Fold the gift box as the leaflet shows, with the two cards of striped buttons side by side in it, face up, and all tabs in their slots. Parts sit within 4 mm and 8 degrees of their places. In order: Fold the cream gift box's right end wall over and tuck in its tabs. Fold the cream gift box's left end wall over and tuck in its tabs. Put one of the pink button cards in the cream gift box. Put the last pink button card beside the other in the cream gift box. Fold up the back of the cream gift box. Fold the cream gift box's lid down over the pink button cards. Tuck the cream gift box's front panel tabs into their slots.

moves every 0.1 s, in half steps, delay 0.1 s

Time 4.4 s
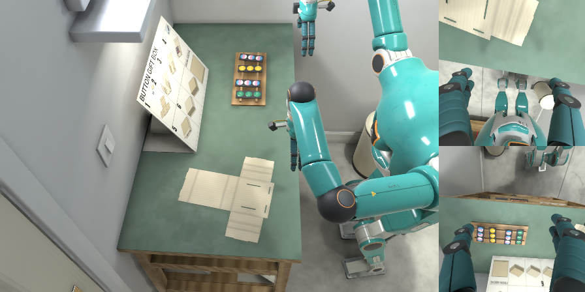C553 R558712518500600500506500400126t500425646i512574647m488574647e618673559 L543746428500600500494500600126t500575645i512426647m488426647e557706357

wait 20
R500500502500498500500
R500500504498494502500
R501500508496490502500e505510510
R501502510494486502500e507510511
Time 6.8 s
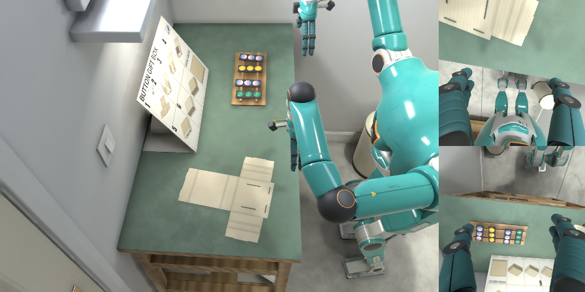C553 R558712519499600499509499400126t500425646i512574647m488574647e618674559 L543746428500600500494500600126t500575645i512426647m488426647e557706357

R501502510492482503500e507516515
R499502512492478503500e505520518
R499504514492474503500e503524518
R499506514490470505500e503528520
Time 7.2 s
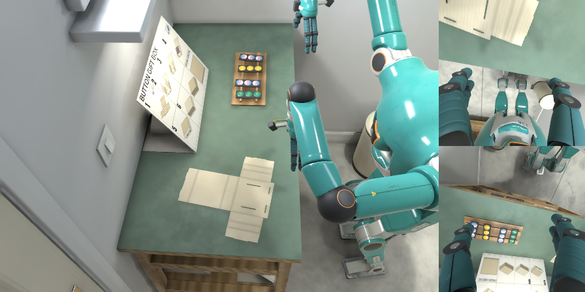C553 R558712521498600493523494403126t500425646i512574647m488574647e619678563 L543745428500600500494500600126t500575645i512426647m488426647e557706357

R497508510490464505500e500532522
R495508508489460507500e494532522
R494510504487456509500e490538521
R492512499487450509500e486540521
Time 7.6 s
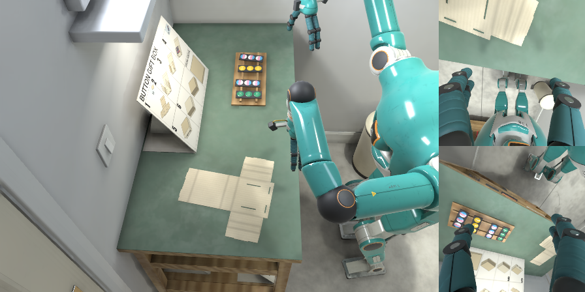C553 R557714523496598483550487414126t500425646i512574647m488574647e619685567 L543745428500600500494500600126t500575645i512426647m488426647e557706357

R490514495489448509500e481538517
R489514487489444513500e475538514
R487514481489440513500
R486510473491436515500
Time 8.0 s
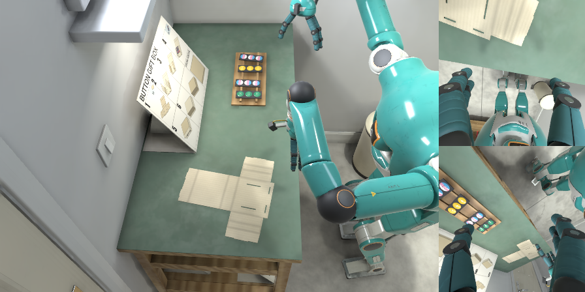C553 R555717521497596473581487443126t500425646i512574647m488574647e615693571 L543746428500600500494500600126t500575645i512426647m488426647e557706357

R484510467491434515500e454530501
R485508461493432518500e456520497
R485504455495428520500e451514490
R486504451497428520500e449510486
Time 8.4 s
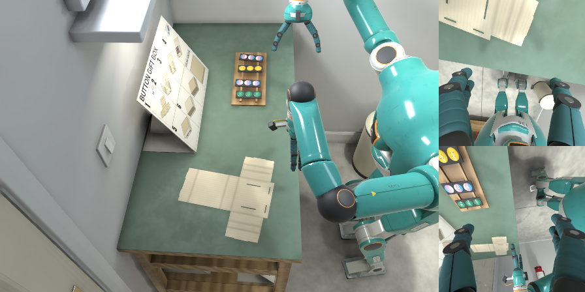C553 R552719513501594466600496491126t500425646i512574647m488574647e605700572 L543745428500600500494500600126t500575645i512426647m488426647e557706357

R488498447497428520500e445504480
R492496447499428520500e448496476
R494494447503430520500e452490474
R498492448505432520500e454482471
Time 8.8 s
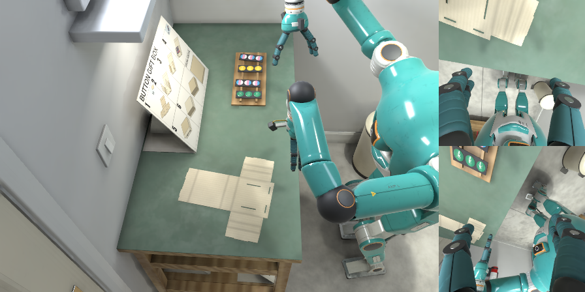C553 R549718502505594467589510545126t500425646i512574647m488574647e593701568 L543746428500600500494500600126t500575645i512426647m488426647e557706357

R500490448505434518500e460476469
R502490450507438519500e464472467
R503490454509442517500e468468466
R503488460509444515500e474468468
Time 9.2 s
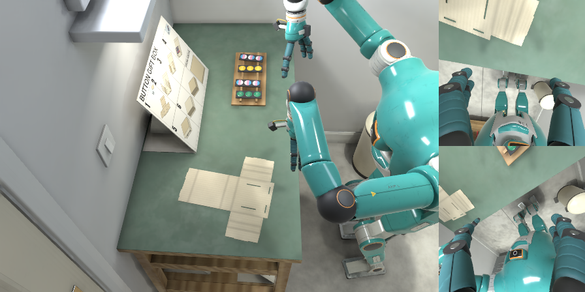C553 R550716491506597475555517582126t500425646i512574647m488574647e584696561 L543746428500600500494500600126t500575645i512426647m488426647e557706357

R505488464509450515500e478470468
R506490468509454513500e484468471
R506490472509460511500e488470473
R506490476509466509500e492470475
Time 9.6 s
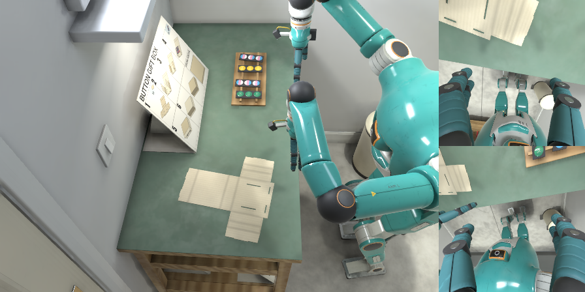C553 R551714483504599485519514597126t500425646i512574647m488574647e579689553 L543745428500600500494500600126t500575645i512426647m488426647e557706357

R505492480509470509500e493476479
R503494486508476507500e495482484
R503496490506484504500e499484488
R503496492504488502500e501488492
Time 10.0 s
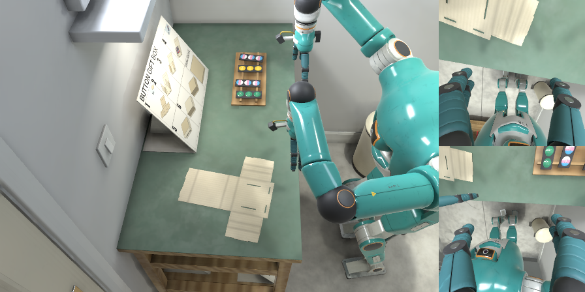C553 R552713480501600492498508600126t500425646i512574647m488574647e577684549 L543746428500600500494500600126t500575645i512426647m488426647e557706357

R502498496502492502500
R500500498
hold
hold
hold
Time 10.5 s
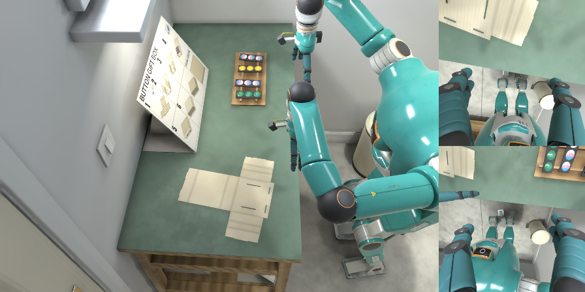C553 R552712479500600493493507600126t500425646i512574647m488574647e577682547 L543746428500600500494500600126t500575645i512426647m488426647e557706357

B502502496
B506507483
B513515466
B519522450
B524526440
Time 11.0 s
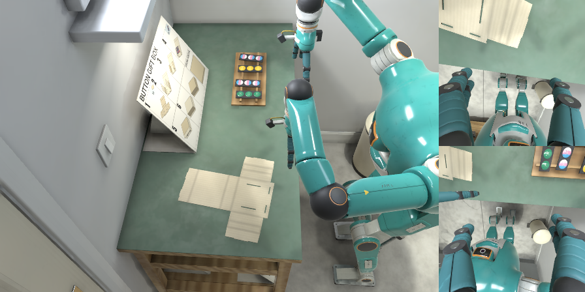C553 R552712481500600493498507600126t500425646i512574647m488574647e580682548 L540745431500600500500500600126t500575645i512426647m488426647e550706359

B525527437
R498500502 B524525440
B520522448
B515517459
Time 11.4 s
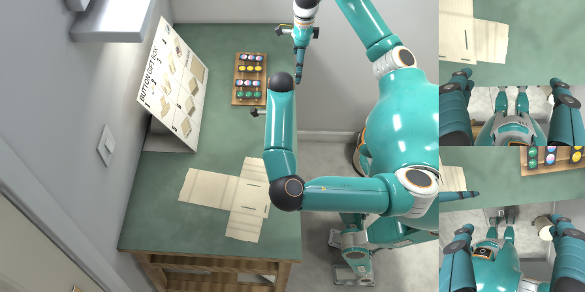C553 R550712486499600493517507598126t500425646i512574647m488574647e591682548 L529746440500600500518500598126t500575645i512426647m488426647e527706368

B508509477
hold
hold
hold
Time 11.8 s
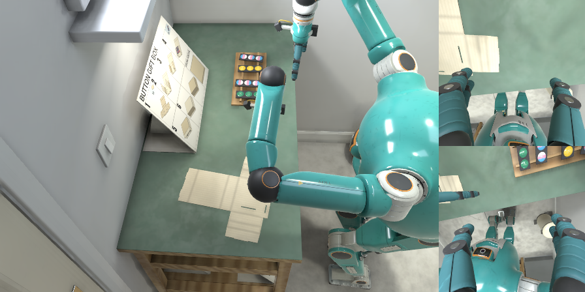C553 R550712489498600493525507597126t500425646i512574647m488574647e595682547 L525746444500600500526500597126t500575645i512426647m488426647e517706373

hold
hold
hold
hold
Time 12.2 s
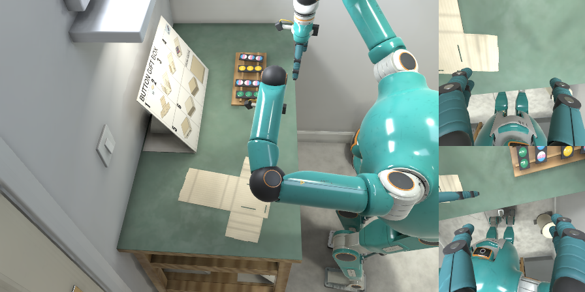C553 R550712490498600493524507597126t500425646i512574647m488574647e595682547 L526746444500600500526500597126t500575645i512426647m488426647e518706373

R477524464t500503500i500497500m500497500 L486498447e504478442
R453548426t500512500i500489500m500489500 L472498392498500500500e516464389
R447560410i500488500m500488500 L462496367498498500500e526472370
R450560414t500510499i500489499m500489499 L459496373498498500500e531490382
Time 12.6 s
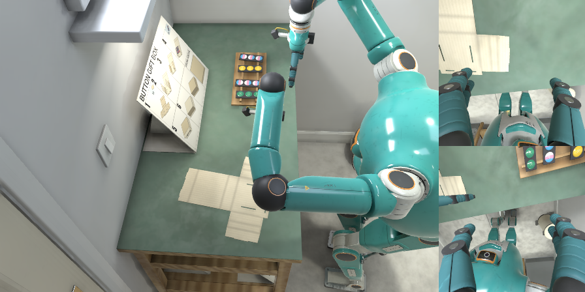C553 R546717482498600493524507597123t500429646i512569647m488569647e588682543 L523745433500600499526501597126t500575645i512426647m488426647e519702361

R452560422t500507499i500490499m500490499 L461496379496500500500e536500390
R449562424t500506500i500489500m500489500 L465498379e544504395
R448560418t500506500i500488500m500488500 L467498375496500502500e551502402
R448560416t500506500i500487498m500487498 L469498373e559502406
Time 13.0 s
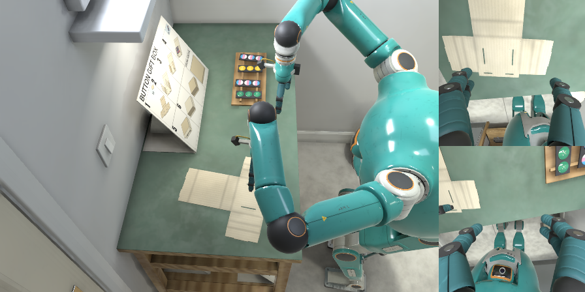C553 R534730464499600493525507597096t500441645i512555646m488555646e573684531 L515745406500600498525502597126t500575645i512426647m488426647e527702335

R452562418t500507500i500488494m500488494 L469502377496498500500e562502414
R454566418t500508500i500487487m500487487 L468514385e562504426
R455568425t500509499i500488486m500488486 L478548420e546508449
R459572435t500509495i500489490m500489490 L487578455498500502500
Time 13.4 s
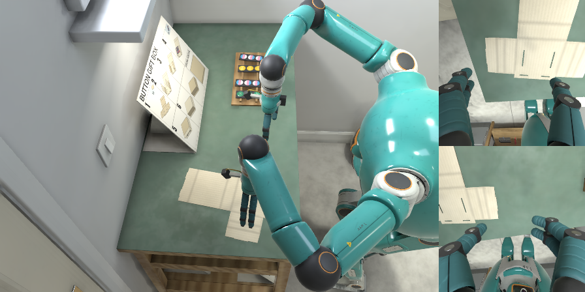C553 R524744446499600494525506597072t500449646i512538641m488538641e560689516 L508746379499600496524504597126t500575645i512426647m488426647e541702316

R475578458t500510492i500490496m500490496 L493582483
R492584479t500510489i500490499m500490499 L496574496
R499580492t500512488i500495499m500495499 L500560500
R500566494t500510492i500495500m500495500 L502546500
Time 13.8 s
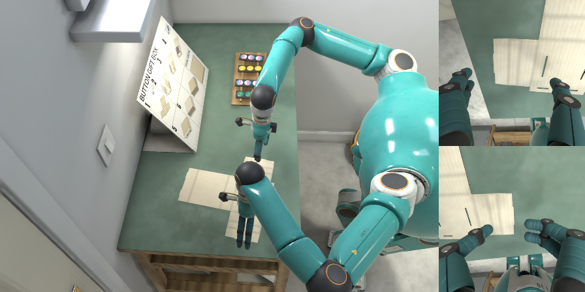C553 R518762436499600494525507597046t500462638i512525631m488525631e553698506 L506763373499600495524505597126t500575645i512426647m488426647e544706312

R502548496t500508496i500497500m500497500 L500534500
R502528500t500506499 L498526500
R500514500t500505500 L500522500
Lt500498501
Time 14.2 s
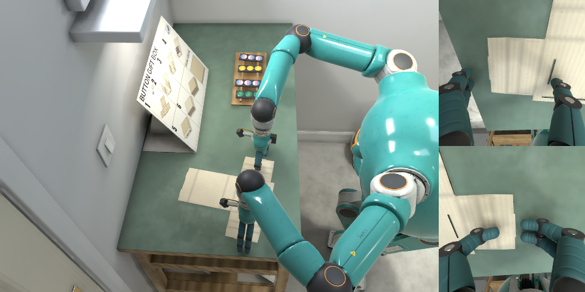C553 R518772435498600493524507597030t500473630i512520631m488520631e551704506 L506769373498600497525503597126t500577645i512426647m488426647e545708311

Rt500506498i500497499m500497499 Lt500497501
Rt500508497i500494498m500494498
Rt500510496i500493497m500493497 Lt500497502
R496500496t500499501i500502501m500502501
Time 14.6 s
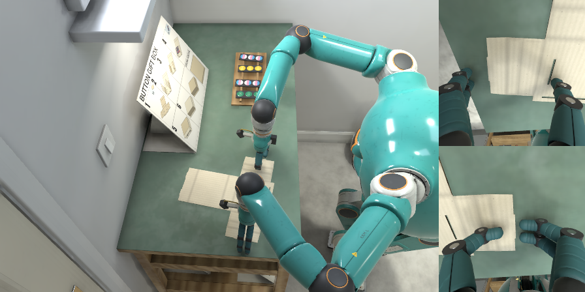C553 R518773435498600493524507597021t500480628i512518630m488518630e551704506 L506769373499600499525501597126t500577644i512426647m488426647e546708310

R495500492 L500516502t500496502
R495500488
R495500486i500503501m500503501
R493502483
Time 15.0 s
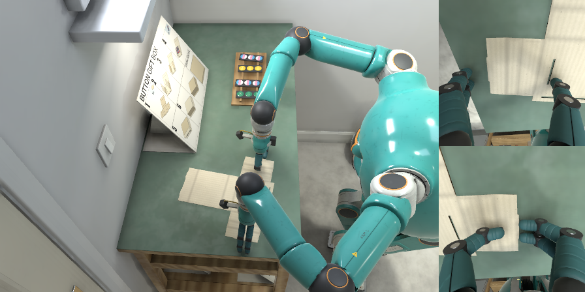C553 R518773433498600493525507597022t500480629i512519630m488519630e551704504 L506769373499600499525501597126t500576645i512426647m488426647e546708310

R493500483 Lt500496502
R493496485498498500500i500499500
R493490489 L500518500
R495486490i500495498m500494498
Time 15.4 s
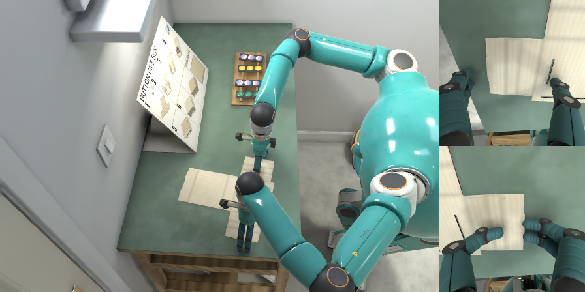C553 R517772431499600494524506597029t500479629i512525632m488525632e550704501 L506769373499600499525501597126t500575646i512426647m488426647e546708310

R495482490i500493498m500492498
R495480486i500492497m500491497
R493480483i500491497m500490497
R493484481i500490496m500488496 Lt500497501
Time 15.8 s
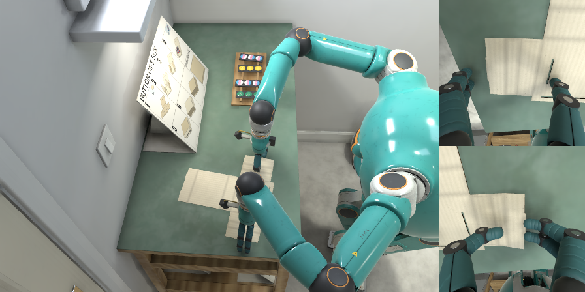C553 R517769431499600494524507597030t500479629i512525632m488526632e550703501 L506769373499600500525501597126t500575646i512426647m488426647e546708310

R495488482i500489496m500488496
R498492496m500489497
R503496512e507488515
R504504526i500502501m500501501
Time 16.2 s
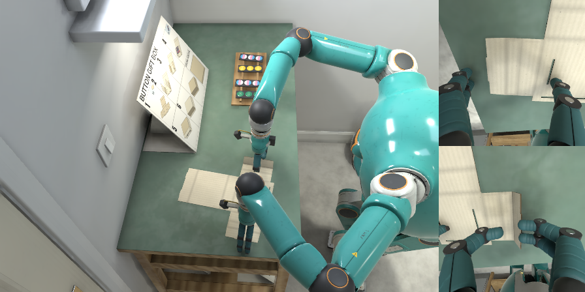C553 R517765428498600493524507597020t500479629i512516629m488516629e550701499 L506769373499600500525501597126t500576645i512426647m488426647e546708310

R504514528i500505502m500505502
R502524522m500506502
R501530510
R498528500 Lt500495502
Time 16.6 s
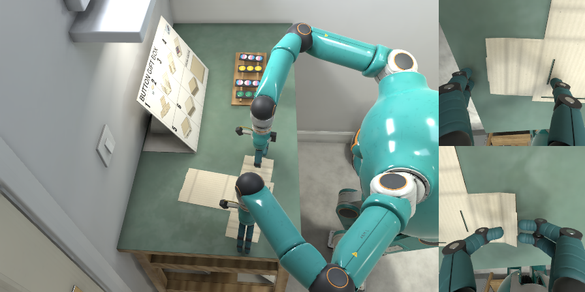C553 R518768433498600493524507597022t500479629i512519630m488517630e551701504 L506769373499600500525501597126t500576645i512426647m488426647e546708310

R497520492
R495512484m500501500
R493506479
R493502485
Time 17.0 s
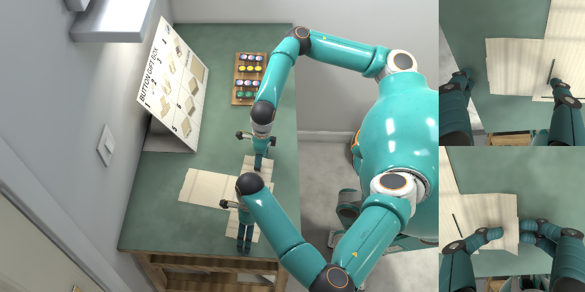C553 R518772432498600493524507597023t500479629i512520630m488519630e551704503 L506769373499600500525501597126t500576645i512426647m488426647e546708310

R496500496
hold
hold
Lt500495503
hold
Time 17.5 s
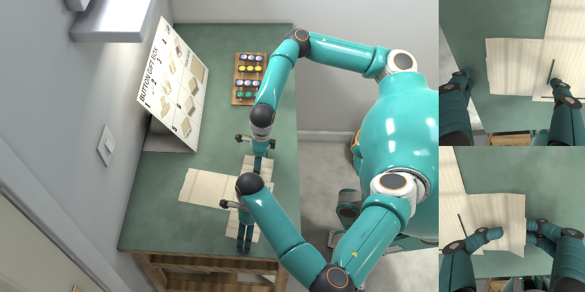C553 R517772430498600493524507597024t500479629i512520630m488520630e550704501 L506769373499600500525501597126t500576645i512426647m488426647e546708310

hold
R496502502 Lt500494502
hold
hold
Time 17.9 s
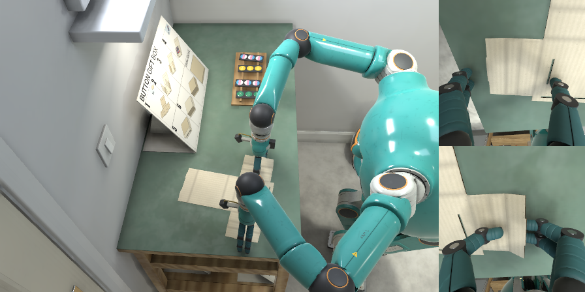C553 R517772430498600493524507597024t500479629i512520630m488520630e550704501 L506769373499600500525501597126t500575646i512426647m488426647e546708310

hold
R498500498496500502500t500505500i500495500m500495500
R498500496494500502500
R496500496494500502500t500505500i500495500
R496500496494500502500t500503500i500495500m500495500
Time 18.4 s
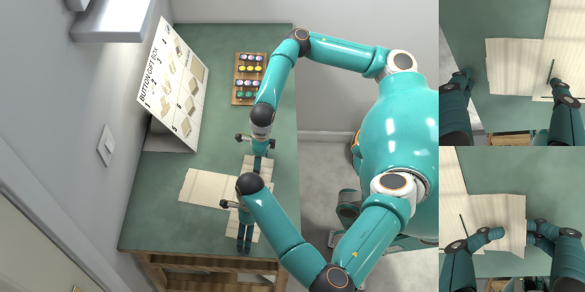C553 R517772430497600491524510597018t500482629i512517631m488517630e550704502 L506769373499600500525501597126t500575645i512426647m488426647e546708310

Rt500502500i500495500m500495500
R496500496t500503500i500500499m500495500
Rt500503500i500501500m500500499
R496500496t500503501m500501500
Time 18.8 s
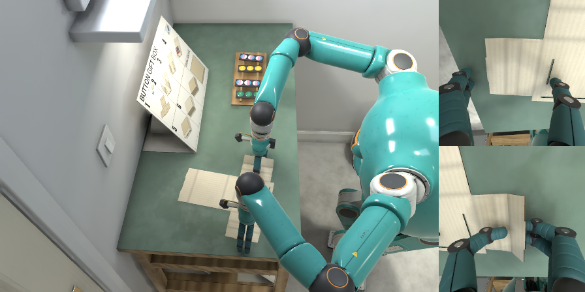C553 R516772429497599488524513596010t500485629i512513631m488513631e550705503 L506769373499600500525501597126t500575646i512426647m488426647e546708310

Rt500503500
R498500498t500504500 Lt500494502
R498500498t500504500
Rt500504500
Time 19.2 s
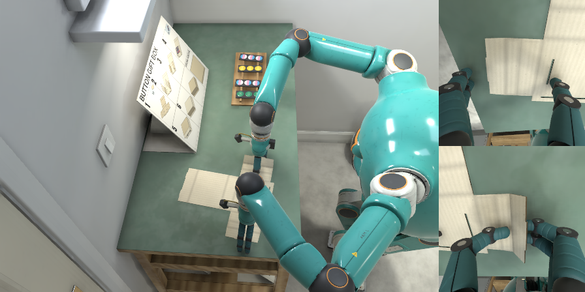C553 R516772428497599488524513596008t500489629i512515631m488514631e550705502 L506769373499600500525501597126t500575645i512426647m488426647e546708310

R498500500502500498500t500503500
R498500500504500498500t500503500
R498500500508500499500t500501498i500497498m500496498
R498498498514500497500t500507494i500490495m500490495
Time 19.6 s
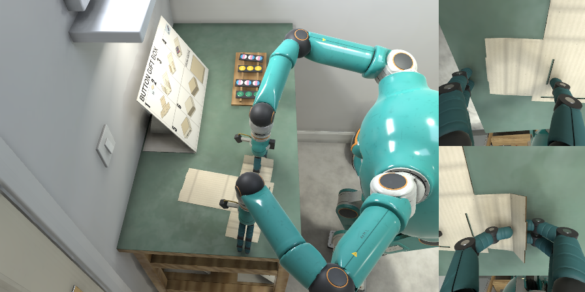C553 R516772428497599489524511597004t500493629i512515631m488515631e550705501 L506769373499600500525501597126t500575645i512426647m488426647e546708310

R497492492520500495500t500513489i500485491m500485491
R495484488525500494500t500515488i500486492m500486491
R493482483527500492500t500515489i500489495m500488494
R493482479525500494500
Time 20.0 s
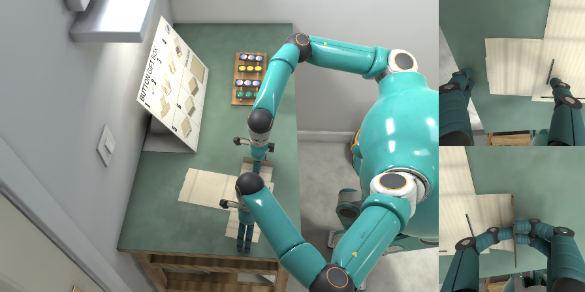C553 R516769427500600503524497597000t500495627i512510628m488510628e549702491 L506769373499600500525501597126t500575645i512426647m488426647e546708310

R492484477522500496500
R492486477518500495500t500514488i500488494m500487493
R493488479514500495500 Lt500494503
R493488481510500497500
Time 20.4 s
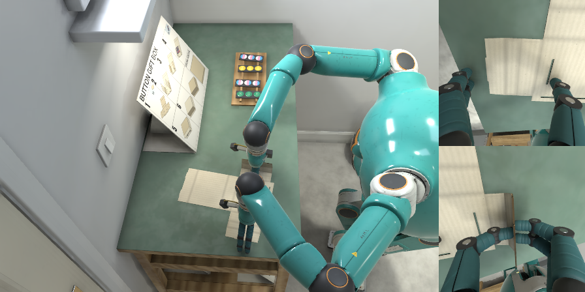C553 R515765424505598520524479595000t500496628i512510629m488510629e549700476 L506769373499600500525501597126t500575645i512426647m488426647e546708310

R493486483
R495484486
R495484486500500500500
R495484488
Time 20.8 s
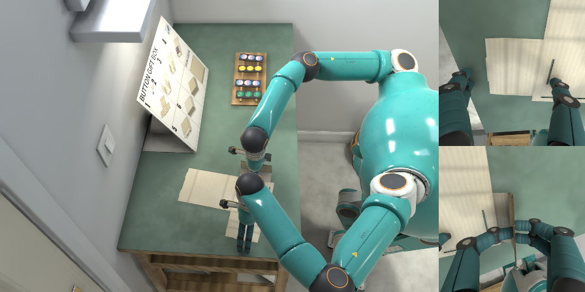C553 R514762420506597525523475594000t500496628i512510629m488510629e551700469 L506769373499600500525501597126t500575646i512426647m488426647e546708310

R496490494t500516487i500487494m500486493
hold
hold
R498498500t500517485
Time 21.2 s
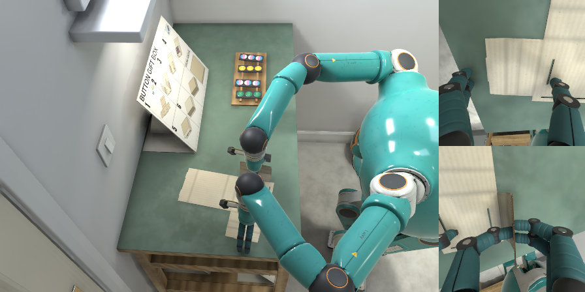C553 R514760419506597525523475594000t500495629i512509630m488509630e551700466 L506769373499600500525501597126t500575646i512426647m488426647e546708310

R498498500t500513489i500490495m500489494
R500496504494500502500t500505496i500496498m500496498 Lt500493502
R499492508484500503500t500499500i500501500m500501500
R499476520475500506500t500498500i500502500m500502500
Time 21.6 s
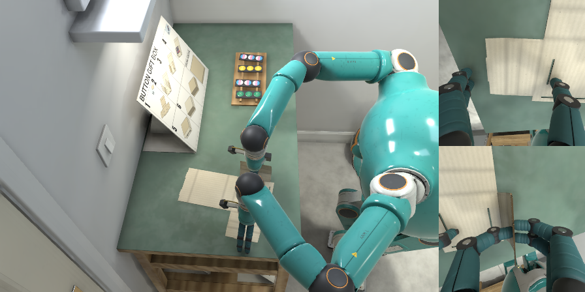C553 R514760419505598522524478595000t500495629i512509630m488509630e551699468 L506769373499600500525500597126t500576645i512426647m488426647e546708310

R500462532471500506500t500497499i500504499m500504499
R505464546473500506500t500496499i500504499m500504499
R506476559480500505500t500485501i500512500m500512500
R505492563486500503500t500482502i500514501m500514501
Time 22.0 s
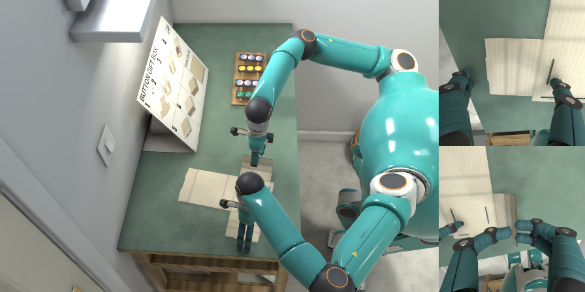C553 R515753427500600502524498597005t500491629i512513629m488513630e551695488 L506769374499600500525501597126t500575645i512426647m488426647e545708310

R506510559490500501500i500510501m500510501e514502577
R505530540492500499500e510512557 Lt500492503
R501540516492500499500t500497500i500502500e502522532
R495538492488500501500t500499499m500501500e497524516
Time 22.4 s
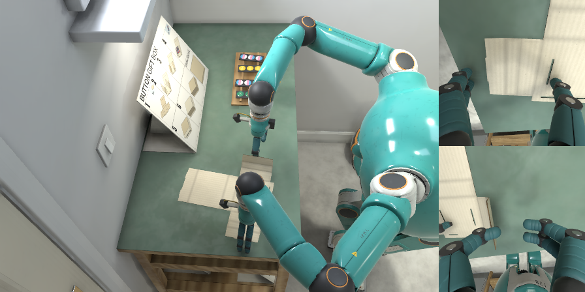C553 R516756437498600494524506597033t500474631i512525630m488525631e553695505 L506769374499600500525501597126t500575645i512426647m488426647e545708310

R490526473484500503500
R487510461484500505500 Lt500492504
R487504457488500503500t500499500
R487504455492500501500
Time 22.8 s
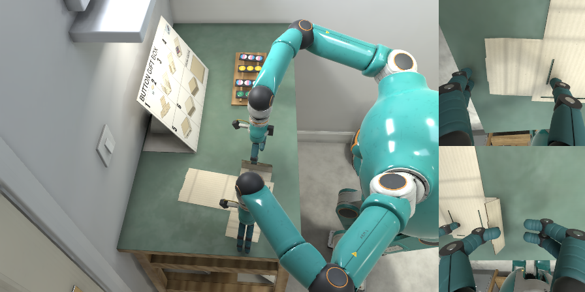C553 R514760430496598483524517596034t500474629i512526630m488525631e553700506 L506769374499600500525501597126t500575645i512426647m488426647e545708310

R487508457494500502500
R489516459500500500500
R491524463506500498500
R492530473510500497500
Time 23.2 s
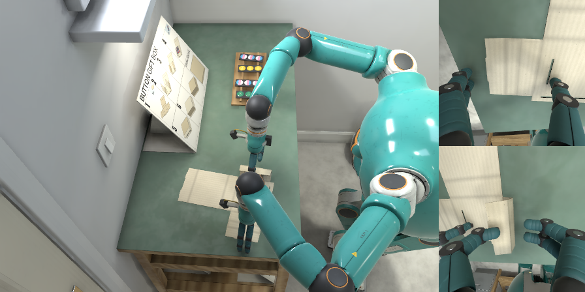C553 R512762421495598481524519595035t500474629i512526630m488525631e550702499 L506769374499600500525501597126t500575646i512426647m488426647e545708310

R493534487512500497500t500499501
R494532494514500497500 Lt500492502
R496528494514500497500
R495520488514500497500
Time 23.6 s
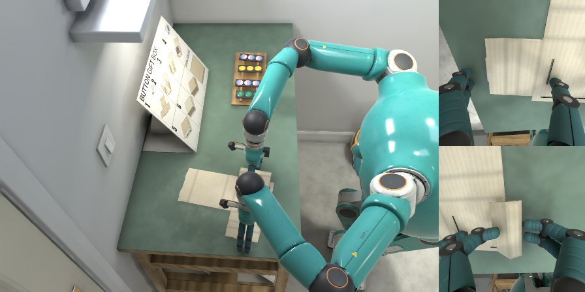C553 R511769418498600491524509597035t500473629i512526630m488525631e548704490 L506769374499600500525501597126t500575646i512426647m488426647e545708310

R493512483514500497500
R492504477512500497500
R492500477512500497500
R493500479514500497500
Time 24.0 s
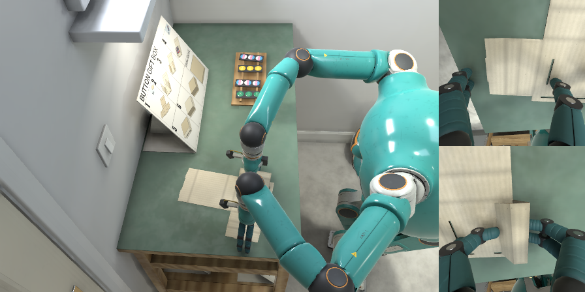C553 R510771415500600501524499597036t500473630i512526630m488526631e548705480 L506769374499600500525501597126t500575645i512426647m488426647e545708310

R495500482512500497500
R497500488508500499500t500501500i500499500
Lt500492504
R498502500i500498500m500498499
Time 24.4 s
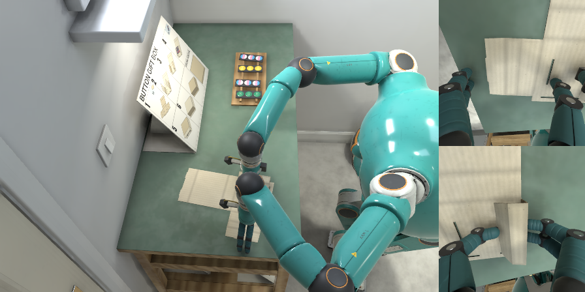C553 R510770412502600508524491597036t500473630i512527631m488527631e549706469 L506769374499600500525501597126t500575645i512426647m488426647e545708310

hold
R498502500500502500500
R496502502504512498500t500501499
R494504504508522499500
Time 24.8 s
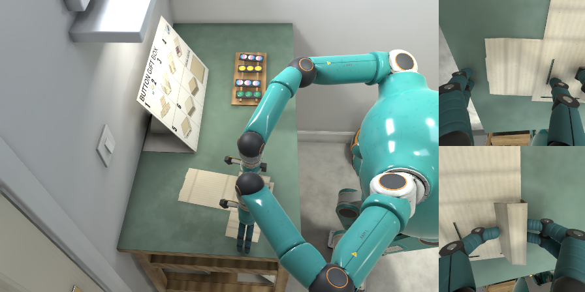C553 R510770412502600509526491596035t500473630i512526631m488526631e549706469 L506769374499600500525501597126t500575646i512426647m488426647e545708310

R496502504504532498500
R500502506498536500500
R501500508494534504500m500496499
R500500506492528505500 Lt500492502
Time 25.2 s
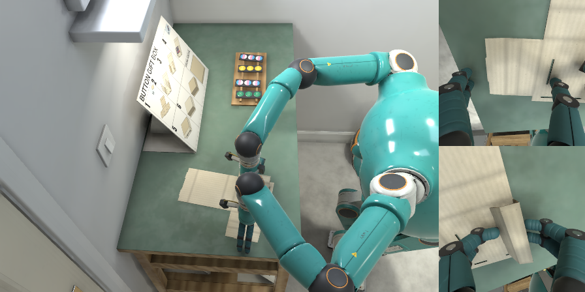C553 R510770413505600509547490588036t500473629i512525631m488528631e549706468 L506769374499600500525501597126t500575646i512426647m488426647e545708310

R500500504492522503500t500502500i500501500
R502500502496518502500m500495499 Lt500493502
R502502502502514498500
R500504500506512494500
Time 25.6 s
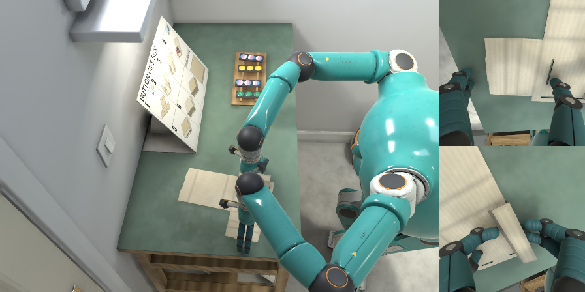C553 R510770414503600504560495580037t500472630i512525631m488527631e549705474 L506769374499600500525501597126t500575645i512426647m488426647e545708310

R500504500509510493500t500503500m500494498
R500506502511510491500 Lt500492503
R498508504513508489500t500504500m500492497
R498510504513506489500t500502500i500499500m500494497
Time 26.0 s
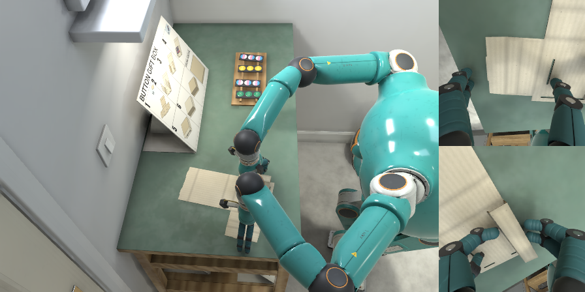C553 R510770414508599509565488575037t500472629i512526631m488528632e549706469 L506769374499600500525501597126t500576645i512426647m488426647e545708310

R498512504511504493500t500503500i500498499
R498514502t500504499i500496498m500494497 Lt500491504
R498510500502502498500t500505498i500495498m500494498
Rt500504499i500497499m500495499
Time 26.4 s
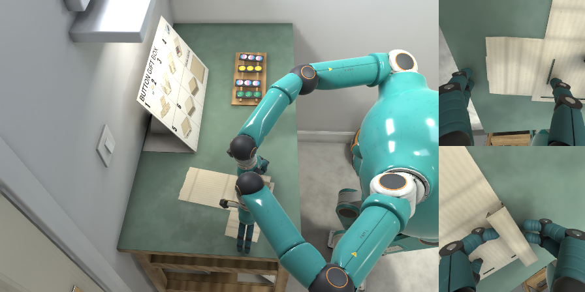C553 R510771414512598514565481573033t500474628i512523629m488526630e550708464 L506769374499600500525501597126t500576645i512426647m488426647e545708310

hold
Rt500502500i500500501m500496500
R498504502500498500500t500501500m500497500 L500514498t500491502i500504500m500504500
R498498502492482505500i500501500m500499500 L502498498t500487501i500512500m500512500
R498486502483466513500t500499500m500501500 L502480496t500487500i500512500m500512500
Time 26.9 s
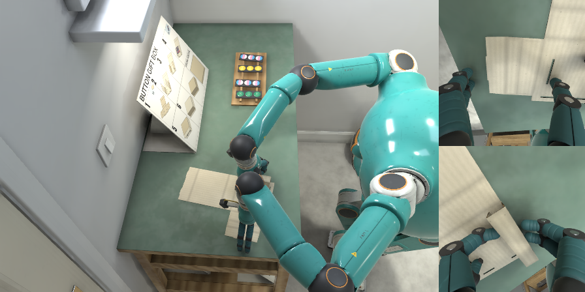C553 R510771414512598514564482575032t500475628i512521630m488526631e550708464 L506769374499600499525501597126t500575645i512429647m488429647e545708310

R498470504479460514500t500497500i500502500m500503500 L500464496492502501500t500488500i500511500m500511500
R500460504481458511500t500492501i500510502m500509503 L496456494t500493499i500511499m500511499
R505456508488460505500t500490508i500519514m500516514 L491456483498502500500t500494500i500511500m500511500
R517454517496464502500t500479517i500524517m500520515e505470536 L486464471504500498500t500494500i500511500m500511500
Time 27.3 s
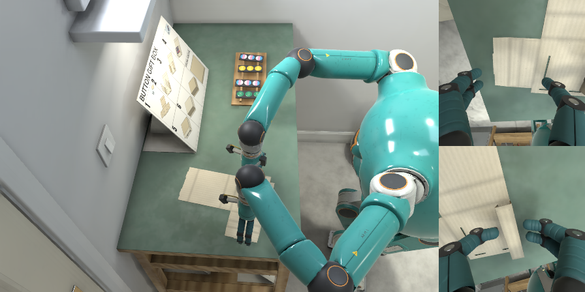C553 R510765415500600501539499592042t500470629i512527631m488531633e549703476 L505761372499600496526504597099t500560646i512444647m488444647e545707311

R536460533504476498500t500473514i500524512m500521510e509464541 L479498464510500497500t500494500i500512497m500512497
R549476542508488497500t500473508i500525505m500524504e509466541 L475536464514500495500t500493500i500512494m500512494
R536516531506496496500t500474502i500523502m500524501e502496530 L480552474512500495500t500492500i500513488m500513488
R513546511t500481500 L485548487508500499500t500491499i500513487m500513487
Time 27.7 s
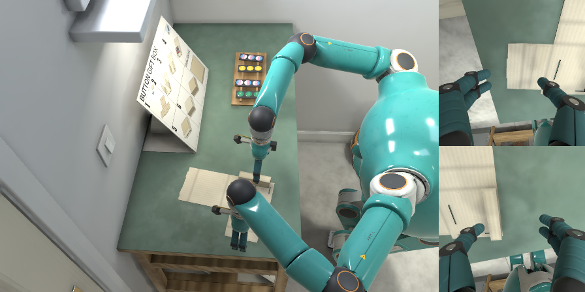C553 R518758422500600504524496597102t500440646i512558647m488560647e550696485 L501763365502600504526496597076t500552646i512459643m488459642e549706308

R502556502502500498500i500511499m500509499 L492544495t500491495i500511490m500511490
R498540500m500503500 L498534500t500491492i500510495m500510495
R500534500 L502526502t500490488i500509498m500509498
R500528500 L502522498t500487488i500506499m500506499
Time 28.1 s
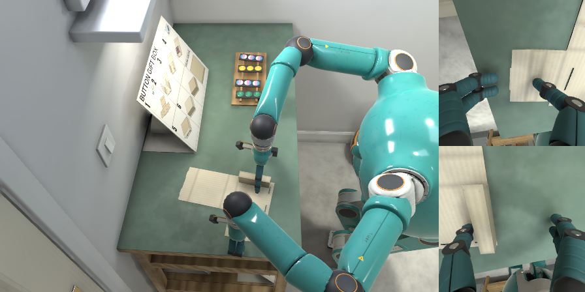C553 R518768422501600505524495597126t500424645i512573646m488574646e549700487 L500771365502600507526493596053t500543640i512473631m488473631e550708307

R500522500i500501500 L500518496t500486492i500505500m500505500
R500520498t500502501 Lt500490496
Rt500503501 Lt500493499
L500504498500500500500t500494500
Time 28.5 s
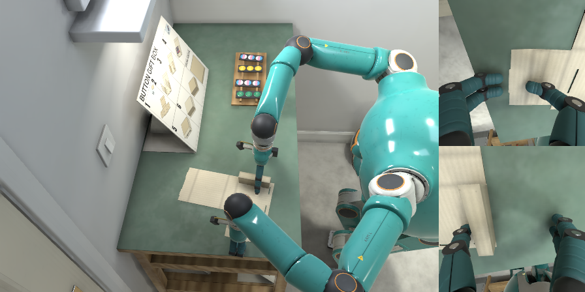C553 R518769422500600502524499597126t500423645i512574646m488574647e549701489 L500773365502600506526493596032t500529630i512479630m488479630e550708307

Lt500497500
Rt500504502 L500504500t500492497i500505498m500505498
L502504506t500487494i500510496m500510496
L503504512t500486493i500511495m500511495
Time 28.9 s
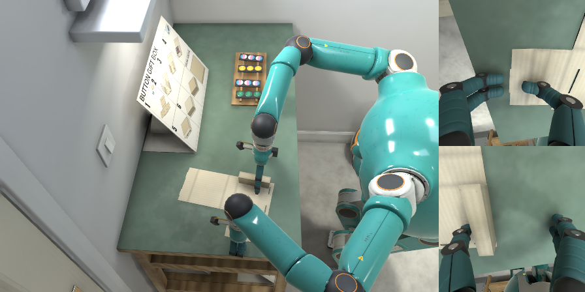C553 R518769422500600501524499597126t500423645i512574646m488574647e549701489 L500773365502600506526493596022t500521628i512482629m488482629e550708306

Rt500505502 L503500514t500502503i500496502m500496502
L501500514t500507505
L501500516
Rt500505502 L503502514i500494503m500494503
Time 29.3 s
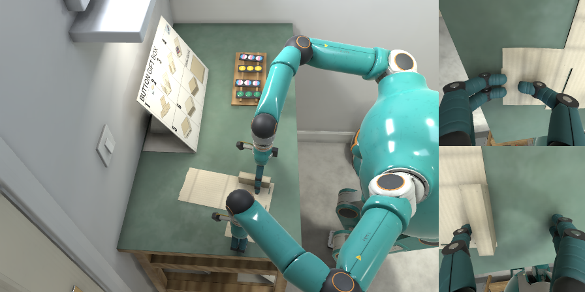C553 R518769422500600501524499597126t500424645i512574646m488574647e549701489 L501773368502600506526493596018t500519629i512484629m488483629e549709307

L501498510i500496502m500496502
Rt500505502 L500494506i500497502
L500488504
Rt500506503 L500482504i500501500m500501500
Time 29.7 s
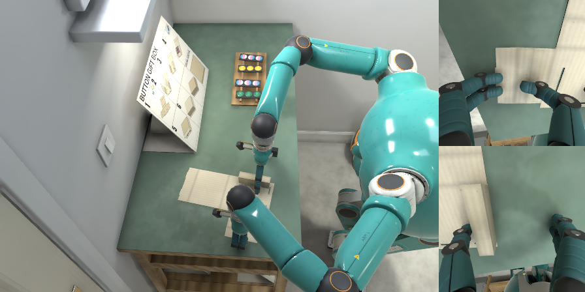C553 R518769422500600501524499597126t500424645i512574646m488574647e549701489 L502772370502600506526493596025t500521630i512478631m488479631e548709308

L502482504
L502484506i500502499
L501488508
Rt500506502 L499488508
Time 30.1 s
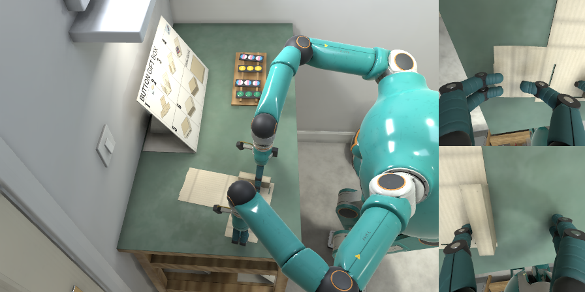C553 R518769422500600501524499597126t500424645i512574646m488574647e549701489 L502768371502600506526493596024t500521630i512480631m488480631e547708308

L496488494
L493492479
Rt500507502 L490502471
L490514471
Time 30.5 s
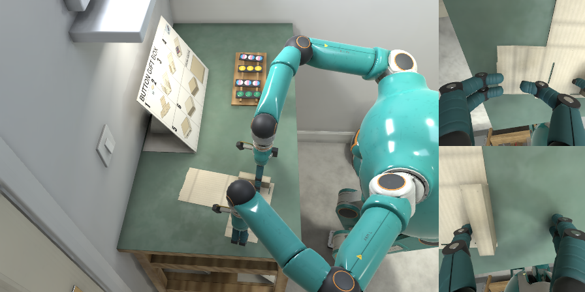C553 R518769422500600501524499597126t500424645i512574646m488574647e549701489 L502765369502600507526493596024t500521630i512480631m488480631e548708308

Rt500507503 L493524481
L495530490
L498526500
L501520508
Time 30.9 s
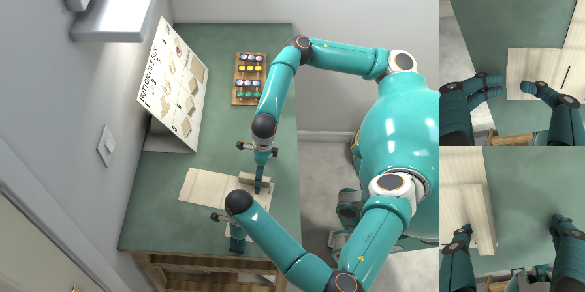C553 R518769422500600501524499597126t500424645i512574646m488574647e549701489 L500770366502600506526493596024t500521630i512480631m488480631e550708307

L503512516
L505504520e489496509
L503500516
hold
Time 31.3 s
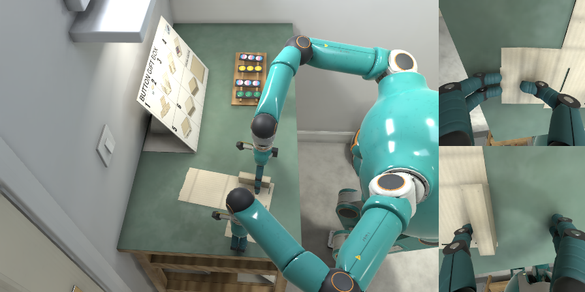C553 R518769422500600501524499597126t500425646i512574646m488574647e549701489 L501772368502600506525494597027t500521630i512476632m488477632e548708308

Li500505498m500504498
Li500507498m500506498
Lt500496500i500503498m500503498
L499502508506502498500i500502499m500502499
L501502510508500497500t500497500
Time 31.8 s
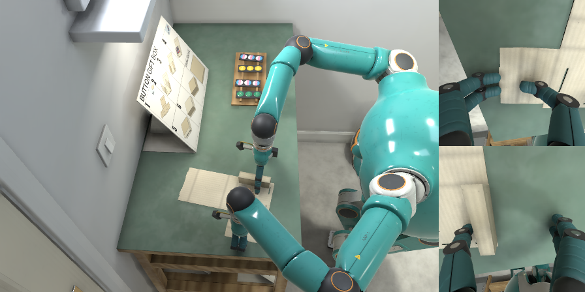C553 R518769422499600501524499597126t500425646i512574646m488574647e549701489 L501772369502600506526493596027t500519630i512475632m488476632e548708308

L501502512508500497500i500502499m500502499
L501504512t500499500i500502499m500502499
L501504512504502498500i500502499m500502499
L501504512t500502499i500504498m500504498
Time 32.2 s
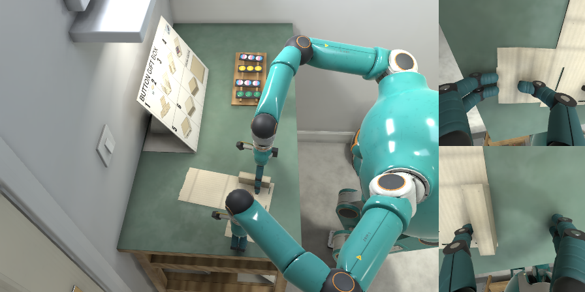C553 R518769422499600501524499597126t500425646i512574646m488574647e549701489 L501772369503599510525489596028t500517629i512472632m488472632e549708307

L501502512t500496496i500510496m500510496
Lt500489492i500517493m500517493
L503502512t500485490i500521491m500521491
Lt500489494
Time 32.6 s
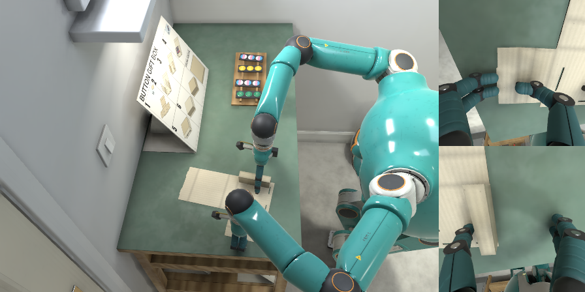C553 R518769422500600501524500597126t500427646i512574646m488574647e549701489 L501772370503599511525489596019t500511624i512474630m488474630e549708308

Rt500502501 Lt500495499
Rt500499500 Lt500498502i500514494m500514494
Rt500497499 L503500514500502500500t500498501i500514495m500514495
Rt500496498 L503500514498502500500t500496499i500515495m500515495
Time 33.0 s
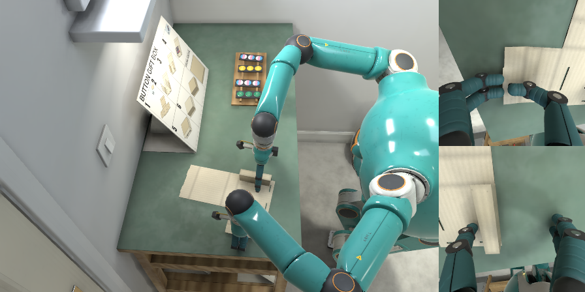C553 R518768422499600500524500597126t500431648i512574646m488574647e549701490 L501772369503599510525489596004t500503622i512481628m488482628e549708307

Rt500495498 L505500518494502502500t500495498i500515495m500515495
Rt500495498 L501500514488500503500t500494498i500512496m500512496
L500492506482500505500t500492497i500508498m500509498
L501486508475500506500t500506507i500496506m500497506
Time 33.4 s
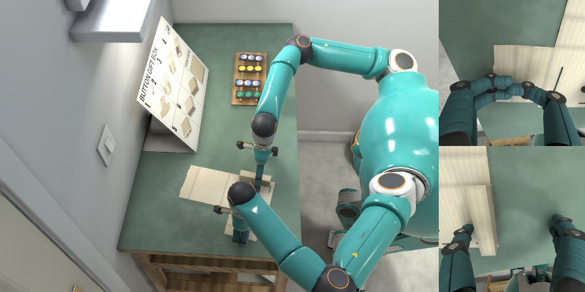C553 R518769423500600501524499597126t500425645i512574646m488574647e549701490 L502772372501600504526496597000t500500622i512494624m488494625e546709309

L501482514473500506500t500505507i500499506m500499506
L503480520473500506500i500500504m500501504
Rt500502501 L503482518477500506500i500503501m500504501
L503484516482500505500t500499499i500501499m500502499
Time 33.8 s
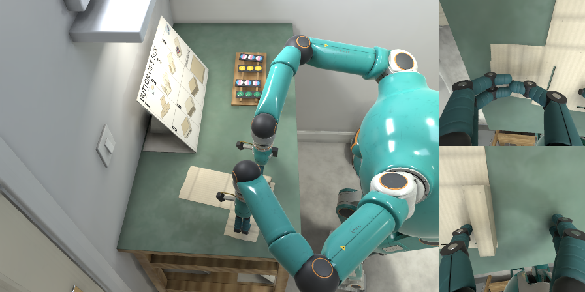C553 R518769422500600501524499597126t500423644i512574646m488574647e549701489 L503767375496599485526516595000t500504629i512492630m488493631e539709316

Rt500503502 L503486514486500503500t500491494i500507496m500507495
L503488514490500503500t500485488i500512492m500512491
Rt500503502 L501486512t500484487i500514491m500514490
Rt500504502 L501484508498500500500t500487490i500512493m500512492
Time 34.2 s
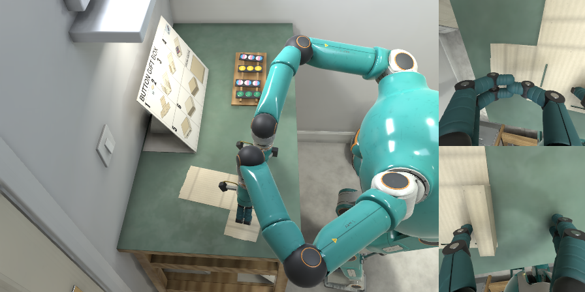C553 R518769422500600501524499597126t500423645i512574646m488574647e549701489 L504764378493597475525526593000t500500626i512496628m488497628e534709322

L500488504t500491493i500509495m500509494
Lt500493495i500507496m500508496
hold
Rt500504502 Li500507496
Rt500505502 Lt500493495
Lt500494496i500506497m500507496
L498502498
L496504498t500494496
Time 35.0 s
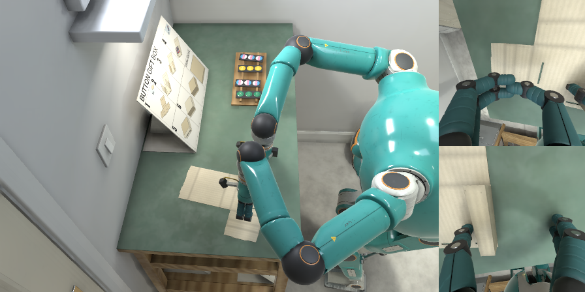C553 R518769422500600501524499597126t500424645i512574646m488574647e549701489 L504761379493597475525526593000t500500626i512497628m488497629e533709323

Lt500495496i500505497m500506497
hold
Rt500505502
Lt500494496i500506497m500507496
hold
Lm500506496
Rt500506502 Lt500495497i500505497m500505497
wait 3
Lt500496497
hold
Lt500495497
Lt500494496m500506497
hold
hold
Lt500495497m500505497
Lt500496497i500504498
Rt500507502
hold
Rt500507503 Lt500495496i500505497
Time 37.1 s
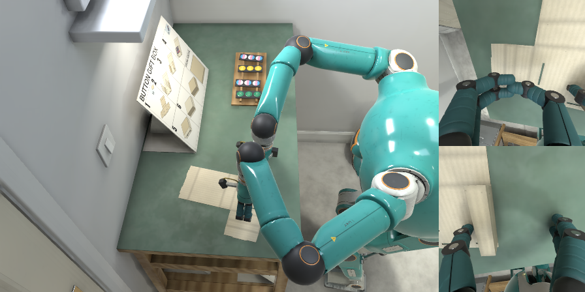C553 R518769422500600501524499597126t500424645i512574646m488574647e549701489 L504762379493597475525526593000t500501627i512497629m488497630e533709323

hold
hold
hold
hold
Rt500507503
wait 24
Rt500506502
hold
hold
hold
hold
hold
Rt500507503
hold
hold
hold
hold
hold
hold
hold
hold
hold
hold
hold
Rt500507503
hold
hold
hold
hold
hold
hold
hold
L490508471521500493500
L480514444541502487500t500500498i500500498m500501498
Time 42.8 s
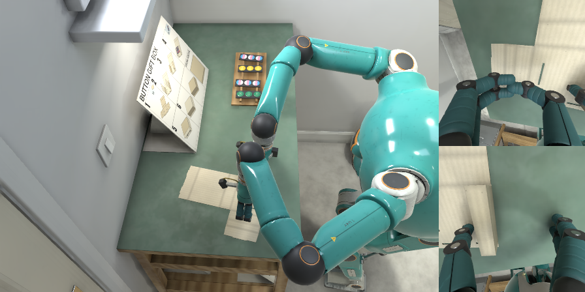C553 R518769422500600501524499597126t500425646i512574646m488574647e549701489 L504762379493597475525526593000t500501627i512497629m488497630e533709323

L477520436545502487500t500510501i500491500m500491500
L480528446537502491500t500518504i500485502m500485501
Rt500506502 L487538465520502495500t500518503i500485502m500485501
L493540481t500512502m500489501
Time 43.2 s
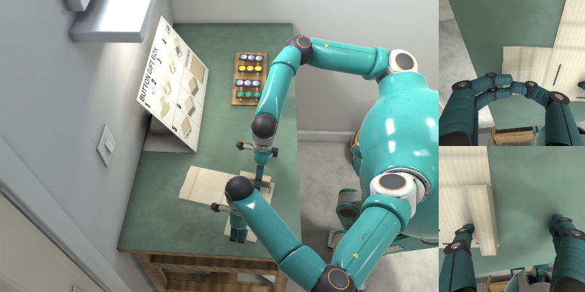C553 R518769422499600501524499597126t500425646i512574646m488574647e549701489 L500766368502600504527496596002t500509628i512490629m488491629e547708309

Rt500506502 L498534494t500505500
L500524500
hold
L498506500
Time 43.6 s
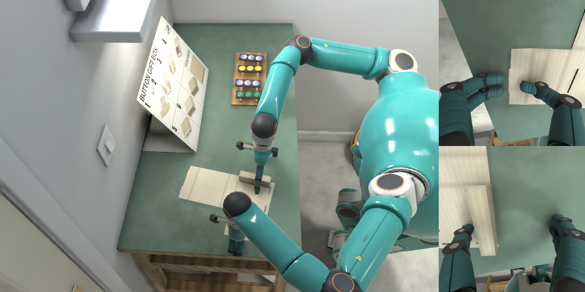C553 R518769422500600501524499597126t500425645i512574646m488574647e549701489 L500773366502600506528493596023t500521629i512481630m488480630e549709307

Li500499501
Lm500499501
hold
L500504506502500498500
L499504512504502498500
L501504514m500499501
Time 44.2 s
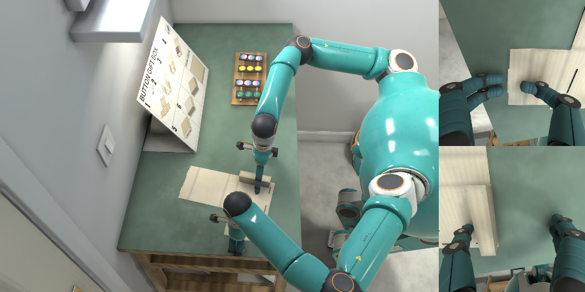C553 R518769422500600501524499597126t500425645i512574646m488574647e549701489 L500773366502600507528492596024t500521629i512480630m488480630e549709307

Rt500507503 L501506510i500499501
L501506510
L501506510m500500502
L501504508i500500502
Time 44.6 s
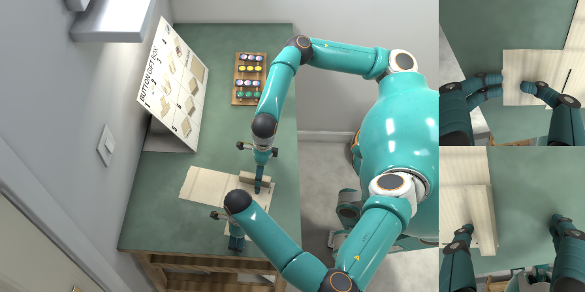C553 R518769422499600501524499597126t500425645i512574646m488574647e549701489 L500773368502600508528492596025t500521630i512479630m488479630e548710308

L501506508
L501506508i500502501m500502501
Li500503500
Li500504500m500503500
Li500505499
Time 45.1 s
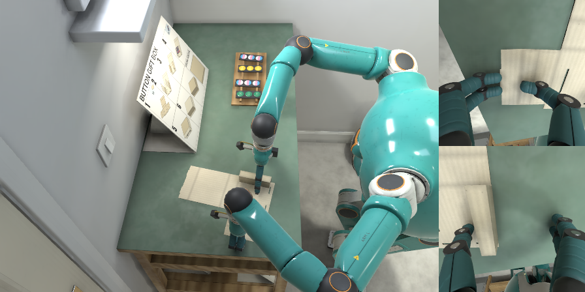C553 R518769422499600501524499597126t500425646i512574646m488574647e549701489 L500772369502600507528492596027t500521630i512477632m488478632e547710308

Lm500504499
L501506508i500506499
L503504510m500505499
L503500512500502500500i500507498
Rt500506502 L503496514498502500500m500506498
L503488514i500508497
Rt500505502 L503484516i500509496m500507496
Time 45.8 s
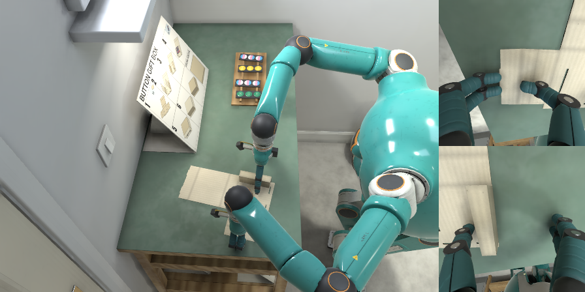C553 R518769422500600501524500597126t500426646i512574646m488574647e549701489 L500772369502600506528494596027t500521630i512476633m488477633e547710309

L503490514i500510496m500508496
hold
L503500510i500511496m500508496
Li500511495m500509495
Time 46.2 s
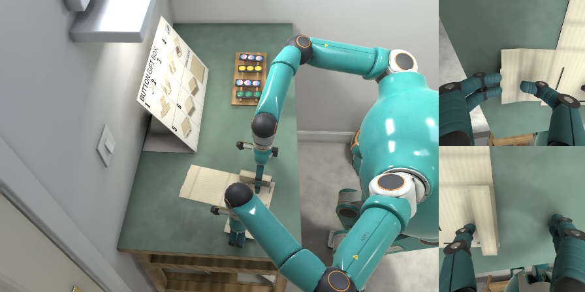C553 R518769422500600501524500597126t500427646i512574646m488574647e549701489 L500770370501600506528494596027t500521630i512477632m488478632e547709309

Li500512495
Rt500503501
Lm500509496
Rt500502501 Li500511496
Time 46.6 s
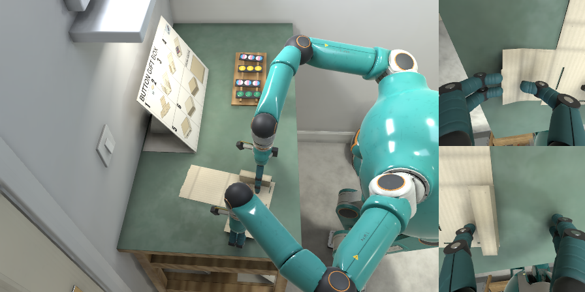C553 R518769422500600501524500597126t500427646i512574646m488574647e549701489 L500769370501600506528494596025t500521630i512478631m488479630e547709309

Li500511496
Li500511496
Li500511496
Lm500507498
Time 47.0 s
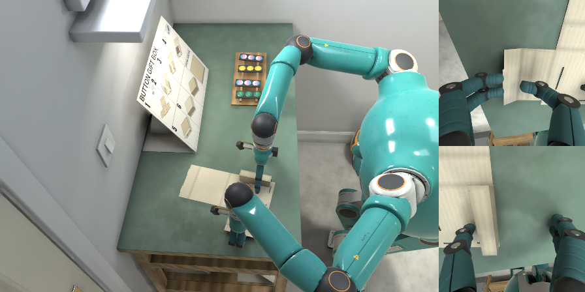C553 R518769422500600501524500597126t500427646i512574646m488574647e549701489 L500769370501600506528494596023t500521630i512480630m488481629e547709309

Rt500502501 Li500510497
hold
Li500509498m500505499
Rt500501500
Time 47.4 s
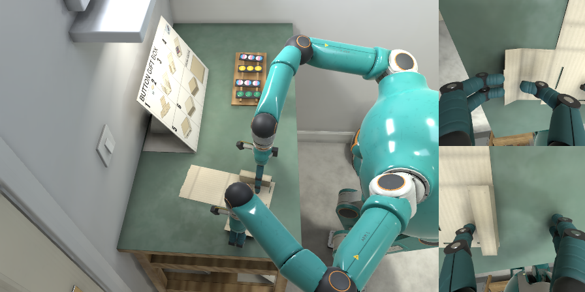C553 R518769422500600501524500597126t500427646i512574646m488574647e549701489 L500769370501600506528494596022t500521630i512481629m488482629e547709309

Li500508499m500504500
L505504516
L505502518m500504500e491494509
L506498523m500504499e491492509
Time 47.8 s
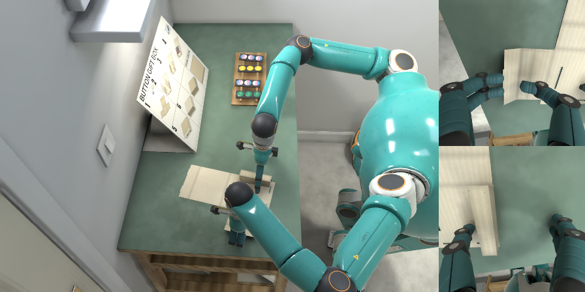C553 R518769422500600501524499597126t500426646i512574646m488574647e549701489 L500769370501600506528494596023t500521630i512480631m488481630e547709309

L506496523i500509498e491500507
L506496523
Rt500502501 L505498518i500507499m500503500
L502498502m500500501
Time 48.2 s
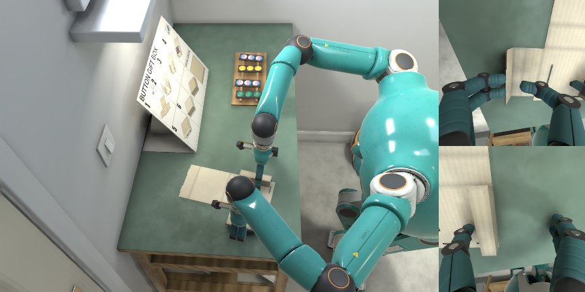C553 R518769422500600501524499597126t500425645i512574646m488574647e549701489 L501766373501600506528494596019t500521630i512485628m488485629e546708310

L495496484i500500501m500497501
Rt500504502 L490502471i500498502m500496501
L488512467i500495502m500496501
Rt500504502 L492524473i500494502
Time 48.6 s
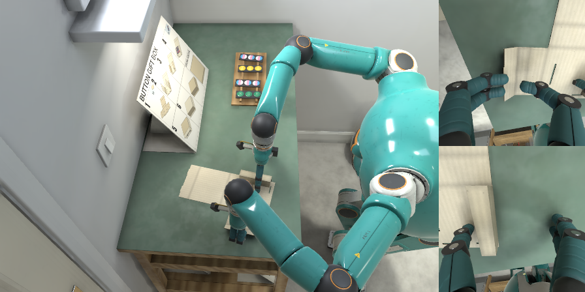C553 R518769422500600501524499597126t500425645i512574646m488574647e549701489 L500766370502600507529493596020t500521630i512487629m488482630e547707309

Rt500505502 L493530483i500494501
L496528496
L502524506
Rt500504502 L503516516
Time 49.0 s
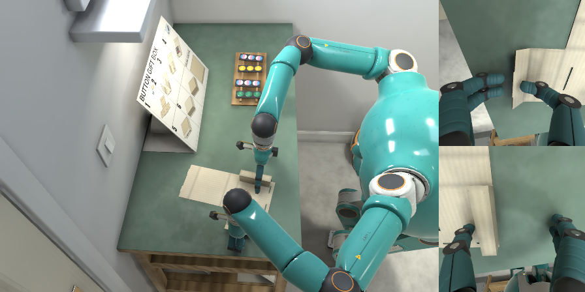C553 R518769422500600501524499597126t500426646i512574646m488574647e549701489 L500771367502600507529493596024t500521629i512480631m488480631e548708308

L505508520
L503502514
hold
hold
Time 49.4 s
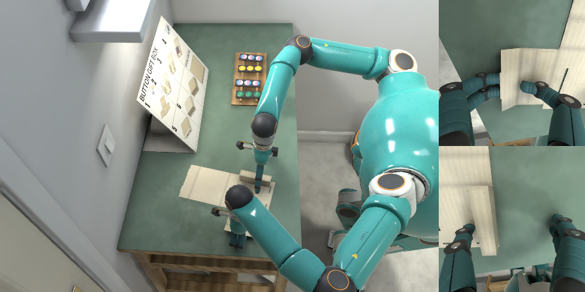C553 R518769422500600501524499597126t500426646i512574646m488574647e549701489 L501773371502600506529493596024t500521629i512480631m488480631e547709309

L499502508504500498500t500495500i500503500m500503500
Rt500503501 L501502516508502497500t500494500i500505500m500505500
L501502512i500505500m500505500
L500500506504500498500t500496500i500505500m500505500
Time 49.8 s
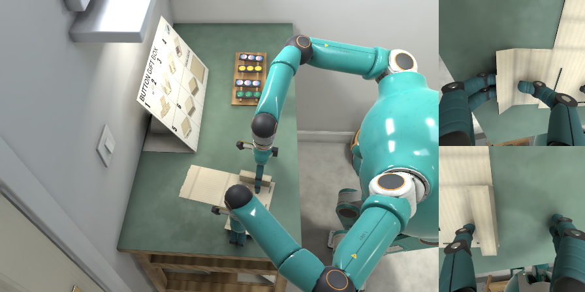C553 R518769422500600501524499597126t500426646i512574646m488574647e549701489 L501773373503599510529490595017t500517630i512483631m488483631e546710309

L500500506i500499500m500505500
Rt500503501 Lt500498500m500505500
L500502504t500497500m500500499
Lt500497500m500500499
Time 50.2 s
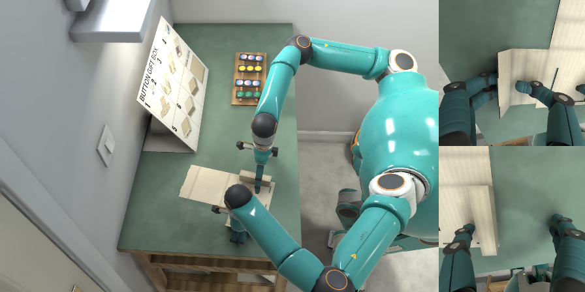C553 R518769422500600501524499597126t500426646i512574646m488574647e549701489 L501772374504599511529488595012t500514630i512483631m488487631e546710309

L500502504t500496500
Lt500496500
hold
L498500500t500497500m500501500
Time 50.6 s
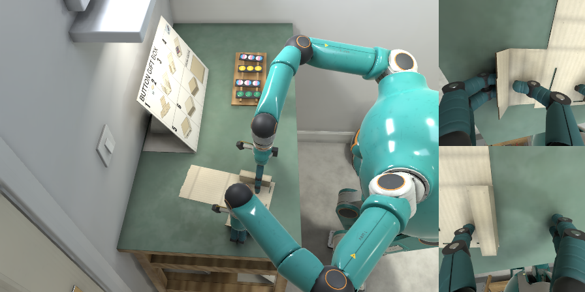C553 R518769422500600501524499597126t500426646i512574646m488574647e549701489 L501772374504599511529488595009t500509630i512482631m488485631e546710309

Lt500497500
L498500500496500502500t500497500
Rt500504502 L498500500492500503500t500496496i500506497m500507496
L500498502488500503500t500490491i500512494m500513493
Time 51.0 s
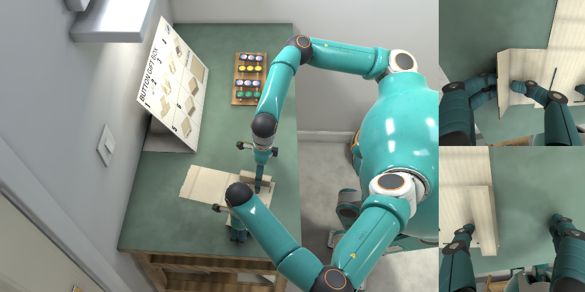C553 R518769422500600501524499597126t500426646i512574646m488574647e549701489 L501772374503600509529491595005t500506629i512482631m488484632e545710310

L501492508482500505500t500486487i500516491m500517490
L503486514475500506500t500489490i500512493m500513492
L505480518473500508500t500488491i500512495m500514493
L507480521475500508500
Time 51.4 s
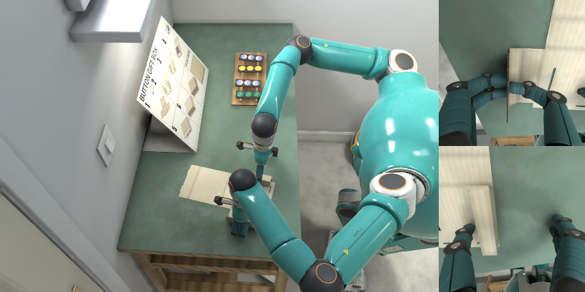C553 R518769422500600501524499597126t500426646i512574646m488574647e549701489 L502770376499600494529506595000t500503626i512488628m488489629e541710313

L507484521477500506500t500487491i500513494
L505484520480500505500t500486489i500513493m500515492
Rt500503501 L503484518484500505500
L503484516490500503500e484490525
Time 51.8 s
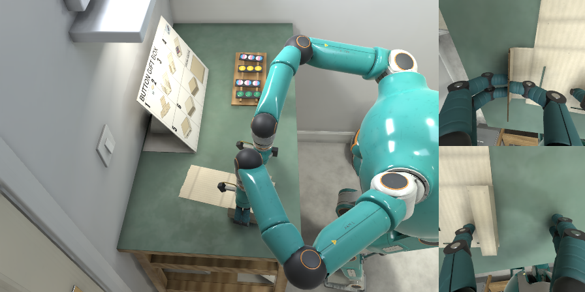C553 R518769422500600501524500597126t500426646i512574646m488574647e549701489 L503766380494597478528523593000t500502627i512488629m488489630e534711321

L503482512
L501480510
L500486506
hold
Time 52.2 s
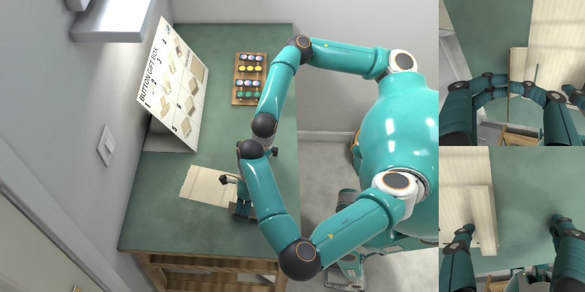C553 R518769422500600501524499597126t500426646i512574646m488574647e549701489 L504762382493597475528526592000t500503627i512488629m488490630e531709325

hold
hold
L496492496506500498500t500492495i500507497m500508496
L493482489514500495500t500500499i500501500m500501500
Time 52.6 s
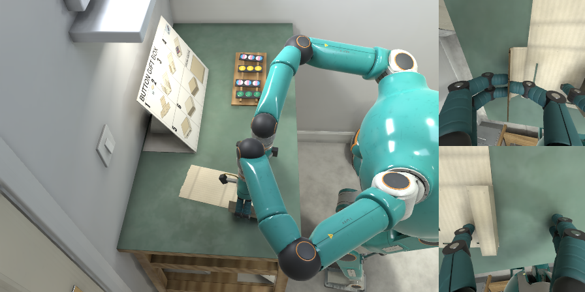C553 R518769422500600501524499597126t500426646i512574646m488574647e549701489 L504762382493597476528525593000t500503627i512488630m488490630e531709325

L489470483523500494500t500502500i500498500m500499500
Rt500505502 L486460477529500492500t500502499i500497499m500497499
L481462460525500492500t500503499i500495500m500496499
L474472444519500493500t500512500i500492500m500492499
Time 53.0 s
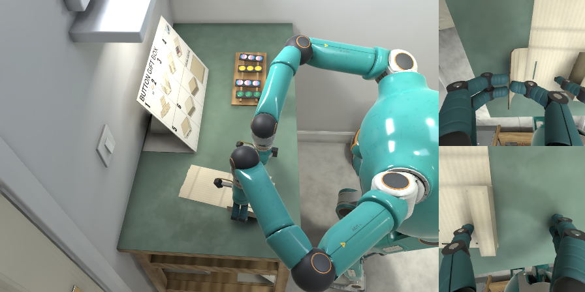C553 R518769422500600501524499597126t500424645i512574646m488574647e549701489 L501755378498600493529507595001t500506628i512487629m488488630e537707318

Rt500506503 L473492438514500495500t500521502i500485501m500485500
L474510442512500497500i500489501m500490501
L483528461508500497500t500511502i500495501
L493540483508500497500m500498500
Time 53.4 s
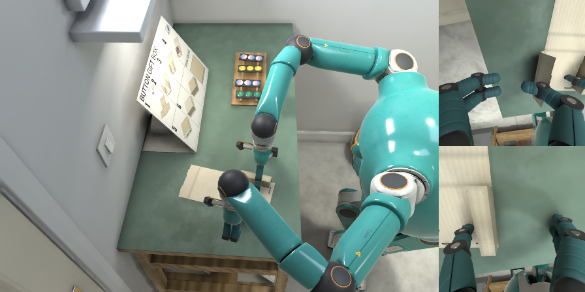C553 R518769422500600501524499597126t500425646i512574646m488574647e549701489 L496754366501600504529496596032t500524629i512474630m488476631e546706311

Rt500506502 L501536508512500497500t500501500
L508524529516500495500
L509510539514500495500
L511502543512500495500
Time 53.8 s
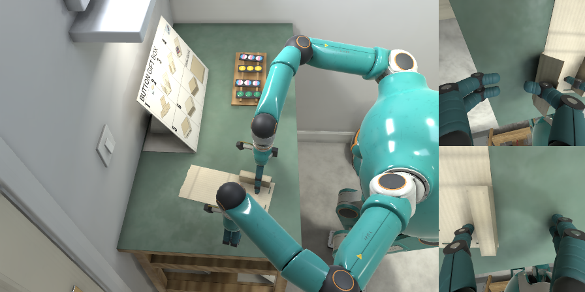C553 R518769422499600501524499597126t500425646i512574646m488574647e549701489 L497760370504599514529486595035t500527630i512475631m488474630e547707309

L513502545510500497500
L513508545e487498511
L511516541500500500500
Rt500505502 L509522537494500502500
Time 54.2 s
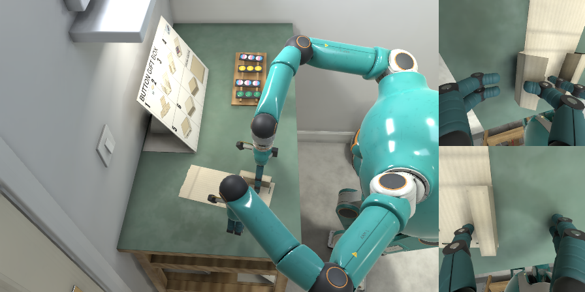C553 R518769422500600501524499597126t500425645i512574646m488574647e549701489 L500761379506598519529480594035t500526630i512475631m488474630e545708311

L506530527490500503500
L503534514488500503500t500501500
L502534506488500503500
L500532504488500503500
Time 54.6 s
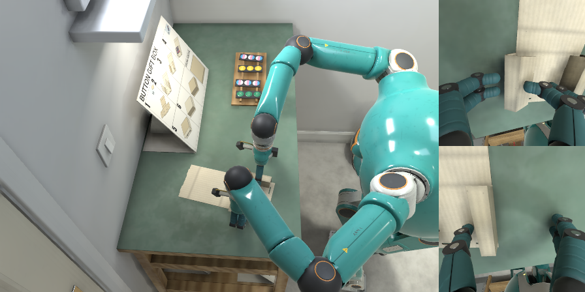C553 R518769422500600501524499597126t500425645i512574646m488574647e549701489 L502767384504599511529488595035t500526629i512475631m488474630e540710314

L501522510488500505500
L505514518486500505500
Rt500506502 L507504521482500505500
L507498521479500507500t500500501
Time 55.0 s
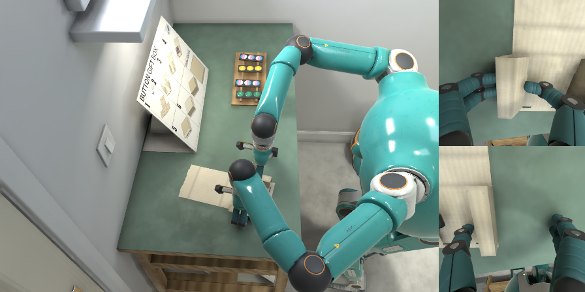C553 R518769422500600501524499597126t500425645i512574646m488574647e549701489 L503771387501600501529499596035t500527629i512475631m488474630e536712319

L505496520479500508500
Rt500506503 L503496520477500506500i500502499
L503498514484500505500m500504499
Rt500506503 L501500510490500503500i500504498
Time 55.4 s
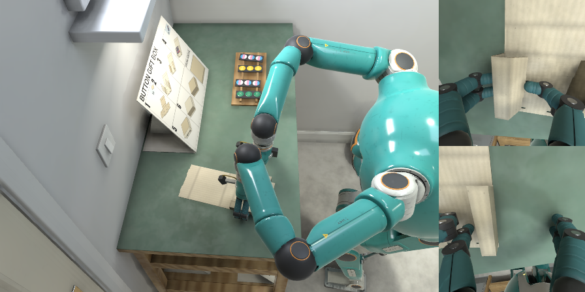C553 R518769422500600501524499597126t500425646i512574646m488574647e549701489 L504771390496599485529516594039t500527630i512472632m488472631e530712327

Lt500498499i500503498m500503499
Lt500495498i500505498m500504499
Lt500492496i500507497m500506497
Rt500506502 Lt500492496i500509497m500508497
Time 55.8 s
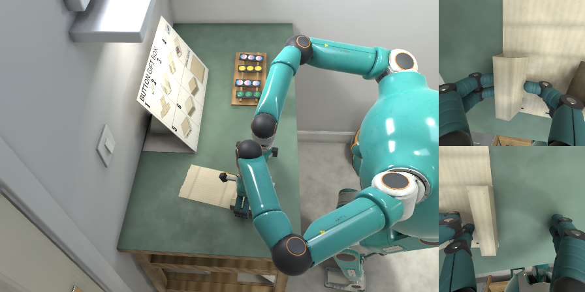C553 R518769422499600501524499597126t500425646i512574646m488574647e549701489 L504771390494598481528519594037t500526630i512472631m488472631e528713330

hold
Rt500505502 L500498504t500497499
Lt500499500i500505498m500505498
Lt500502501i500503498m500502499
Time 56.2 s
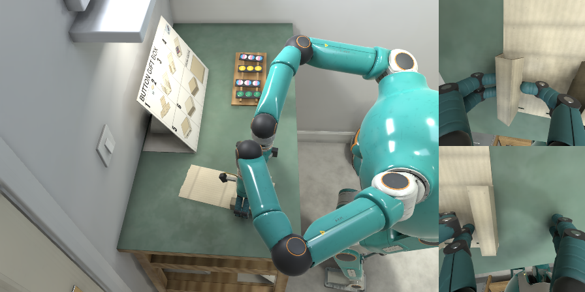C553 R518769422499600501524499597126t500425646i512574646m488574647e549701489 L504771390495598481528519594029t500521628i512475631m488474630e528713330

Rt500505502 Lt500503501i500502499m500501499
Lt500503501i500501499
Rt500505502 Lt500502501m500501500
Lm500501500
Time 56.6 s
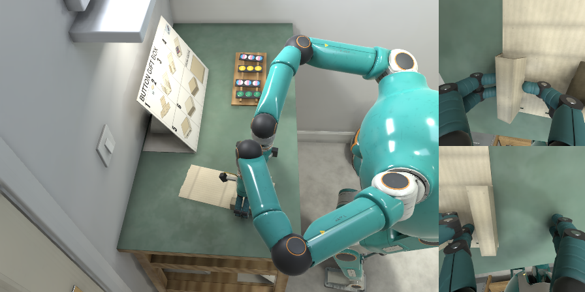C553 R518769422500600501524499597126t500425646i512574646m488574647e549701489 L504771391495598481528519594034t500525629i512473631m488473630e528713330

Rt500504501 Lt500501500i500501499
Lm500501499
hold
Lt500498500i500503499m500502499
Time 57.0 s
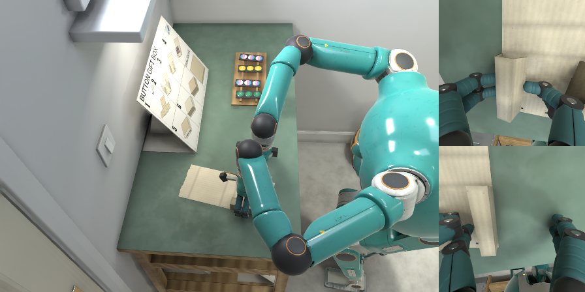C553 R518769422500600501524499597126t500424645i512574646m488574647e549701489 L504771391494598482528519594036t500526629i512472631m488472631e528713330

Rt500505502 Lt500497499i500505498m500504498
Lt500495498i500506498m500505498
hold
Rt500505503 Lm500505498
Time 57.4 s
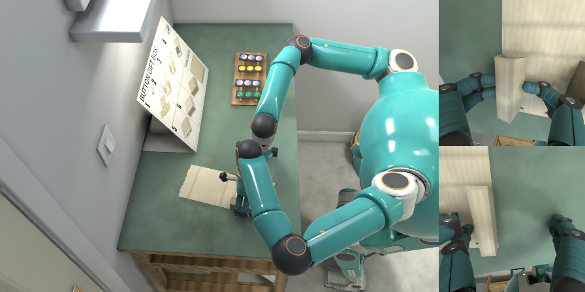C553 R518769422500600501524499597126t500424645i512574646m488574647e549701489 L504771391495598482528519594034t500524629i512473631m488473630e528713330

Rt500506503 Lt500498499
Lt500499500
Lt500500501i500503499m500503499
Lt500501500m500502499
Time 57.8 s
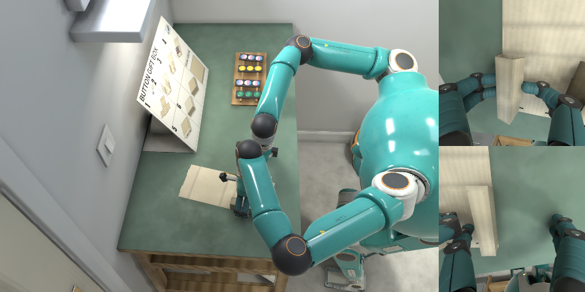C553 R518769422500600501524499597126t500425646i512574646m488574647e549701489 L504771391495598482528519594032t500523629i512474631m488474630e528713330

Rt500506502 Lt500502500i500502499
Lt500502500m500501499
Li500501500m500501500
hold
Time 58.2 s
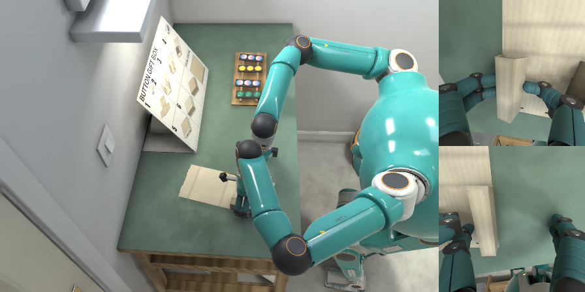C553 R518769422500600501524499597126t500425645i512574646m488574647e549701489 L504771391495598482528519594035t500525629i512473631m488473630e528713330

Lt500499500i500502499m500502499
Li500503499m500503499
Lt500498500i500504499
L496502500502494498500t500497499i500505498m500504498
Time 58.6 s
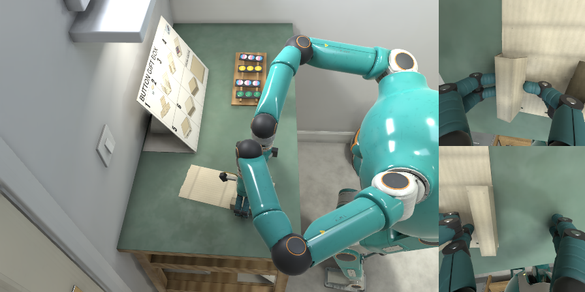C553 R518769422500600501524499597126t500425645i512574646m488574647e549701489 L504770391494598482528519594036t500526629i512473631m488473631e528712330

L492506495508484497500
L490506493512474497500
Rt500507503 L494504494512466499500i500502500m500503500
L496500494508464501500
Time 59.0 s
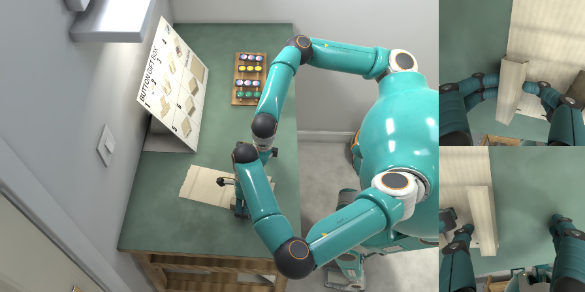C553 R518769422499600501524499597126t500425645i512574646m488574647e549701489 L503771390498599487515513598031t500524629i512477629m488475629e529713328

L498498494508468499500t500499500m500501501
L498496494510474499500
L498498496508480501500
L498498496504484500500
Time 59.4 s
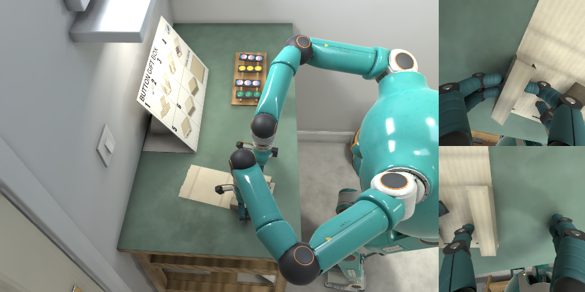C553 R518769422499600501524499597126t500425646i512574646m488574647e549701489 L503771389501600494493506600032t500524630i512477630m488475630e531713324

L498500498498488500500t500500499e498492506
L496502498492490499500i500499501
L496504498486492499500
L498504498484492497500i500499500
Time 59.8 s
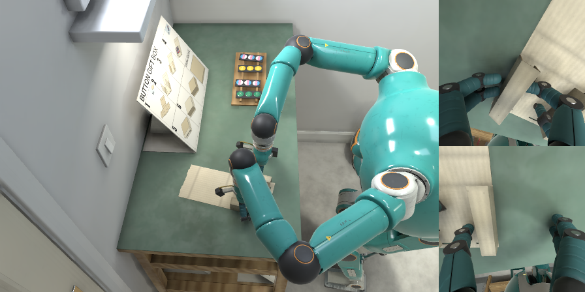C553 R518769422499600501524499597126t500425646i512574646m488574647e549701489 L503771389502600491484509598032t500525630i512476630m488475630e531712325

L498504498486496497500m500500499
L498506498488498497500m500499500
L498508498492498499500m500500501
L500508500
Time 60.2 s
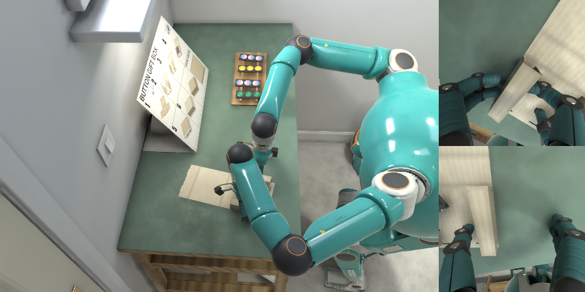C553 R518769422499600501524499597126t500425646i512574646m488574647e549701489 L503772388504598481482519596033t500525629i512476630m488474630e528713329

Lm500501500
Lt500500501
hold
Rt500506502
R502510500 L498508498498502498500
R502492496510504497500 L498508498498506498500
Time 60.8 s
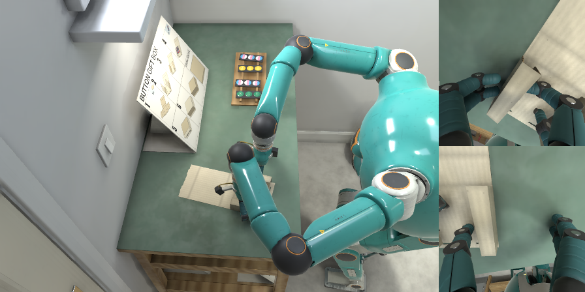C553 R518769422499600501524499597126t500425646i512574646m488574647e549701489 L503772388503598481481519596032t500524629i512476630m488474631e528713330

R507472484512508505500 L498508498498510498500
R514454469514506527500 L500508496498510498500
R519448455517502543500t500497499 L500508496498508500500
R520452441516498551500t500495498 Lt500503501i500499500
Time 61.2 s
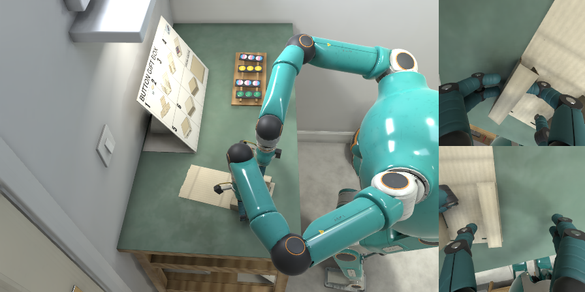C553 R520763419491599507529496596126t500430647i512574646m488574647e551695484 L502772388503598481487519597032t500524629i512476630m488475631e528713330

R500500500500500500500 L500500500500500500500t500504501
L500500500
hold
Lt500502501
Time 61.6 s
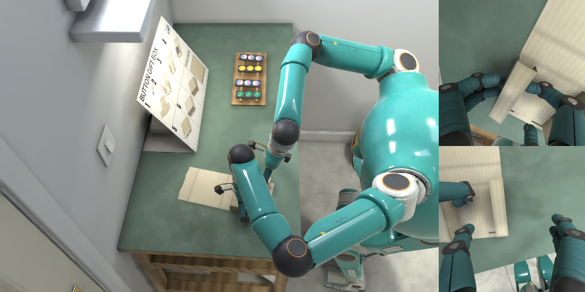C553 R521760416482598510529495595126t500426646i512574646m488574647e552691481 L502771388502598481487519597035t500526629i512475630m488475631e528713329

R502500496
hold
hold
R499498486503500508500 L500504500t500500501
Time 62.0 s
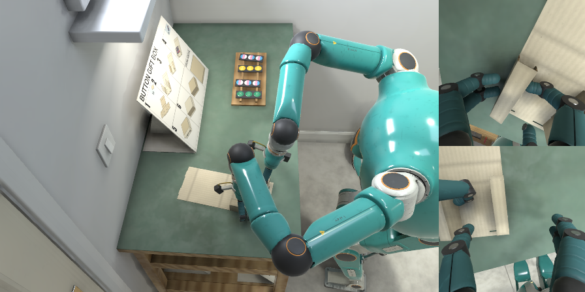C553 R521760416482598510529495596126t500425645i512574646m488574647e552691481 L502771388502598481488519597036t500528629i512475630m488475630e528713329

R501492460508500525500 L500506498
R504490444511498535500 L500506496498502498500
R504490442511498535500 L502508496
R501498460506500527500
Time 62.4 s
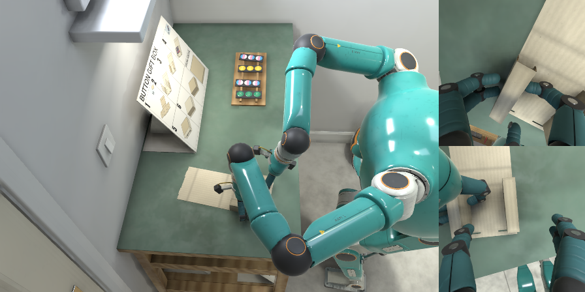C553 R521759409467593515529495595126t500425645i512574646m488574647e554688472 L502771388502598481488519597035t500527629i512475630m488475630e528713330

R499510482503500512500
R500516496
R498516500
R500512500
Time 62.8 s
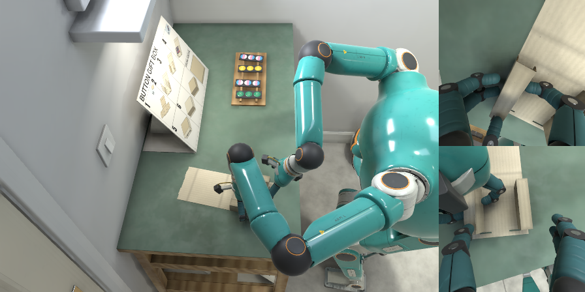C553 R521760404456588518530495595126t500425645i512574646m488574647e556687464 L502772388502598481488519597035t500527629i512475630m488475630e528713330

Lt500500502
hold
Rt500501501
hold
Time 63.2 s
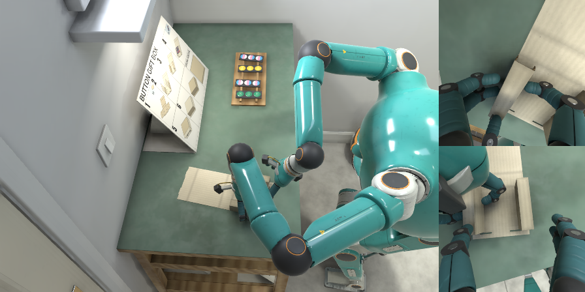C553 R521760404456588517530497595126t500424645i512574646m488574647e556687465 L502771388502598481488519598035t500527629i512475630m488474631e528713329

R500508500t500502501 L502506496496502500500
L502504496
L502502496498498498500
L502504494500490498500
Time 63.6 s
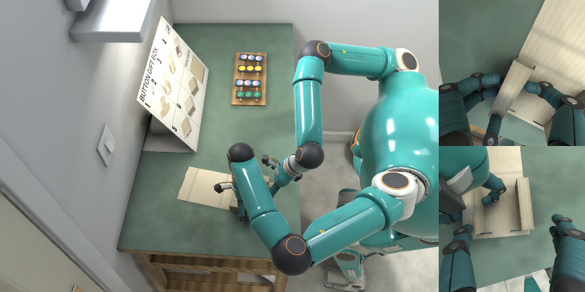C553 R521760404456588517530497595126t500424645i512574646m488574647e556687465 L502771388502598480489520597036t500527630i512475630m488474631e528713330

Rt500503502 L502504494500484500500t500499501
L500504494500484500500
Rt500504502 L500504494500488500500t500498500
L498504494498488500500
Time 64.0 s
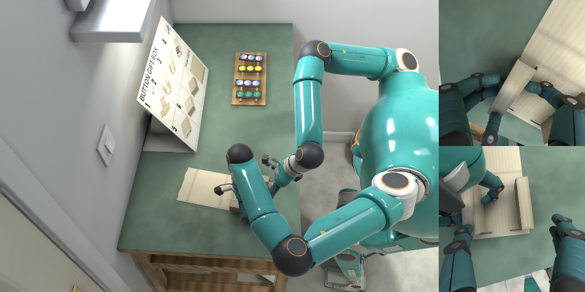C553 R521760404456588516530497595126t500424645i512574646m488574647e556687465 L503771388504598482480519596037t500528631i512475630m488474631e529713329

Rt500504501 L498504496t500498499m500502499
L498504498498496500500m500503499
Lt500497499
hold
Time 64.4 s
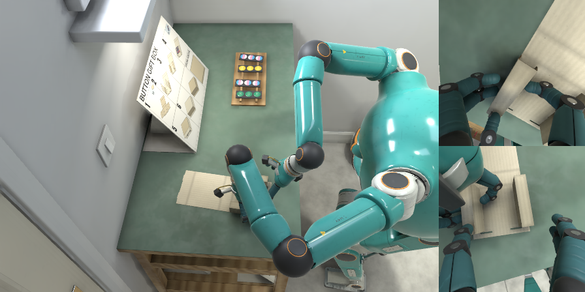C553 R521760403456588516530497596126t500424645i512574646m488574647e556687465 L503771387505598482476519595037t500528630i512475630m488473631e529713329

Rt500505502 Lm500504499
hold
R496500506504496498500 L498504500498510500500t500497499
R493486510504488498500t500506502 L498508500498526500500m500504499
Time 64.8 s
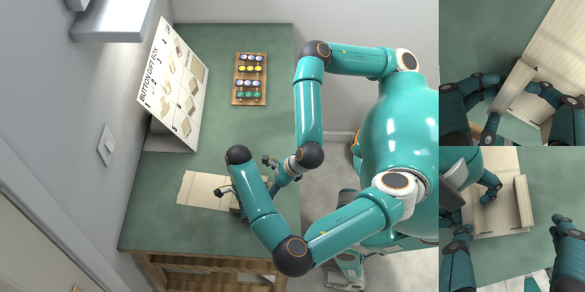C553 R521760403456588516529497596126t500424645i512574646m488574647e556687465 L503771387505598482476519595036t500527630i512475630m488473631e529713329

R492478525501486490500 L500508500498526500500m500504499
R492478550498490476500t500501500
R489496565495496464500t500497499
R485518565491500455500t500496499
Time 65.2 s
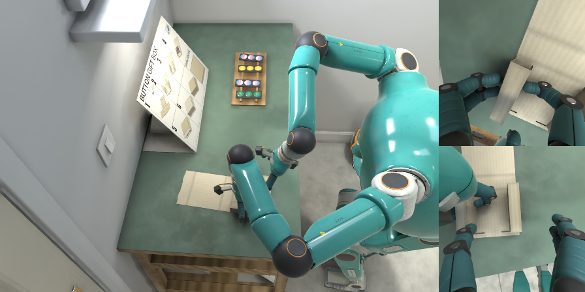C553 R519756411465593512521495598126t500429647i512574646m488574647e555686473 L502772387502598481489519598033t500525629i512475630m488476630e528713329

R480538555489500453500 Lt500500501
R479550543491500455500
R484548527494502467500 Lt500501501m500501500
R493538510
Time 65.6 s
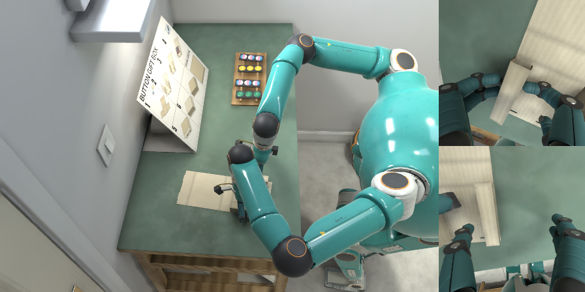C553 R516765422498600505519495598126t500425646i512574646m488574647e550697485 L502772387502598481489519598032t500525629i512475630m488476630e529713329

R500528502500500498500 Lt500502501
R500526500 Lt500502501
R500528500 Lt500502501m500500499
Lt500503501
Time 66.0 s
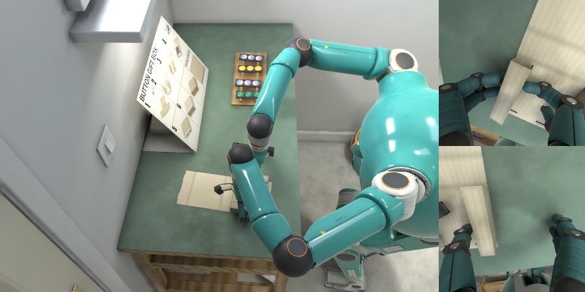C553 R516769423500600502519498598126t500424645i512574646m488574647e549702487 L503772387502598480489520597033t500525629i512475630m488475631e528713329

hold
Rt500502501 Lt500503502
Lt500503502
Rt500502501 L500502500500500500500
L502500500504496500500
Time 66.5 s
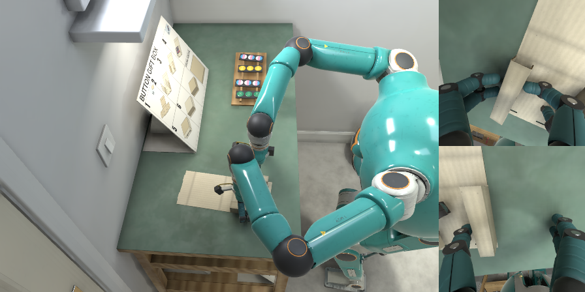C553 R515769423500600500519500598126t500424645i512574646m488574647e549702489 L503772387502598481489520597034t500526629i512475630m488475630e529713329

Rt500503501 L502496498512492501500t500503502m500500501
L500494498520490501500
L500496498520490503500m500501500
L498498498514492503500
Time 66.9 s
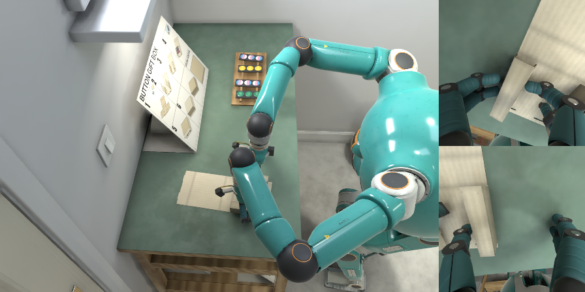C553 R515769423500600500519500598126t500424645i512574646m488574647e549702489 L503771387502599489484511598038t500529631i512475630m488474631e531712325

L498500496504492500500t500499499
L498502498496492498500t500498499
Rt500503502 L498502498490492497500
Rt500504502 L498504498488494497500t500497498
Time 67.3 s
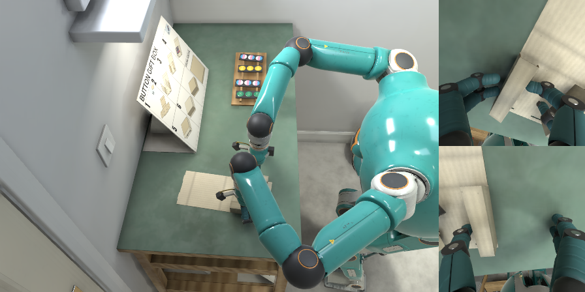C553 R515769423500600500519500598126t500424645i512574646m488574647e549702489 L503771387502600494478507597038t500529631i512475630m488474631e533712322

L498504498486494497500
L498504498486496497500t500497498m500502499
R502522500 L498506498488498497500t500497499
L496510498492498497500
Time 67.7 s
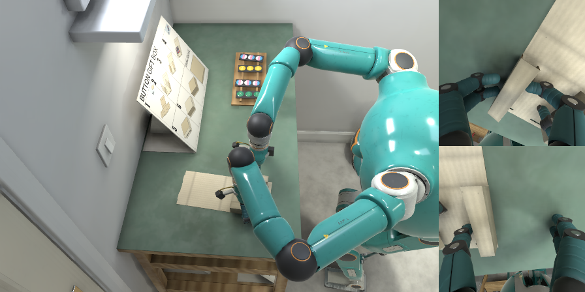C553 R515769423500600500519500598126t500424645i512574646m488574647e549702489 L504771387504599484475517595036t500527629i512475630m488474631e530713327

hold
L498508498m500502500
Rt500505502m500499500
Lt500499501
hold
L498504498502500500500
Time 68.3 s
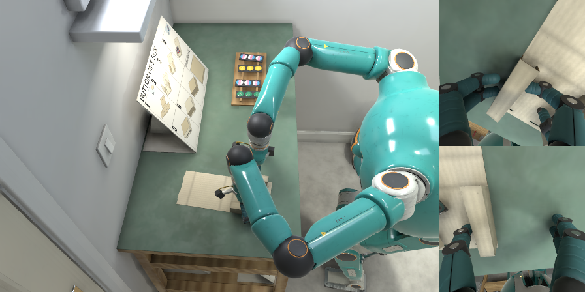C553 R515769423499600500519500598126t500424645i512574646m488574646e549702489 L503772387505598481474519595034t500526629i512475630m488474631e529713328

L498500498506502500500t500500501
L500498496506500500500
Rt500506503 L500500496502496500500
Ri500499501 L498502498498496500500
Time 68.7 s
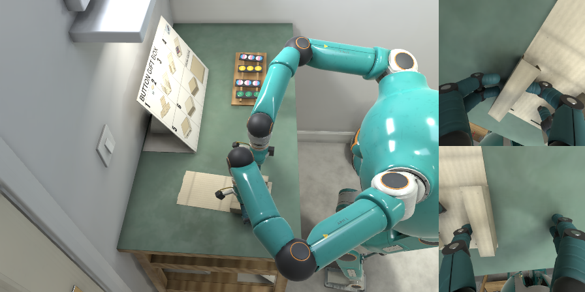C553 R515769423500600500519500598126t500424645i512574646m488574646e549702489 L504771386504599484474516595035t500527630i512475630m488475631e530713327

Rm500499501 L498502498494498498500
L498504498492500497500
Rt500506502 L498508498
hold
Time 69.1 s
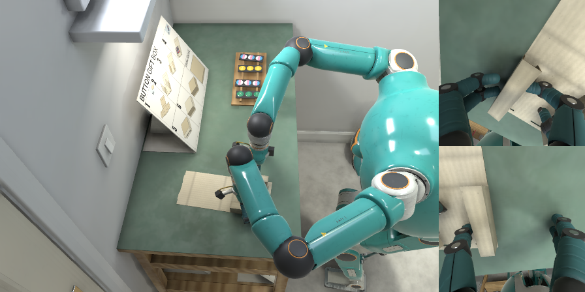C553 R515769423499600500519500598126t500424646i512574647m488574647e549702489 L504771386506598481473520594034t500526629i512475630m488475631e529713328

hold
R500504498
R500486496512500499500 Lt500500501
R507468482513500513500t500506502
R516454469512500529500t500503501m500501500
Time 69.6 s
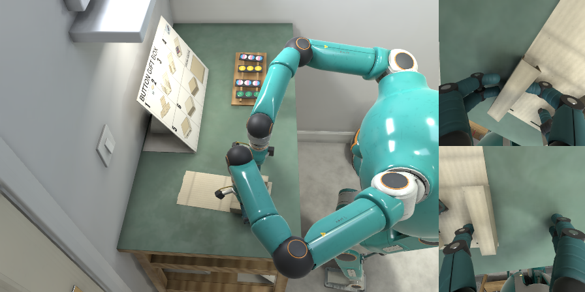C553 R515768422500600503519498598126t500427646i512574647m488573647e549701487 L504771386506598481473520594034t500526629i512475630m488475631e529713328

R523450456511500543500t500497499e525426460 Lt500501501
R524454446512500549500t500495498
R517472439511498545500 Lm500501499
R505494438507498535500t500497499
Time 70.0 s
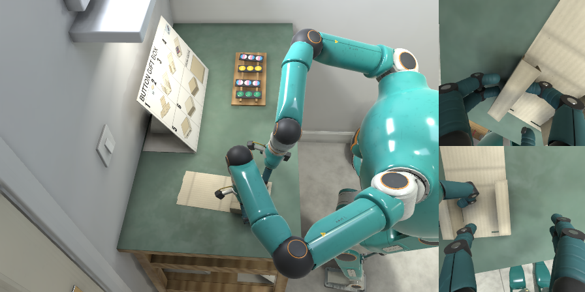C553 R519757413471595511521495598126t500428647i512574647m488575647e554687478 L504771386506598481473520594034t500526629i512475630m488475631e529713328

R499510458505500520500
R499520484 Lt500501501
R498520498
R498516500
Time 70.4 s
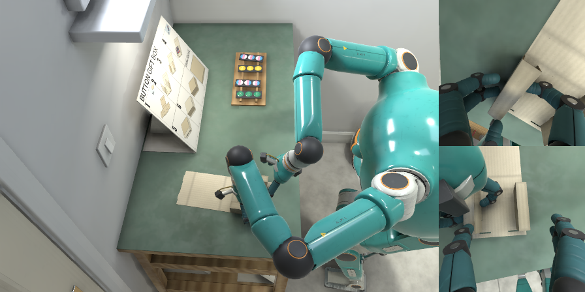C553 R520758405455588515521495598126t500425645i512574647m488575647e556685467 L504771386506598481473520594035t500526629i512475630m488475630e529713328

R498512500
R500514500
Rt500501500i500500499
Lt500501502m500501500
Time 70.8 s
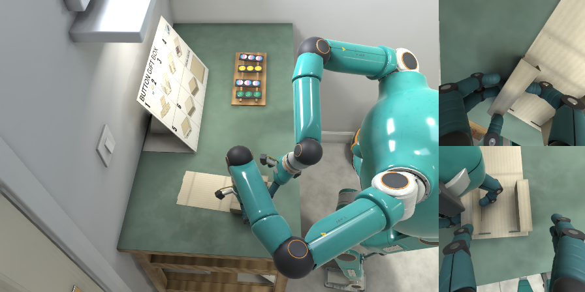C553 R519760404455588513521496598126t500424645i512574647m488575647e556686467 L504771386505598481473520594035t500527629i512475630m488474630e529713328

hold
R500510500504498498500t500503501i500501500
hold
L498508498498502500500
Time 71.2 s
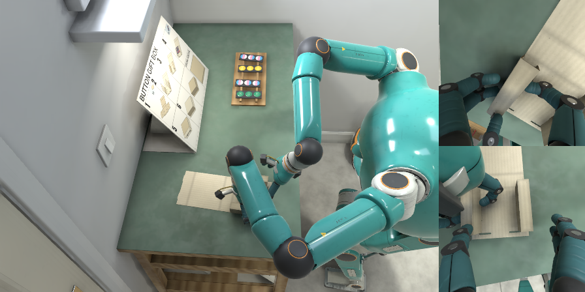C553 R519760404454588512521497598126t500424645i512574646m488575647e556686468 L504771386505598481473520594035t500526629i512475630m488474631e529713328

Rt500503502 L496508498498514500500
L494508498498526500500
Rt500504502 L492508497498534500500
R500508502 L490508497498534498500
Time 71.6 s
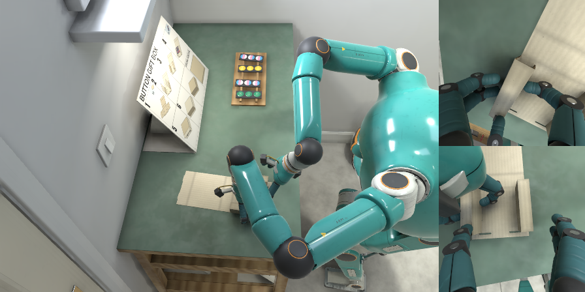C553 R519760404454588512521497598126t500423645i512574647m488575647e556686468 L503771386502598481486520597034t500526629i512475630m488475631e529713328

Rt500505502 L490508497498534498500m500499500e500496500
L492508497498532500500
L492508497498528500500t500502501
Rt500506502 L494508498498522500500
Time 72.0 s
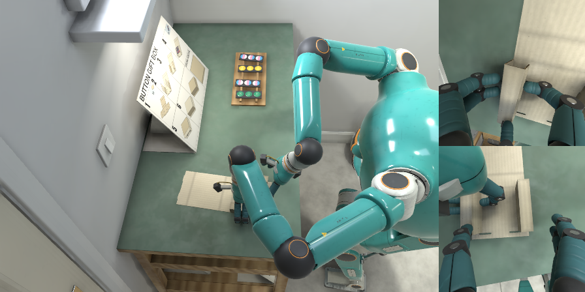C553 R519760404454588512521497598126t500423645i512574647m488575647e555687468 L501771386498598481510519598034t500526629i512475630m488474631e529713328

L494508498498516500500t500503501
L496508500498510500500t500502502
Rt500506503 Lt500502502
Rt500507503 L498506500498502500500
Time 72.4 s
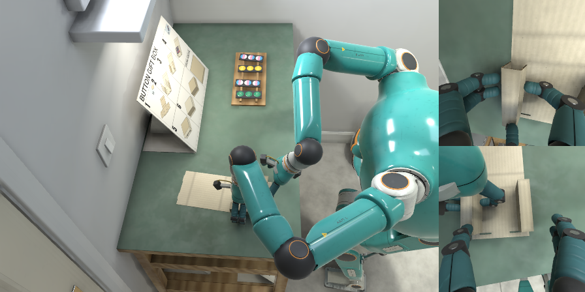C553 R519760404454588512521497598126t500424645i512574647m488575647e555687468 L500771386496598481520520596035t500527629i512475630m488474631e529713327

hold
Lt500502502
hold
Rt500507503 L498508498502500500500
R501508508 L498510498506500498500
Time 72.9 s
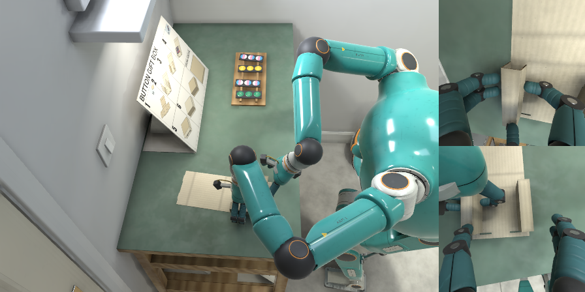C553 R519760404454588512521497598126t500424645i512574647m488575647e555687468 L500771386496598481520519596035t500527629i512475630m488474631e529713328

Rt500508503 L498510498508500497500
R501508510 L498510498508500497500
L498510498510500499500
R501508508t500509503 L498510498510500499500
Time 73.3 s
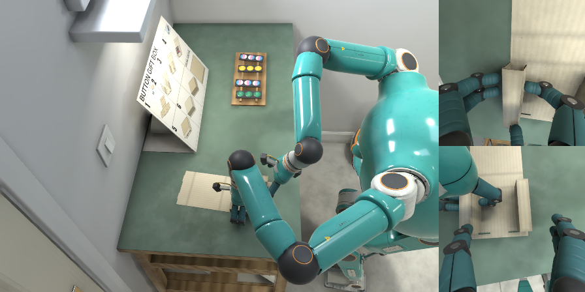C553 R520760405454588512520497598126t500423645i512574647m488575647e555686469 L500772386498599488521512597035t500527629i512475630m488474631e531713325

R501508508 L498510498510500499500
Rt500509503 L498510498508500499500
Rt500509503 L498508498
Rt500509503
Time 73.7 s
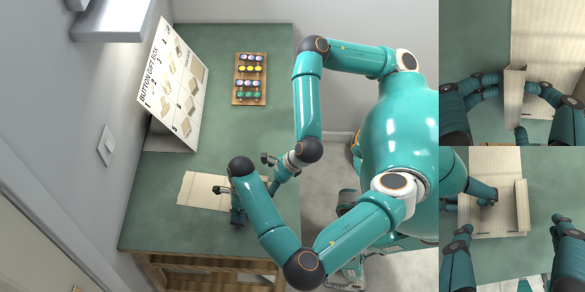C553 R520760405454588512520497598126t500424645i512574647m488575647e555686469 L500772386498600496521504598035t500527629i512475630m488474631e534713321

hold
Rt500510503
hold
R500510506 L498508498500500498500t500502503
R500512506
R501514508 L498508498502500498500
R501516510
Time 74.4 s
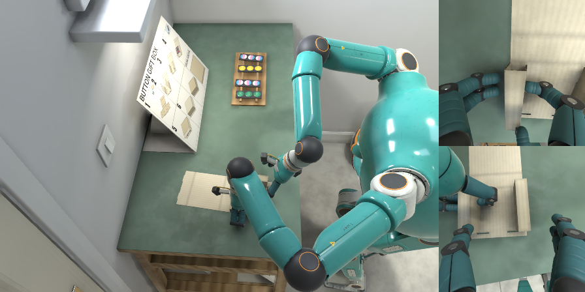C553 R520760405454588512520498598126t500425645i512574647m488575647e555686469 L500772386499600497521503598035t500527630i512475630m488474631e534713321

R501516512t500510504 Lt500502502
R501514514 L498510498500500500500
R503514512t500512505
R503512510t500514505
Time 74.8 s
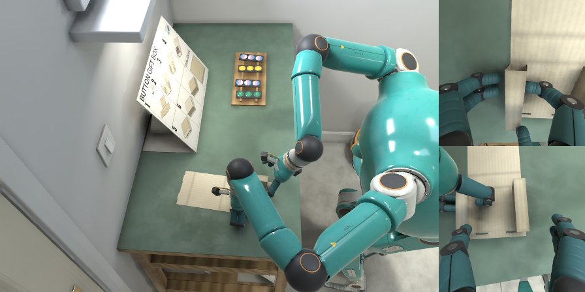C553 R520761407454588511521499598126t500422644i512574647m488575647e555686471 L500773386499600499521501598035t500527630i512475630m488474631e535713320

R501512510t500515506
Rt500516506 Lt500501502
hold
Rt500517506
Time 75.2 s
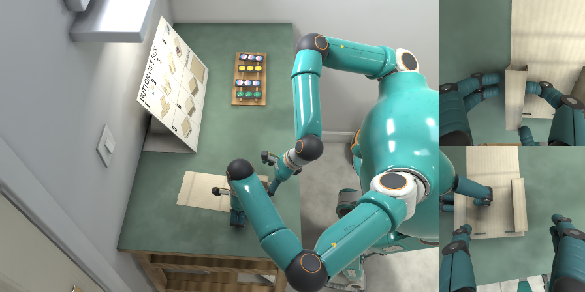C553 R520761407454588511520499598126t500422644i512574647m488575647e555686471 L500773386499600499521501598036t500527630i512475630m488474631e535713320

L498508500498496500500
Rt500517506 L502508500494486500500
Rt500518506 L504506500488476499500
L504506500486472499500
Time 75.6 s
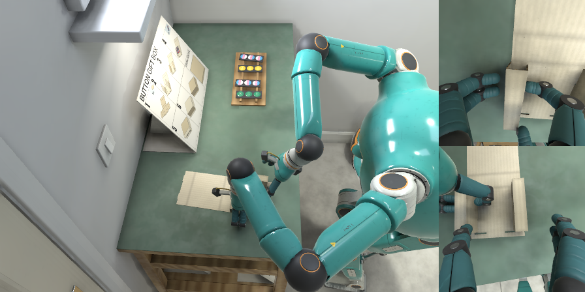C553 R520761407454588510520499598126t500423645i512574647m488575647e555686471 L501772386500600497514503599035t500527630i512475630m488474631e534713321

L506506500486470499500
Rt500518505 L506506500486470499500
Rt500518505 L504506500486472499500
Rt500518505 L504506500486474499500
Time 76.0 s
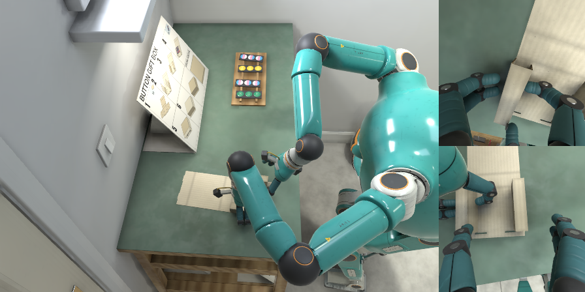C553 R520761407454588510520499598126t500424645i512574647m488575647e555686472 L502772386502599488493512599035t500526630i512475630m488474631e531713324

R499514508 L504506502488478499500
R498506506506502498500 L504508500490484499500
R496500504504502496500 L502508500492488499500
R489500511509500489500t500513504
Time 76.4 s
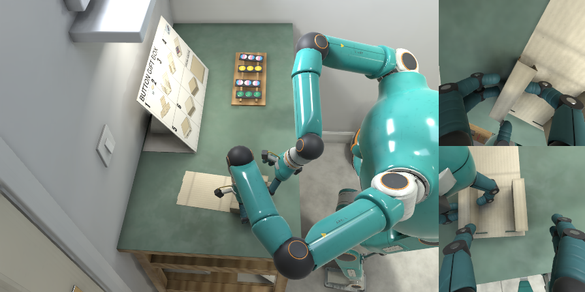C553 R520760407454588510521500598123t500434648i512574647m488575647e555686472 L503771387504598482479519596034t500526629i512475630m488474631e529713328

R487502517509498483500t500492498 Lt500503502
R489522513t500486496 Lm500501500
R492538505502500496500t500486496
R494538502
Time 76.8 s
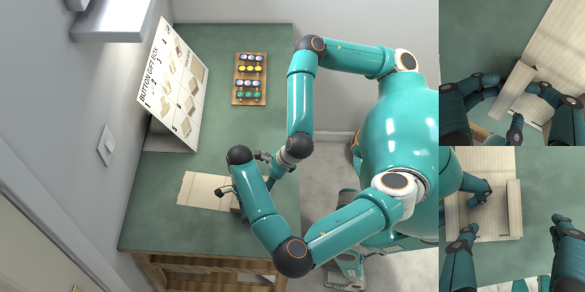C553 R518763410461591513520494598126t500430647i512574647m488575647e554688473 L503771387504598481477519595034t500526629i512475630m488474631e529713328

R496530500 Lt500504502
R498524500 L500508498
R500524500
R502524500
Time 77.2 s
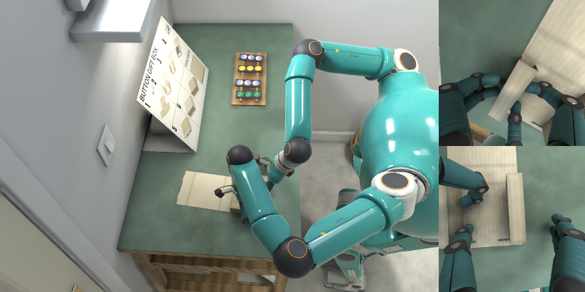C553 R517768410460591512520495598126t500424645i512574647m488575647e553692472 L503771387504598481477520595035t500526629i512475630m488474631e529713328

R500522500t500501500
Rt500502500
hold
Rm500499500
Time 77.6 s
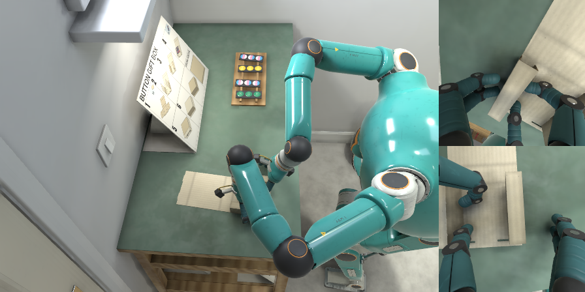C553 R517769410460591510520498598126t500424645i512574647m488575647e552692474 L503771387504598481477520595035t500526629i512475630m488474631e529713328

L498506500500510498500
Rt500503501 L498504500502520498500t500504502m500501500e502494498
Rm500498500 L498502502502530500500
Rt500503502 L498502506502538500500
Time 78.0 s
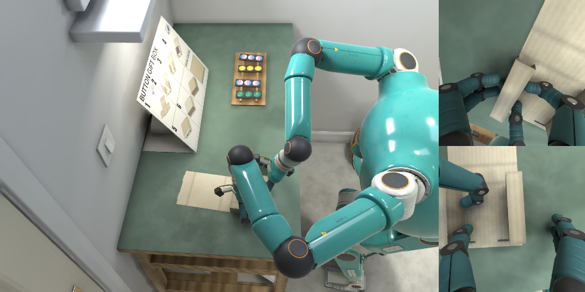C553 R517769410460591510520498598126t500424644i512574647m488575646e552692474 L503771387503598482486518597036t500527630i512475630m488475631e529713328

Rt500503502m500498500 L500500506508540499500m500499500
Rm500498500 L500498506514538497500t500502501m500499500
Rt500504502 L496494504524528498500t500499500
L494492502532516496500t500497499
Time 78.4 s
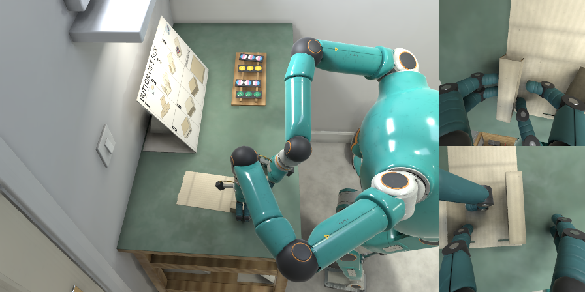C553 R517769410460591510520498598126t500424645i512574647m488574646e552692474 L503771389499599489514511598038t500530631i512475630m488474631e530713326

Rm500498501 L496490498537508493500
L496492496539504493500t500498499
L496492496537500493500
L496490496537500491500
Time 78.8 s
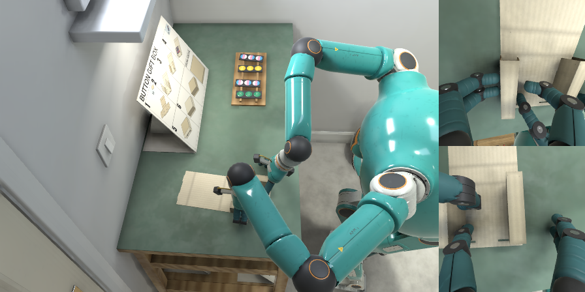C553 R517769410460591510520498598126t500424645i512574647m488574646e552692474 L503769389503599517520483597036t500527630i512474630m488474631e538712316

Rt500504502m500499501 L496490494537500491500
L497490492537500493500
L499492492537500493500
Rm500499501 L498494494534496495500
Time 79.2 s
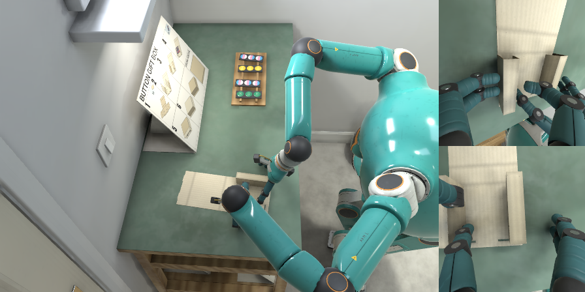C553 R517768410460591510520498598126t500425646i512574647m488574646e552692474 L502766389509590543518456588036t500527630i512474630m488474631e546711309

Rt500504501 L499496492524478496500
L499498490514462499500
L501500490504450500500
L499502490496444498500
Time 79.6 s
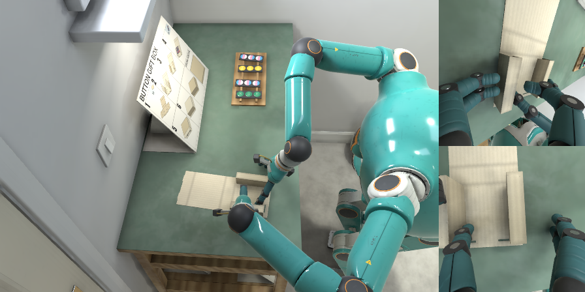C553 R517768410460591510520498598126t500425645i512574647m488574647e552692474 L502765387500582557500443582036t500527630i512474630m488474631e555708303

L499502492490446497500
L498504494486452497500
L496504498486468495500
L494504498490484495500
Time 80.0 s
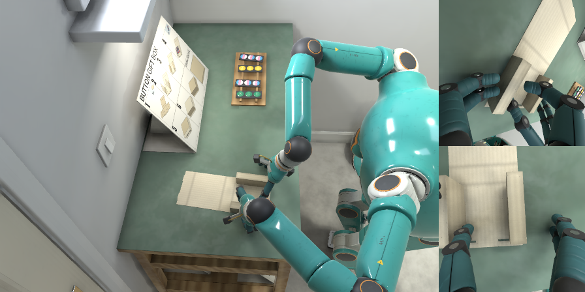C553 R517768410460591510520498598126t500425645i512574647m488574647e552692474 L502765386481586547468449580036t500527630i512474630m488474631e560704301

L496504498494494498500
hold
L498502500
hold
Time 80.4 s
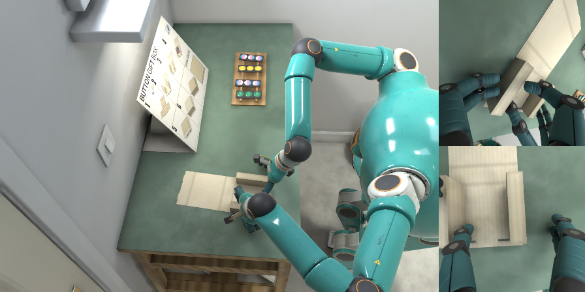C553 R517768410460591510520498598126t500425645i512574647m488574647e552692474 L502765386481588543464453580036t500527630i512474630m488474631e559705302

L498502500500498500500
L496504500496490498500
L496508500490482495500
R500516500 L496508500488482493500
R500512500m500499500 L496506498489484491500
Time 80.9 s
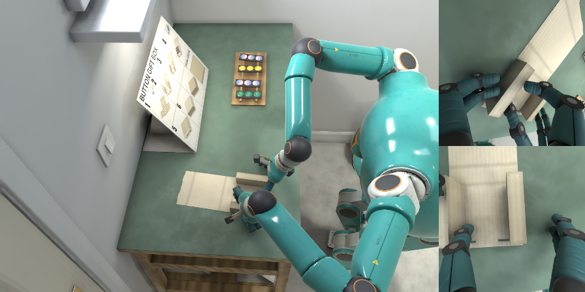C553 R517768410460591510520498598126t500425645i512574647m488574647e552692474 L501766386479590538457456579036t500527630i512474630m488474631e557706303

R500508500 L496504498488490493500e479504512
R500504498 L496506500490494495500
R500502498m500501500
R498500498t500504502 L498506498
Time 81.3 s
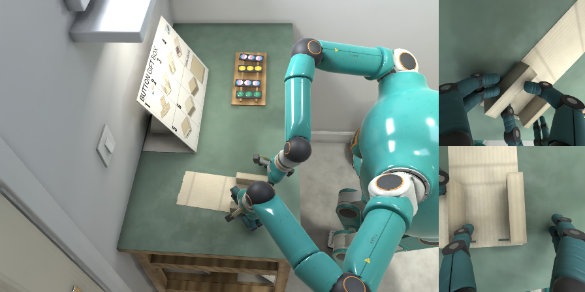C553 R517768410461591511520497598126t500425645i512574647m488573647e552692473 L501766385480593530449465578035t500526629i512474630m488474631e552707305

R498500498 Lm500501500
R500500498 Lt500501502
R500502496
R498502496t500501500
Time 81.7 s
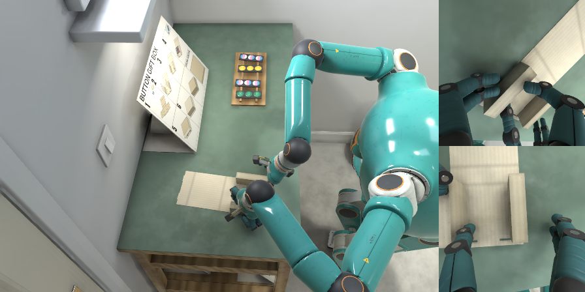C553 R517767409461591513520495598126t500427647i512574647m488574647e553692472 L501766385481594529449465578035t500526628i512474630m488474631e552707305

R498504496
R498504496t500499499
R498504496t500497499 Lt500501502
R498504494
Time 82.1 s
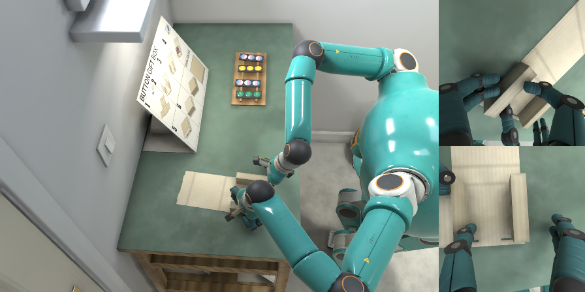C553 R517767408461591513520495598126t500429647i512574647m488574647e553692471 L501766385481594529449465578035t500526629i512474630m488474631e552707305

Rt500495498
Rt500494498 Lt500502502
Rt500493497
Rt500492497 Lt500502503
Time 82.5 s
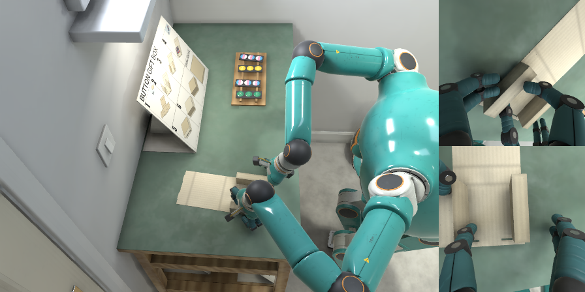C553 R517767408461591513520494598126t500429647i512574647m488574647e553692471 L501766385480594529449465578035t500526629i512474630m488474631e552707305

hold
Rt500492497 Lm500501499
R500502496t500492496 L500506502t500503503
Rt500491496
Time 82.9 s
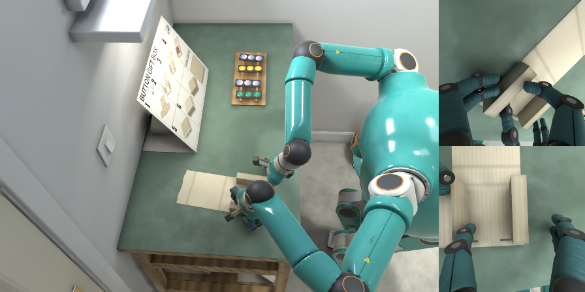C553 R517767408461591513520494598126t500428647i512574647m488574647e553692471 L501766385480594529449465578035t500526629i512474630m488474631e552707305

R500500496 Lm500502499
hold
R498498494t500492496 Lm500503499
Rt500492496
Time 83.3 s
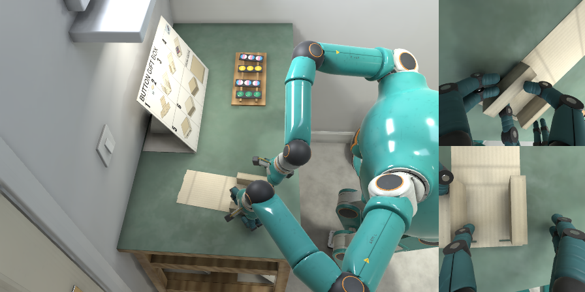C553 R517767408461591514520493598126t500426646i512574647m488574647e553692470 L501766385480594529449465578035t500526629i512474630m488473631e552707305

hold
Rt500491496 Lm500504499
R499500492
Lt500504502
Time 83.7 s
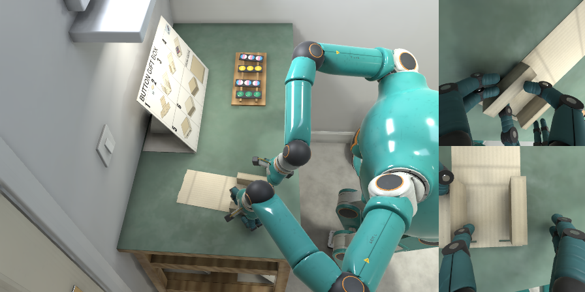C553 R517767408462591514520493598126t500426646i512574647m488574647e553692470 L501766385480594529449465578035t500526630i512474630m488473631e552707305

hold
hold
Lt500501501m500504499
Rt500494497
hold
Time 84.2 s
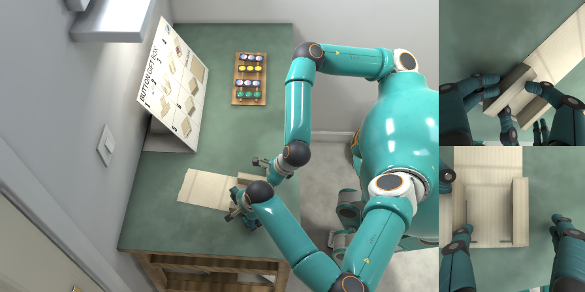C553 R517767408462591514520493598126t500424645i512574647m488574647e553692470 L501766385481594529449465579037t500528630i512474630m488474631e552707305

Rt500495498 Lt500500501
R500498494 Lm500505499
R500496494 Lt500499501
Rt500495498 L502504502
R498498494
Lt500498500
Rt500494497
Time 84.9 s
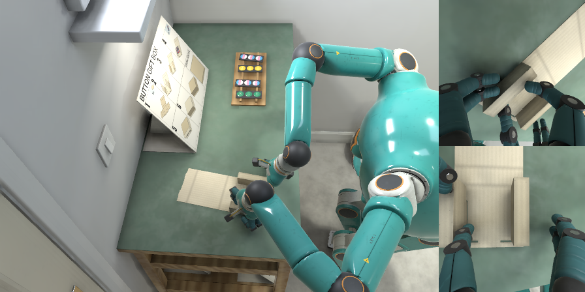C553 R517767407462591514520493598126t500426646i512574647m488574647e553692469 L501766385481594529449465579037t500528630i512474630m488474631e552707305

Lm500505498
Lt500498500
hold
Rt500493497 Lt500497499
Lm500506498
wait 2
R500500498t500493496 L502506504
R500500500
L502508504
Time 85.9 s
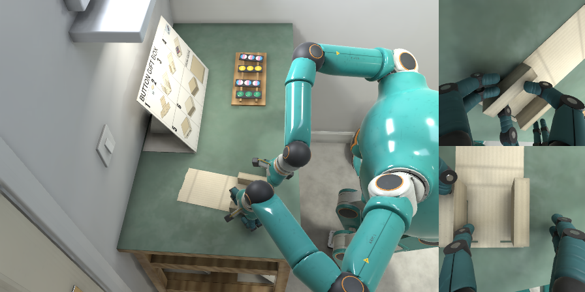C553 R517767407461591514520493598126t500425646i512574647m488574647e553692469 L501766385481594529449465579035t500526629i512474630m488474630e552707305

R500500498
R500500498 L500510502
Rt500495498 Lt500498501
Rt500496499 L502510502
Rt500497499 Lm500506499
hold
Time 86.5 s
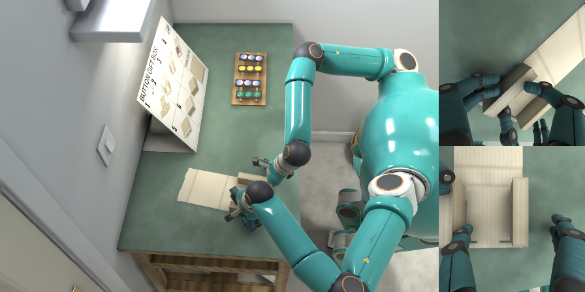C553 R517767408461591514520493598126t500424645i512574647m488574647e553692470 L501767385480594529449465578035t500526629i512474630m488474630e552707305

Rt500497499
Rt500497499
R500500498
R500500500t500498499 L500510502
R500500502
R502500502e502494498 L502508502
Re502494498 Lt500499501
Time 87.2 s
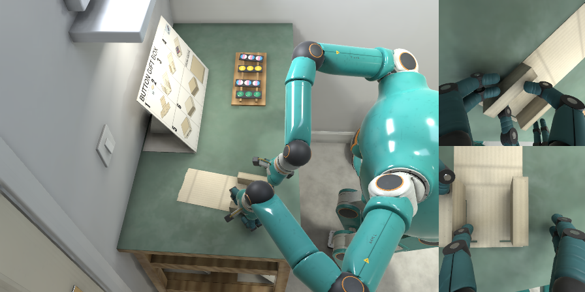C553 R517767408461591514520494598126t500424645i512574647m488574647e553692470 L501767385480594529449465578035t500526629i512474630m488475630e552707305

L502506502
hold
R500500502t500499500
hold
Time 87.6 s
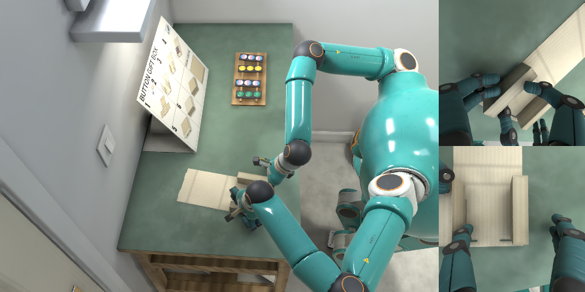C553 R517767408461591514520494598126t500424645i512574647m488574647e553691470 L501767385480594529449465578035t500526629i512474630m488475631e552707305

hold
Lm500504499
R498500500t500500499 L500508500
hold
L500510500
Lm500503499
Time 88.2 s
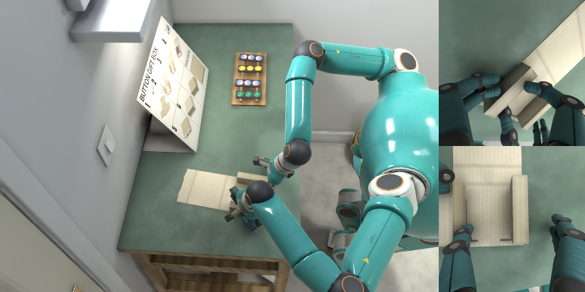C553 R517767408461591514520494598126t500425645i512574647m488574647e553691470 L501767385480594529449465578034t500526629i512474630m488476631e552707305

hold
Rt500499500
Lm500502499
Lt500499502
hold
R500498502502500500500 Lm500501499
Rt500500501
R498502502
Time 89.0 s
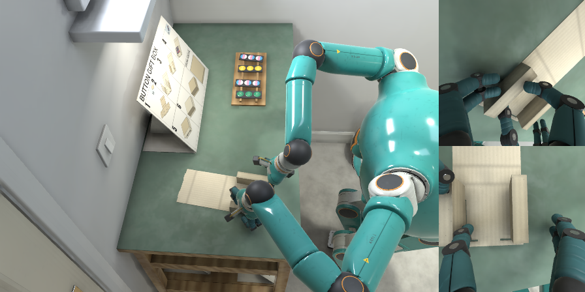C553 R517767409461591514520493598126t500424645i512574647m488574647e553691470 L501767385480593530449464578034t500526629i512474630m488476630e552707305

R498506502t500501500 L502512498
R498506502
R500506502 L502510498
R500508502 L500508498502502500500m500501500
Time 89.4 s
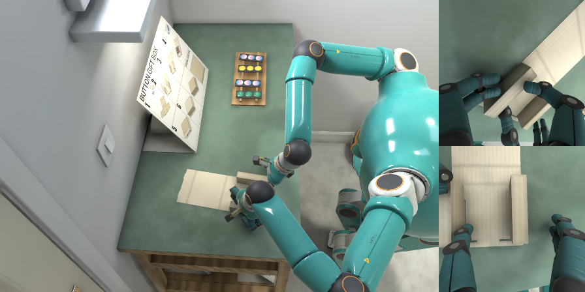C553 R517768409461591514520493598126t500424645i512574647m488574647e553691471 L501767385480593530449464578034t500526629i512474630m488476630e552707305

Rt500502501 L500506498504504500500m500499500
L502504498504504502500
Rt500503502 L502504498504504502500t500500501
L502502500506504502500
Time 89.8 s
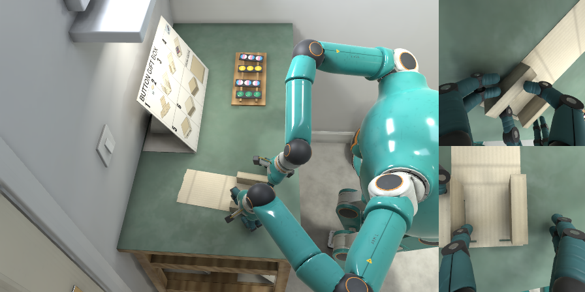C553 R517768409461591513520494598126t500423645i512574647m488574647e553691471 L501766385479592533451461578034t500526630i512474630m488475630e554706304

Rt500503501
Rt500504501
Lm500500501
hold
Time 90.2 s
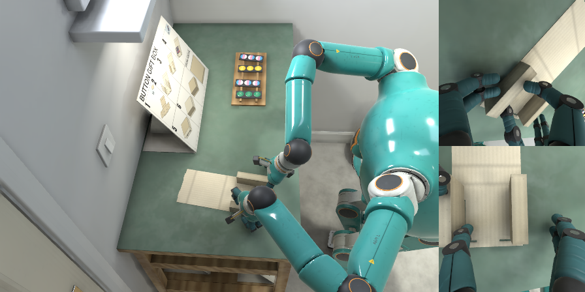C553 R517768409461591513520495598126t500424645i512574647m488574647e553691471 L501766385479591535452459578035t500526630i512474630m488475630e556706303

Lt500500499
Rt500504502
hold
L498500500
Rt500505502
R500500502
R500494502
R500494504
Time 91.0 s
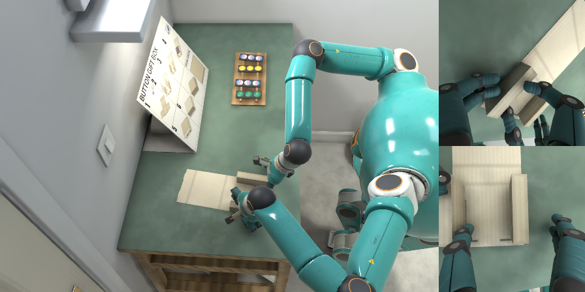C553 R517767409461591513520494598126t500426646i512574647m488574647e553691471 L501767385479591535452459578034t500526630i512474630m488475631e555706303

R502498506t500501500
R502504506t500498499
R500508506t500497499
R502512504t500497499
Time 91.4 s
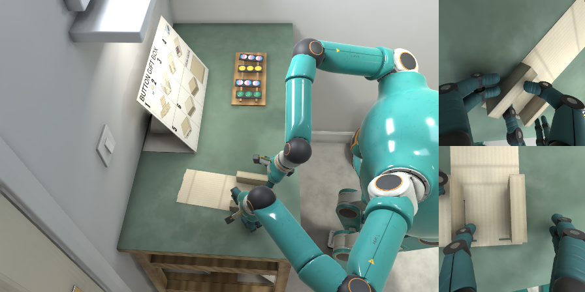C553 R517767410461591514520493598126t500427646i512574647m488574647e553691472 L501766385479591535452459578034t500526630i512474630m488475631e555706303

R502514502t500498499
R502514500t500498499
hold
Rt500499500
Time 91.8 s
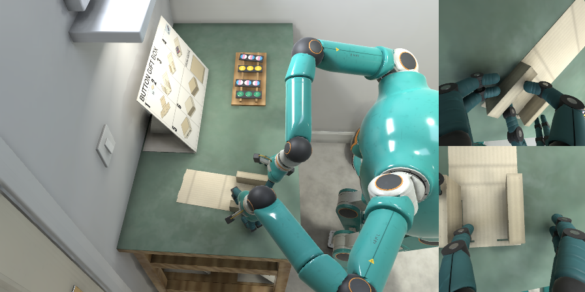C553 R517768411460591513520495598126t500425645i512574647m488574647e553691473 L501766385479591535453459578034t500526630i512474630m488475631e555706303

hold
Rt500501501
hold
Rt500503502
Rt500504502 Lm500500499
R500508500 L500500500
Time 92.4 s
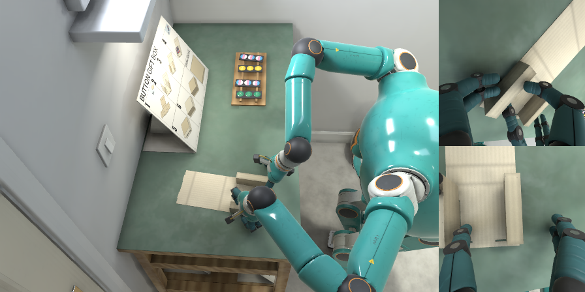C553 R517768411461591513520495598126t500422645i512574647m488574647e553691473 L501766385479591535453459578035t500526630i512474630m488474631e555706303

Rt500505501
L500498502
Rt500505501
Rt500506502 L500500502
Lm500501500
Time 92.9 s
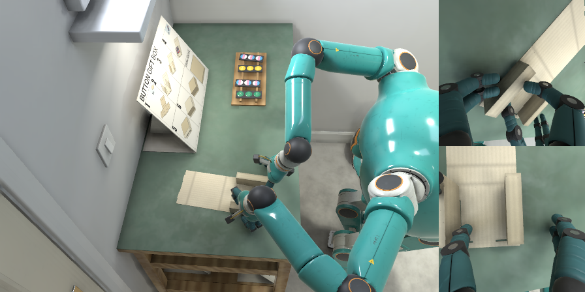C553 R517768410461591513520495598126t500423644i512574647m488574647e553691473 L501766385479591535453459578035t500526630i512474630m488474630e555706303

Rt500507503
L500500502
Rt500507503
Rt500508503
L500502502m500502500
Rt500508503
hold
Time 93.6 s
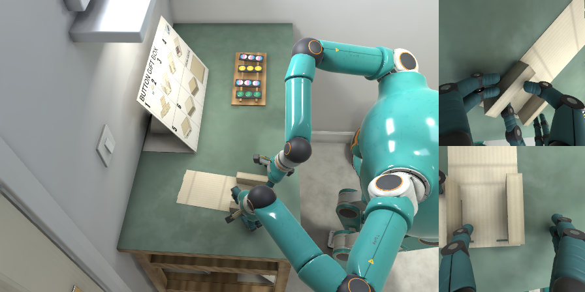C553 R517768410460591512520495598126t500424645i512574647m488574647e553691473 L501766386479591535453459578035t500526629i512474630m488474631e555706304

L502500502
Rt500508504 L502500504
hold
Rt500507503 Lm500502500
hold
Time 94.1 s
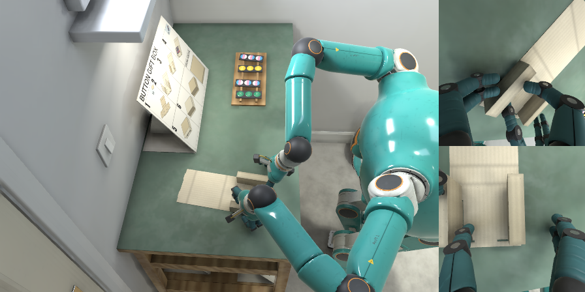C553 R517768410460591512520495598126t500425646i512574647m488574647e553691473 L501766386479591535453459578035t500526629i512474630m488474631e555706304

hold
R500514504t500506502
R500516504
R500520504t500505502 L500502504
R500520504
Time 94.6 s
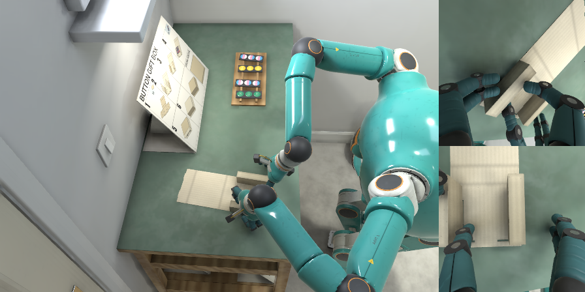C553 R517768410460591511520496598126t500426646i512574647m488574647e553691473 L501766386479591535453459578035t500526629i512474630m488474631e555706304

R500520504 L500502506
R500520502t500505502 Lm500503499
Rt500505501 L501502508
hold
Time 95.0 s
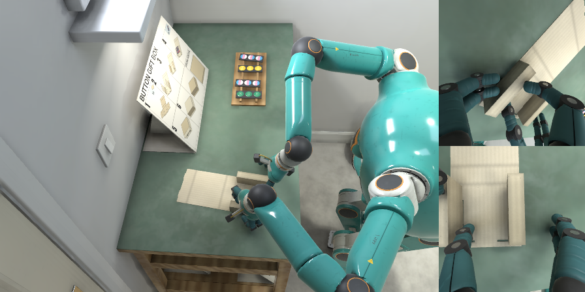C553 R517768410460591510520498598126t500426646i512574647m488574647e552691474 L501766386479591535453459578035t500526629i512474630m488473631e555706304

L501502508
hold
Rt500504502 Lm500505500
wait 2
R500504502 L502498504
R500488502 L500492500m500506499
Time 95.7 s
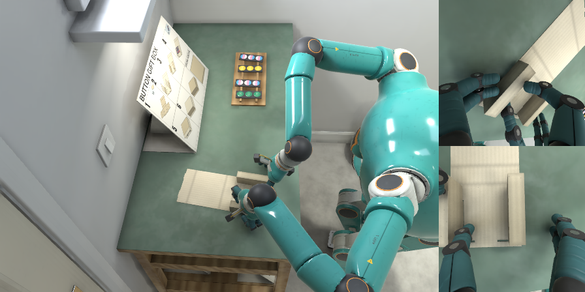C553 R517768410460591510520498598126t500426646i512574647m488574647e552691474 L501766386479591535453459578035t500526629i512474630m488473631e554706304

R498464502t500503501 L498486496
R500442504t500499500 L497480492500500500500m500500499
R501436520500508498500t500496499 L498472494m500497500
R499442542496516498500 L500464496
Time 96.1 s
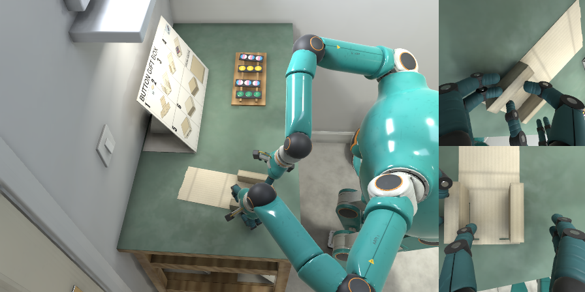C553 R517761411461591514520494598126t500429647i512574647m488574647e554688474 L501763386479591535453459578033t500526629i512474630m488478630e555705304

R494462578492528495500t500498499e509474567 L502460494498502500500
R490484608490540493500t500499499e510482587 L507464488494506500500m500499501
R487492619488548493500 L516468477492514499500
R489494618486548493500 L525474466488522497500
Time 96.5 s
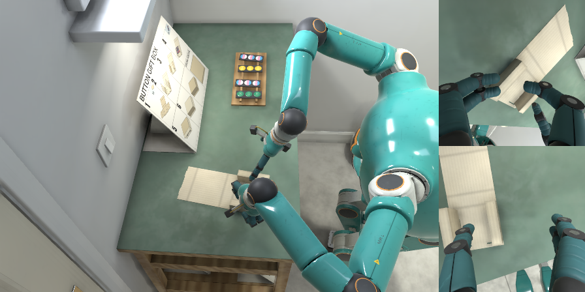C553 R516752427467593516539498592126t500425646i512574647m488574647e556682488 L502755384480592534455461580034t500526629i512474630m488475630e557703303

R489496620486548493500 L529476460484528497500
R491498620488546493500 L529476460484528497500
R491496622488546493500 L529478460484528497500
R491496620488546493500e538506585 L531482458484528497500
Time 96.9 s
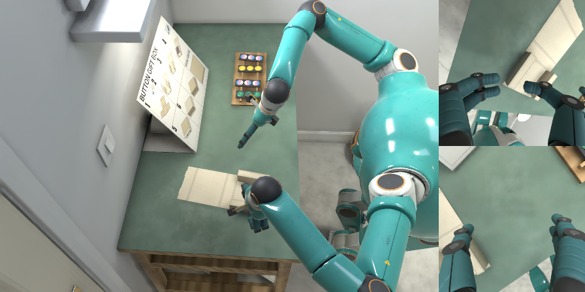C553 R514751453477596516569504572126t500425645i512574647m488574647e561683510 L508750376487595528470470591035t500526629i512474630m488475631e562700301

R491496622488548493500e542506579 L531482456484528497500
R493494622486548493500e543510573 L531480456484528497500
R491494620486546493500e543512565 L529480458484528497500
R489492620488546493500 L531480460484526497500
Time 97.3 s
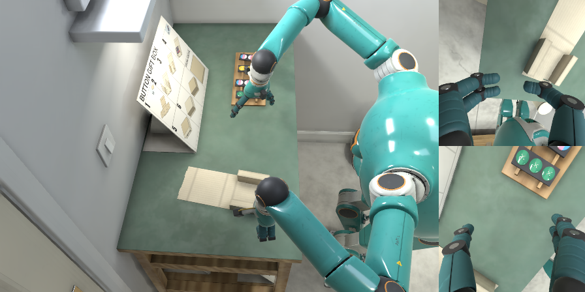C553 R513750480488598513590506542126t500425645i512574647m488574647e570685528 L515745366494598518490481598035t500526629i512474630m488475631e567698300

R491494622488546493500 L531480460484526497500
R493498622488546493500 L529478462484528497500
R494500606490538493500 L527482466486524497500
R496500586492532495500 L522486472488518497500
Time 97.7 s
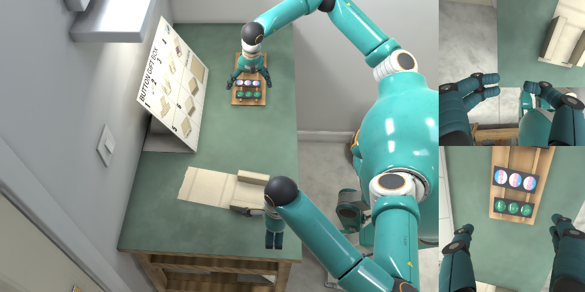C553 R511749506496600506600503508126t500425645i512574647m488574647e578689539 L522741357498600508510493599035t500526629i512474630m488475631e572696298

R496498558494522498500 L516492479492512497500
R499498538496516498500 L509494487494510500500
R498498522 L505496492496506500500
R499498512500504500500 L504498494
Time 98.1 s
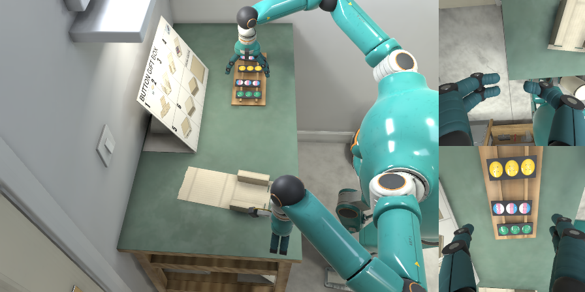C553 R510749520500600500599500489126t500425645i512574647m488574647e582691543 L525738352500600501521499598035t500526629i512474630m488475631e575695298

R500500506
hold
hold
hold
hold
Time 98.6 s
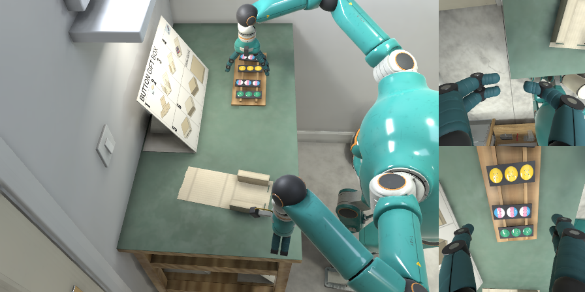C553 R510749522500600500599500488126t500425645i512574647m488574647e582692544 L526738352500600500522500597035t500526629i512474630m488475631e576695298

hold
R500498498
L502498502
hold
L500500500
hold
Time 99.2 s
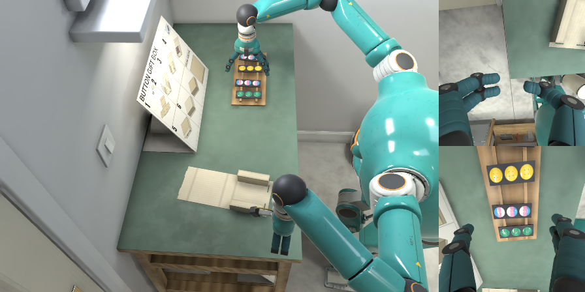C553 R510748522500600500599500488126t500425645i512574647m488574647e582691544 L526738352500600500522500597035t500526629i512474630m488475631e576695298

hold
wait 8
R500522502t500505500i500496500m500496500e498500500
R500544506i500495500m500495500
R500550506t500505500i500495500
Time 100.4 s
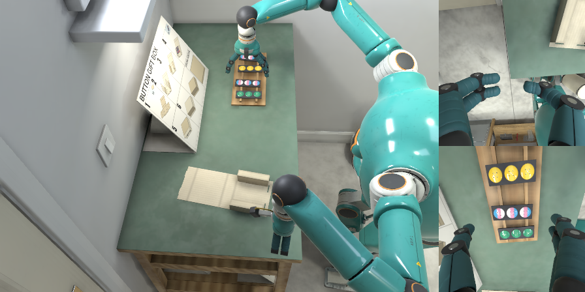C553 R510751522500600501599500488126t500428646i512572647m488572647e582691544 L526738352500600500522500598035t500526629i512474630m488475631e576695298

R502548504t500504500i500496500m500497499
R502542500t500504500i500496500m500497499
R502538498t500501500i500501500m500501500
R502530498t500508502i500493501m500494502
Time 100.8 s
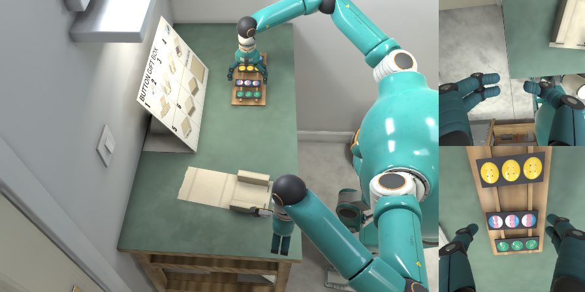C553 R510762523500600500599500488116t500433646i512566647m488567647e581695545 L526738352500600500522500597035t500526629i512474630m488475631e576695298

R502522500t500501500i500499500m500498500
Rt500506502i500494501m500493501
R500502500t500515502i500488502m500487502
Rt500501500i500499500m500499500
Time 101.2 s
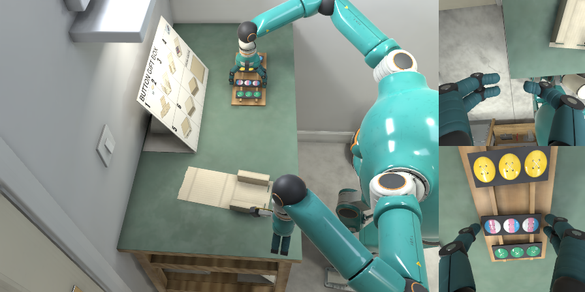C553 R511765523500600500599500488107t500438647i512562648m488562648e581697546 L526738352500600500522500597035t500526629i512474630m488475631e576695298

Rt500493498i500505499m500505499
Rt500493498i500505498m500505498
Rt500502500i500498500m500498500
Rt500511501i500492501m500492501
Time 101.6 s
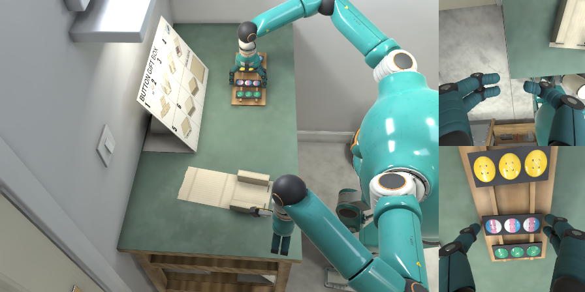C553 R511765523500600500599500488109t500436646i512563647m488563647e581697546 L526738352500600500522500597035t500526629i512474630m488475631e576695298

Rt500506499i500495499m500496499
Ri500492499m500492499
Rt500497499i500503499m500503499
Rt500503501i500501501m500501501
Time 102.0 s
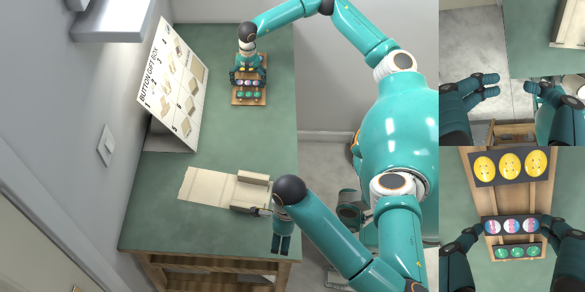C553 R511765523500600500599500488096t500442646i512556647m488556647e581697546 L526738352500600500522500597035t500526629i512474630m488475631e576695298

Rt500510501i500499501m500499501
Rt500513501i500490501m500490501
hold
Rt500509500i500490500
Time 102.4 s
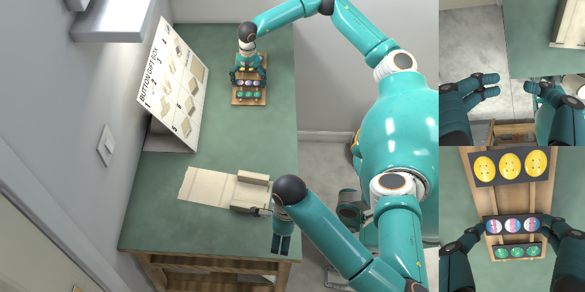C553 R511765523500600500599500488094t500445646i512557647m488557647e581697546 L526738352500600500522500597035t500526629i512474630m488475631e576695298

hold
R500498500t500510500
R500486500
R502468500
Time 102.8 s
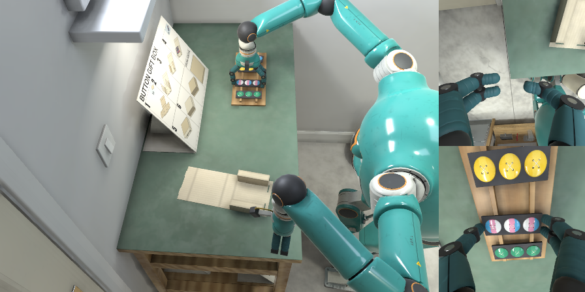C553 R511765523500600500599500488094t500444646i512556647m488556647e581697546 L526738352500600500522500597035t500526629i512474630m488475631e576695298

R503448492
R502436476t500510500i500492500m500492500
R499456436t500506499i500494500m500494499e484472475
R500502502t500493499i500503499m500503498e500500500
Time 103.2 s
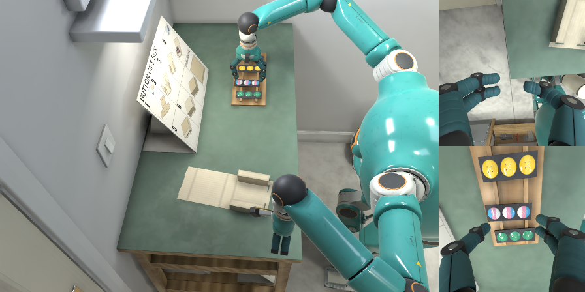C553 R511754519499600500599501487075t500455646i512547647m488548648e582693545 L526738352500600500522500597035t500526629i512474630m488475631e576695298

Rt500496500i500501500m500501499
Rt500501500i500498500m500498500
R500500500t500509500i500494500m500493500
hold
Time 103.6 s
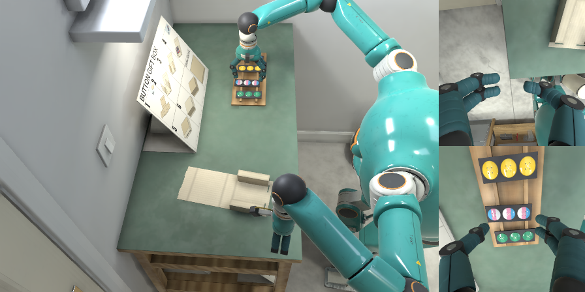C553 R511755521500600500599500488075t500454646i512546647m488547647e582693545 L526738352500600500522500597035t500526629i512474630m488475631e576695298

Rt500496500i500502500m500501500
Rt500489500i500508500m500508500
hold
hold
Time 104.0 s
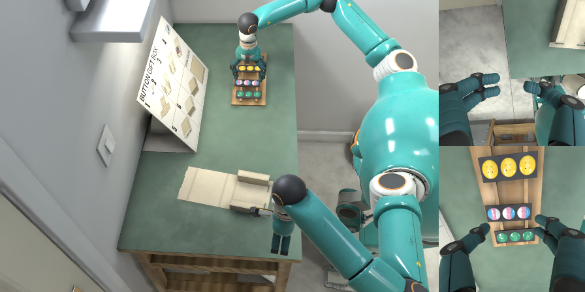C553 R511755521500600500599500488079t500451646i512548647m488548647e582693545 L526738352500600500522500597035t500526629i512474630m488475631e576695298

hold
R495500510t500494500i500505500m500506500
R491500519500498500500t500486500i500513500m500514500
R493502516t500486500i500514500m500514500
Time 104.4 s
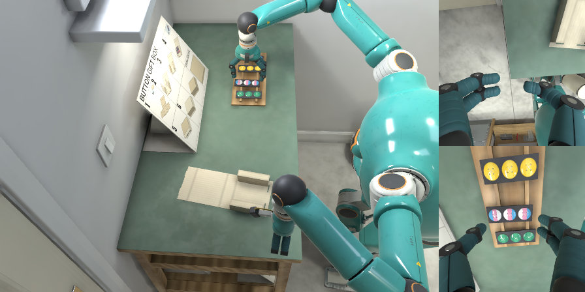C553 R511755522500600500599500488091t500445646i512553647m488554647e582693545 L526738352500600500522500597035t500526629i512474630m488475631e576695298

R496506506t500490500
R498512500
R500518500
R500524500
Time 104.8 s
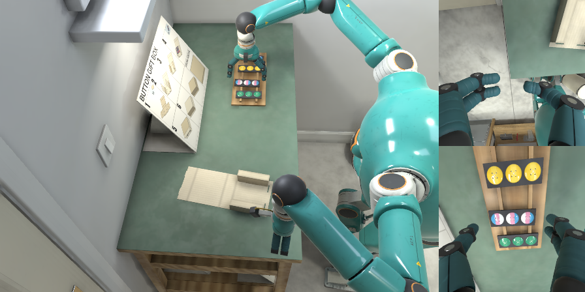C553 R510757523500600500599500489115t500433646i512565647m488565647e581694545 L526738352500600500522500597035t500526629i512474630m488475631e576695298

R500526500
R500526498
R500524498
R500520500
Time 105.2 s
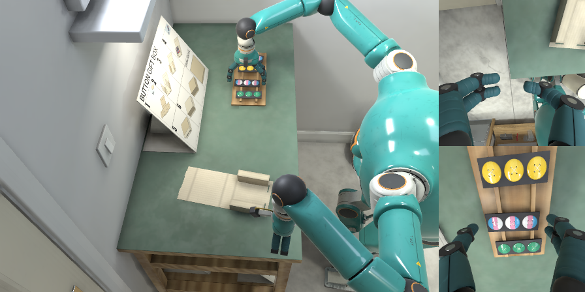C553 R510763523500600500599500489116t500433646i512565647m488565647e581696545 L526738352500600500522500597035t500526629i512474630m488475631e576695298

R500514502
R500508500
R500506500
hold
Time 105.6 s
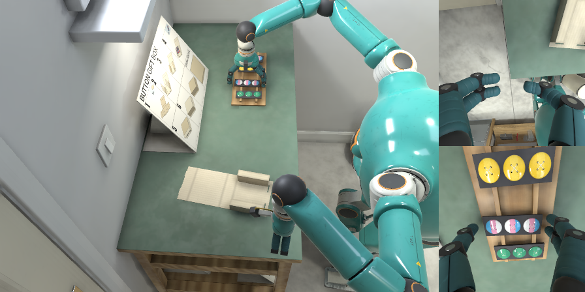C553 R510766523500600500599500489116t500433646i512565647m488565647e581698546 L526738352500600500522500597035t500526629i512474630m488475631e576695298

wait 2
Rt500509500i500493500m500492500
Rt500512500i500489500m500489500
Ri500489500m500489500
Rt500507500i500496500m500496500
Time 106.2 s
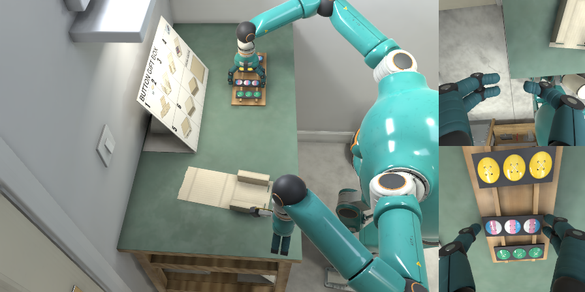C553 R510766523500600500599500489102t500440646i512560647m488559647e580698546 L526738352500600500522500597035t500526629i512474630m488475631e576695298

Rt500496500i500501500m500501500
Rt500498500i500498500m500497500
Rt500503501i500493501m500493501
Rt500511501i500488501m500488501
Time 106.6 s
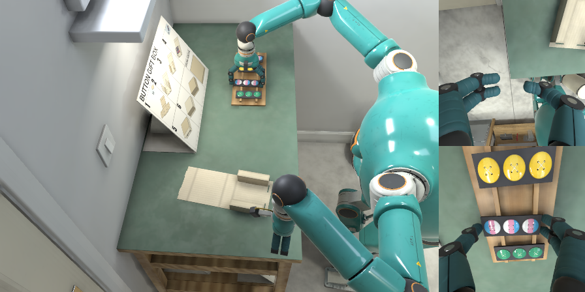C553 R510766523500600500599500489098t500440646i512556647m488555647e580698546 L526738352500600500522500597035t500526629i512474630m488475631e576695298

Rt500512501i500490500
Ri500491500m500490500
Rt500512501i500491500
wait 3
R502486502
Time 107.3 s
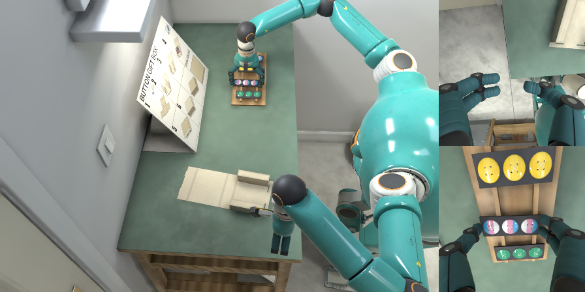C553 R510766523500600500599500489094t500441646i512553647m488553647e581698546 L526738352500600500522500597035t500526629i512474630m488475631e576695298

R502468502
R500444494
R500434478
R499454434
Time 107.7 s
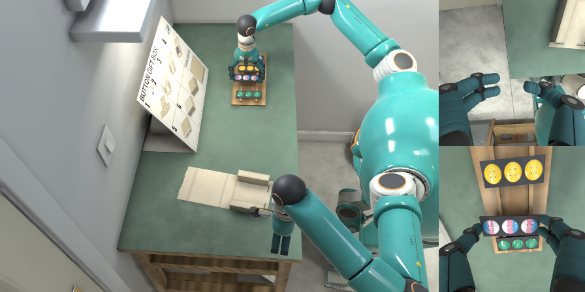C553 R510757523500600500599500489094t500441646i512553647m488552647e581696545 L526738352500600500522500597035t500526629i512474630m488475631e576695298

R498486392500502500500e470480466
R497500375500504500500e461478455
R497500373
R499502374498502500500
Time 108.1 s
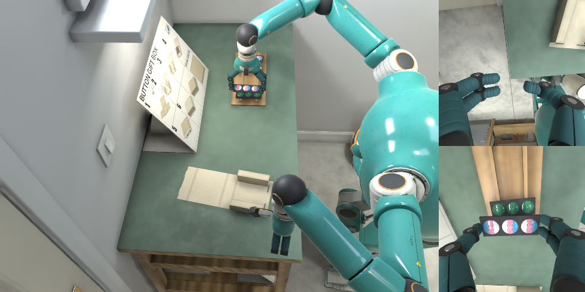C553 R509753500499600501599501487094t500441646i512553647m488552647e576691538 L526738352500600500522500598035t500526629i512474630m488475631e576695298

R499504374498504500500
R495502373
R495500373500502500500
R497500375500502500500e458490415
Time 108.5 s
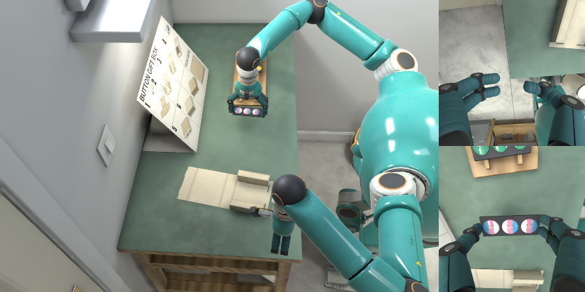C553 R509754472500600500599500485094t500441646i512553647m488552647e565689525 L526738352500600500522500597035t500526629i512474630m488475631e576695298

R497498375498504500500
R499502374
R499504374500502502500
R499504372500502502500
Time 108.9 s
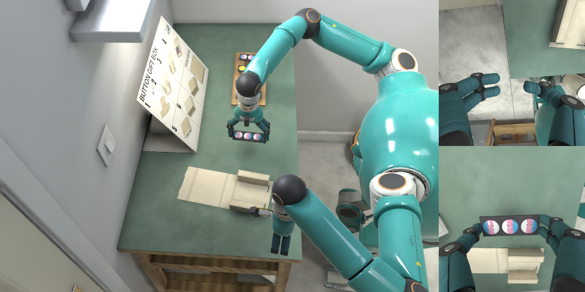C553 R508754444500600500598500483094t500441646i512553647m488552647e556688505 L526738352500600500522500597035t500526629i512474630m488475631e576695298

R499502372500504500500
R498500369
R495500377498502502500
R498500398498502502500
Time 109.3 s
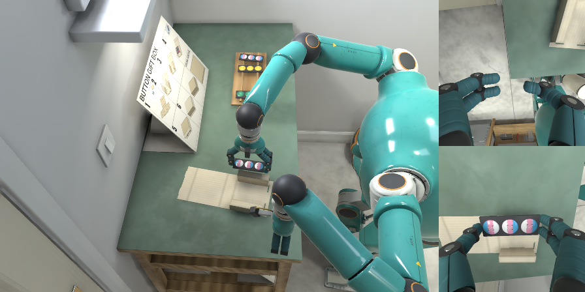C553 R508754416500600501598500481094t500441646i512553647m488552647e552691479 L526738352500600500522500597035t500526629i512474630m488475631e576695298

R498500416
R498500440
R499502458500502500500
R498500474
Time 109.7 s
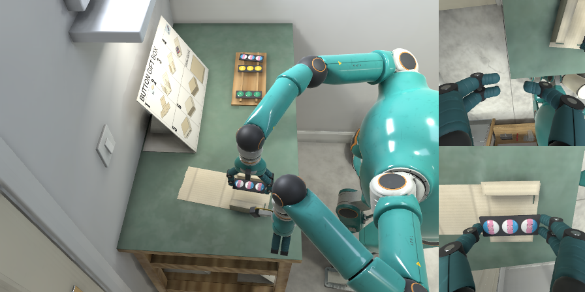C553 R508755399500600500598500479094t500441646i512553647m488552647e554696459 L526738352500600500522500597035t500526629i512474630m488475631e576695298

R499500486
R498500494500500502500
hold
hold
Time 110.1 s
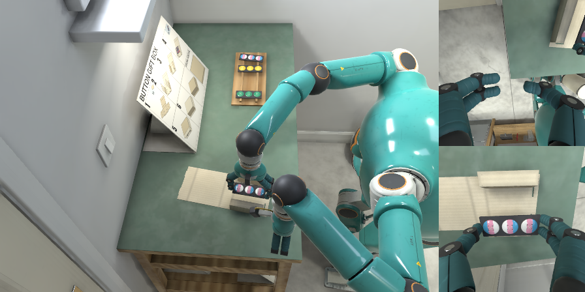C553 R507755396500600500598500479094t500441646i512553647m488552647e556698454 L526738352500600500522500597035t500526629i512474630m488475631e576695298

R498520500500502500500
R498540502500506500500
R498548502
R498540500
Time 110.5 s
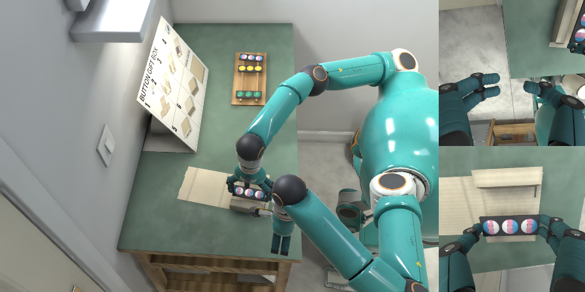C553 R507760396500600500597500476094t500441646i512553647m488552647e555700454 L526738352500600500522500597035t500526629i512474630m488475631e576695298

R500534498
R498522498
R498516498
R498512500
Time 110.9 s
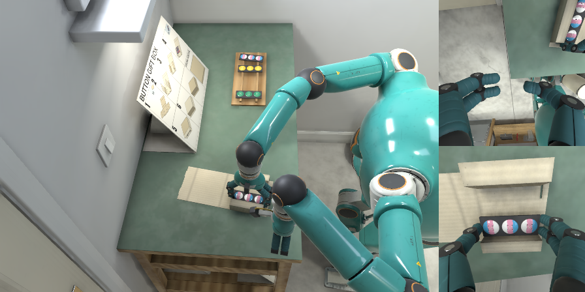C553 R507767396500600500597500476094t500441646i512553647m488552647e554704454 L526738352500600500522500597035t500526629i512474630m488475631e576695298

R500508500
R500506500
hold
hold
Rt500509500i500494500m500493500
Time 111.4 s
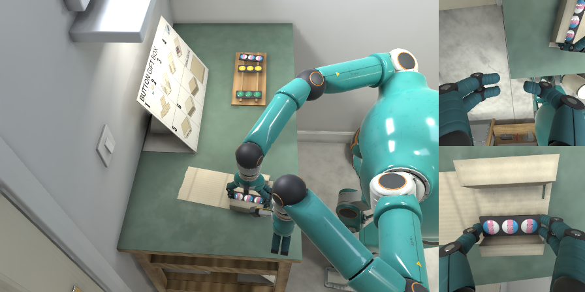C553 R507768396500600500597500476094t500442646i512553647m488552647e554705454 L526738352500600500522500597035t500526629i512474630m488475631e576695298

Rt500503500i500498500m500498500
Rt500499500i500501500m500501500
Rt500498500i500502500m500502500
Rt500497500i500504500m500504500
Rt500496500i500505500m500505500
Rt500493500i500512500m500512500
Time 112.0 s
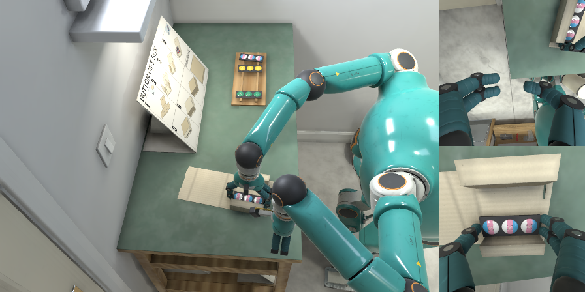C553 R507768396500600500597500476098t500439646i512555647m488554647e554705454 L526738352500600500522500597035t500526629i512474630m488475631e576695298

Rt500496500i500512500m500513500
Ri500511499m500512499
R500500500i500507499m500507499
R500496500t500501500i500500499m500499500
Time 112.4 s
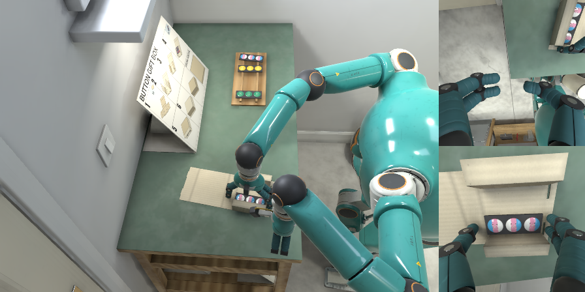C553 R507769396500600500597500476117t500433646i512567647m488567647e554705454 L526738352500600500522500597035t500526629i512474630m488475631e576695298

R500490500i500497500m500496500
R500478500i500496501
R498456500
R498440506
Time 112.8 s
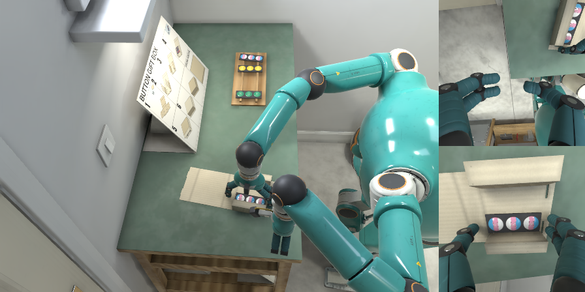C553 R507766396499600500597501476115t500434646i512566646m488566646e554704454 L526738352500600500522500597035t500526629i512474630m488475631e576695298

R502440530i500499500
R503450562
R503468594e488452605
R503484617e493456620
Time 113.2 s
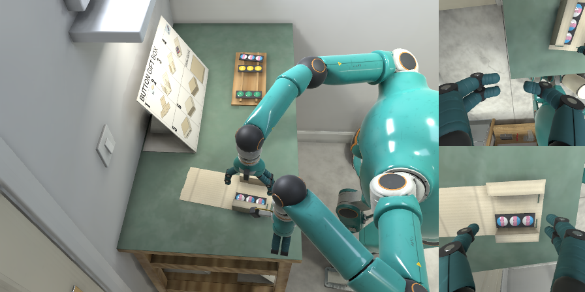C553 R507754403499600500597501476114t500434646i512565647m488565646e554695462 L526738351500600500522500597035t500526629i512474630m488475631e576695298

R507494627
R509498627
R507500627
R507502627
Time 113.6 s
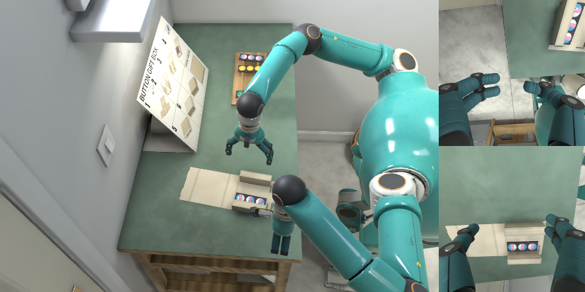C553 R508752430499600500597501476113t500434646i512565647m488565646e554688489 L526738352500600500522500597035t500526629i512474630m488475631e576695298

R507498627
R507494627
R507492627500498498500
R507494627e548498586
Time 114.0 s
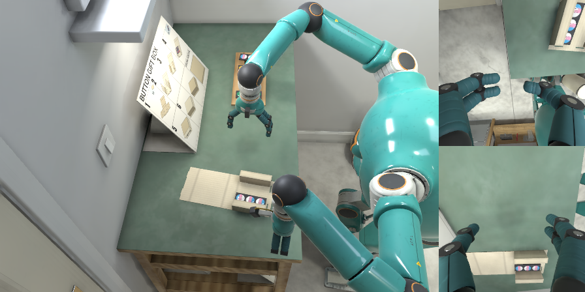C553 R510751457499600500597501476113t500434646i512565647m488565646e560687513 L526738352500600501522500597035t500526629i512474630m488475631e576695298

R509496627
R510496629
R510500631
R508500633
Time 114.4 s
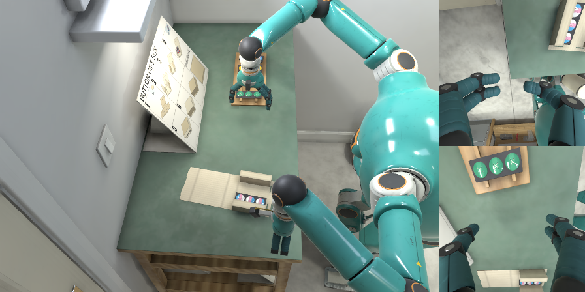C553 R512750486500600499597500477113t500434646i512565647m488565646e571688531 L526738352500600500522500597035t500526629i512474630m488475631e576695298

R509498629
R511496625e549506544
R509496627
R505494627
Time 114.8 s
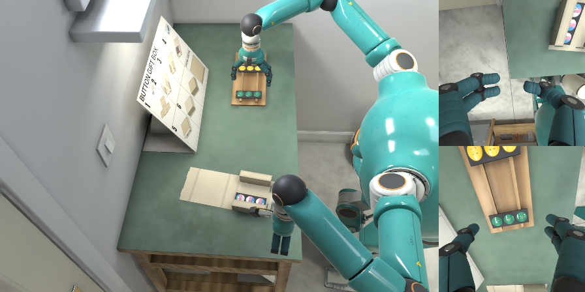C553 R514750514500600499597500477113t500434646i512565647m488565646e583691544 L526738352500600500522500598035t500526629i512474630m488475631e576695298

R505496629
R507496625
R506498607
R503500588
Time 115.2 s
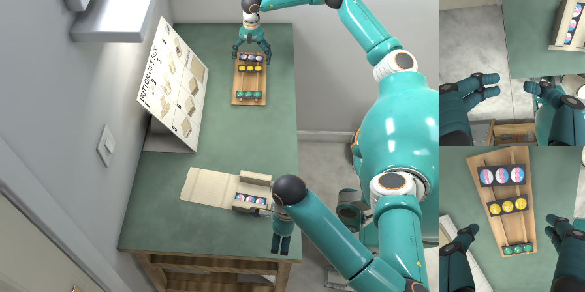C553 R515749542500600499597500477113t500434646i512565647m488565646e589694550 L526738352500600500522500597035t500526629i512474630m488475631e576695298

R501498564e502500500
R501498542
R500498524
R501498516
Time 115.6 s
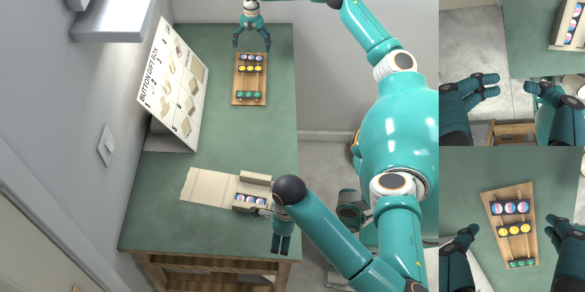C553 R516748557500600499597500477113t500434646i512565647m488565646e590695551 L526738352500600500522500597035t500526629i512474630m488475631e576695298

hold
hold
hold
R498524506500498500500
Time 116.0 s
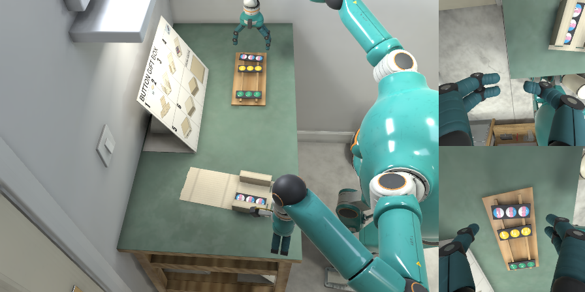C553 R516748559500600500597500477113t500434646i512565647m488565646e590695551 L526738352500600500522500597035t500526629i512474630m488475631e576695298

R497546510
R497552510502498500500
R498548504
R500544500
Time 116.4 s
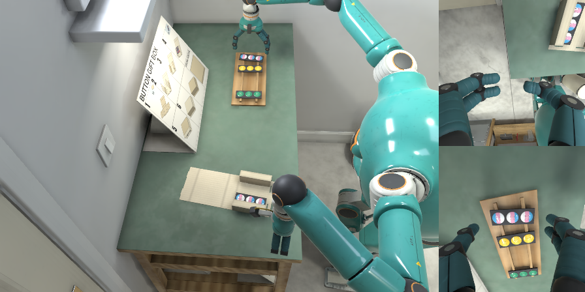C553 R515756561500600500598500478114t500434646i512565647m488565646e590698551 L526738352500600500522500597035t500526629i512474630m488475631e576695298

R500538498
R500530500
R500522500
R500510500
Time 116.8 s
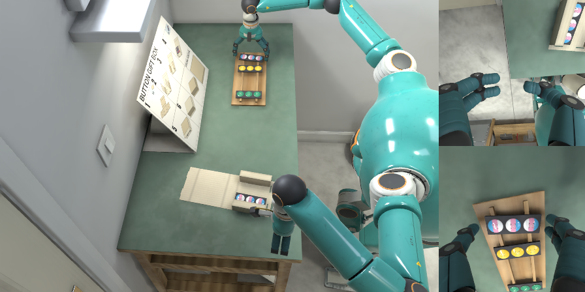C553 R515764561500600501598500479114t500434646i512565647m488565646e590701552 L526738352500600500522500597035t500526629i512474630m488475631e576695298

hold
hold
Rt500508500i500492500m500491500
Rt500511500i500488500m500487500
Rt500510500i500489500m500488500
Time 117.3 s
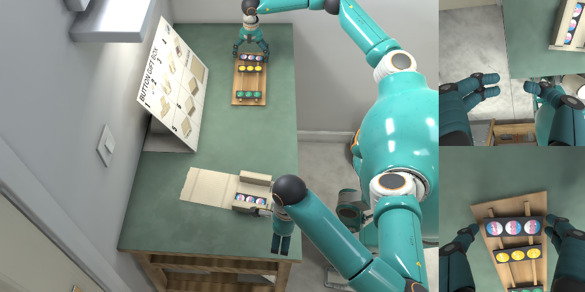C553 R515766561500600501598500479110t500436646i512563647m488563646e590701553 L526738352500600500522500597035t500526629i512474630m488475631e576695298

Rt500507500i500496500m500494500
Rt500496500i500499500m500498500
Rt500501501i500496501m500495501
Rt500506502i500493501m500492501
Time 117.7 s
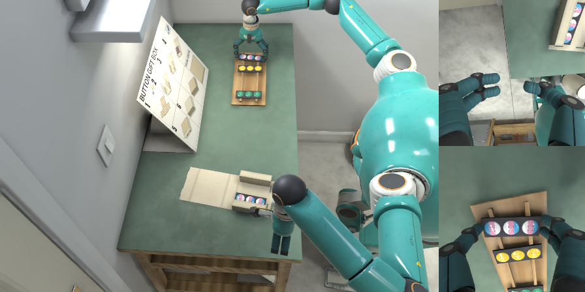C553 R515766561500600501598500479097t500441646i512556647m488555646e590701553 L526738352500600500522500597035t500526629i512474630m488475631e576695298

R500502500t500510502i500492501m500492501
Rt500513501i500490500m500490500
Rt500513500
Ri500490500
hold
R500492500t500512501
R500478500
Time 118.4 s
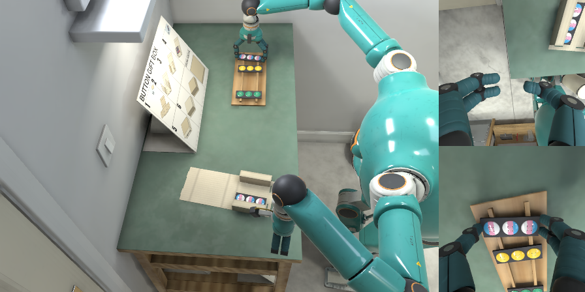C553 R515766561500600501598501479094t500442646i512553647m488553646e590701553 L526738352500600500522500597035t500526629i512474630m488475631e576695298

R500458496
R501440488
R499444458
R494470413e501476490
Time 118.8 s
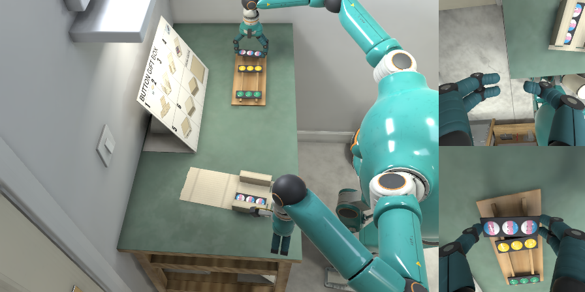C553 R515757559500600501598501479094t500441646i512553647m488552646e590699552 L526738352500600500522500597035t500526629i512474630m488475631e576695298

R493490383e491476485
R493498371
R494500369
R493500373498502500500
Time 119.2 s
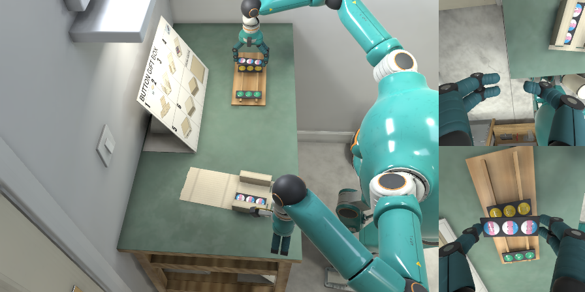C553 R514753537500600501598501479094t500441646i512553647m488552646e588694549 L526738352500600500522500597035t500526629i512474630m488475631e576695298

R493502373
R493504373e459484461
R493504371e453482452
R493502373e450486446
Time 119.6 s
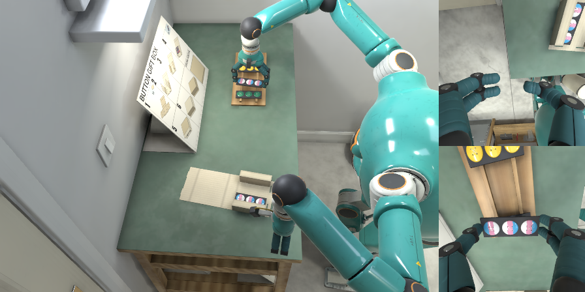C553 R513754509499600501597501478094t500441646i512553647m488552646e580691542 L526738352500600500522500597035t500526629i512474630m488475631e576695298

R493502375e448490440
R493504377e449492434
R493502377
R495500377
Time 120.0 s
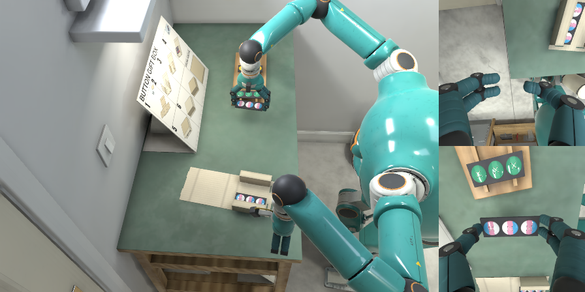C553 R511755481500600501597500478094t500441646i512553647m488552646e568689529 L526738352500600500522500597035t500526629i512474630m488475631e576695298

R497500375500502500500
R502502370
R502502368
R496504369498500502500
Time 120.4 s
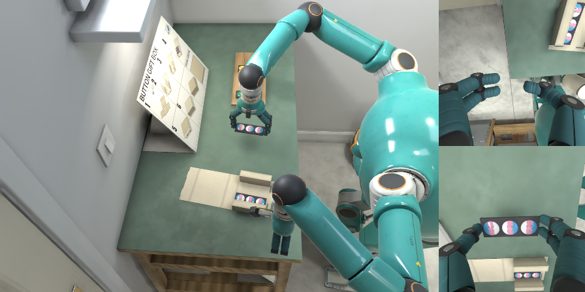C553 R511755453500600501597500477094t500441646i512553647m488552646e558688510 L526738352500600500522500597035t500526629i512474630m488475631e576695298

R491504375e474506388
R489500377
R490498385
R493500403
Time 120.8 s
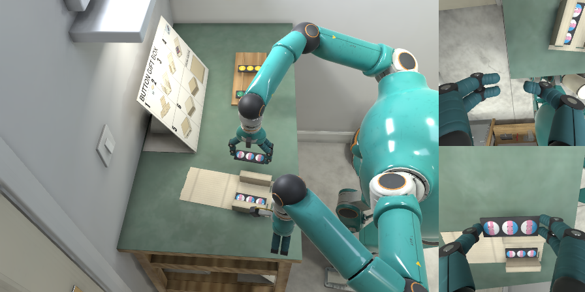C553 R509755425500600501597500477094t500441646i512553647m488552646e553690486 L526738352500600500522500597035t500526629i512474630m488475631e576695298

R495498425
R498498450500502500500
R500498468
R499500482
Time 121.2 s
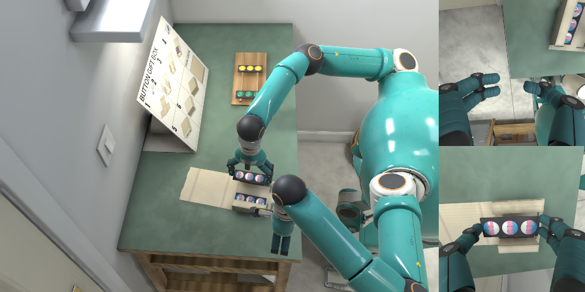C553 R508755408500600501597500476094t500441646i512552647m488552646e553694468 L526738352500600500522500597035t500526629i512474630m488475631e576695298

R499500490
R500500496
hold
hold
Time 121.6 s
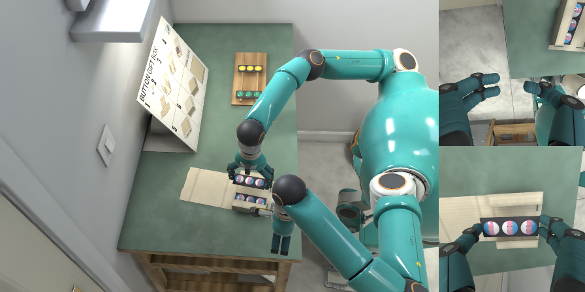C553 R508755405500600501597500476094t500441646i512552647m488552646e553694465 L526738352500600500522500597035t500526629i512474630m488475631e576695298

R512508501498496502500
R524518502
R518522501500496500500
R504526500
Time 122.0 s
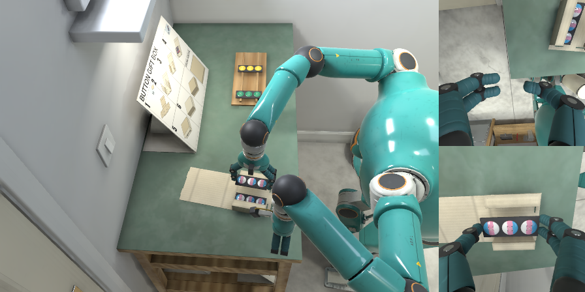C553 R511757405499600500597501478094t500441646i512552647m488552646e553693468 L526738352500600500522500597035t500526629i512474630m488475631e576695298

R500536500
R500542500
R502534502
R502520504
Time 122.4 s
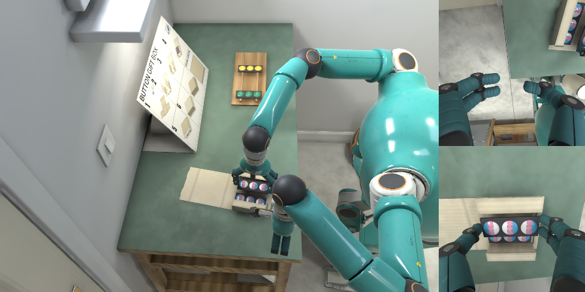C553 R511764405499600500598501479094t500441646i512552647m488552646e552697468 L526738352500600500522500598035t500526629i512474630m488475631e576695298

R500514504
R500512502
R500508502
R500506500
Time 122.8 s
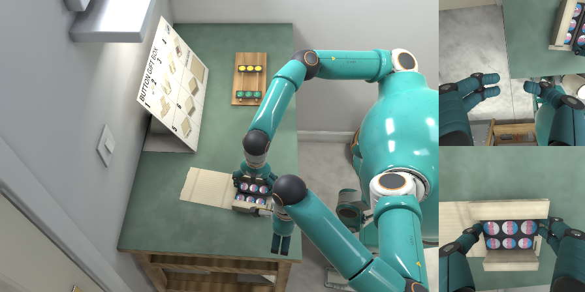C553 R512768406499600500598501479094t500441646i512552647m488552646e551698469 L526738352500600500522500597035t500526629i512474630m488475631e576695298

hold
hold
R500502500t500507501i500496501m500496501 Lt500508501i500492502m500492502
R500498502t500501500i500500501m500500501 Lt500511507i500484513m500483513
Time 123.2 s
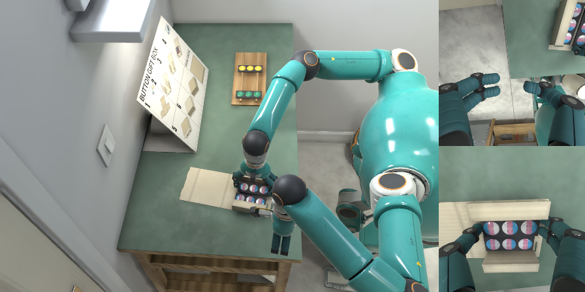C553 R512768406500600500598500479094t500441646i512552647m488552646e551699469 L526738352500600500522500597035t500526629i512474630m488475631e576695298

Rt500498500i500502500m500502500 Lt500522516i500476516m500476516
R500494500t500497500i500502500m500502500 Lt500527514i500475512m500475511
R500480500t500496500i500503500m500503500 Lt500527508i500474505m500474504
R500466500t500493500i500508500m500509500 Lt500524503i500476501m500476501
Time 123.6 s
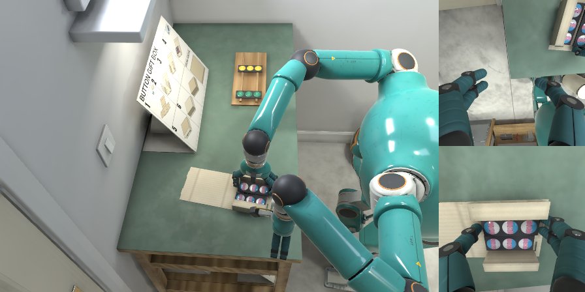C553 R512767406500600500598501479099t500439646i512555647m488555647e551698469 L526738352500600500522500597088t500553645i512447646m488447646e576695298

R500448498i500510500m500510500 Lt500517500m500483500
R500434498502496500500t500497500 L498502502500496498500t500511499
R500446496512476507500 L483508509503480486500i500498500m500498500
R497466492521456514500t500501500 L467518518504462472500
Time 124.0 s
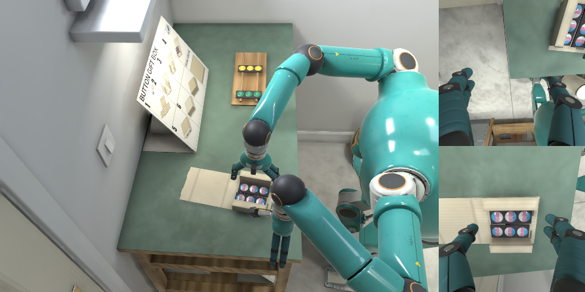C553 R512755406498600502598502482114t500433646i512564647m488564647e553693469 L526738352502600501519499598126t500574646i512426647m488426647e575695298

R495482490525448516500 L456522523506454466500
R493490491527446516500 L454522523506452468500
R495492492527444516500 L456520523504452468500
R496492494525446516500 L460522523504452468500
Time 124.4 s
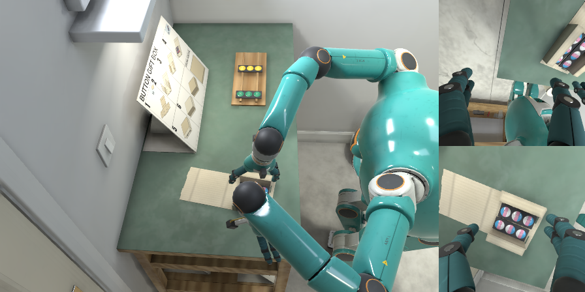C553 R510751404483597517596513523114t500433646i512565647m488565647e556689461 L517743357524596510483494598126t500576646i512426647m488426647e559701302

R494492496525446516500 L458522521505452466500
R494494494527444516500 L458520521506452468500
R494494494527444516500e515476493 L460522521506452468500
R496494496525446516500 L460524521506452468500
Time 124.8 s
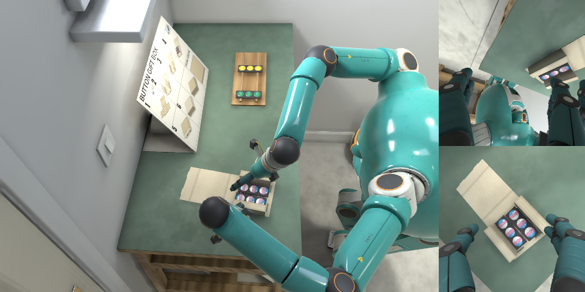C553 R509750403462590524576515564114t500434646i512565647m488565647e559686458 L508747362541587526448499585126t500576646i512426647m488426647e548708308

R496494496525446516500 L462524523504452468500
R494494496525448516500 L462522523504454468500
R496494496521454514500 L466520520506460472500e479514514
R498496496517462511500 L473516516506466478500
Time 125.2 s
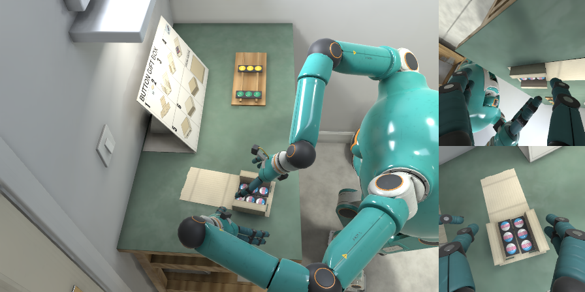C553 R507748402443579521543507590114t500434646i512565647m488565647e561681458 L500752368549574546423513562126t500576646i512426647m488426647e541714313

R498498498512472507500 L483510511503476486500
R498498500508482505500e495500512 L489510507501484490500
R498498500504490504500 L494506504500490494500
R498500500502494502500e491510509 L496502502500494496500
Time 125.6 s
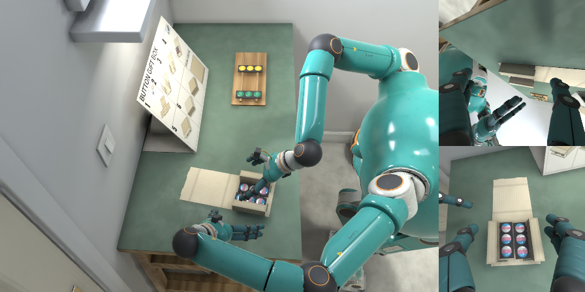C553 R507747402435575516525501597114t500434646i512565647m488565647e561679461 L496754370548568555415520549126t500576646i512426647m488426647e539716314

Re493508508 L498500502
hold
L500500500
hold
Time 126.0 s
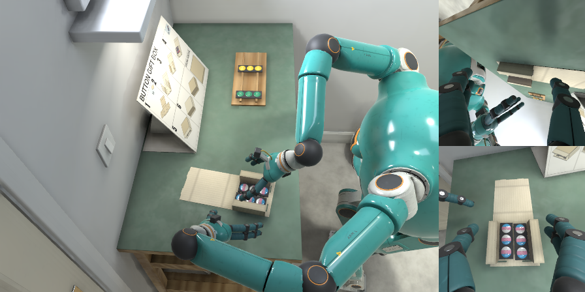C553 R506747402435574515523501597114t500434646i512565647m488565647e560680462 L496754370548568556415521548126t500576646i512426647m488426647e539716315

hold
Rt500494498i500506498m500507498
Rt500482493i500519494m500519494
Rt500474487i500530487m500530487
Rt500471483i500530484m500530484
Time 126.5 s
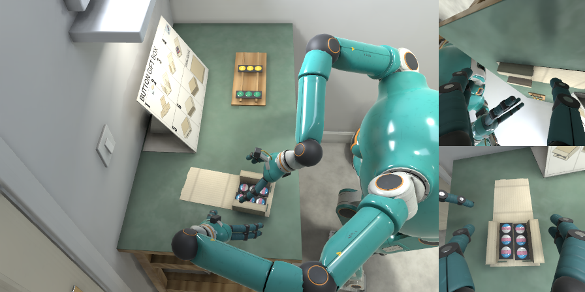C553 R506747402435574515523501597126t500423642i512576644m488576644e560680462 L496754370548568556415521548126t500576646i512426647m488426647e539716315

Rt500480486i500521487m500521487
hold
hold
Ri500500499
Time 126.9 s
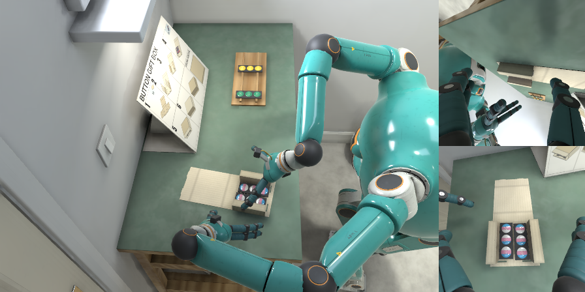C553 R506747402435574515523501597126t500399626i512603629m488602629e560680462 L496754370548568556415521548126t500576646i512426647m488426647e539716315

hold
hold
hold
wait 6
R502524502t500504504i500495503m500495503 L502512506
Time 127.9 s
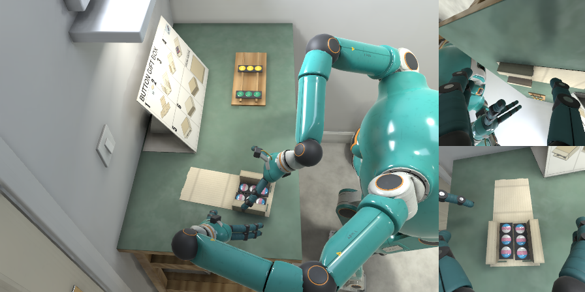C553 R506747402435574515523501597126t500398626i512601629m488602629e560680462 L496754370548568556415521548126t500576646i512426647m488426647e539716315

R502548502502500500500t500512510i500487508m500486508 L503526510
R500556502t500512510i500487508 L503532512
R500552500t500506505i500493505m500489507 L503530510
R502552500t500505504i500496503m500496503 L503524508
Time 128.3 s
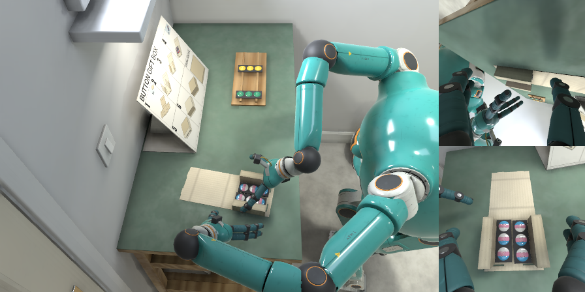C553 R506757402435574516523500597126t500409635i512590637m488590636e559684461 L497759372548567556415521548126t500576646i512426647m488426647e539718315

R500548500t500502501i500498501m500499501 L501520508
R500538502t500507504i500494503m500496502 L502520506
R500526500t500502501i500498501m500498501 L502518504
R502514500t500505503i500496503m500495503 L500510502
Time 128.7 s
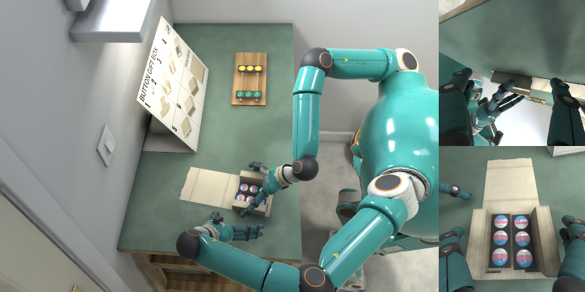C553 R506766402435574516523500597126t500413638i512585639m488586639e557689459 L497764374548568556415521548126t500576646i512426647m488426647e539720315

Rt500507504i500494503m500493503
Rt500508504i500493503m500493503
Rt500497498i500503498m500503498
Rt500498500i500500501m500502500
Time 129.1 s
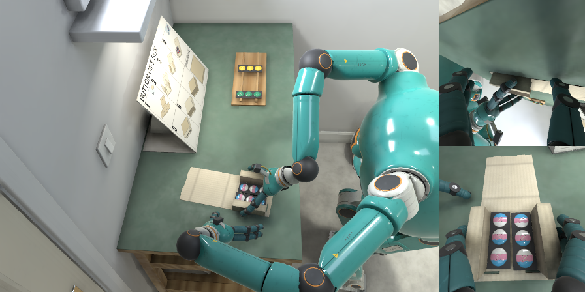C553 R507767402435574516523500597126t500420642i512580642m488580642e556690459 L497765374548568556415521548126t500576646i512426647m488426647e539720315

R498500498500502500500t500506504i500494505m500494505 L500500500500502500500
Ri500491506
R500502498t500511504i500488504m500495503 L498500500
Rt500499500i500499500m500498501
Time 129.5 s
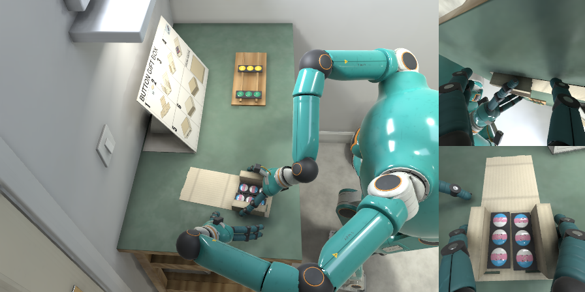C553 R506767402435574516524500597126t500421643i512576646m488581643e557690458 L497765374549568555415521548126t500576646i512426647m488426647e538720315

Rt500501501i500499500m500494502
Rt500505502i500497501m500490504
Rt500509503i500495502
R500500500t500512505i500492504m500489505
R500492500m500489505 L502500502
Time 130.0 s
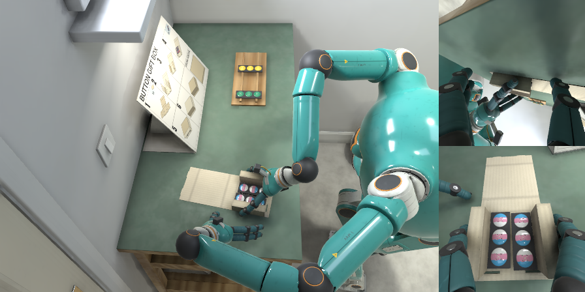C553 R506767402435574516524500597126t500422643i512573646m488579644e557690458 L497765374549568555415521548126t500576646i512426647m488426647e538720315

R500480502 L502502506
R500470502i500494502 L501502508
R500466500 L501500510
R500464498 L503498512
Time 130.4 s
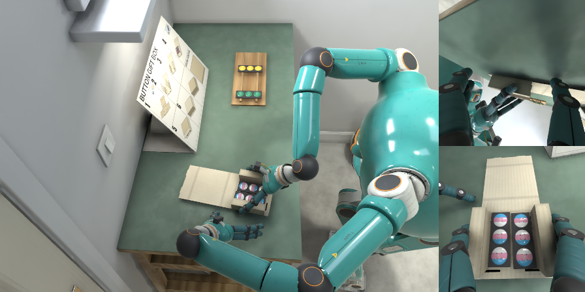C553 R506763402435574516524500597126t500423644i512571648m488576645e557688459 L497765375548568556415521548126t500576646i512426647m488426647e538720315

R500468500 L505500518
R500482500 L508500529
R500492498m500493503 L509500539
L509500539
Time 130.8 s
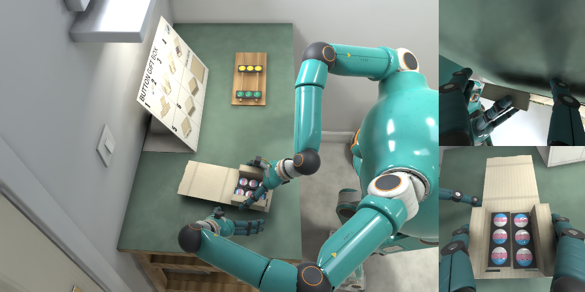C553 R507757402435574516524500597126t500423644i512571648m488576645e558685460 L498765379549568555415521548126t500576646i512426647m488426647e538721316

R500502500 L508500533
R500514500 L505500518
R500526500 L501500508t500499500
R500532500
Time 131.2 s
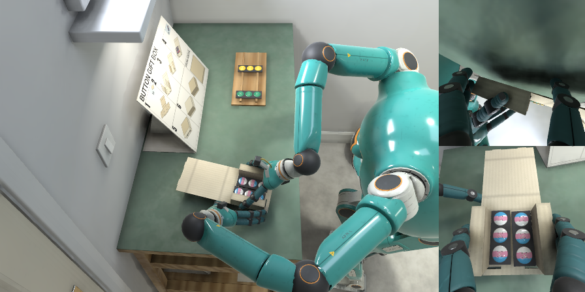C553 R507758402435574516524500597126t500425645i512572647m488576645e558686460 L500765386548568555415521548126t500576645i512426647m488426647e536721317

R500532502i500492503
R502534502t500510504i500488503m500492503
R502540500
R502540500t500512504i500491502m500489504
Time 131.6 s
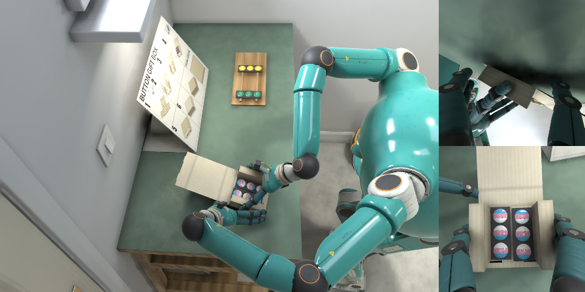C553 R506762402434573516524501597126t500425645i512572647m488575646e557688459 L500765386549567555415522548126t500575645i512426647m488426647e536721317

R504540498 L500496500
L500490500
R508532497 L502482500
L508476499
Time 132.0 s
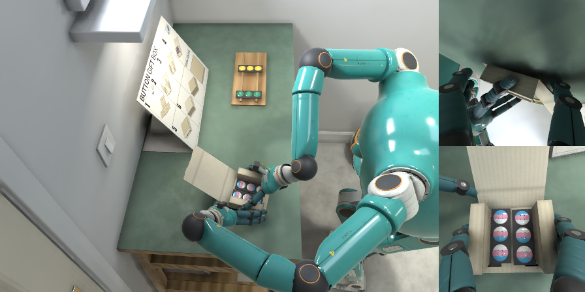C553 R506765402434574516525501597126t500425645i512572647m488577645e556690460 L500765386549567556415523548126t500576645i512426647m488426647e536721317

L516476497t500498501
L520480495
L523486494
L523492494t500497502
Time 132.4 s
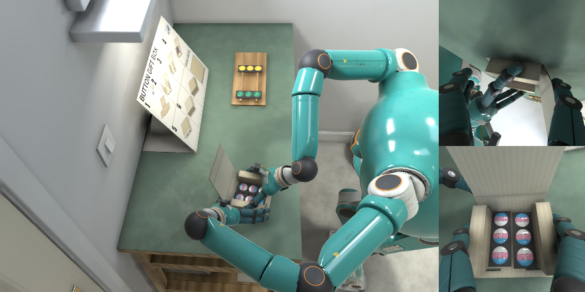C553 R506767402435574516524501597126t500425645i512571647m488577645e556691459 L503761385549567556415522548126t500577645i512426647m488426647e538719315

L522496496t500496502
R500512500 L520500495
L518504495t500494503
Lt500493503
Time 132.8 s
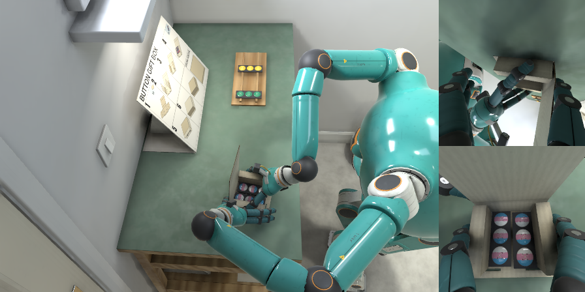C553 R506767402435574515524501597126t500425645i512571647m488577645e556691459 L507760384548568556415521548126t500578644i512426647m488426647e542717312

Lt500492503
L504504498t500491504
Lt500490504
Rt500508504i500494502m500491504 L502502498
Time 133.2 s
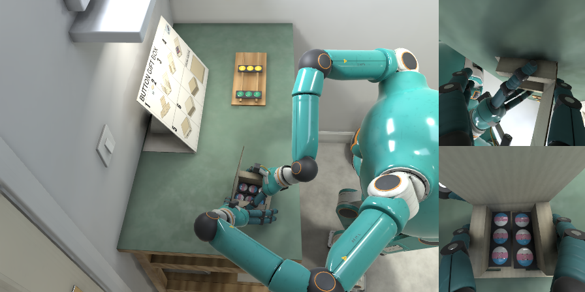C553 R506767402435574515524501597126t500425645i512571647m488577645e556690459 L508760384548568556415520548126t500578644i512426647m488426647e543717311

R500510500t500503501i500498500m500497501 L486494497t500489504
R500506500t500499500i500501500m500501500 L464484495t500489504
R502498500t500499500i500502500m500502499 L440468494496498506500
R506484500502502496500t500498499i500504499m500503498 L424456498491494515500t500501500
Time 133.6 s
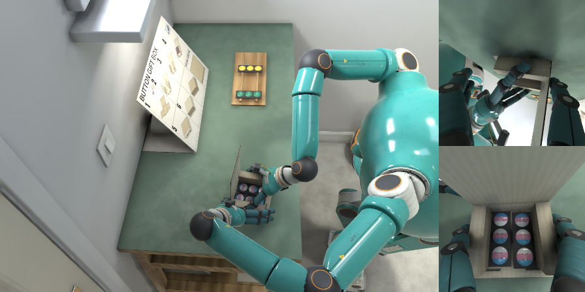C553 R506767402435574515524501597126t500423644i512572646m488578644e556690459 L504759384548568556415521548126t500570647i512426647m488426647e540718313

R518466499501502486500t500498499i500504499m500503498 L415452508486492523500t500506498
R530452502500502478500t500497498i500505498m500502499 L415452516484490527500t500507498
R538458525500502476500m500499500 L414454522482488529500t500505498e466468552
R542470549500502478500t500499499m500497501e502466556 L412454524482488531500e466462556
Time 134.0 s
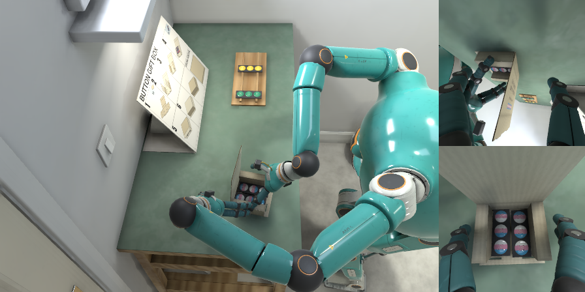C553 R510760402442580516525498597126t500421643i512576645m488581642e557687461 L486749385534578552410512542126t500573647i512426647m488426647e532715323

R543484573497502486500i500501499e501468574 L414452526482488533500
R540492585499500492500m500499501e504470587 L422452528479488535500
R539498591499500492500e507476591 L453452545477486538500
R538500589499502492500 L485450563475484542500
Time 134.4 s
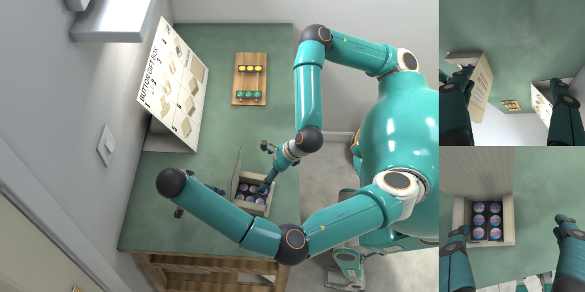C553 R520756416452586516525496597126t500420642i512578644m488579643e557680477 L467738390511590542406496533126t500575646i512426647m488426647e526707335

R529514564 L513454573475484544500
R517530539 L528462576475484542500
R507530517 L531472566479486535500
R502520504 L526476556484490527500
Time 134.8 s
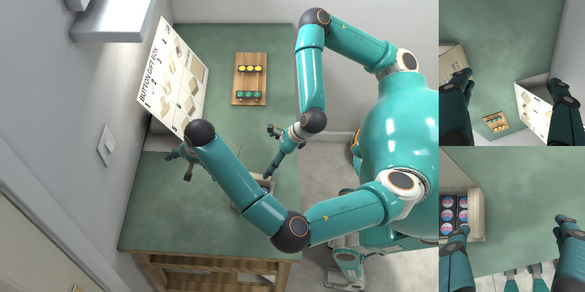C553 R526759431455588515525496597126t500420642i512579644m488579644e558679491 L467729405477595523408471525126t500575646i512426647m488426647e527699338

R500514500 L519482542489492519500
R502512500t500501501 L514490529493496514500
R502512498 L507496517495498508500
L501498508
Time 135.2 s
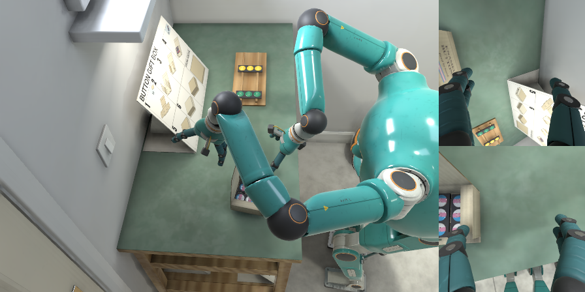C553 R526761432454588514526498597126t500418642i512579644m488579644e558680492 L472724414461591512412459523126t500575646i512426647m488426647e526695343

R500512498504498496500
Rt500502501 L500500500500500500500
hold
hold
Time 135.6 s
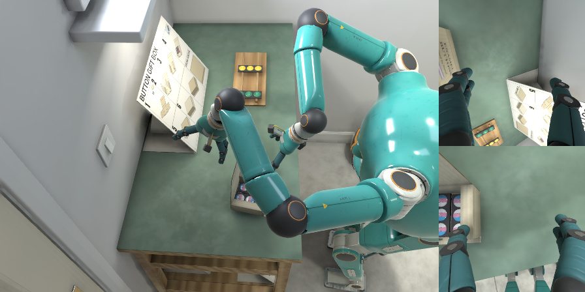C553 R526761432454588513526499597126t500419642i512579644m488579644e558680492 L472724416459591511412458523126t500575646i512426647m488426647e526695344

hold
hold
R502510498t500503502
L498500498
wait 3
Rt500503501 L529498490
L557496482
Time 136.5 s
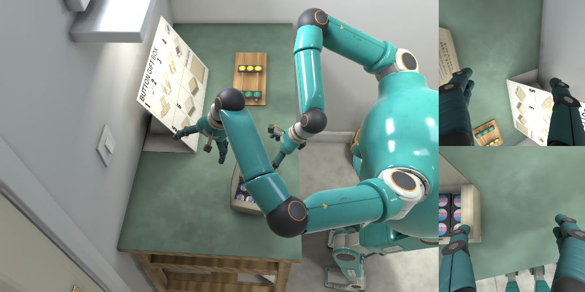C553 R526761431454588513526499597126t500420643i512579644m488579644e558680492 L473724415459591511412458523126t500575646i512426647m488426647e526695344

L566506481498500496500
L561522482497500492500
L551540486495500482500e507500484
L541554489494500471500
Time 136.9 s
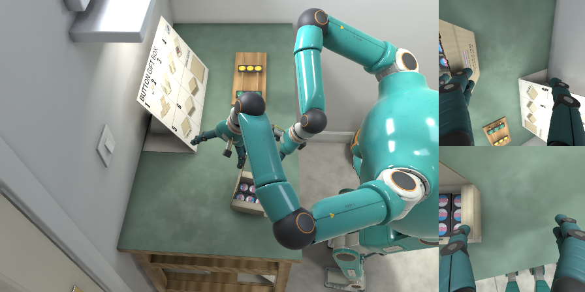C553 R526761431454588513526499597126t500420643i512579644m488579644e558680492 L487727411463592510411461524126t500575646i512426647m488426647e529695337

L529560492492500469500
L518560495492500473500
L512552495494500477500
R500508498 L508546495495500480500m500499499
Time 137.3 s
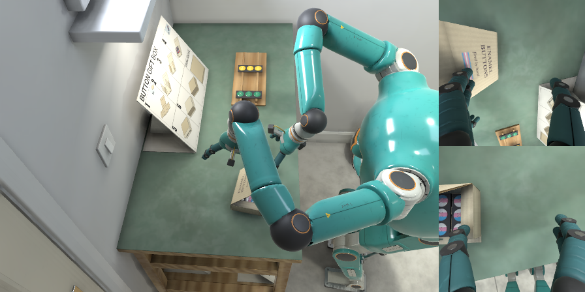C553 R526761431454588513526499597126t500419642i512579644m488579644e558680492 L493739410483598504405482525126t500575646i512426647m488427647e527697338

R502498500t500504501 L506538496495500484500
R504486506 L508532499495500486500
R510474529504500494500t500503501 L510536499497500486500m500499500
R517468547503500492500t500499500 L512544499497500488500i500499500
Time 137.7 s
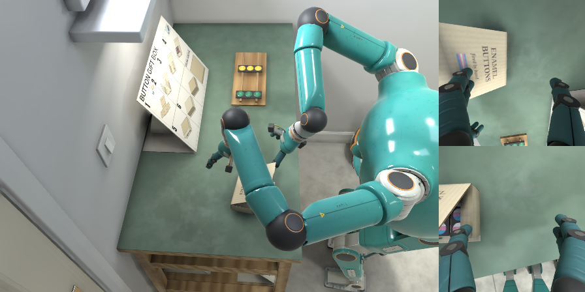C553 R527759433455588514525497597126t500423643i512579644m488579644e558679492 L495747409496600501403495526126t500575646i512426647m488426646e525701340

R515470547501500490500t500497499 L510544499498500494500
R510474533499500492500 L510540499
R503486516498500494500 L508536499m500501500
L506532498i500501500
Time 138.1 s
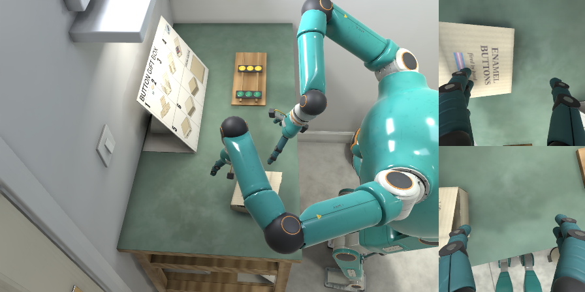C553 R530753441461591514525496597126t500421643i512579644m488579644e562676503 L498757409500600500403500526126t500575646i512425647m488425646e525705339

L502520500i500501500
Li500501500
hold
L500500500
R498500496 L502498498t500498500i500502500m500501500
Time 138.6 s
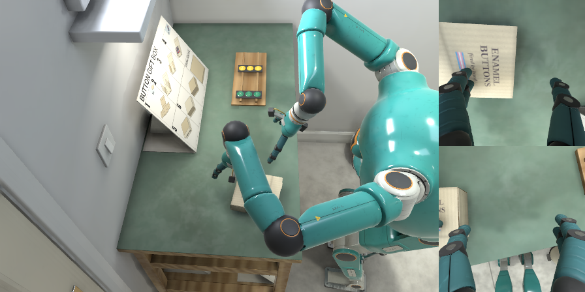C553 R530753442462591514525496597126t500420643i512579644m488579644e562676504 L498760408500600500403500526126t500575646i512426646m488426646e524707339

R492504475502500502500e494496469 L513490491t500496501i500504501m500504501
R485510453502500504500e486500447 L528482480t500492502i500506502m500507502
R484516449500500498500e482512451 L545490467t500489503i500508503m500509503
R485518459497500492500 L553504462500502500500t500501499i500499499m500499499
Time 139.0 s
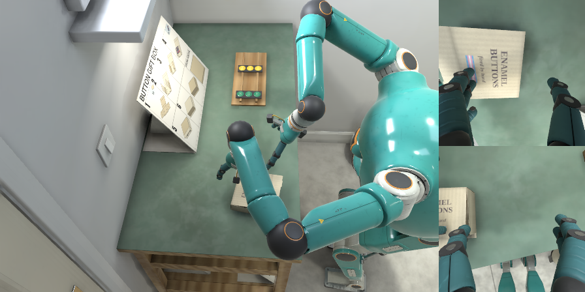C553 R528755435461591515525495597126t500420643i512579644m488579644e561676498 L503757406500600500403499525122t500570647i512430648m488431647e526706336

R490524477497500492500 L540516473
R496524494 L519516489i500494497m500495498
R498524500 L504518498e502500496
R500520500 L500520500
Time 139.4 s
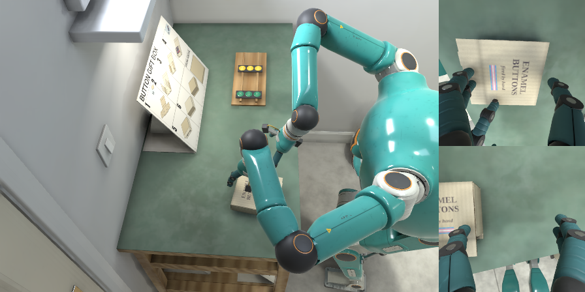C553 R526760431465593513525496597126t500420643i512579644m488579644e558680493 L510760401500600500404500526126t500572646i512428646m488429646e530706329

L500520500
L500524500
R500508500t500501501 L498524500i500501501
L498522500m500502501
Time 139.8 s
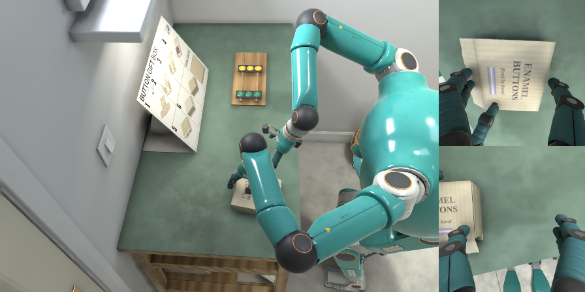C553 R526761431464593512525498597126t500419642i512579644m488579644e557681494 L510764401501600500404501526126t500572646i512426645m488427646e530706329

Li500503502
hold
Rt500502501 Li500504502m500504502
Li500505502m500504502
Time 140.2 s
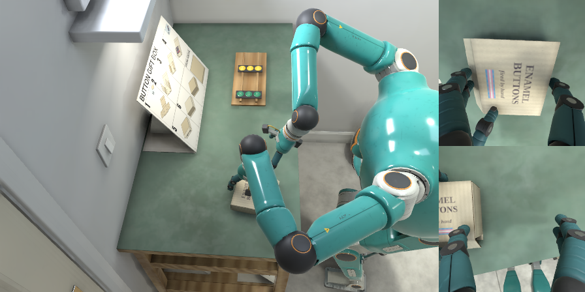C553 R526761431464593511525498597126t500419642i512579644m488579644e557681494 L510766401501600500404501526126t500572645i512426646m488427646e529707329

Lm500504502
Lm500504502
Li500505501
Lm500504501
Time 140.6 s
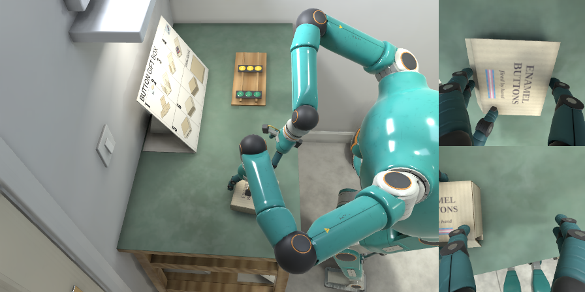C553 R526761431464593511525498597126t500419643i512579644m488579644e557681494 L510766401501600500404501526126t500572645i512427647m488428647e529707329

Rt500502501
hold
Lt500495500i500502500m500501500
R500502500 L498504502i500501500m500499500
R500498500 L498506500t500496500
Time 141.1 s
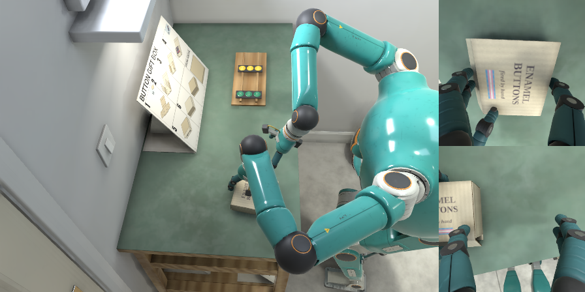C553 R526761431464593511525498597126t500420643i512579644m488579644e557681494 L510766401500600500404500526125t500570646i512428646m488428646e530707329

R502494498 L500508500t500497500i500501501
R502492500t500502501 Lt500497500
R500494500t500501500 L500506500
Rt500499500 Lt500497501i500508502m500506502
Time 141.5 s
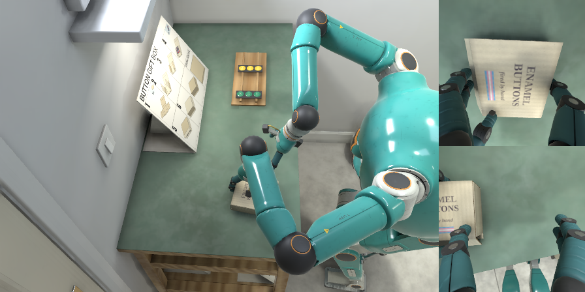C553 R526759431465593513525496597126t500421643i512579644m488579644e557681493 L510767401500600500403500526123t500566646i512426646m488426646e529708329

Rt500499499 L498504500t500497502i500508503
Lm500506502
Lt500497501
R500500500t500499500 L500500500t500496501i500505501
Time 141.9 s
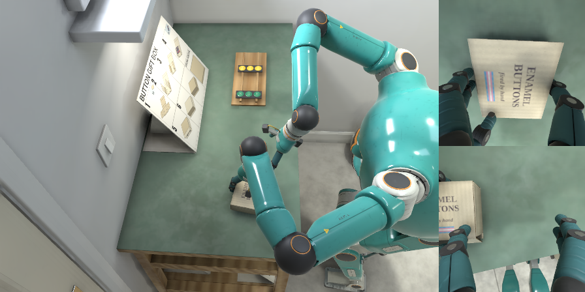C553 R526759431465593513525496597126t500421643i512579644m488579644e558681493 L510767401500600500404500526119t500565647i512429647m488429647e529708329

L500498500t500495501i500505501m500504501
Lt500494501i500506501
L500498500t500493502m500505502
L500498500t500492502i500507502m500506502
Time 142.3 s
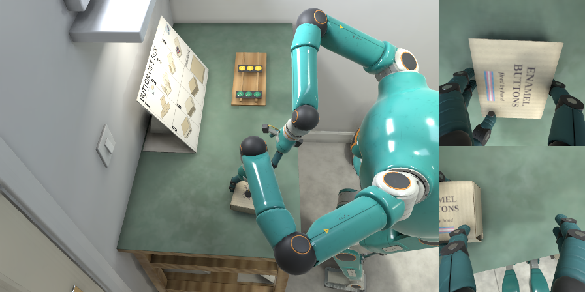C553 R526759431465593513525496597126t500420643i512579644m488579644e558681493 L510767401500600500404500526116t500564647i512431647m488430647e530708329

Lt500491502i500507502m500506502
L500498500t500491501i500508502m500507501
Lt500491501i500508502m500507502
Lt500491501i500509502m500507502
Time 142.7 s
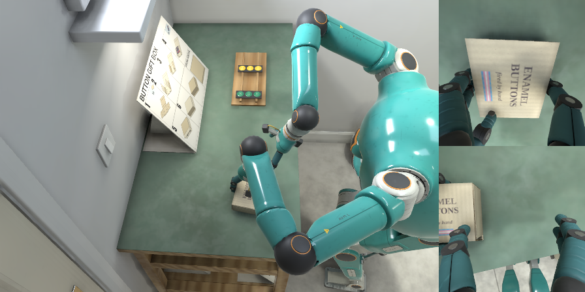C553 R526759431465593513525496597126t500420643i512579644m488579644e558681493 L510767401500600500404500526109t500560648i512434648m488434648e530708328

Lt500490500i500509501m500507501
Lt500489500i500509501m500508501
Lt500488500i500510501m500508501
Lt500486500i500511501m500509501
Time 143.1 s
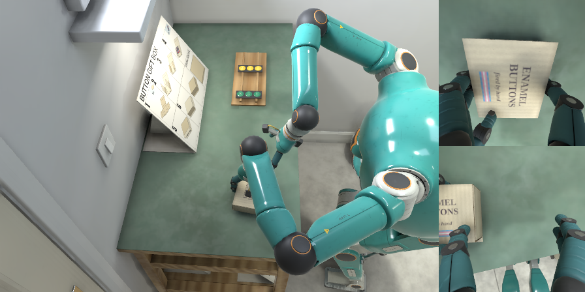C553 R526759431465593513525496597126t500420643i512579644m488579644e558681493 L510767401500600500404500526103t500557647i512437648m488437649e530708328

L502498502t500485500i500512501m500511501
Lt500484500i500514501m500512501
Lt500483500i500515502m500512501
Lt500488501i500510502m500508501
Lt500493500i500506501m500504500
Lt500497500i500503501m500501500
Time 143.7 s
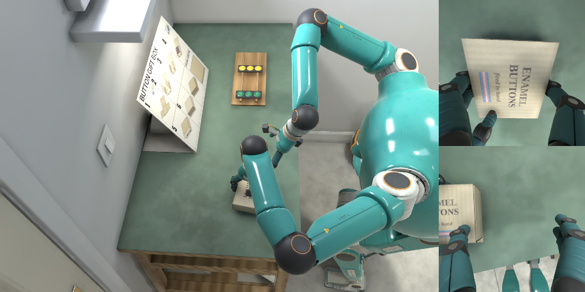C553 R526759431465593513525496597126t500420643i512579644m488579644e558681493 L510767401500600500404500526104t500558646i512437647m488437647e530708329

R498502500t500501500 L500502502t500499500i500502500m500499500
R498506500 L500504502t500501500i500501500m500499500
R498508500 L500506500i500501500
R498508500 L500506498i500501500m500501500
R498506500 Lt500501500
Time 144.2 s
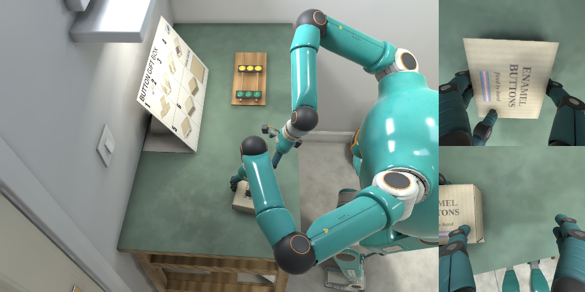C553 R526760431464593513525496597126t500420642i512579644m488579644e557681493 L510768401500600500404500526106t500560646i512436647m488436647e529708329

R498506502
L500502500m500499500
R500506500
hold
hold
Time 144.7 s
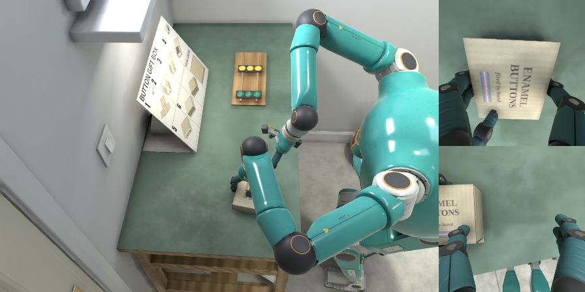C553 R526760431464593512525497597126t500419642i512579644m488579644e557681493 L510768401500600500404500526108t500561646i512437647m488436647e529708329

Lt500501500
Rt500501501 Lt500505500i500497500m500497499
Lt500511500i500492500m500493499
Lt500512500i500490500m500491500
Lt500509499m500493500
hold
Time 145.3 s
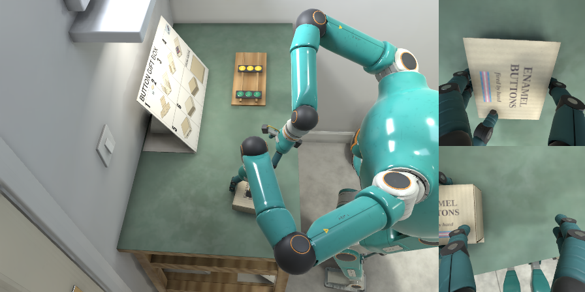C553 R526760431464593511525498597126t500420643i512579644m488579644e557681494 L510768401500600500404500526125t500571646i512429647m488429647e529708329

hold
Rt500501501
hold
L498494498
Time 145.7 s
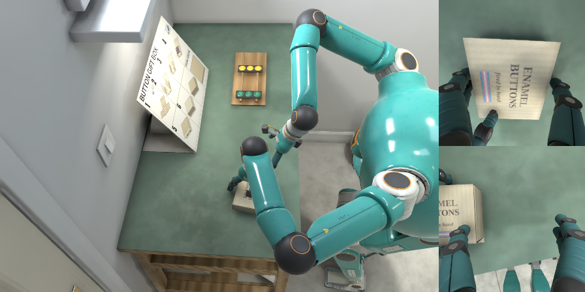C553 R526760431464593511525498597126t500420643i512579644m488579644e557681494 L510768401500600500404500526126t500575645i512426647m488426647e529708329

Rt500502500 L498482498
L500466500
R498500500 L500452500
R500488502 L498446498
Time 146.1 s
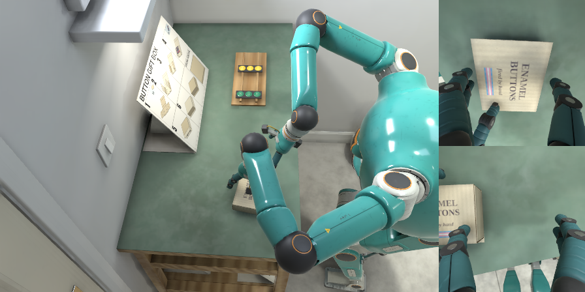C553 R526760430464593511525498597126t500420642i512579644m488579644e557682494 L510762401500600500404500526126t500575645i512426647m488426647e530707329

R504470504 L497442490
R511454515t500499500 L494440471
R520450526 L491444459e524476476
R524454530 L491452457500500498500e524480476
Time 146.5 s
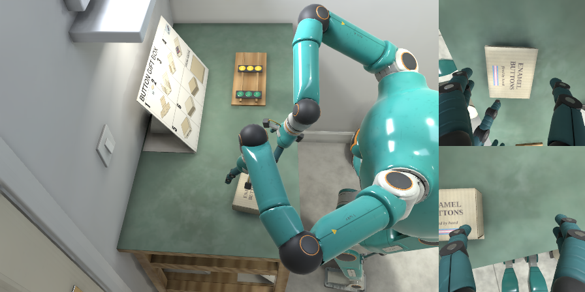C553 R527753433465593513525496597126t500421643i512579644m488579644e559679495 L509750397500600500404500526126t500575645i512426647m488426647e532703327

R520464528 L495462462e519486481
R514476521 L496474472e515488487
R509484515 L497482482e509496491
R505490508 L499490490e504498496
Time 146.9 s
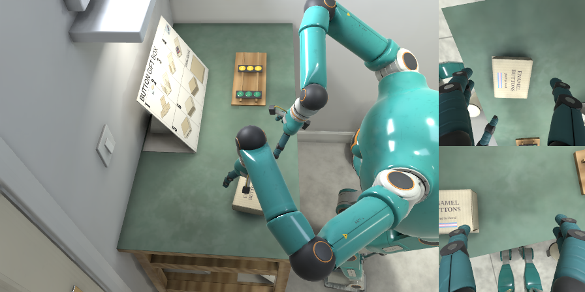C553 R531746438464593513525496597126t500420643i512579644m488579644e564674502 L508742389501600501404500526126t500575645i512426647m488426647e537699322

R502494504 L498496494
hold
R500500500
hold
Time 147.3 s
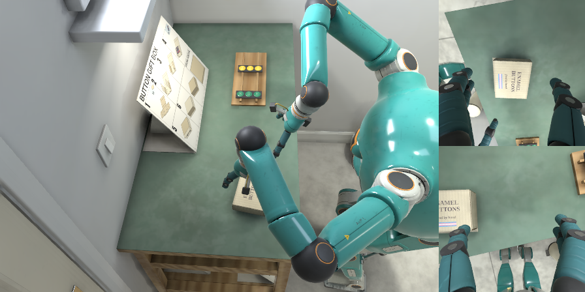C553 R532745439465593513525496597126t500420643i512579644m488579644e565673503 L508741388500600500404500526126t500575645i512426647m488426647e537699322

hold
hold
hold
hold
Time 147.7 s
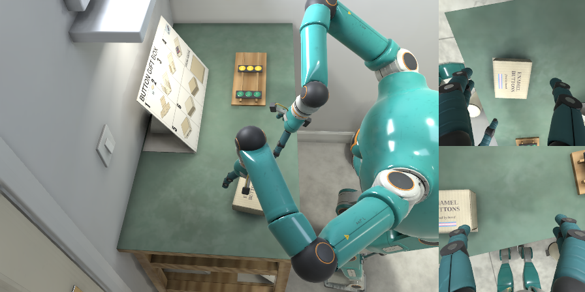C553 R532745439465593513525496597126t500420643i512579644m488579644e564673503 L508741388500600500404500526126t500575645i512426647m488426647e537699322

hold
hold
hold
hold
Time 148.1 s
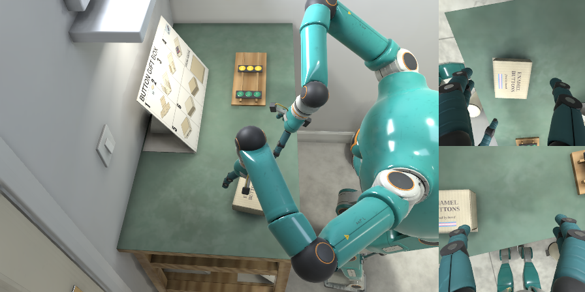C553 R532745439465593513525496597126t500420643i512579644m488579644e564673503 L508741388500600500404500526126t500575645i512426647m488426647e537699322

done
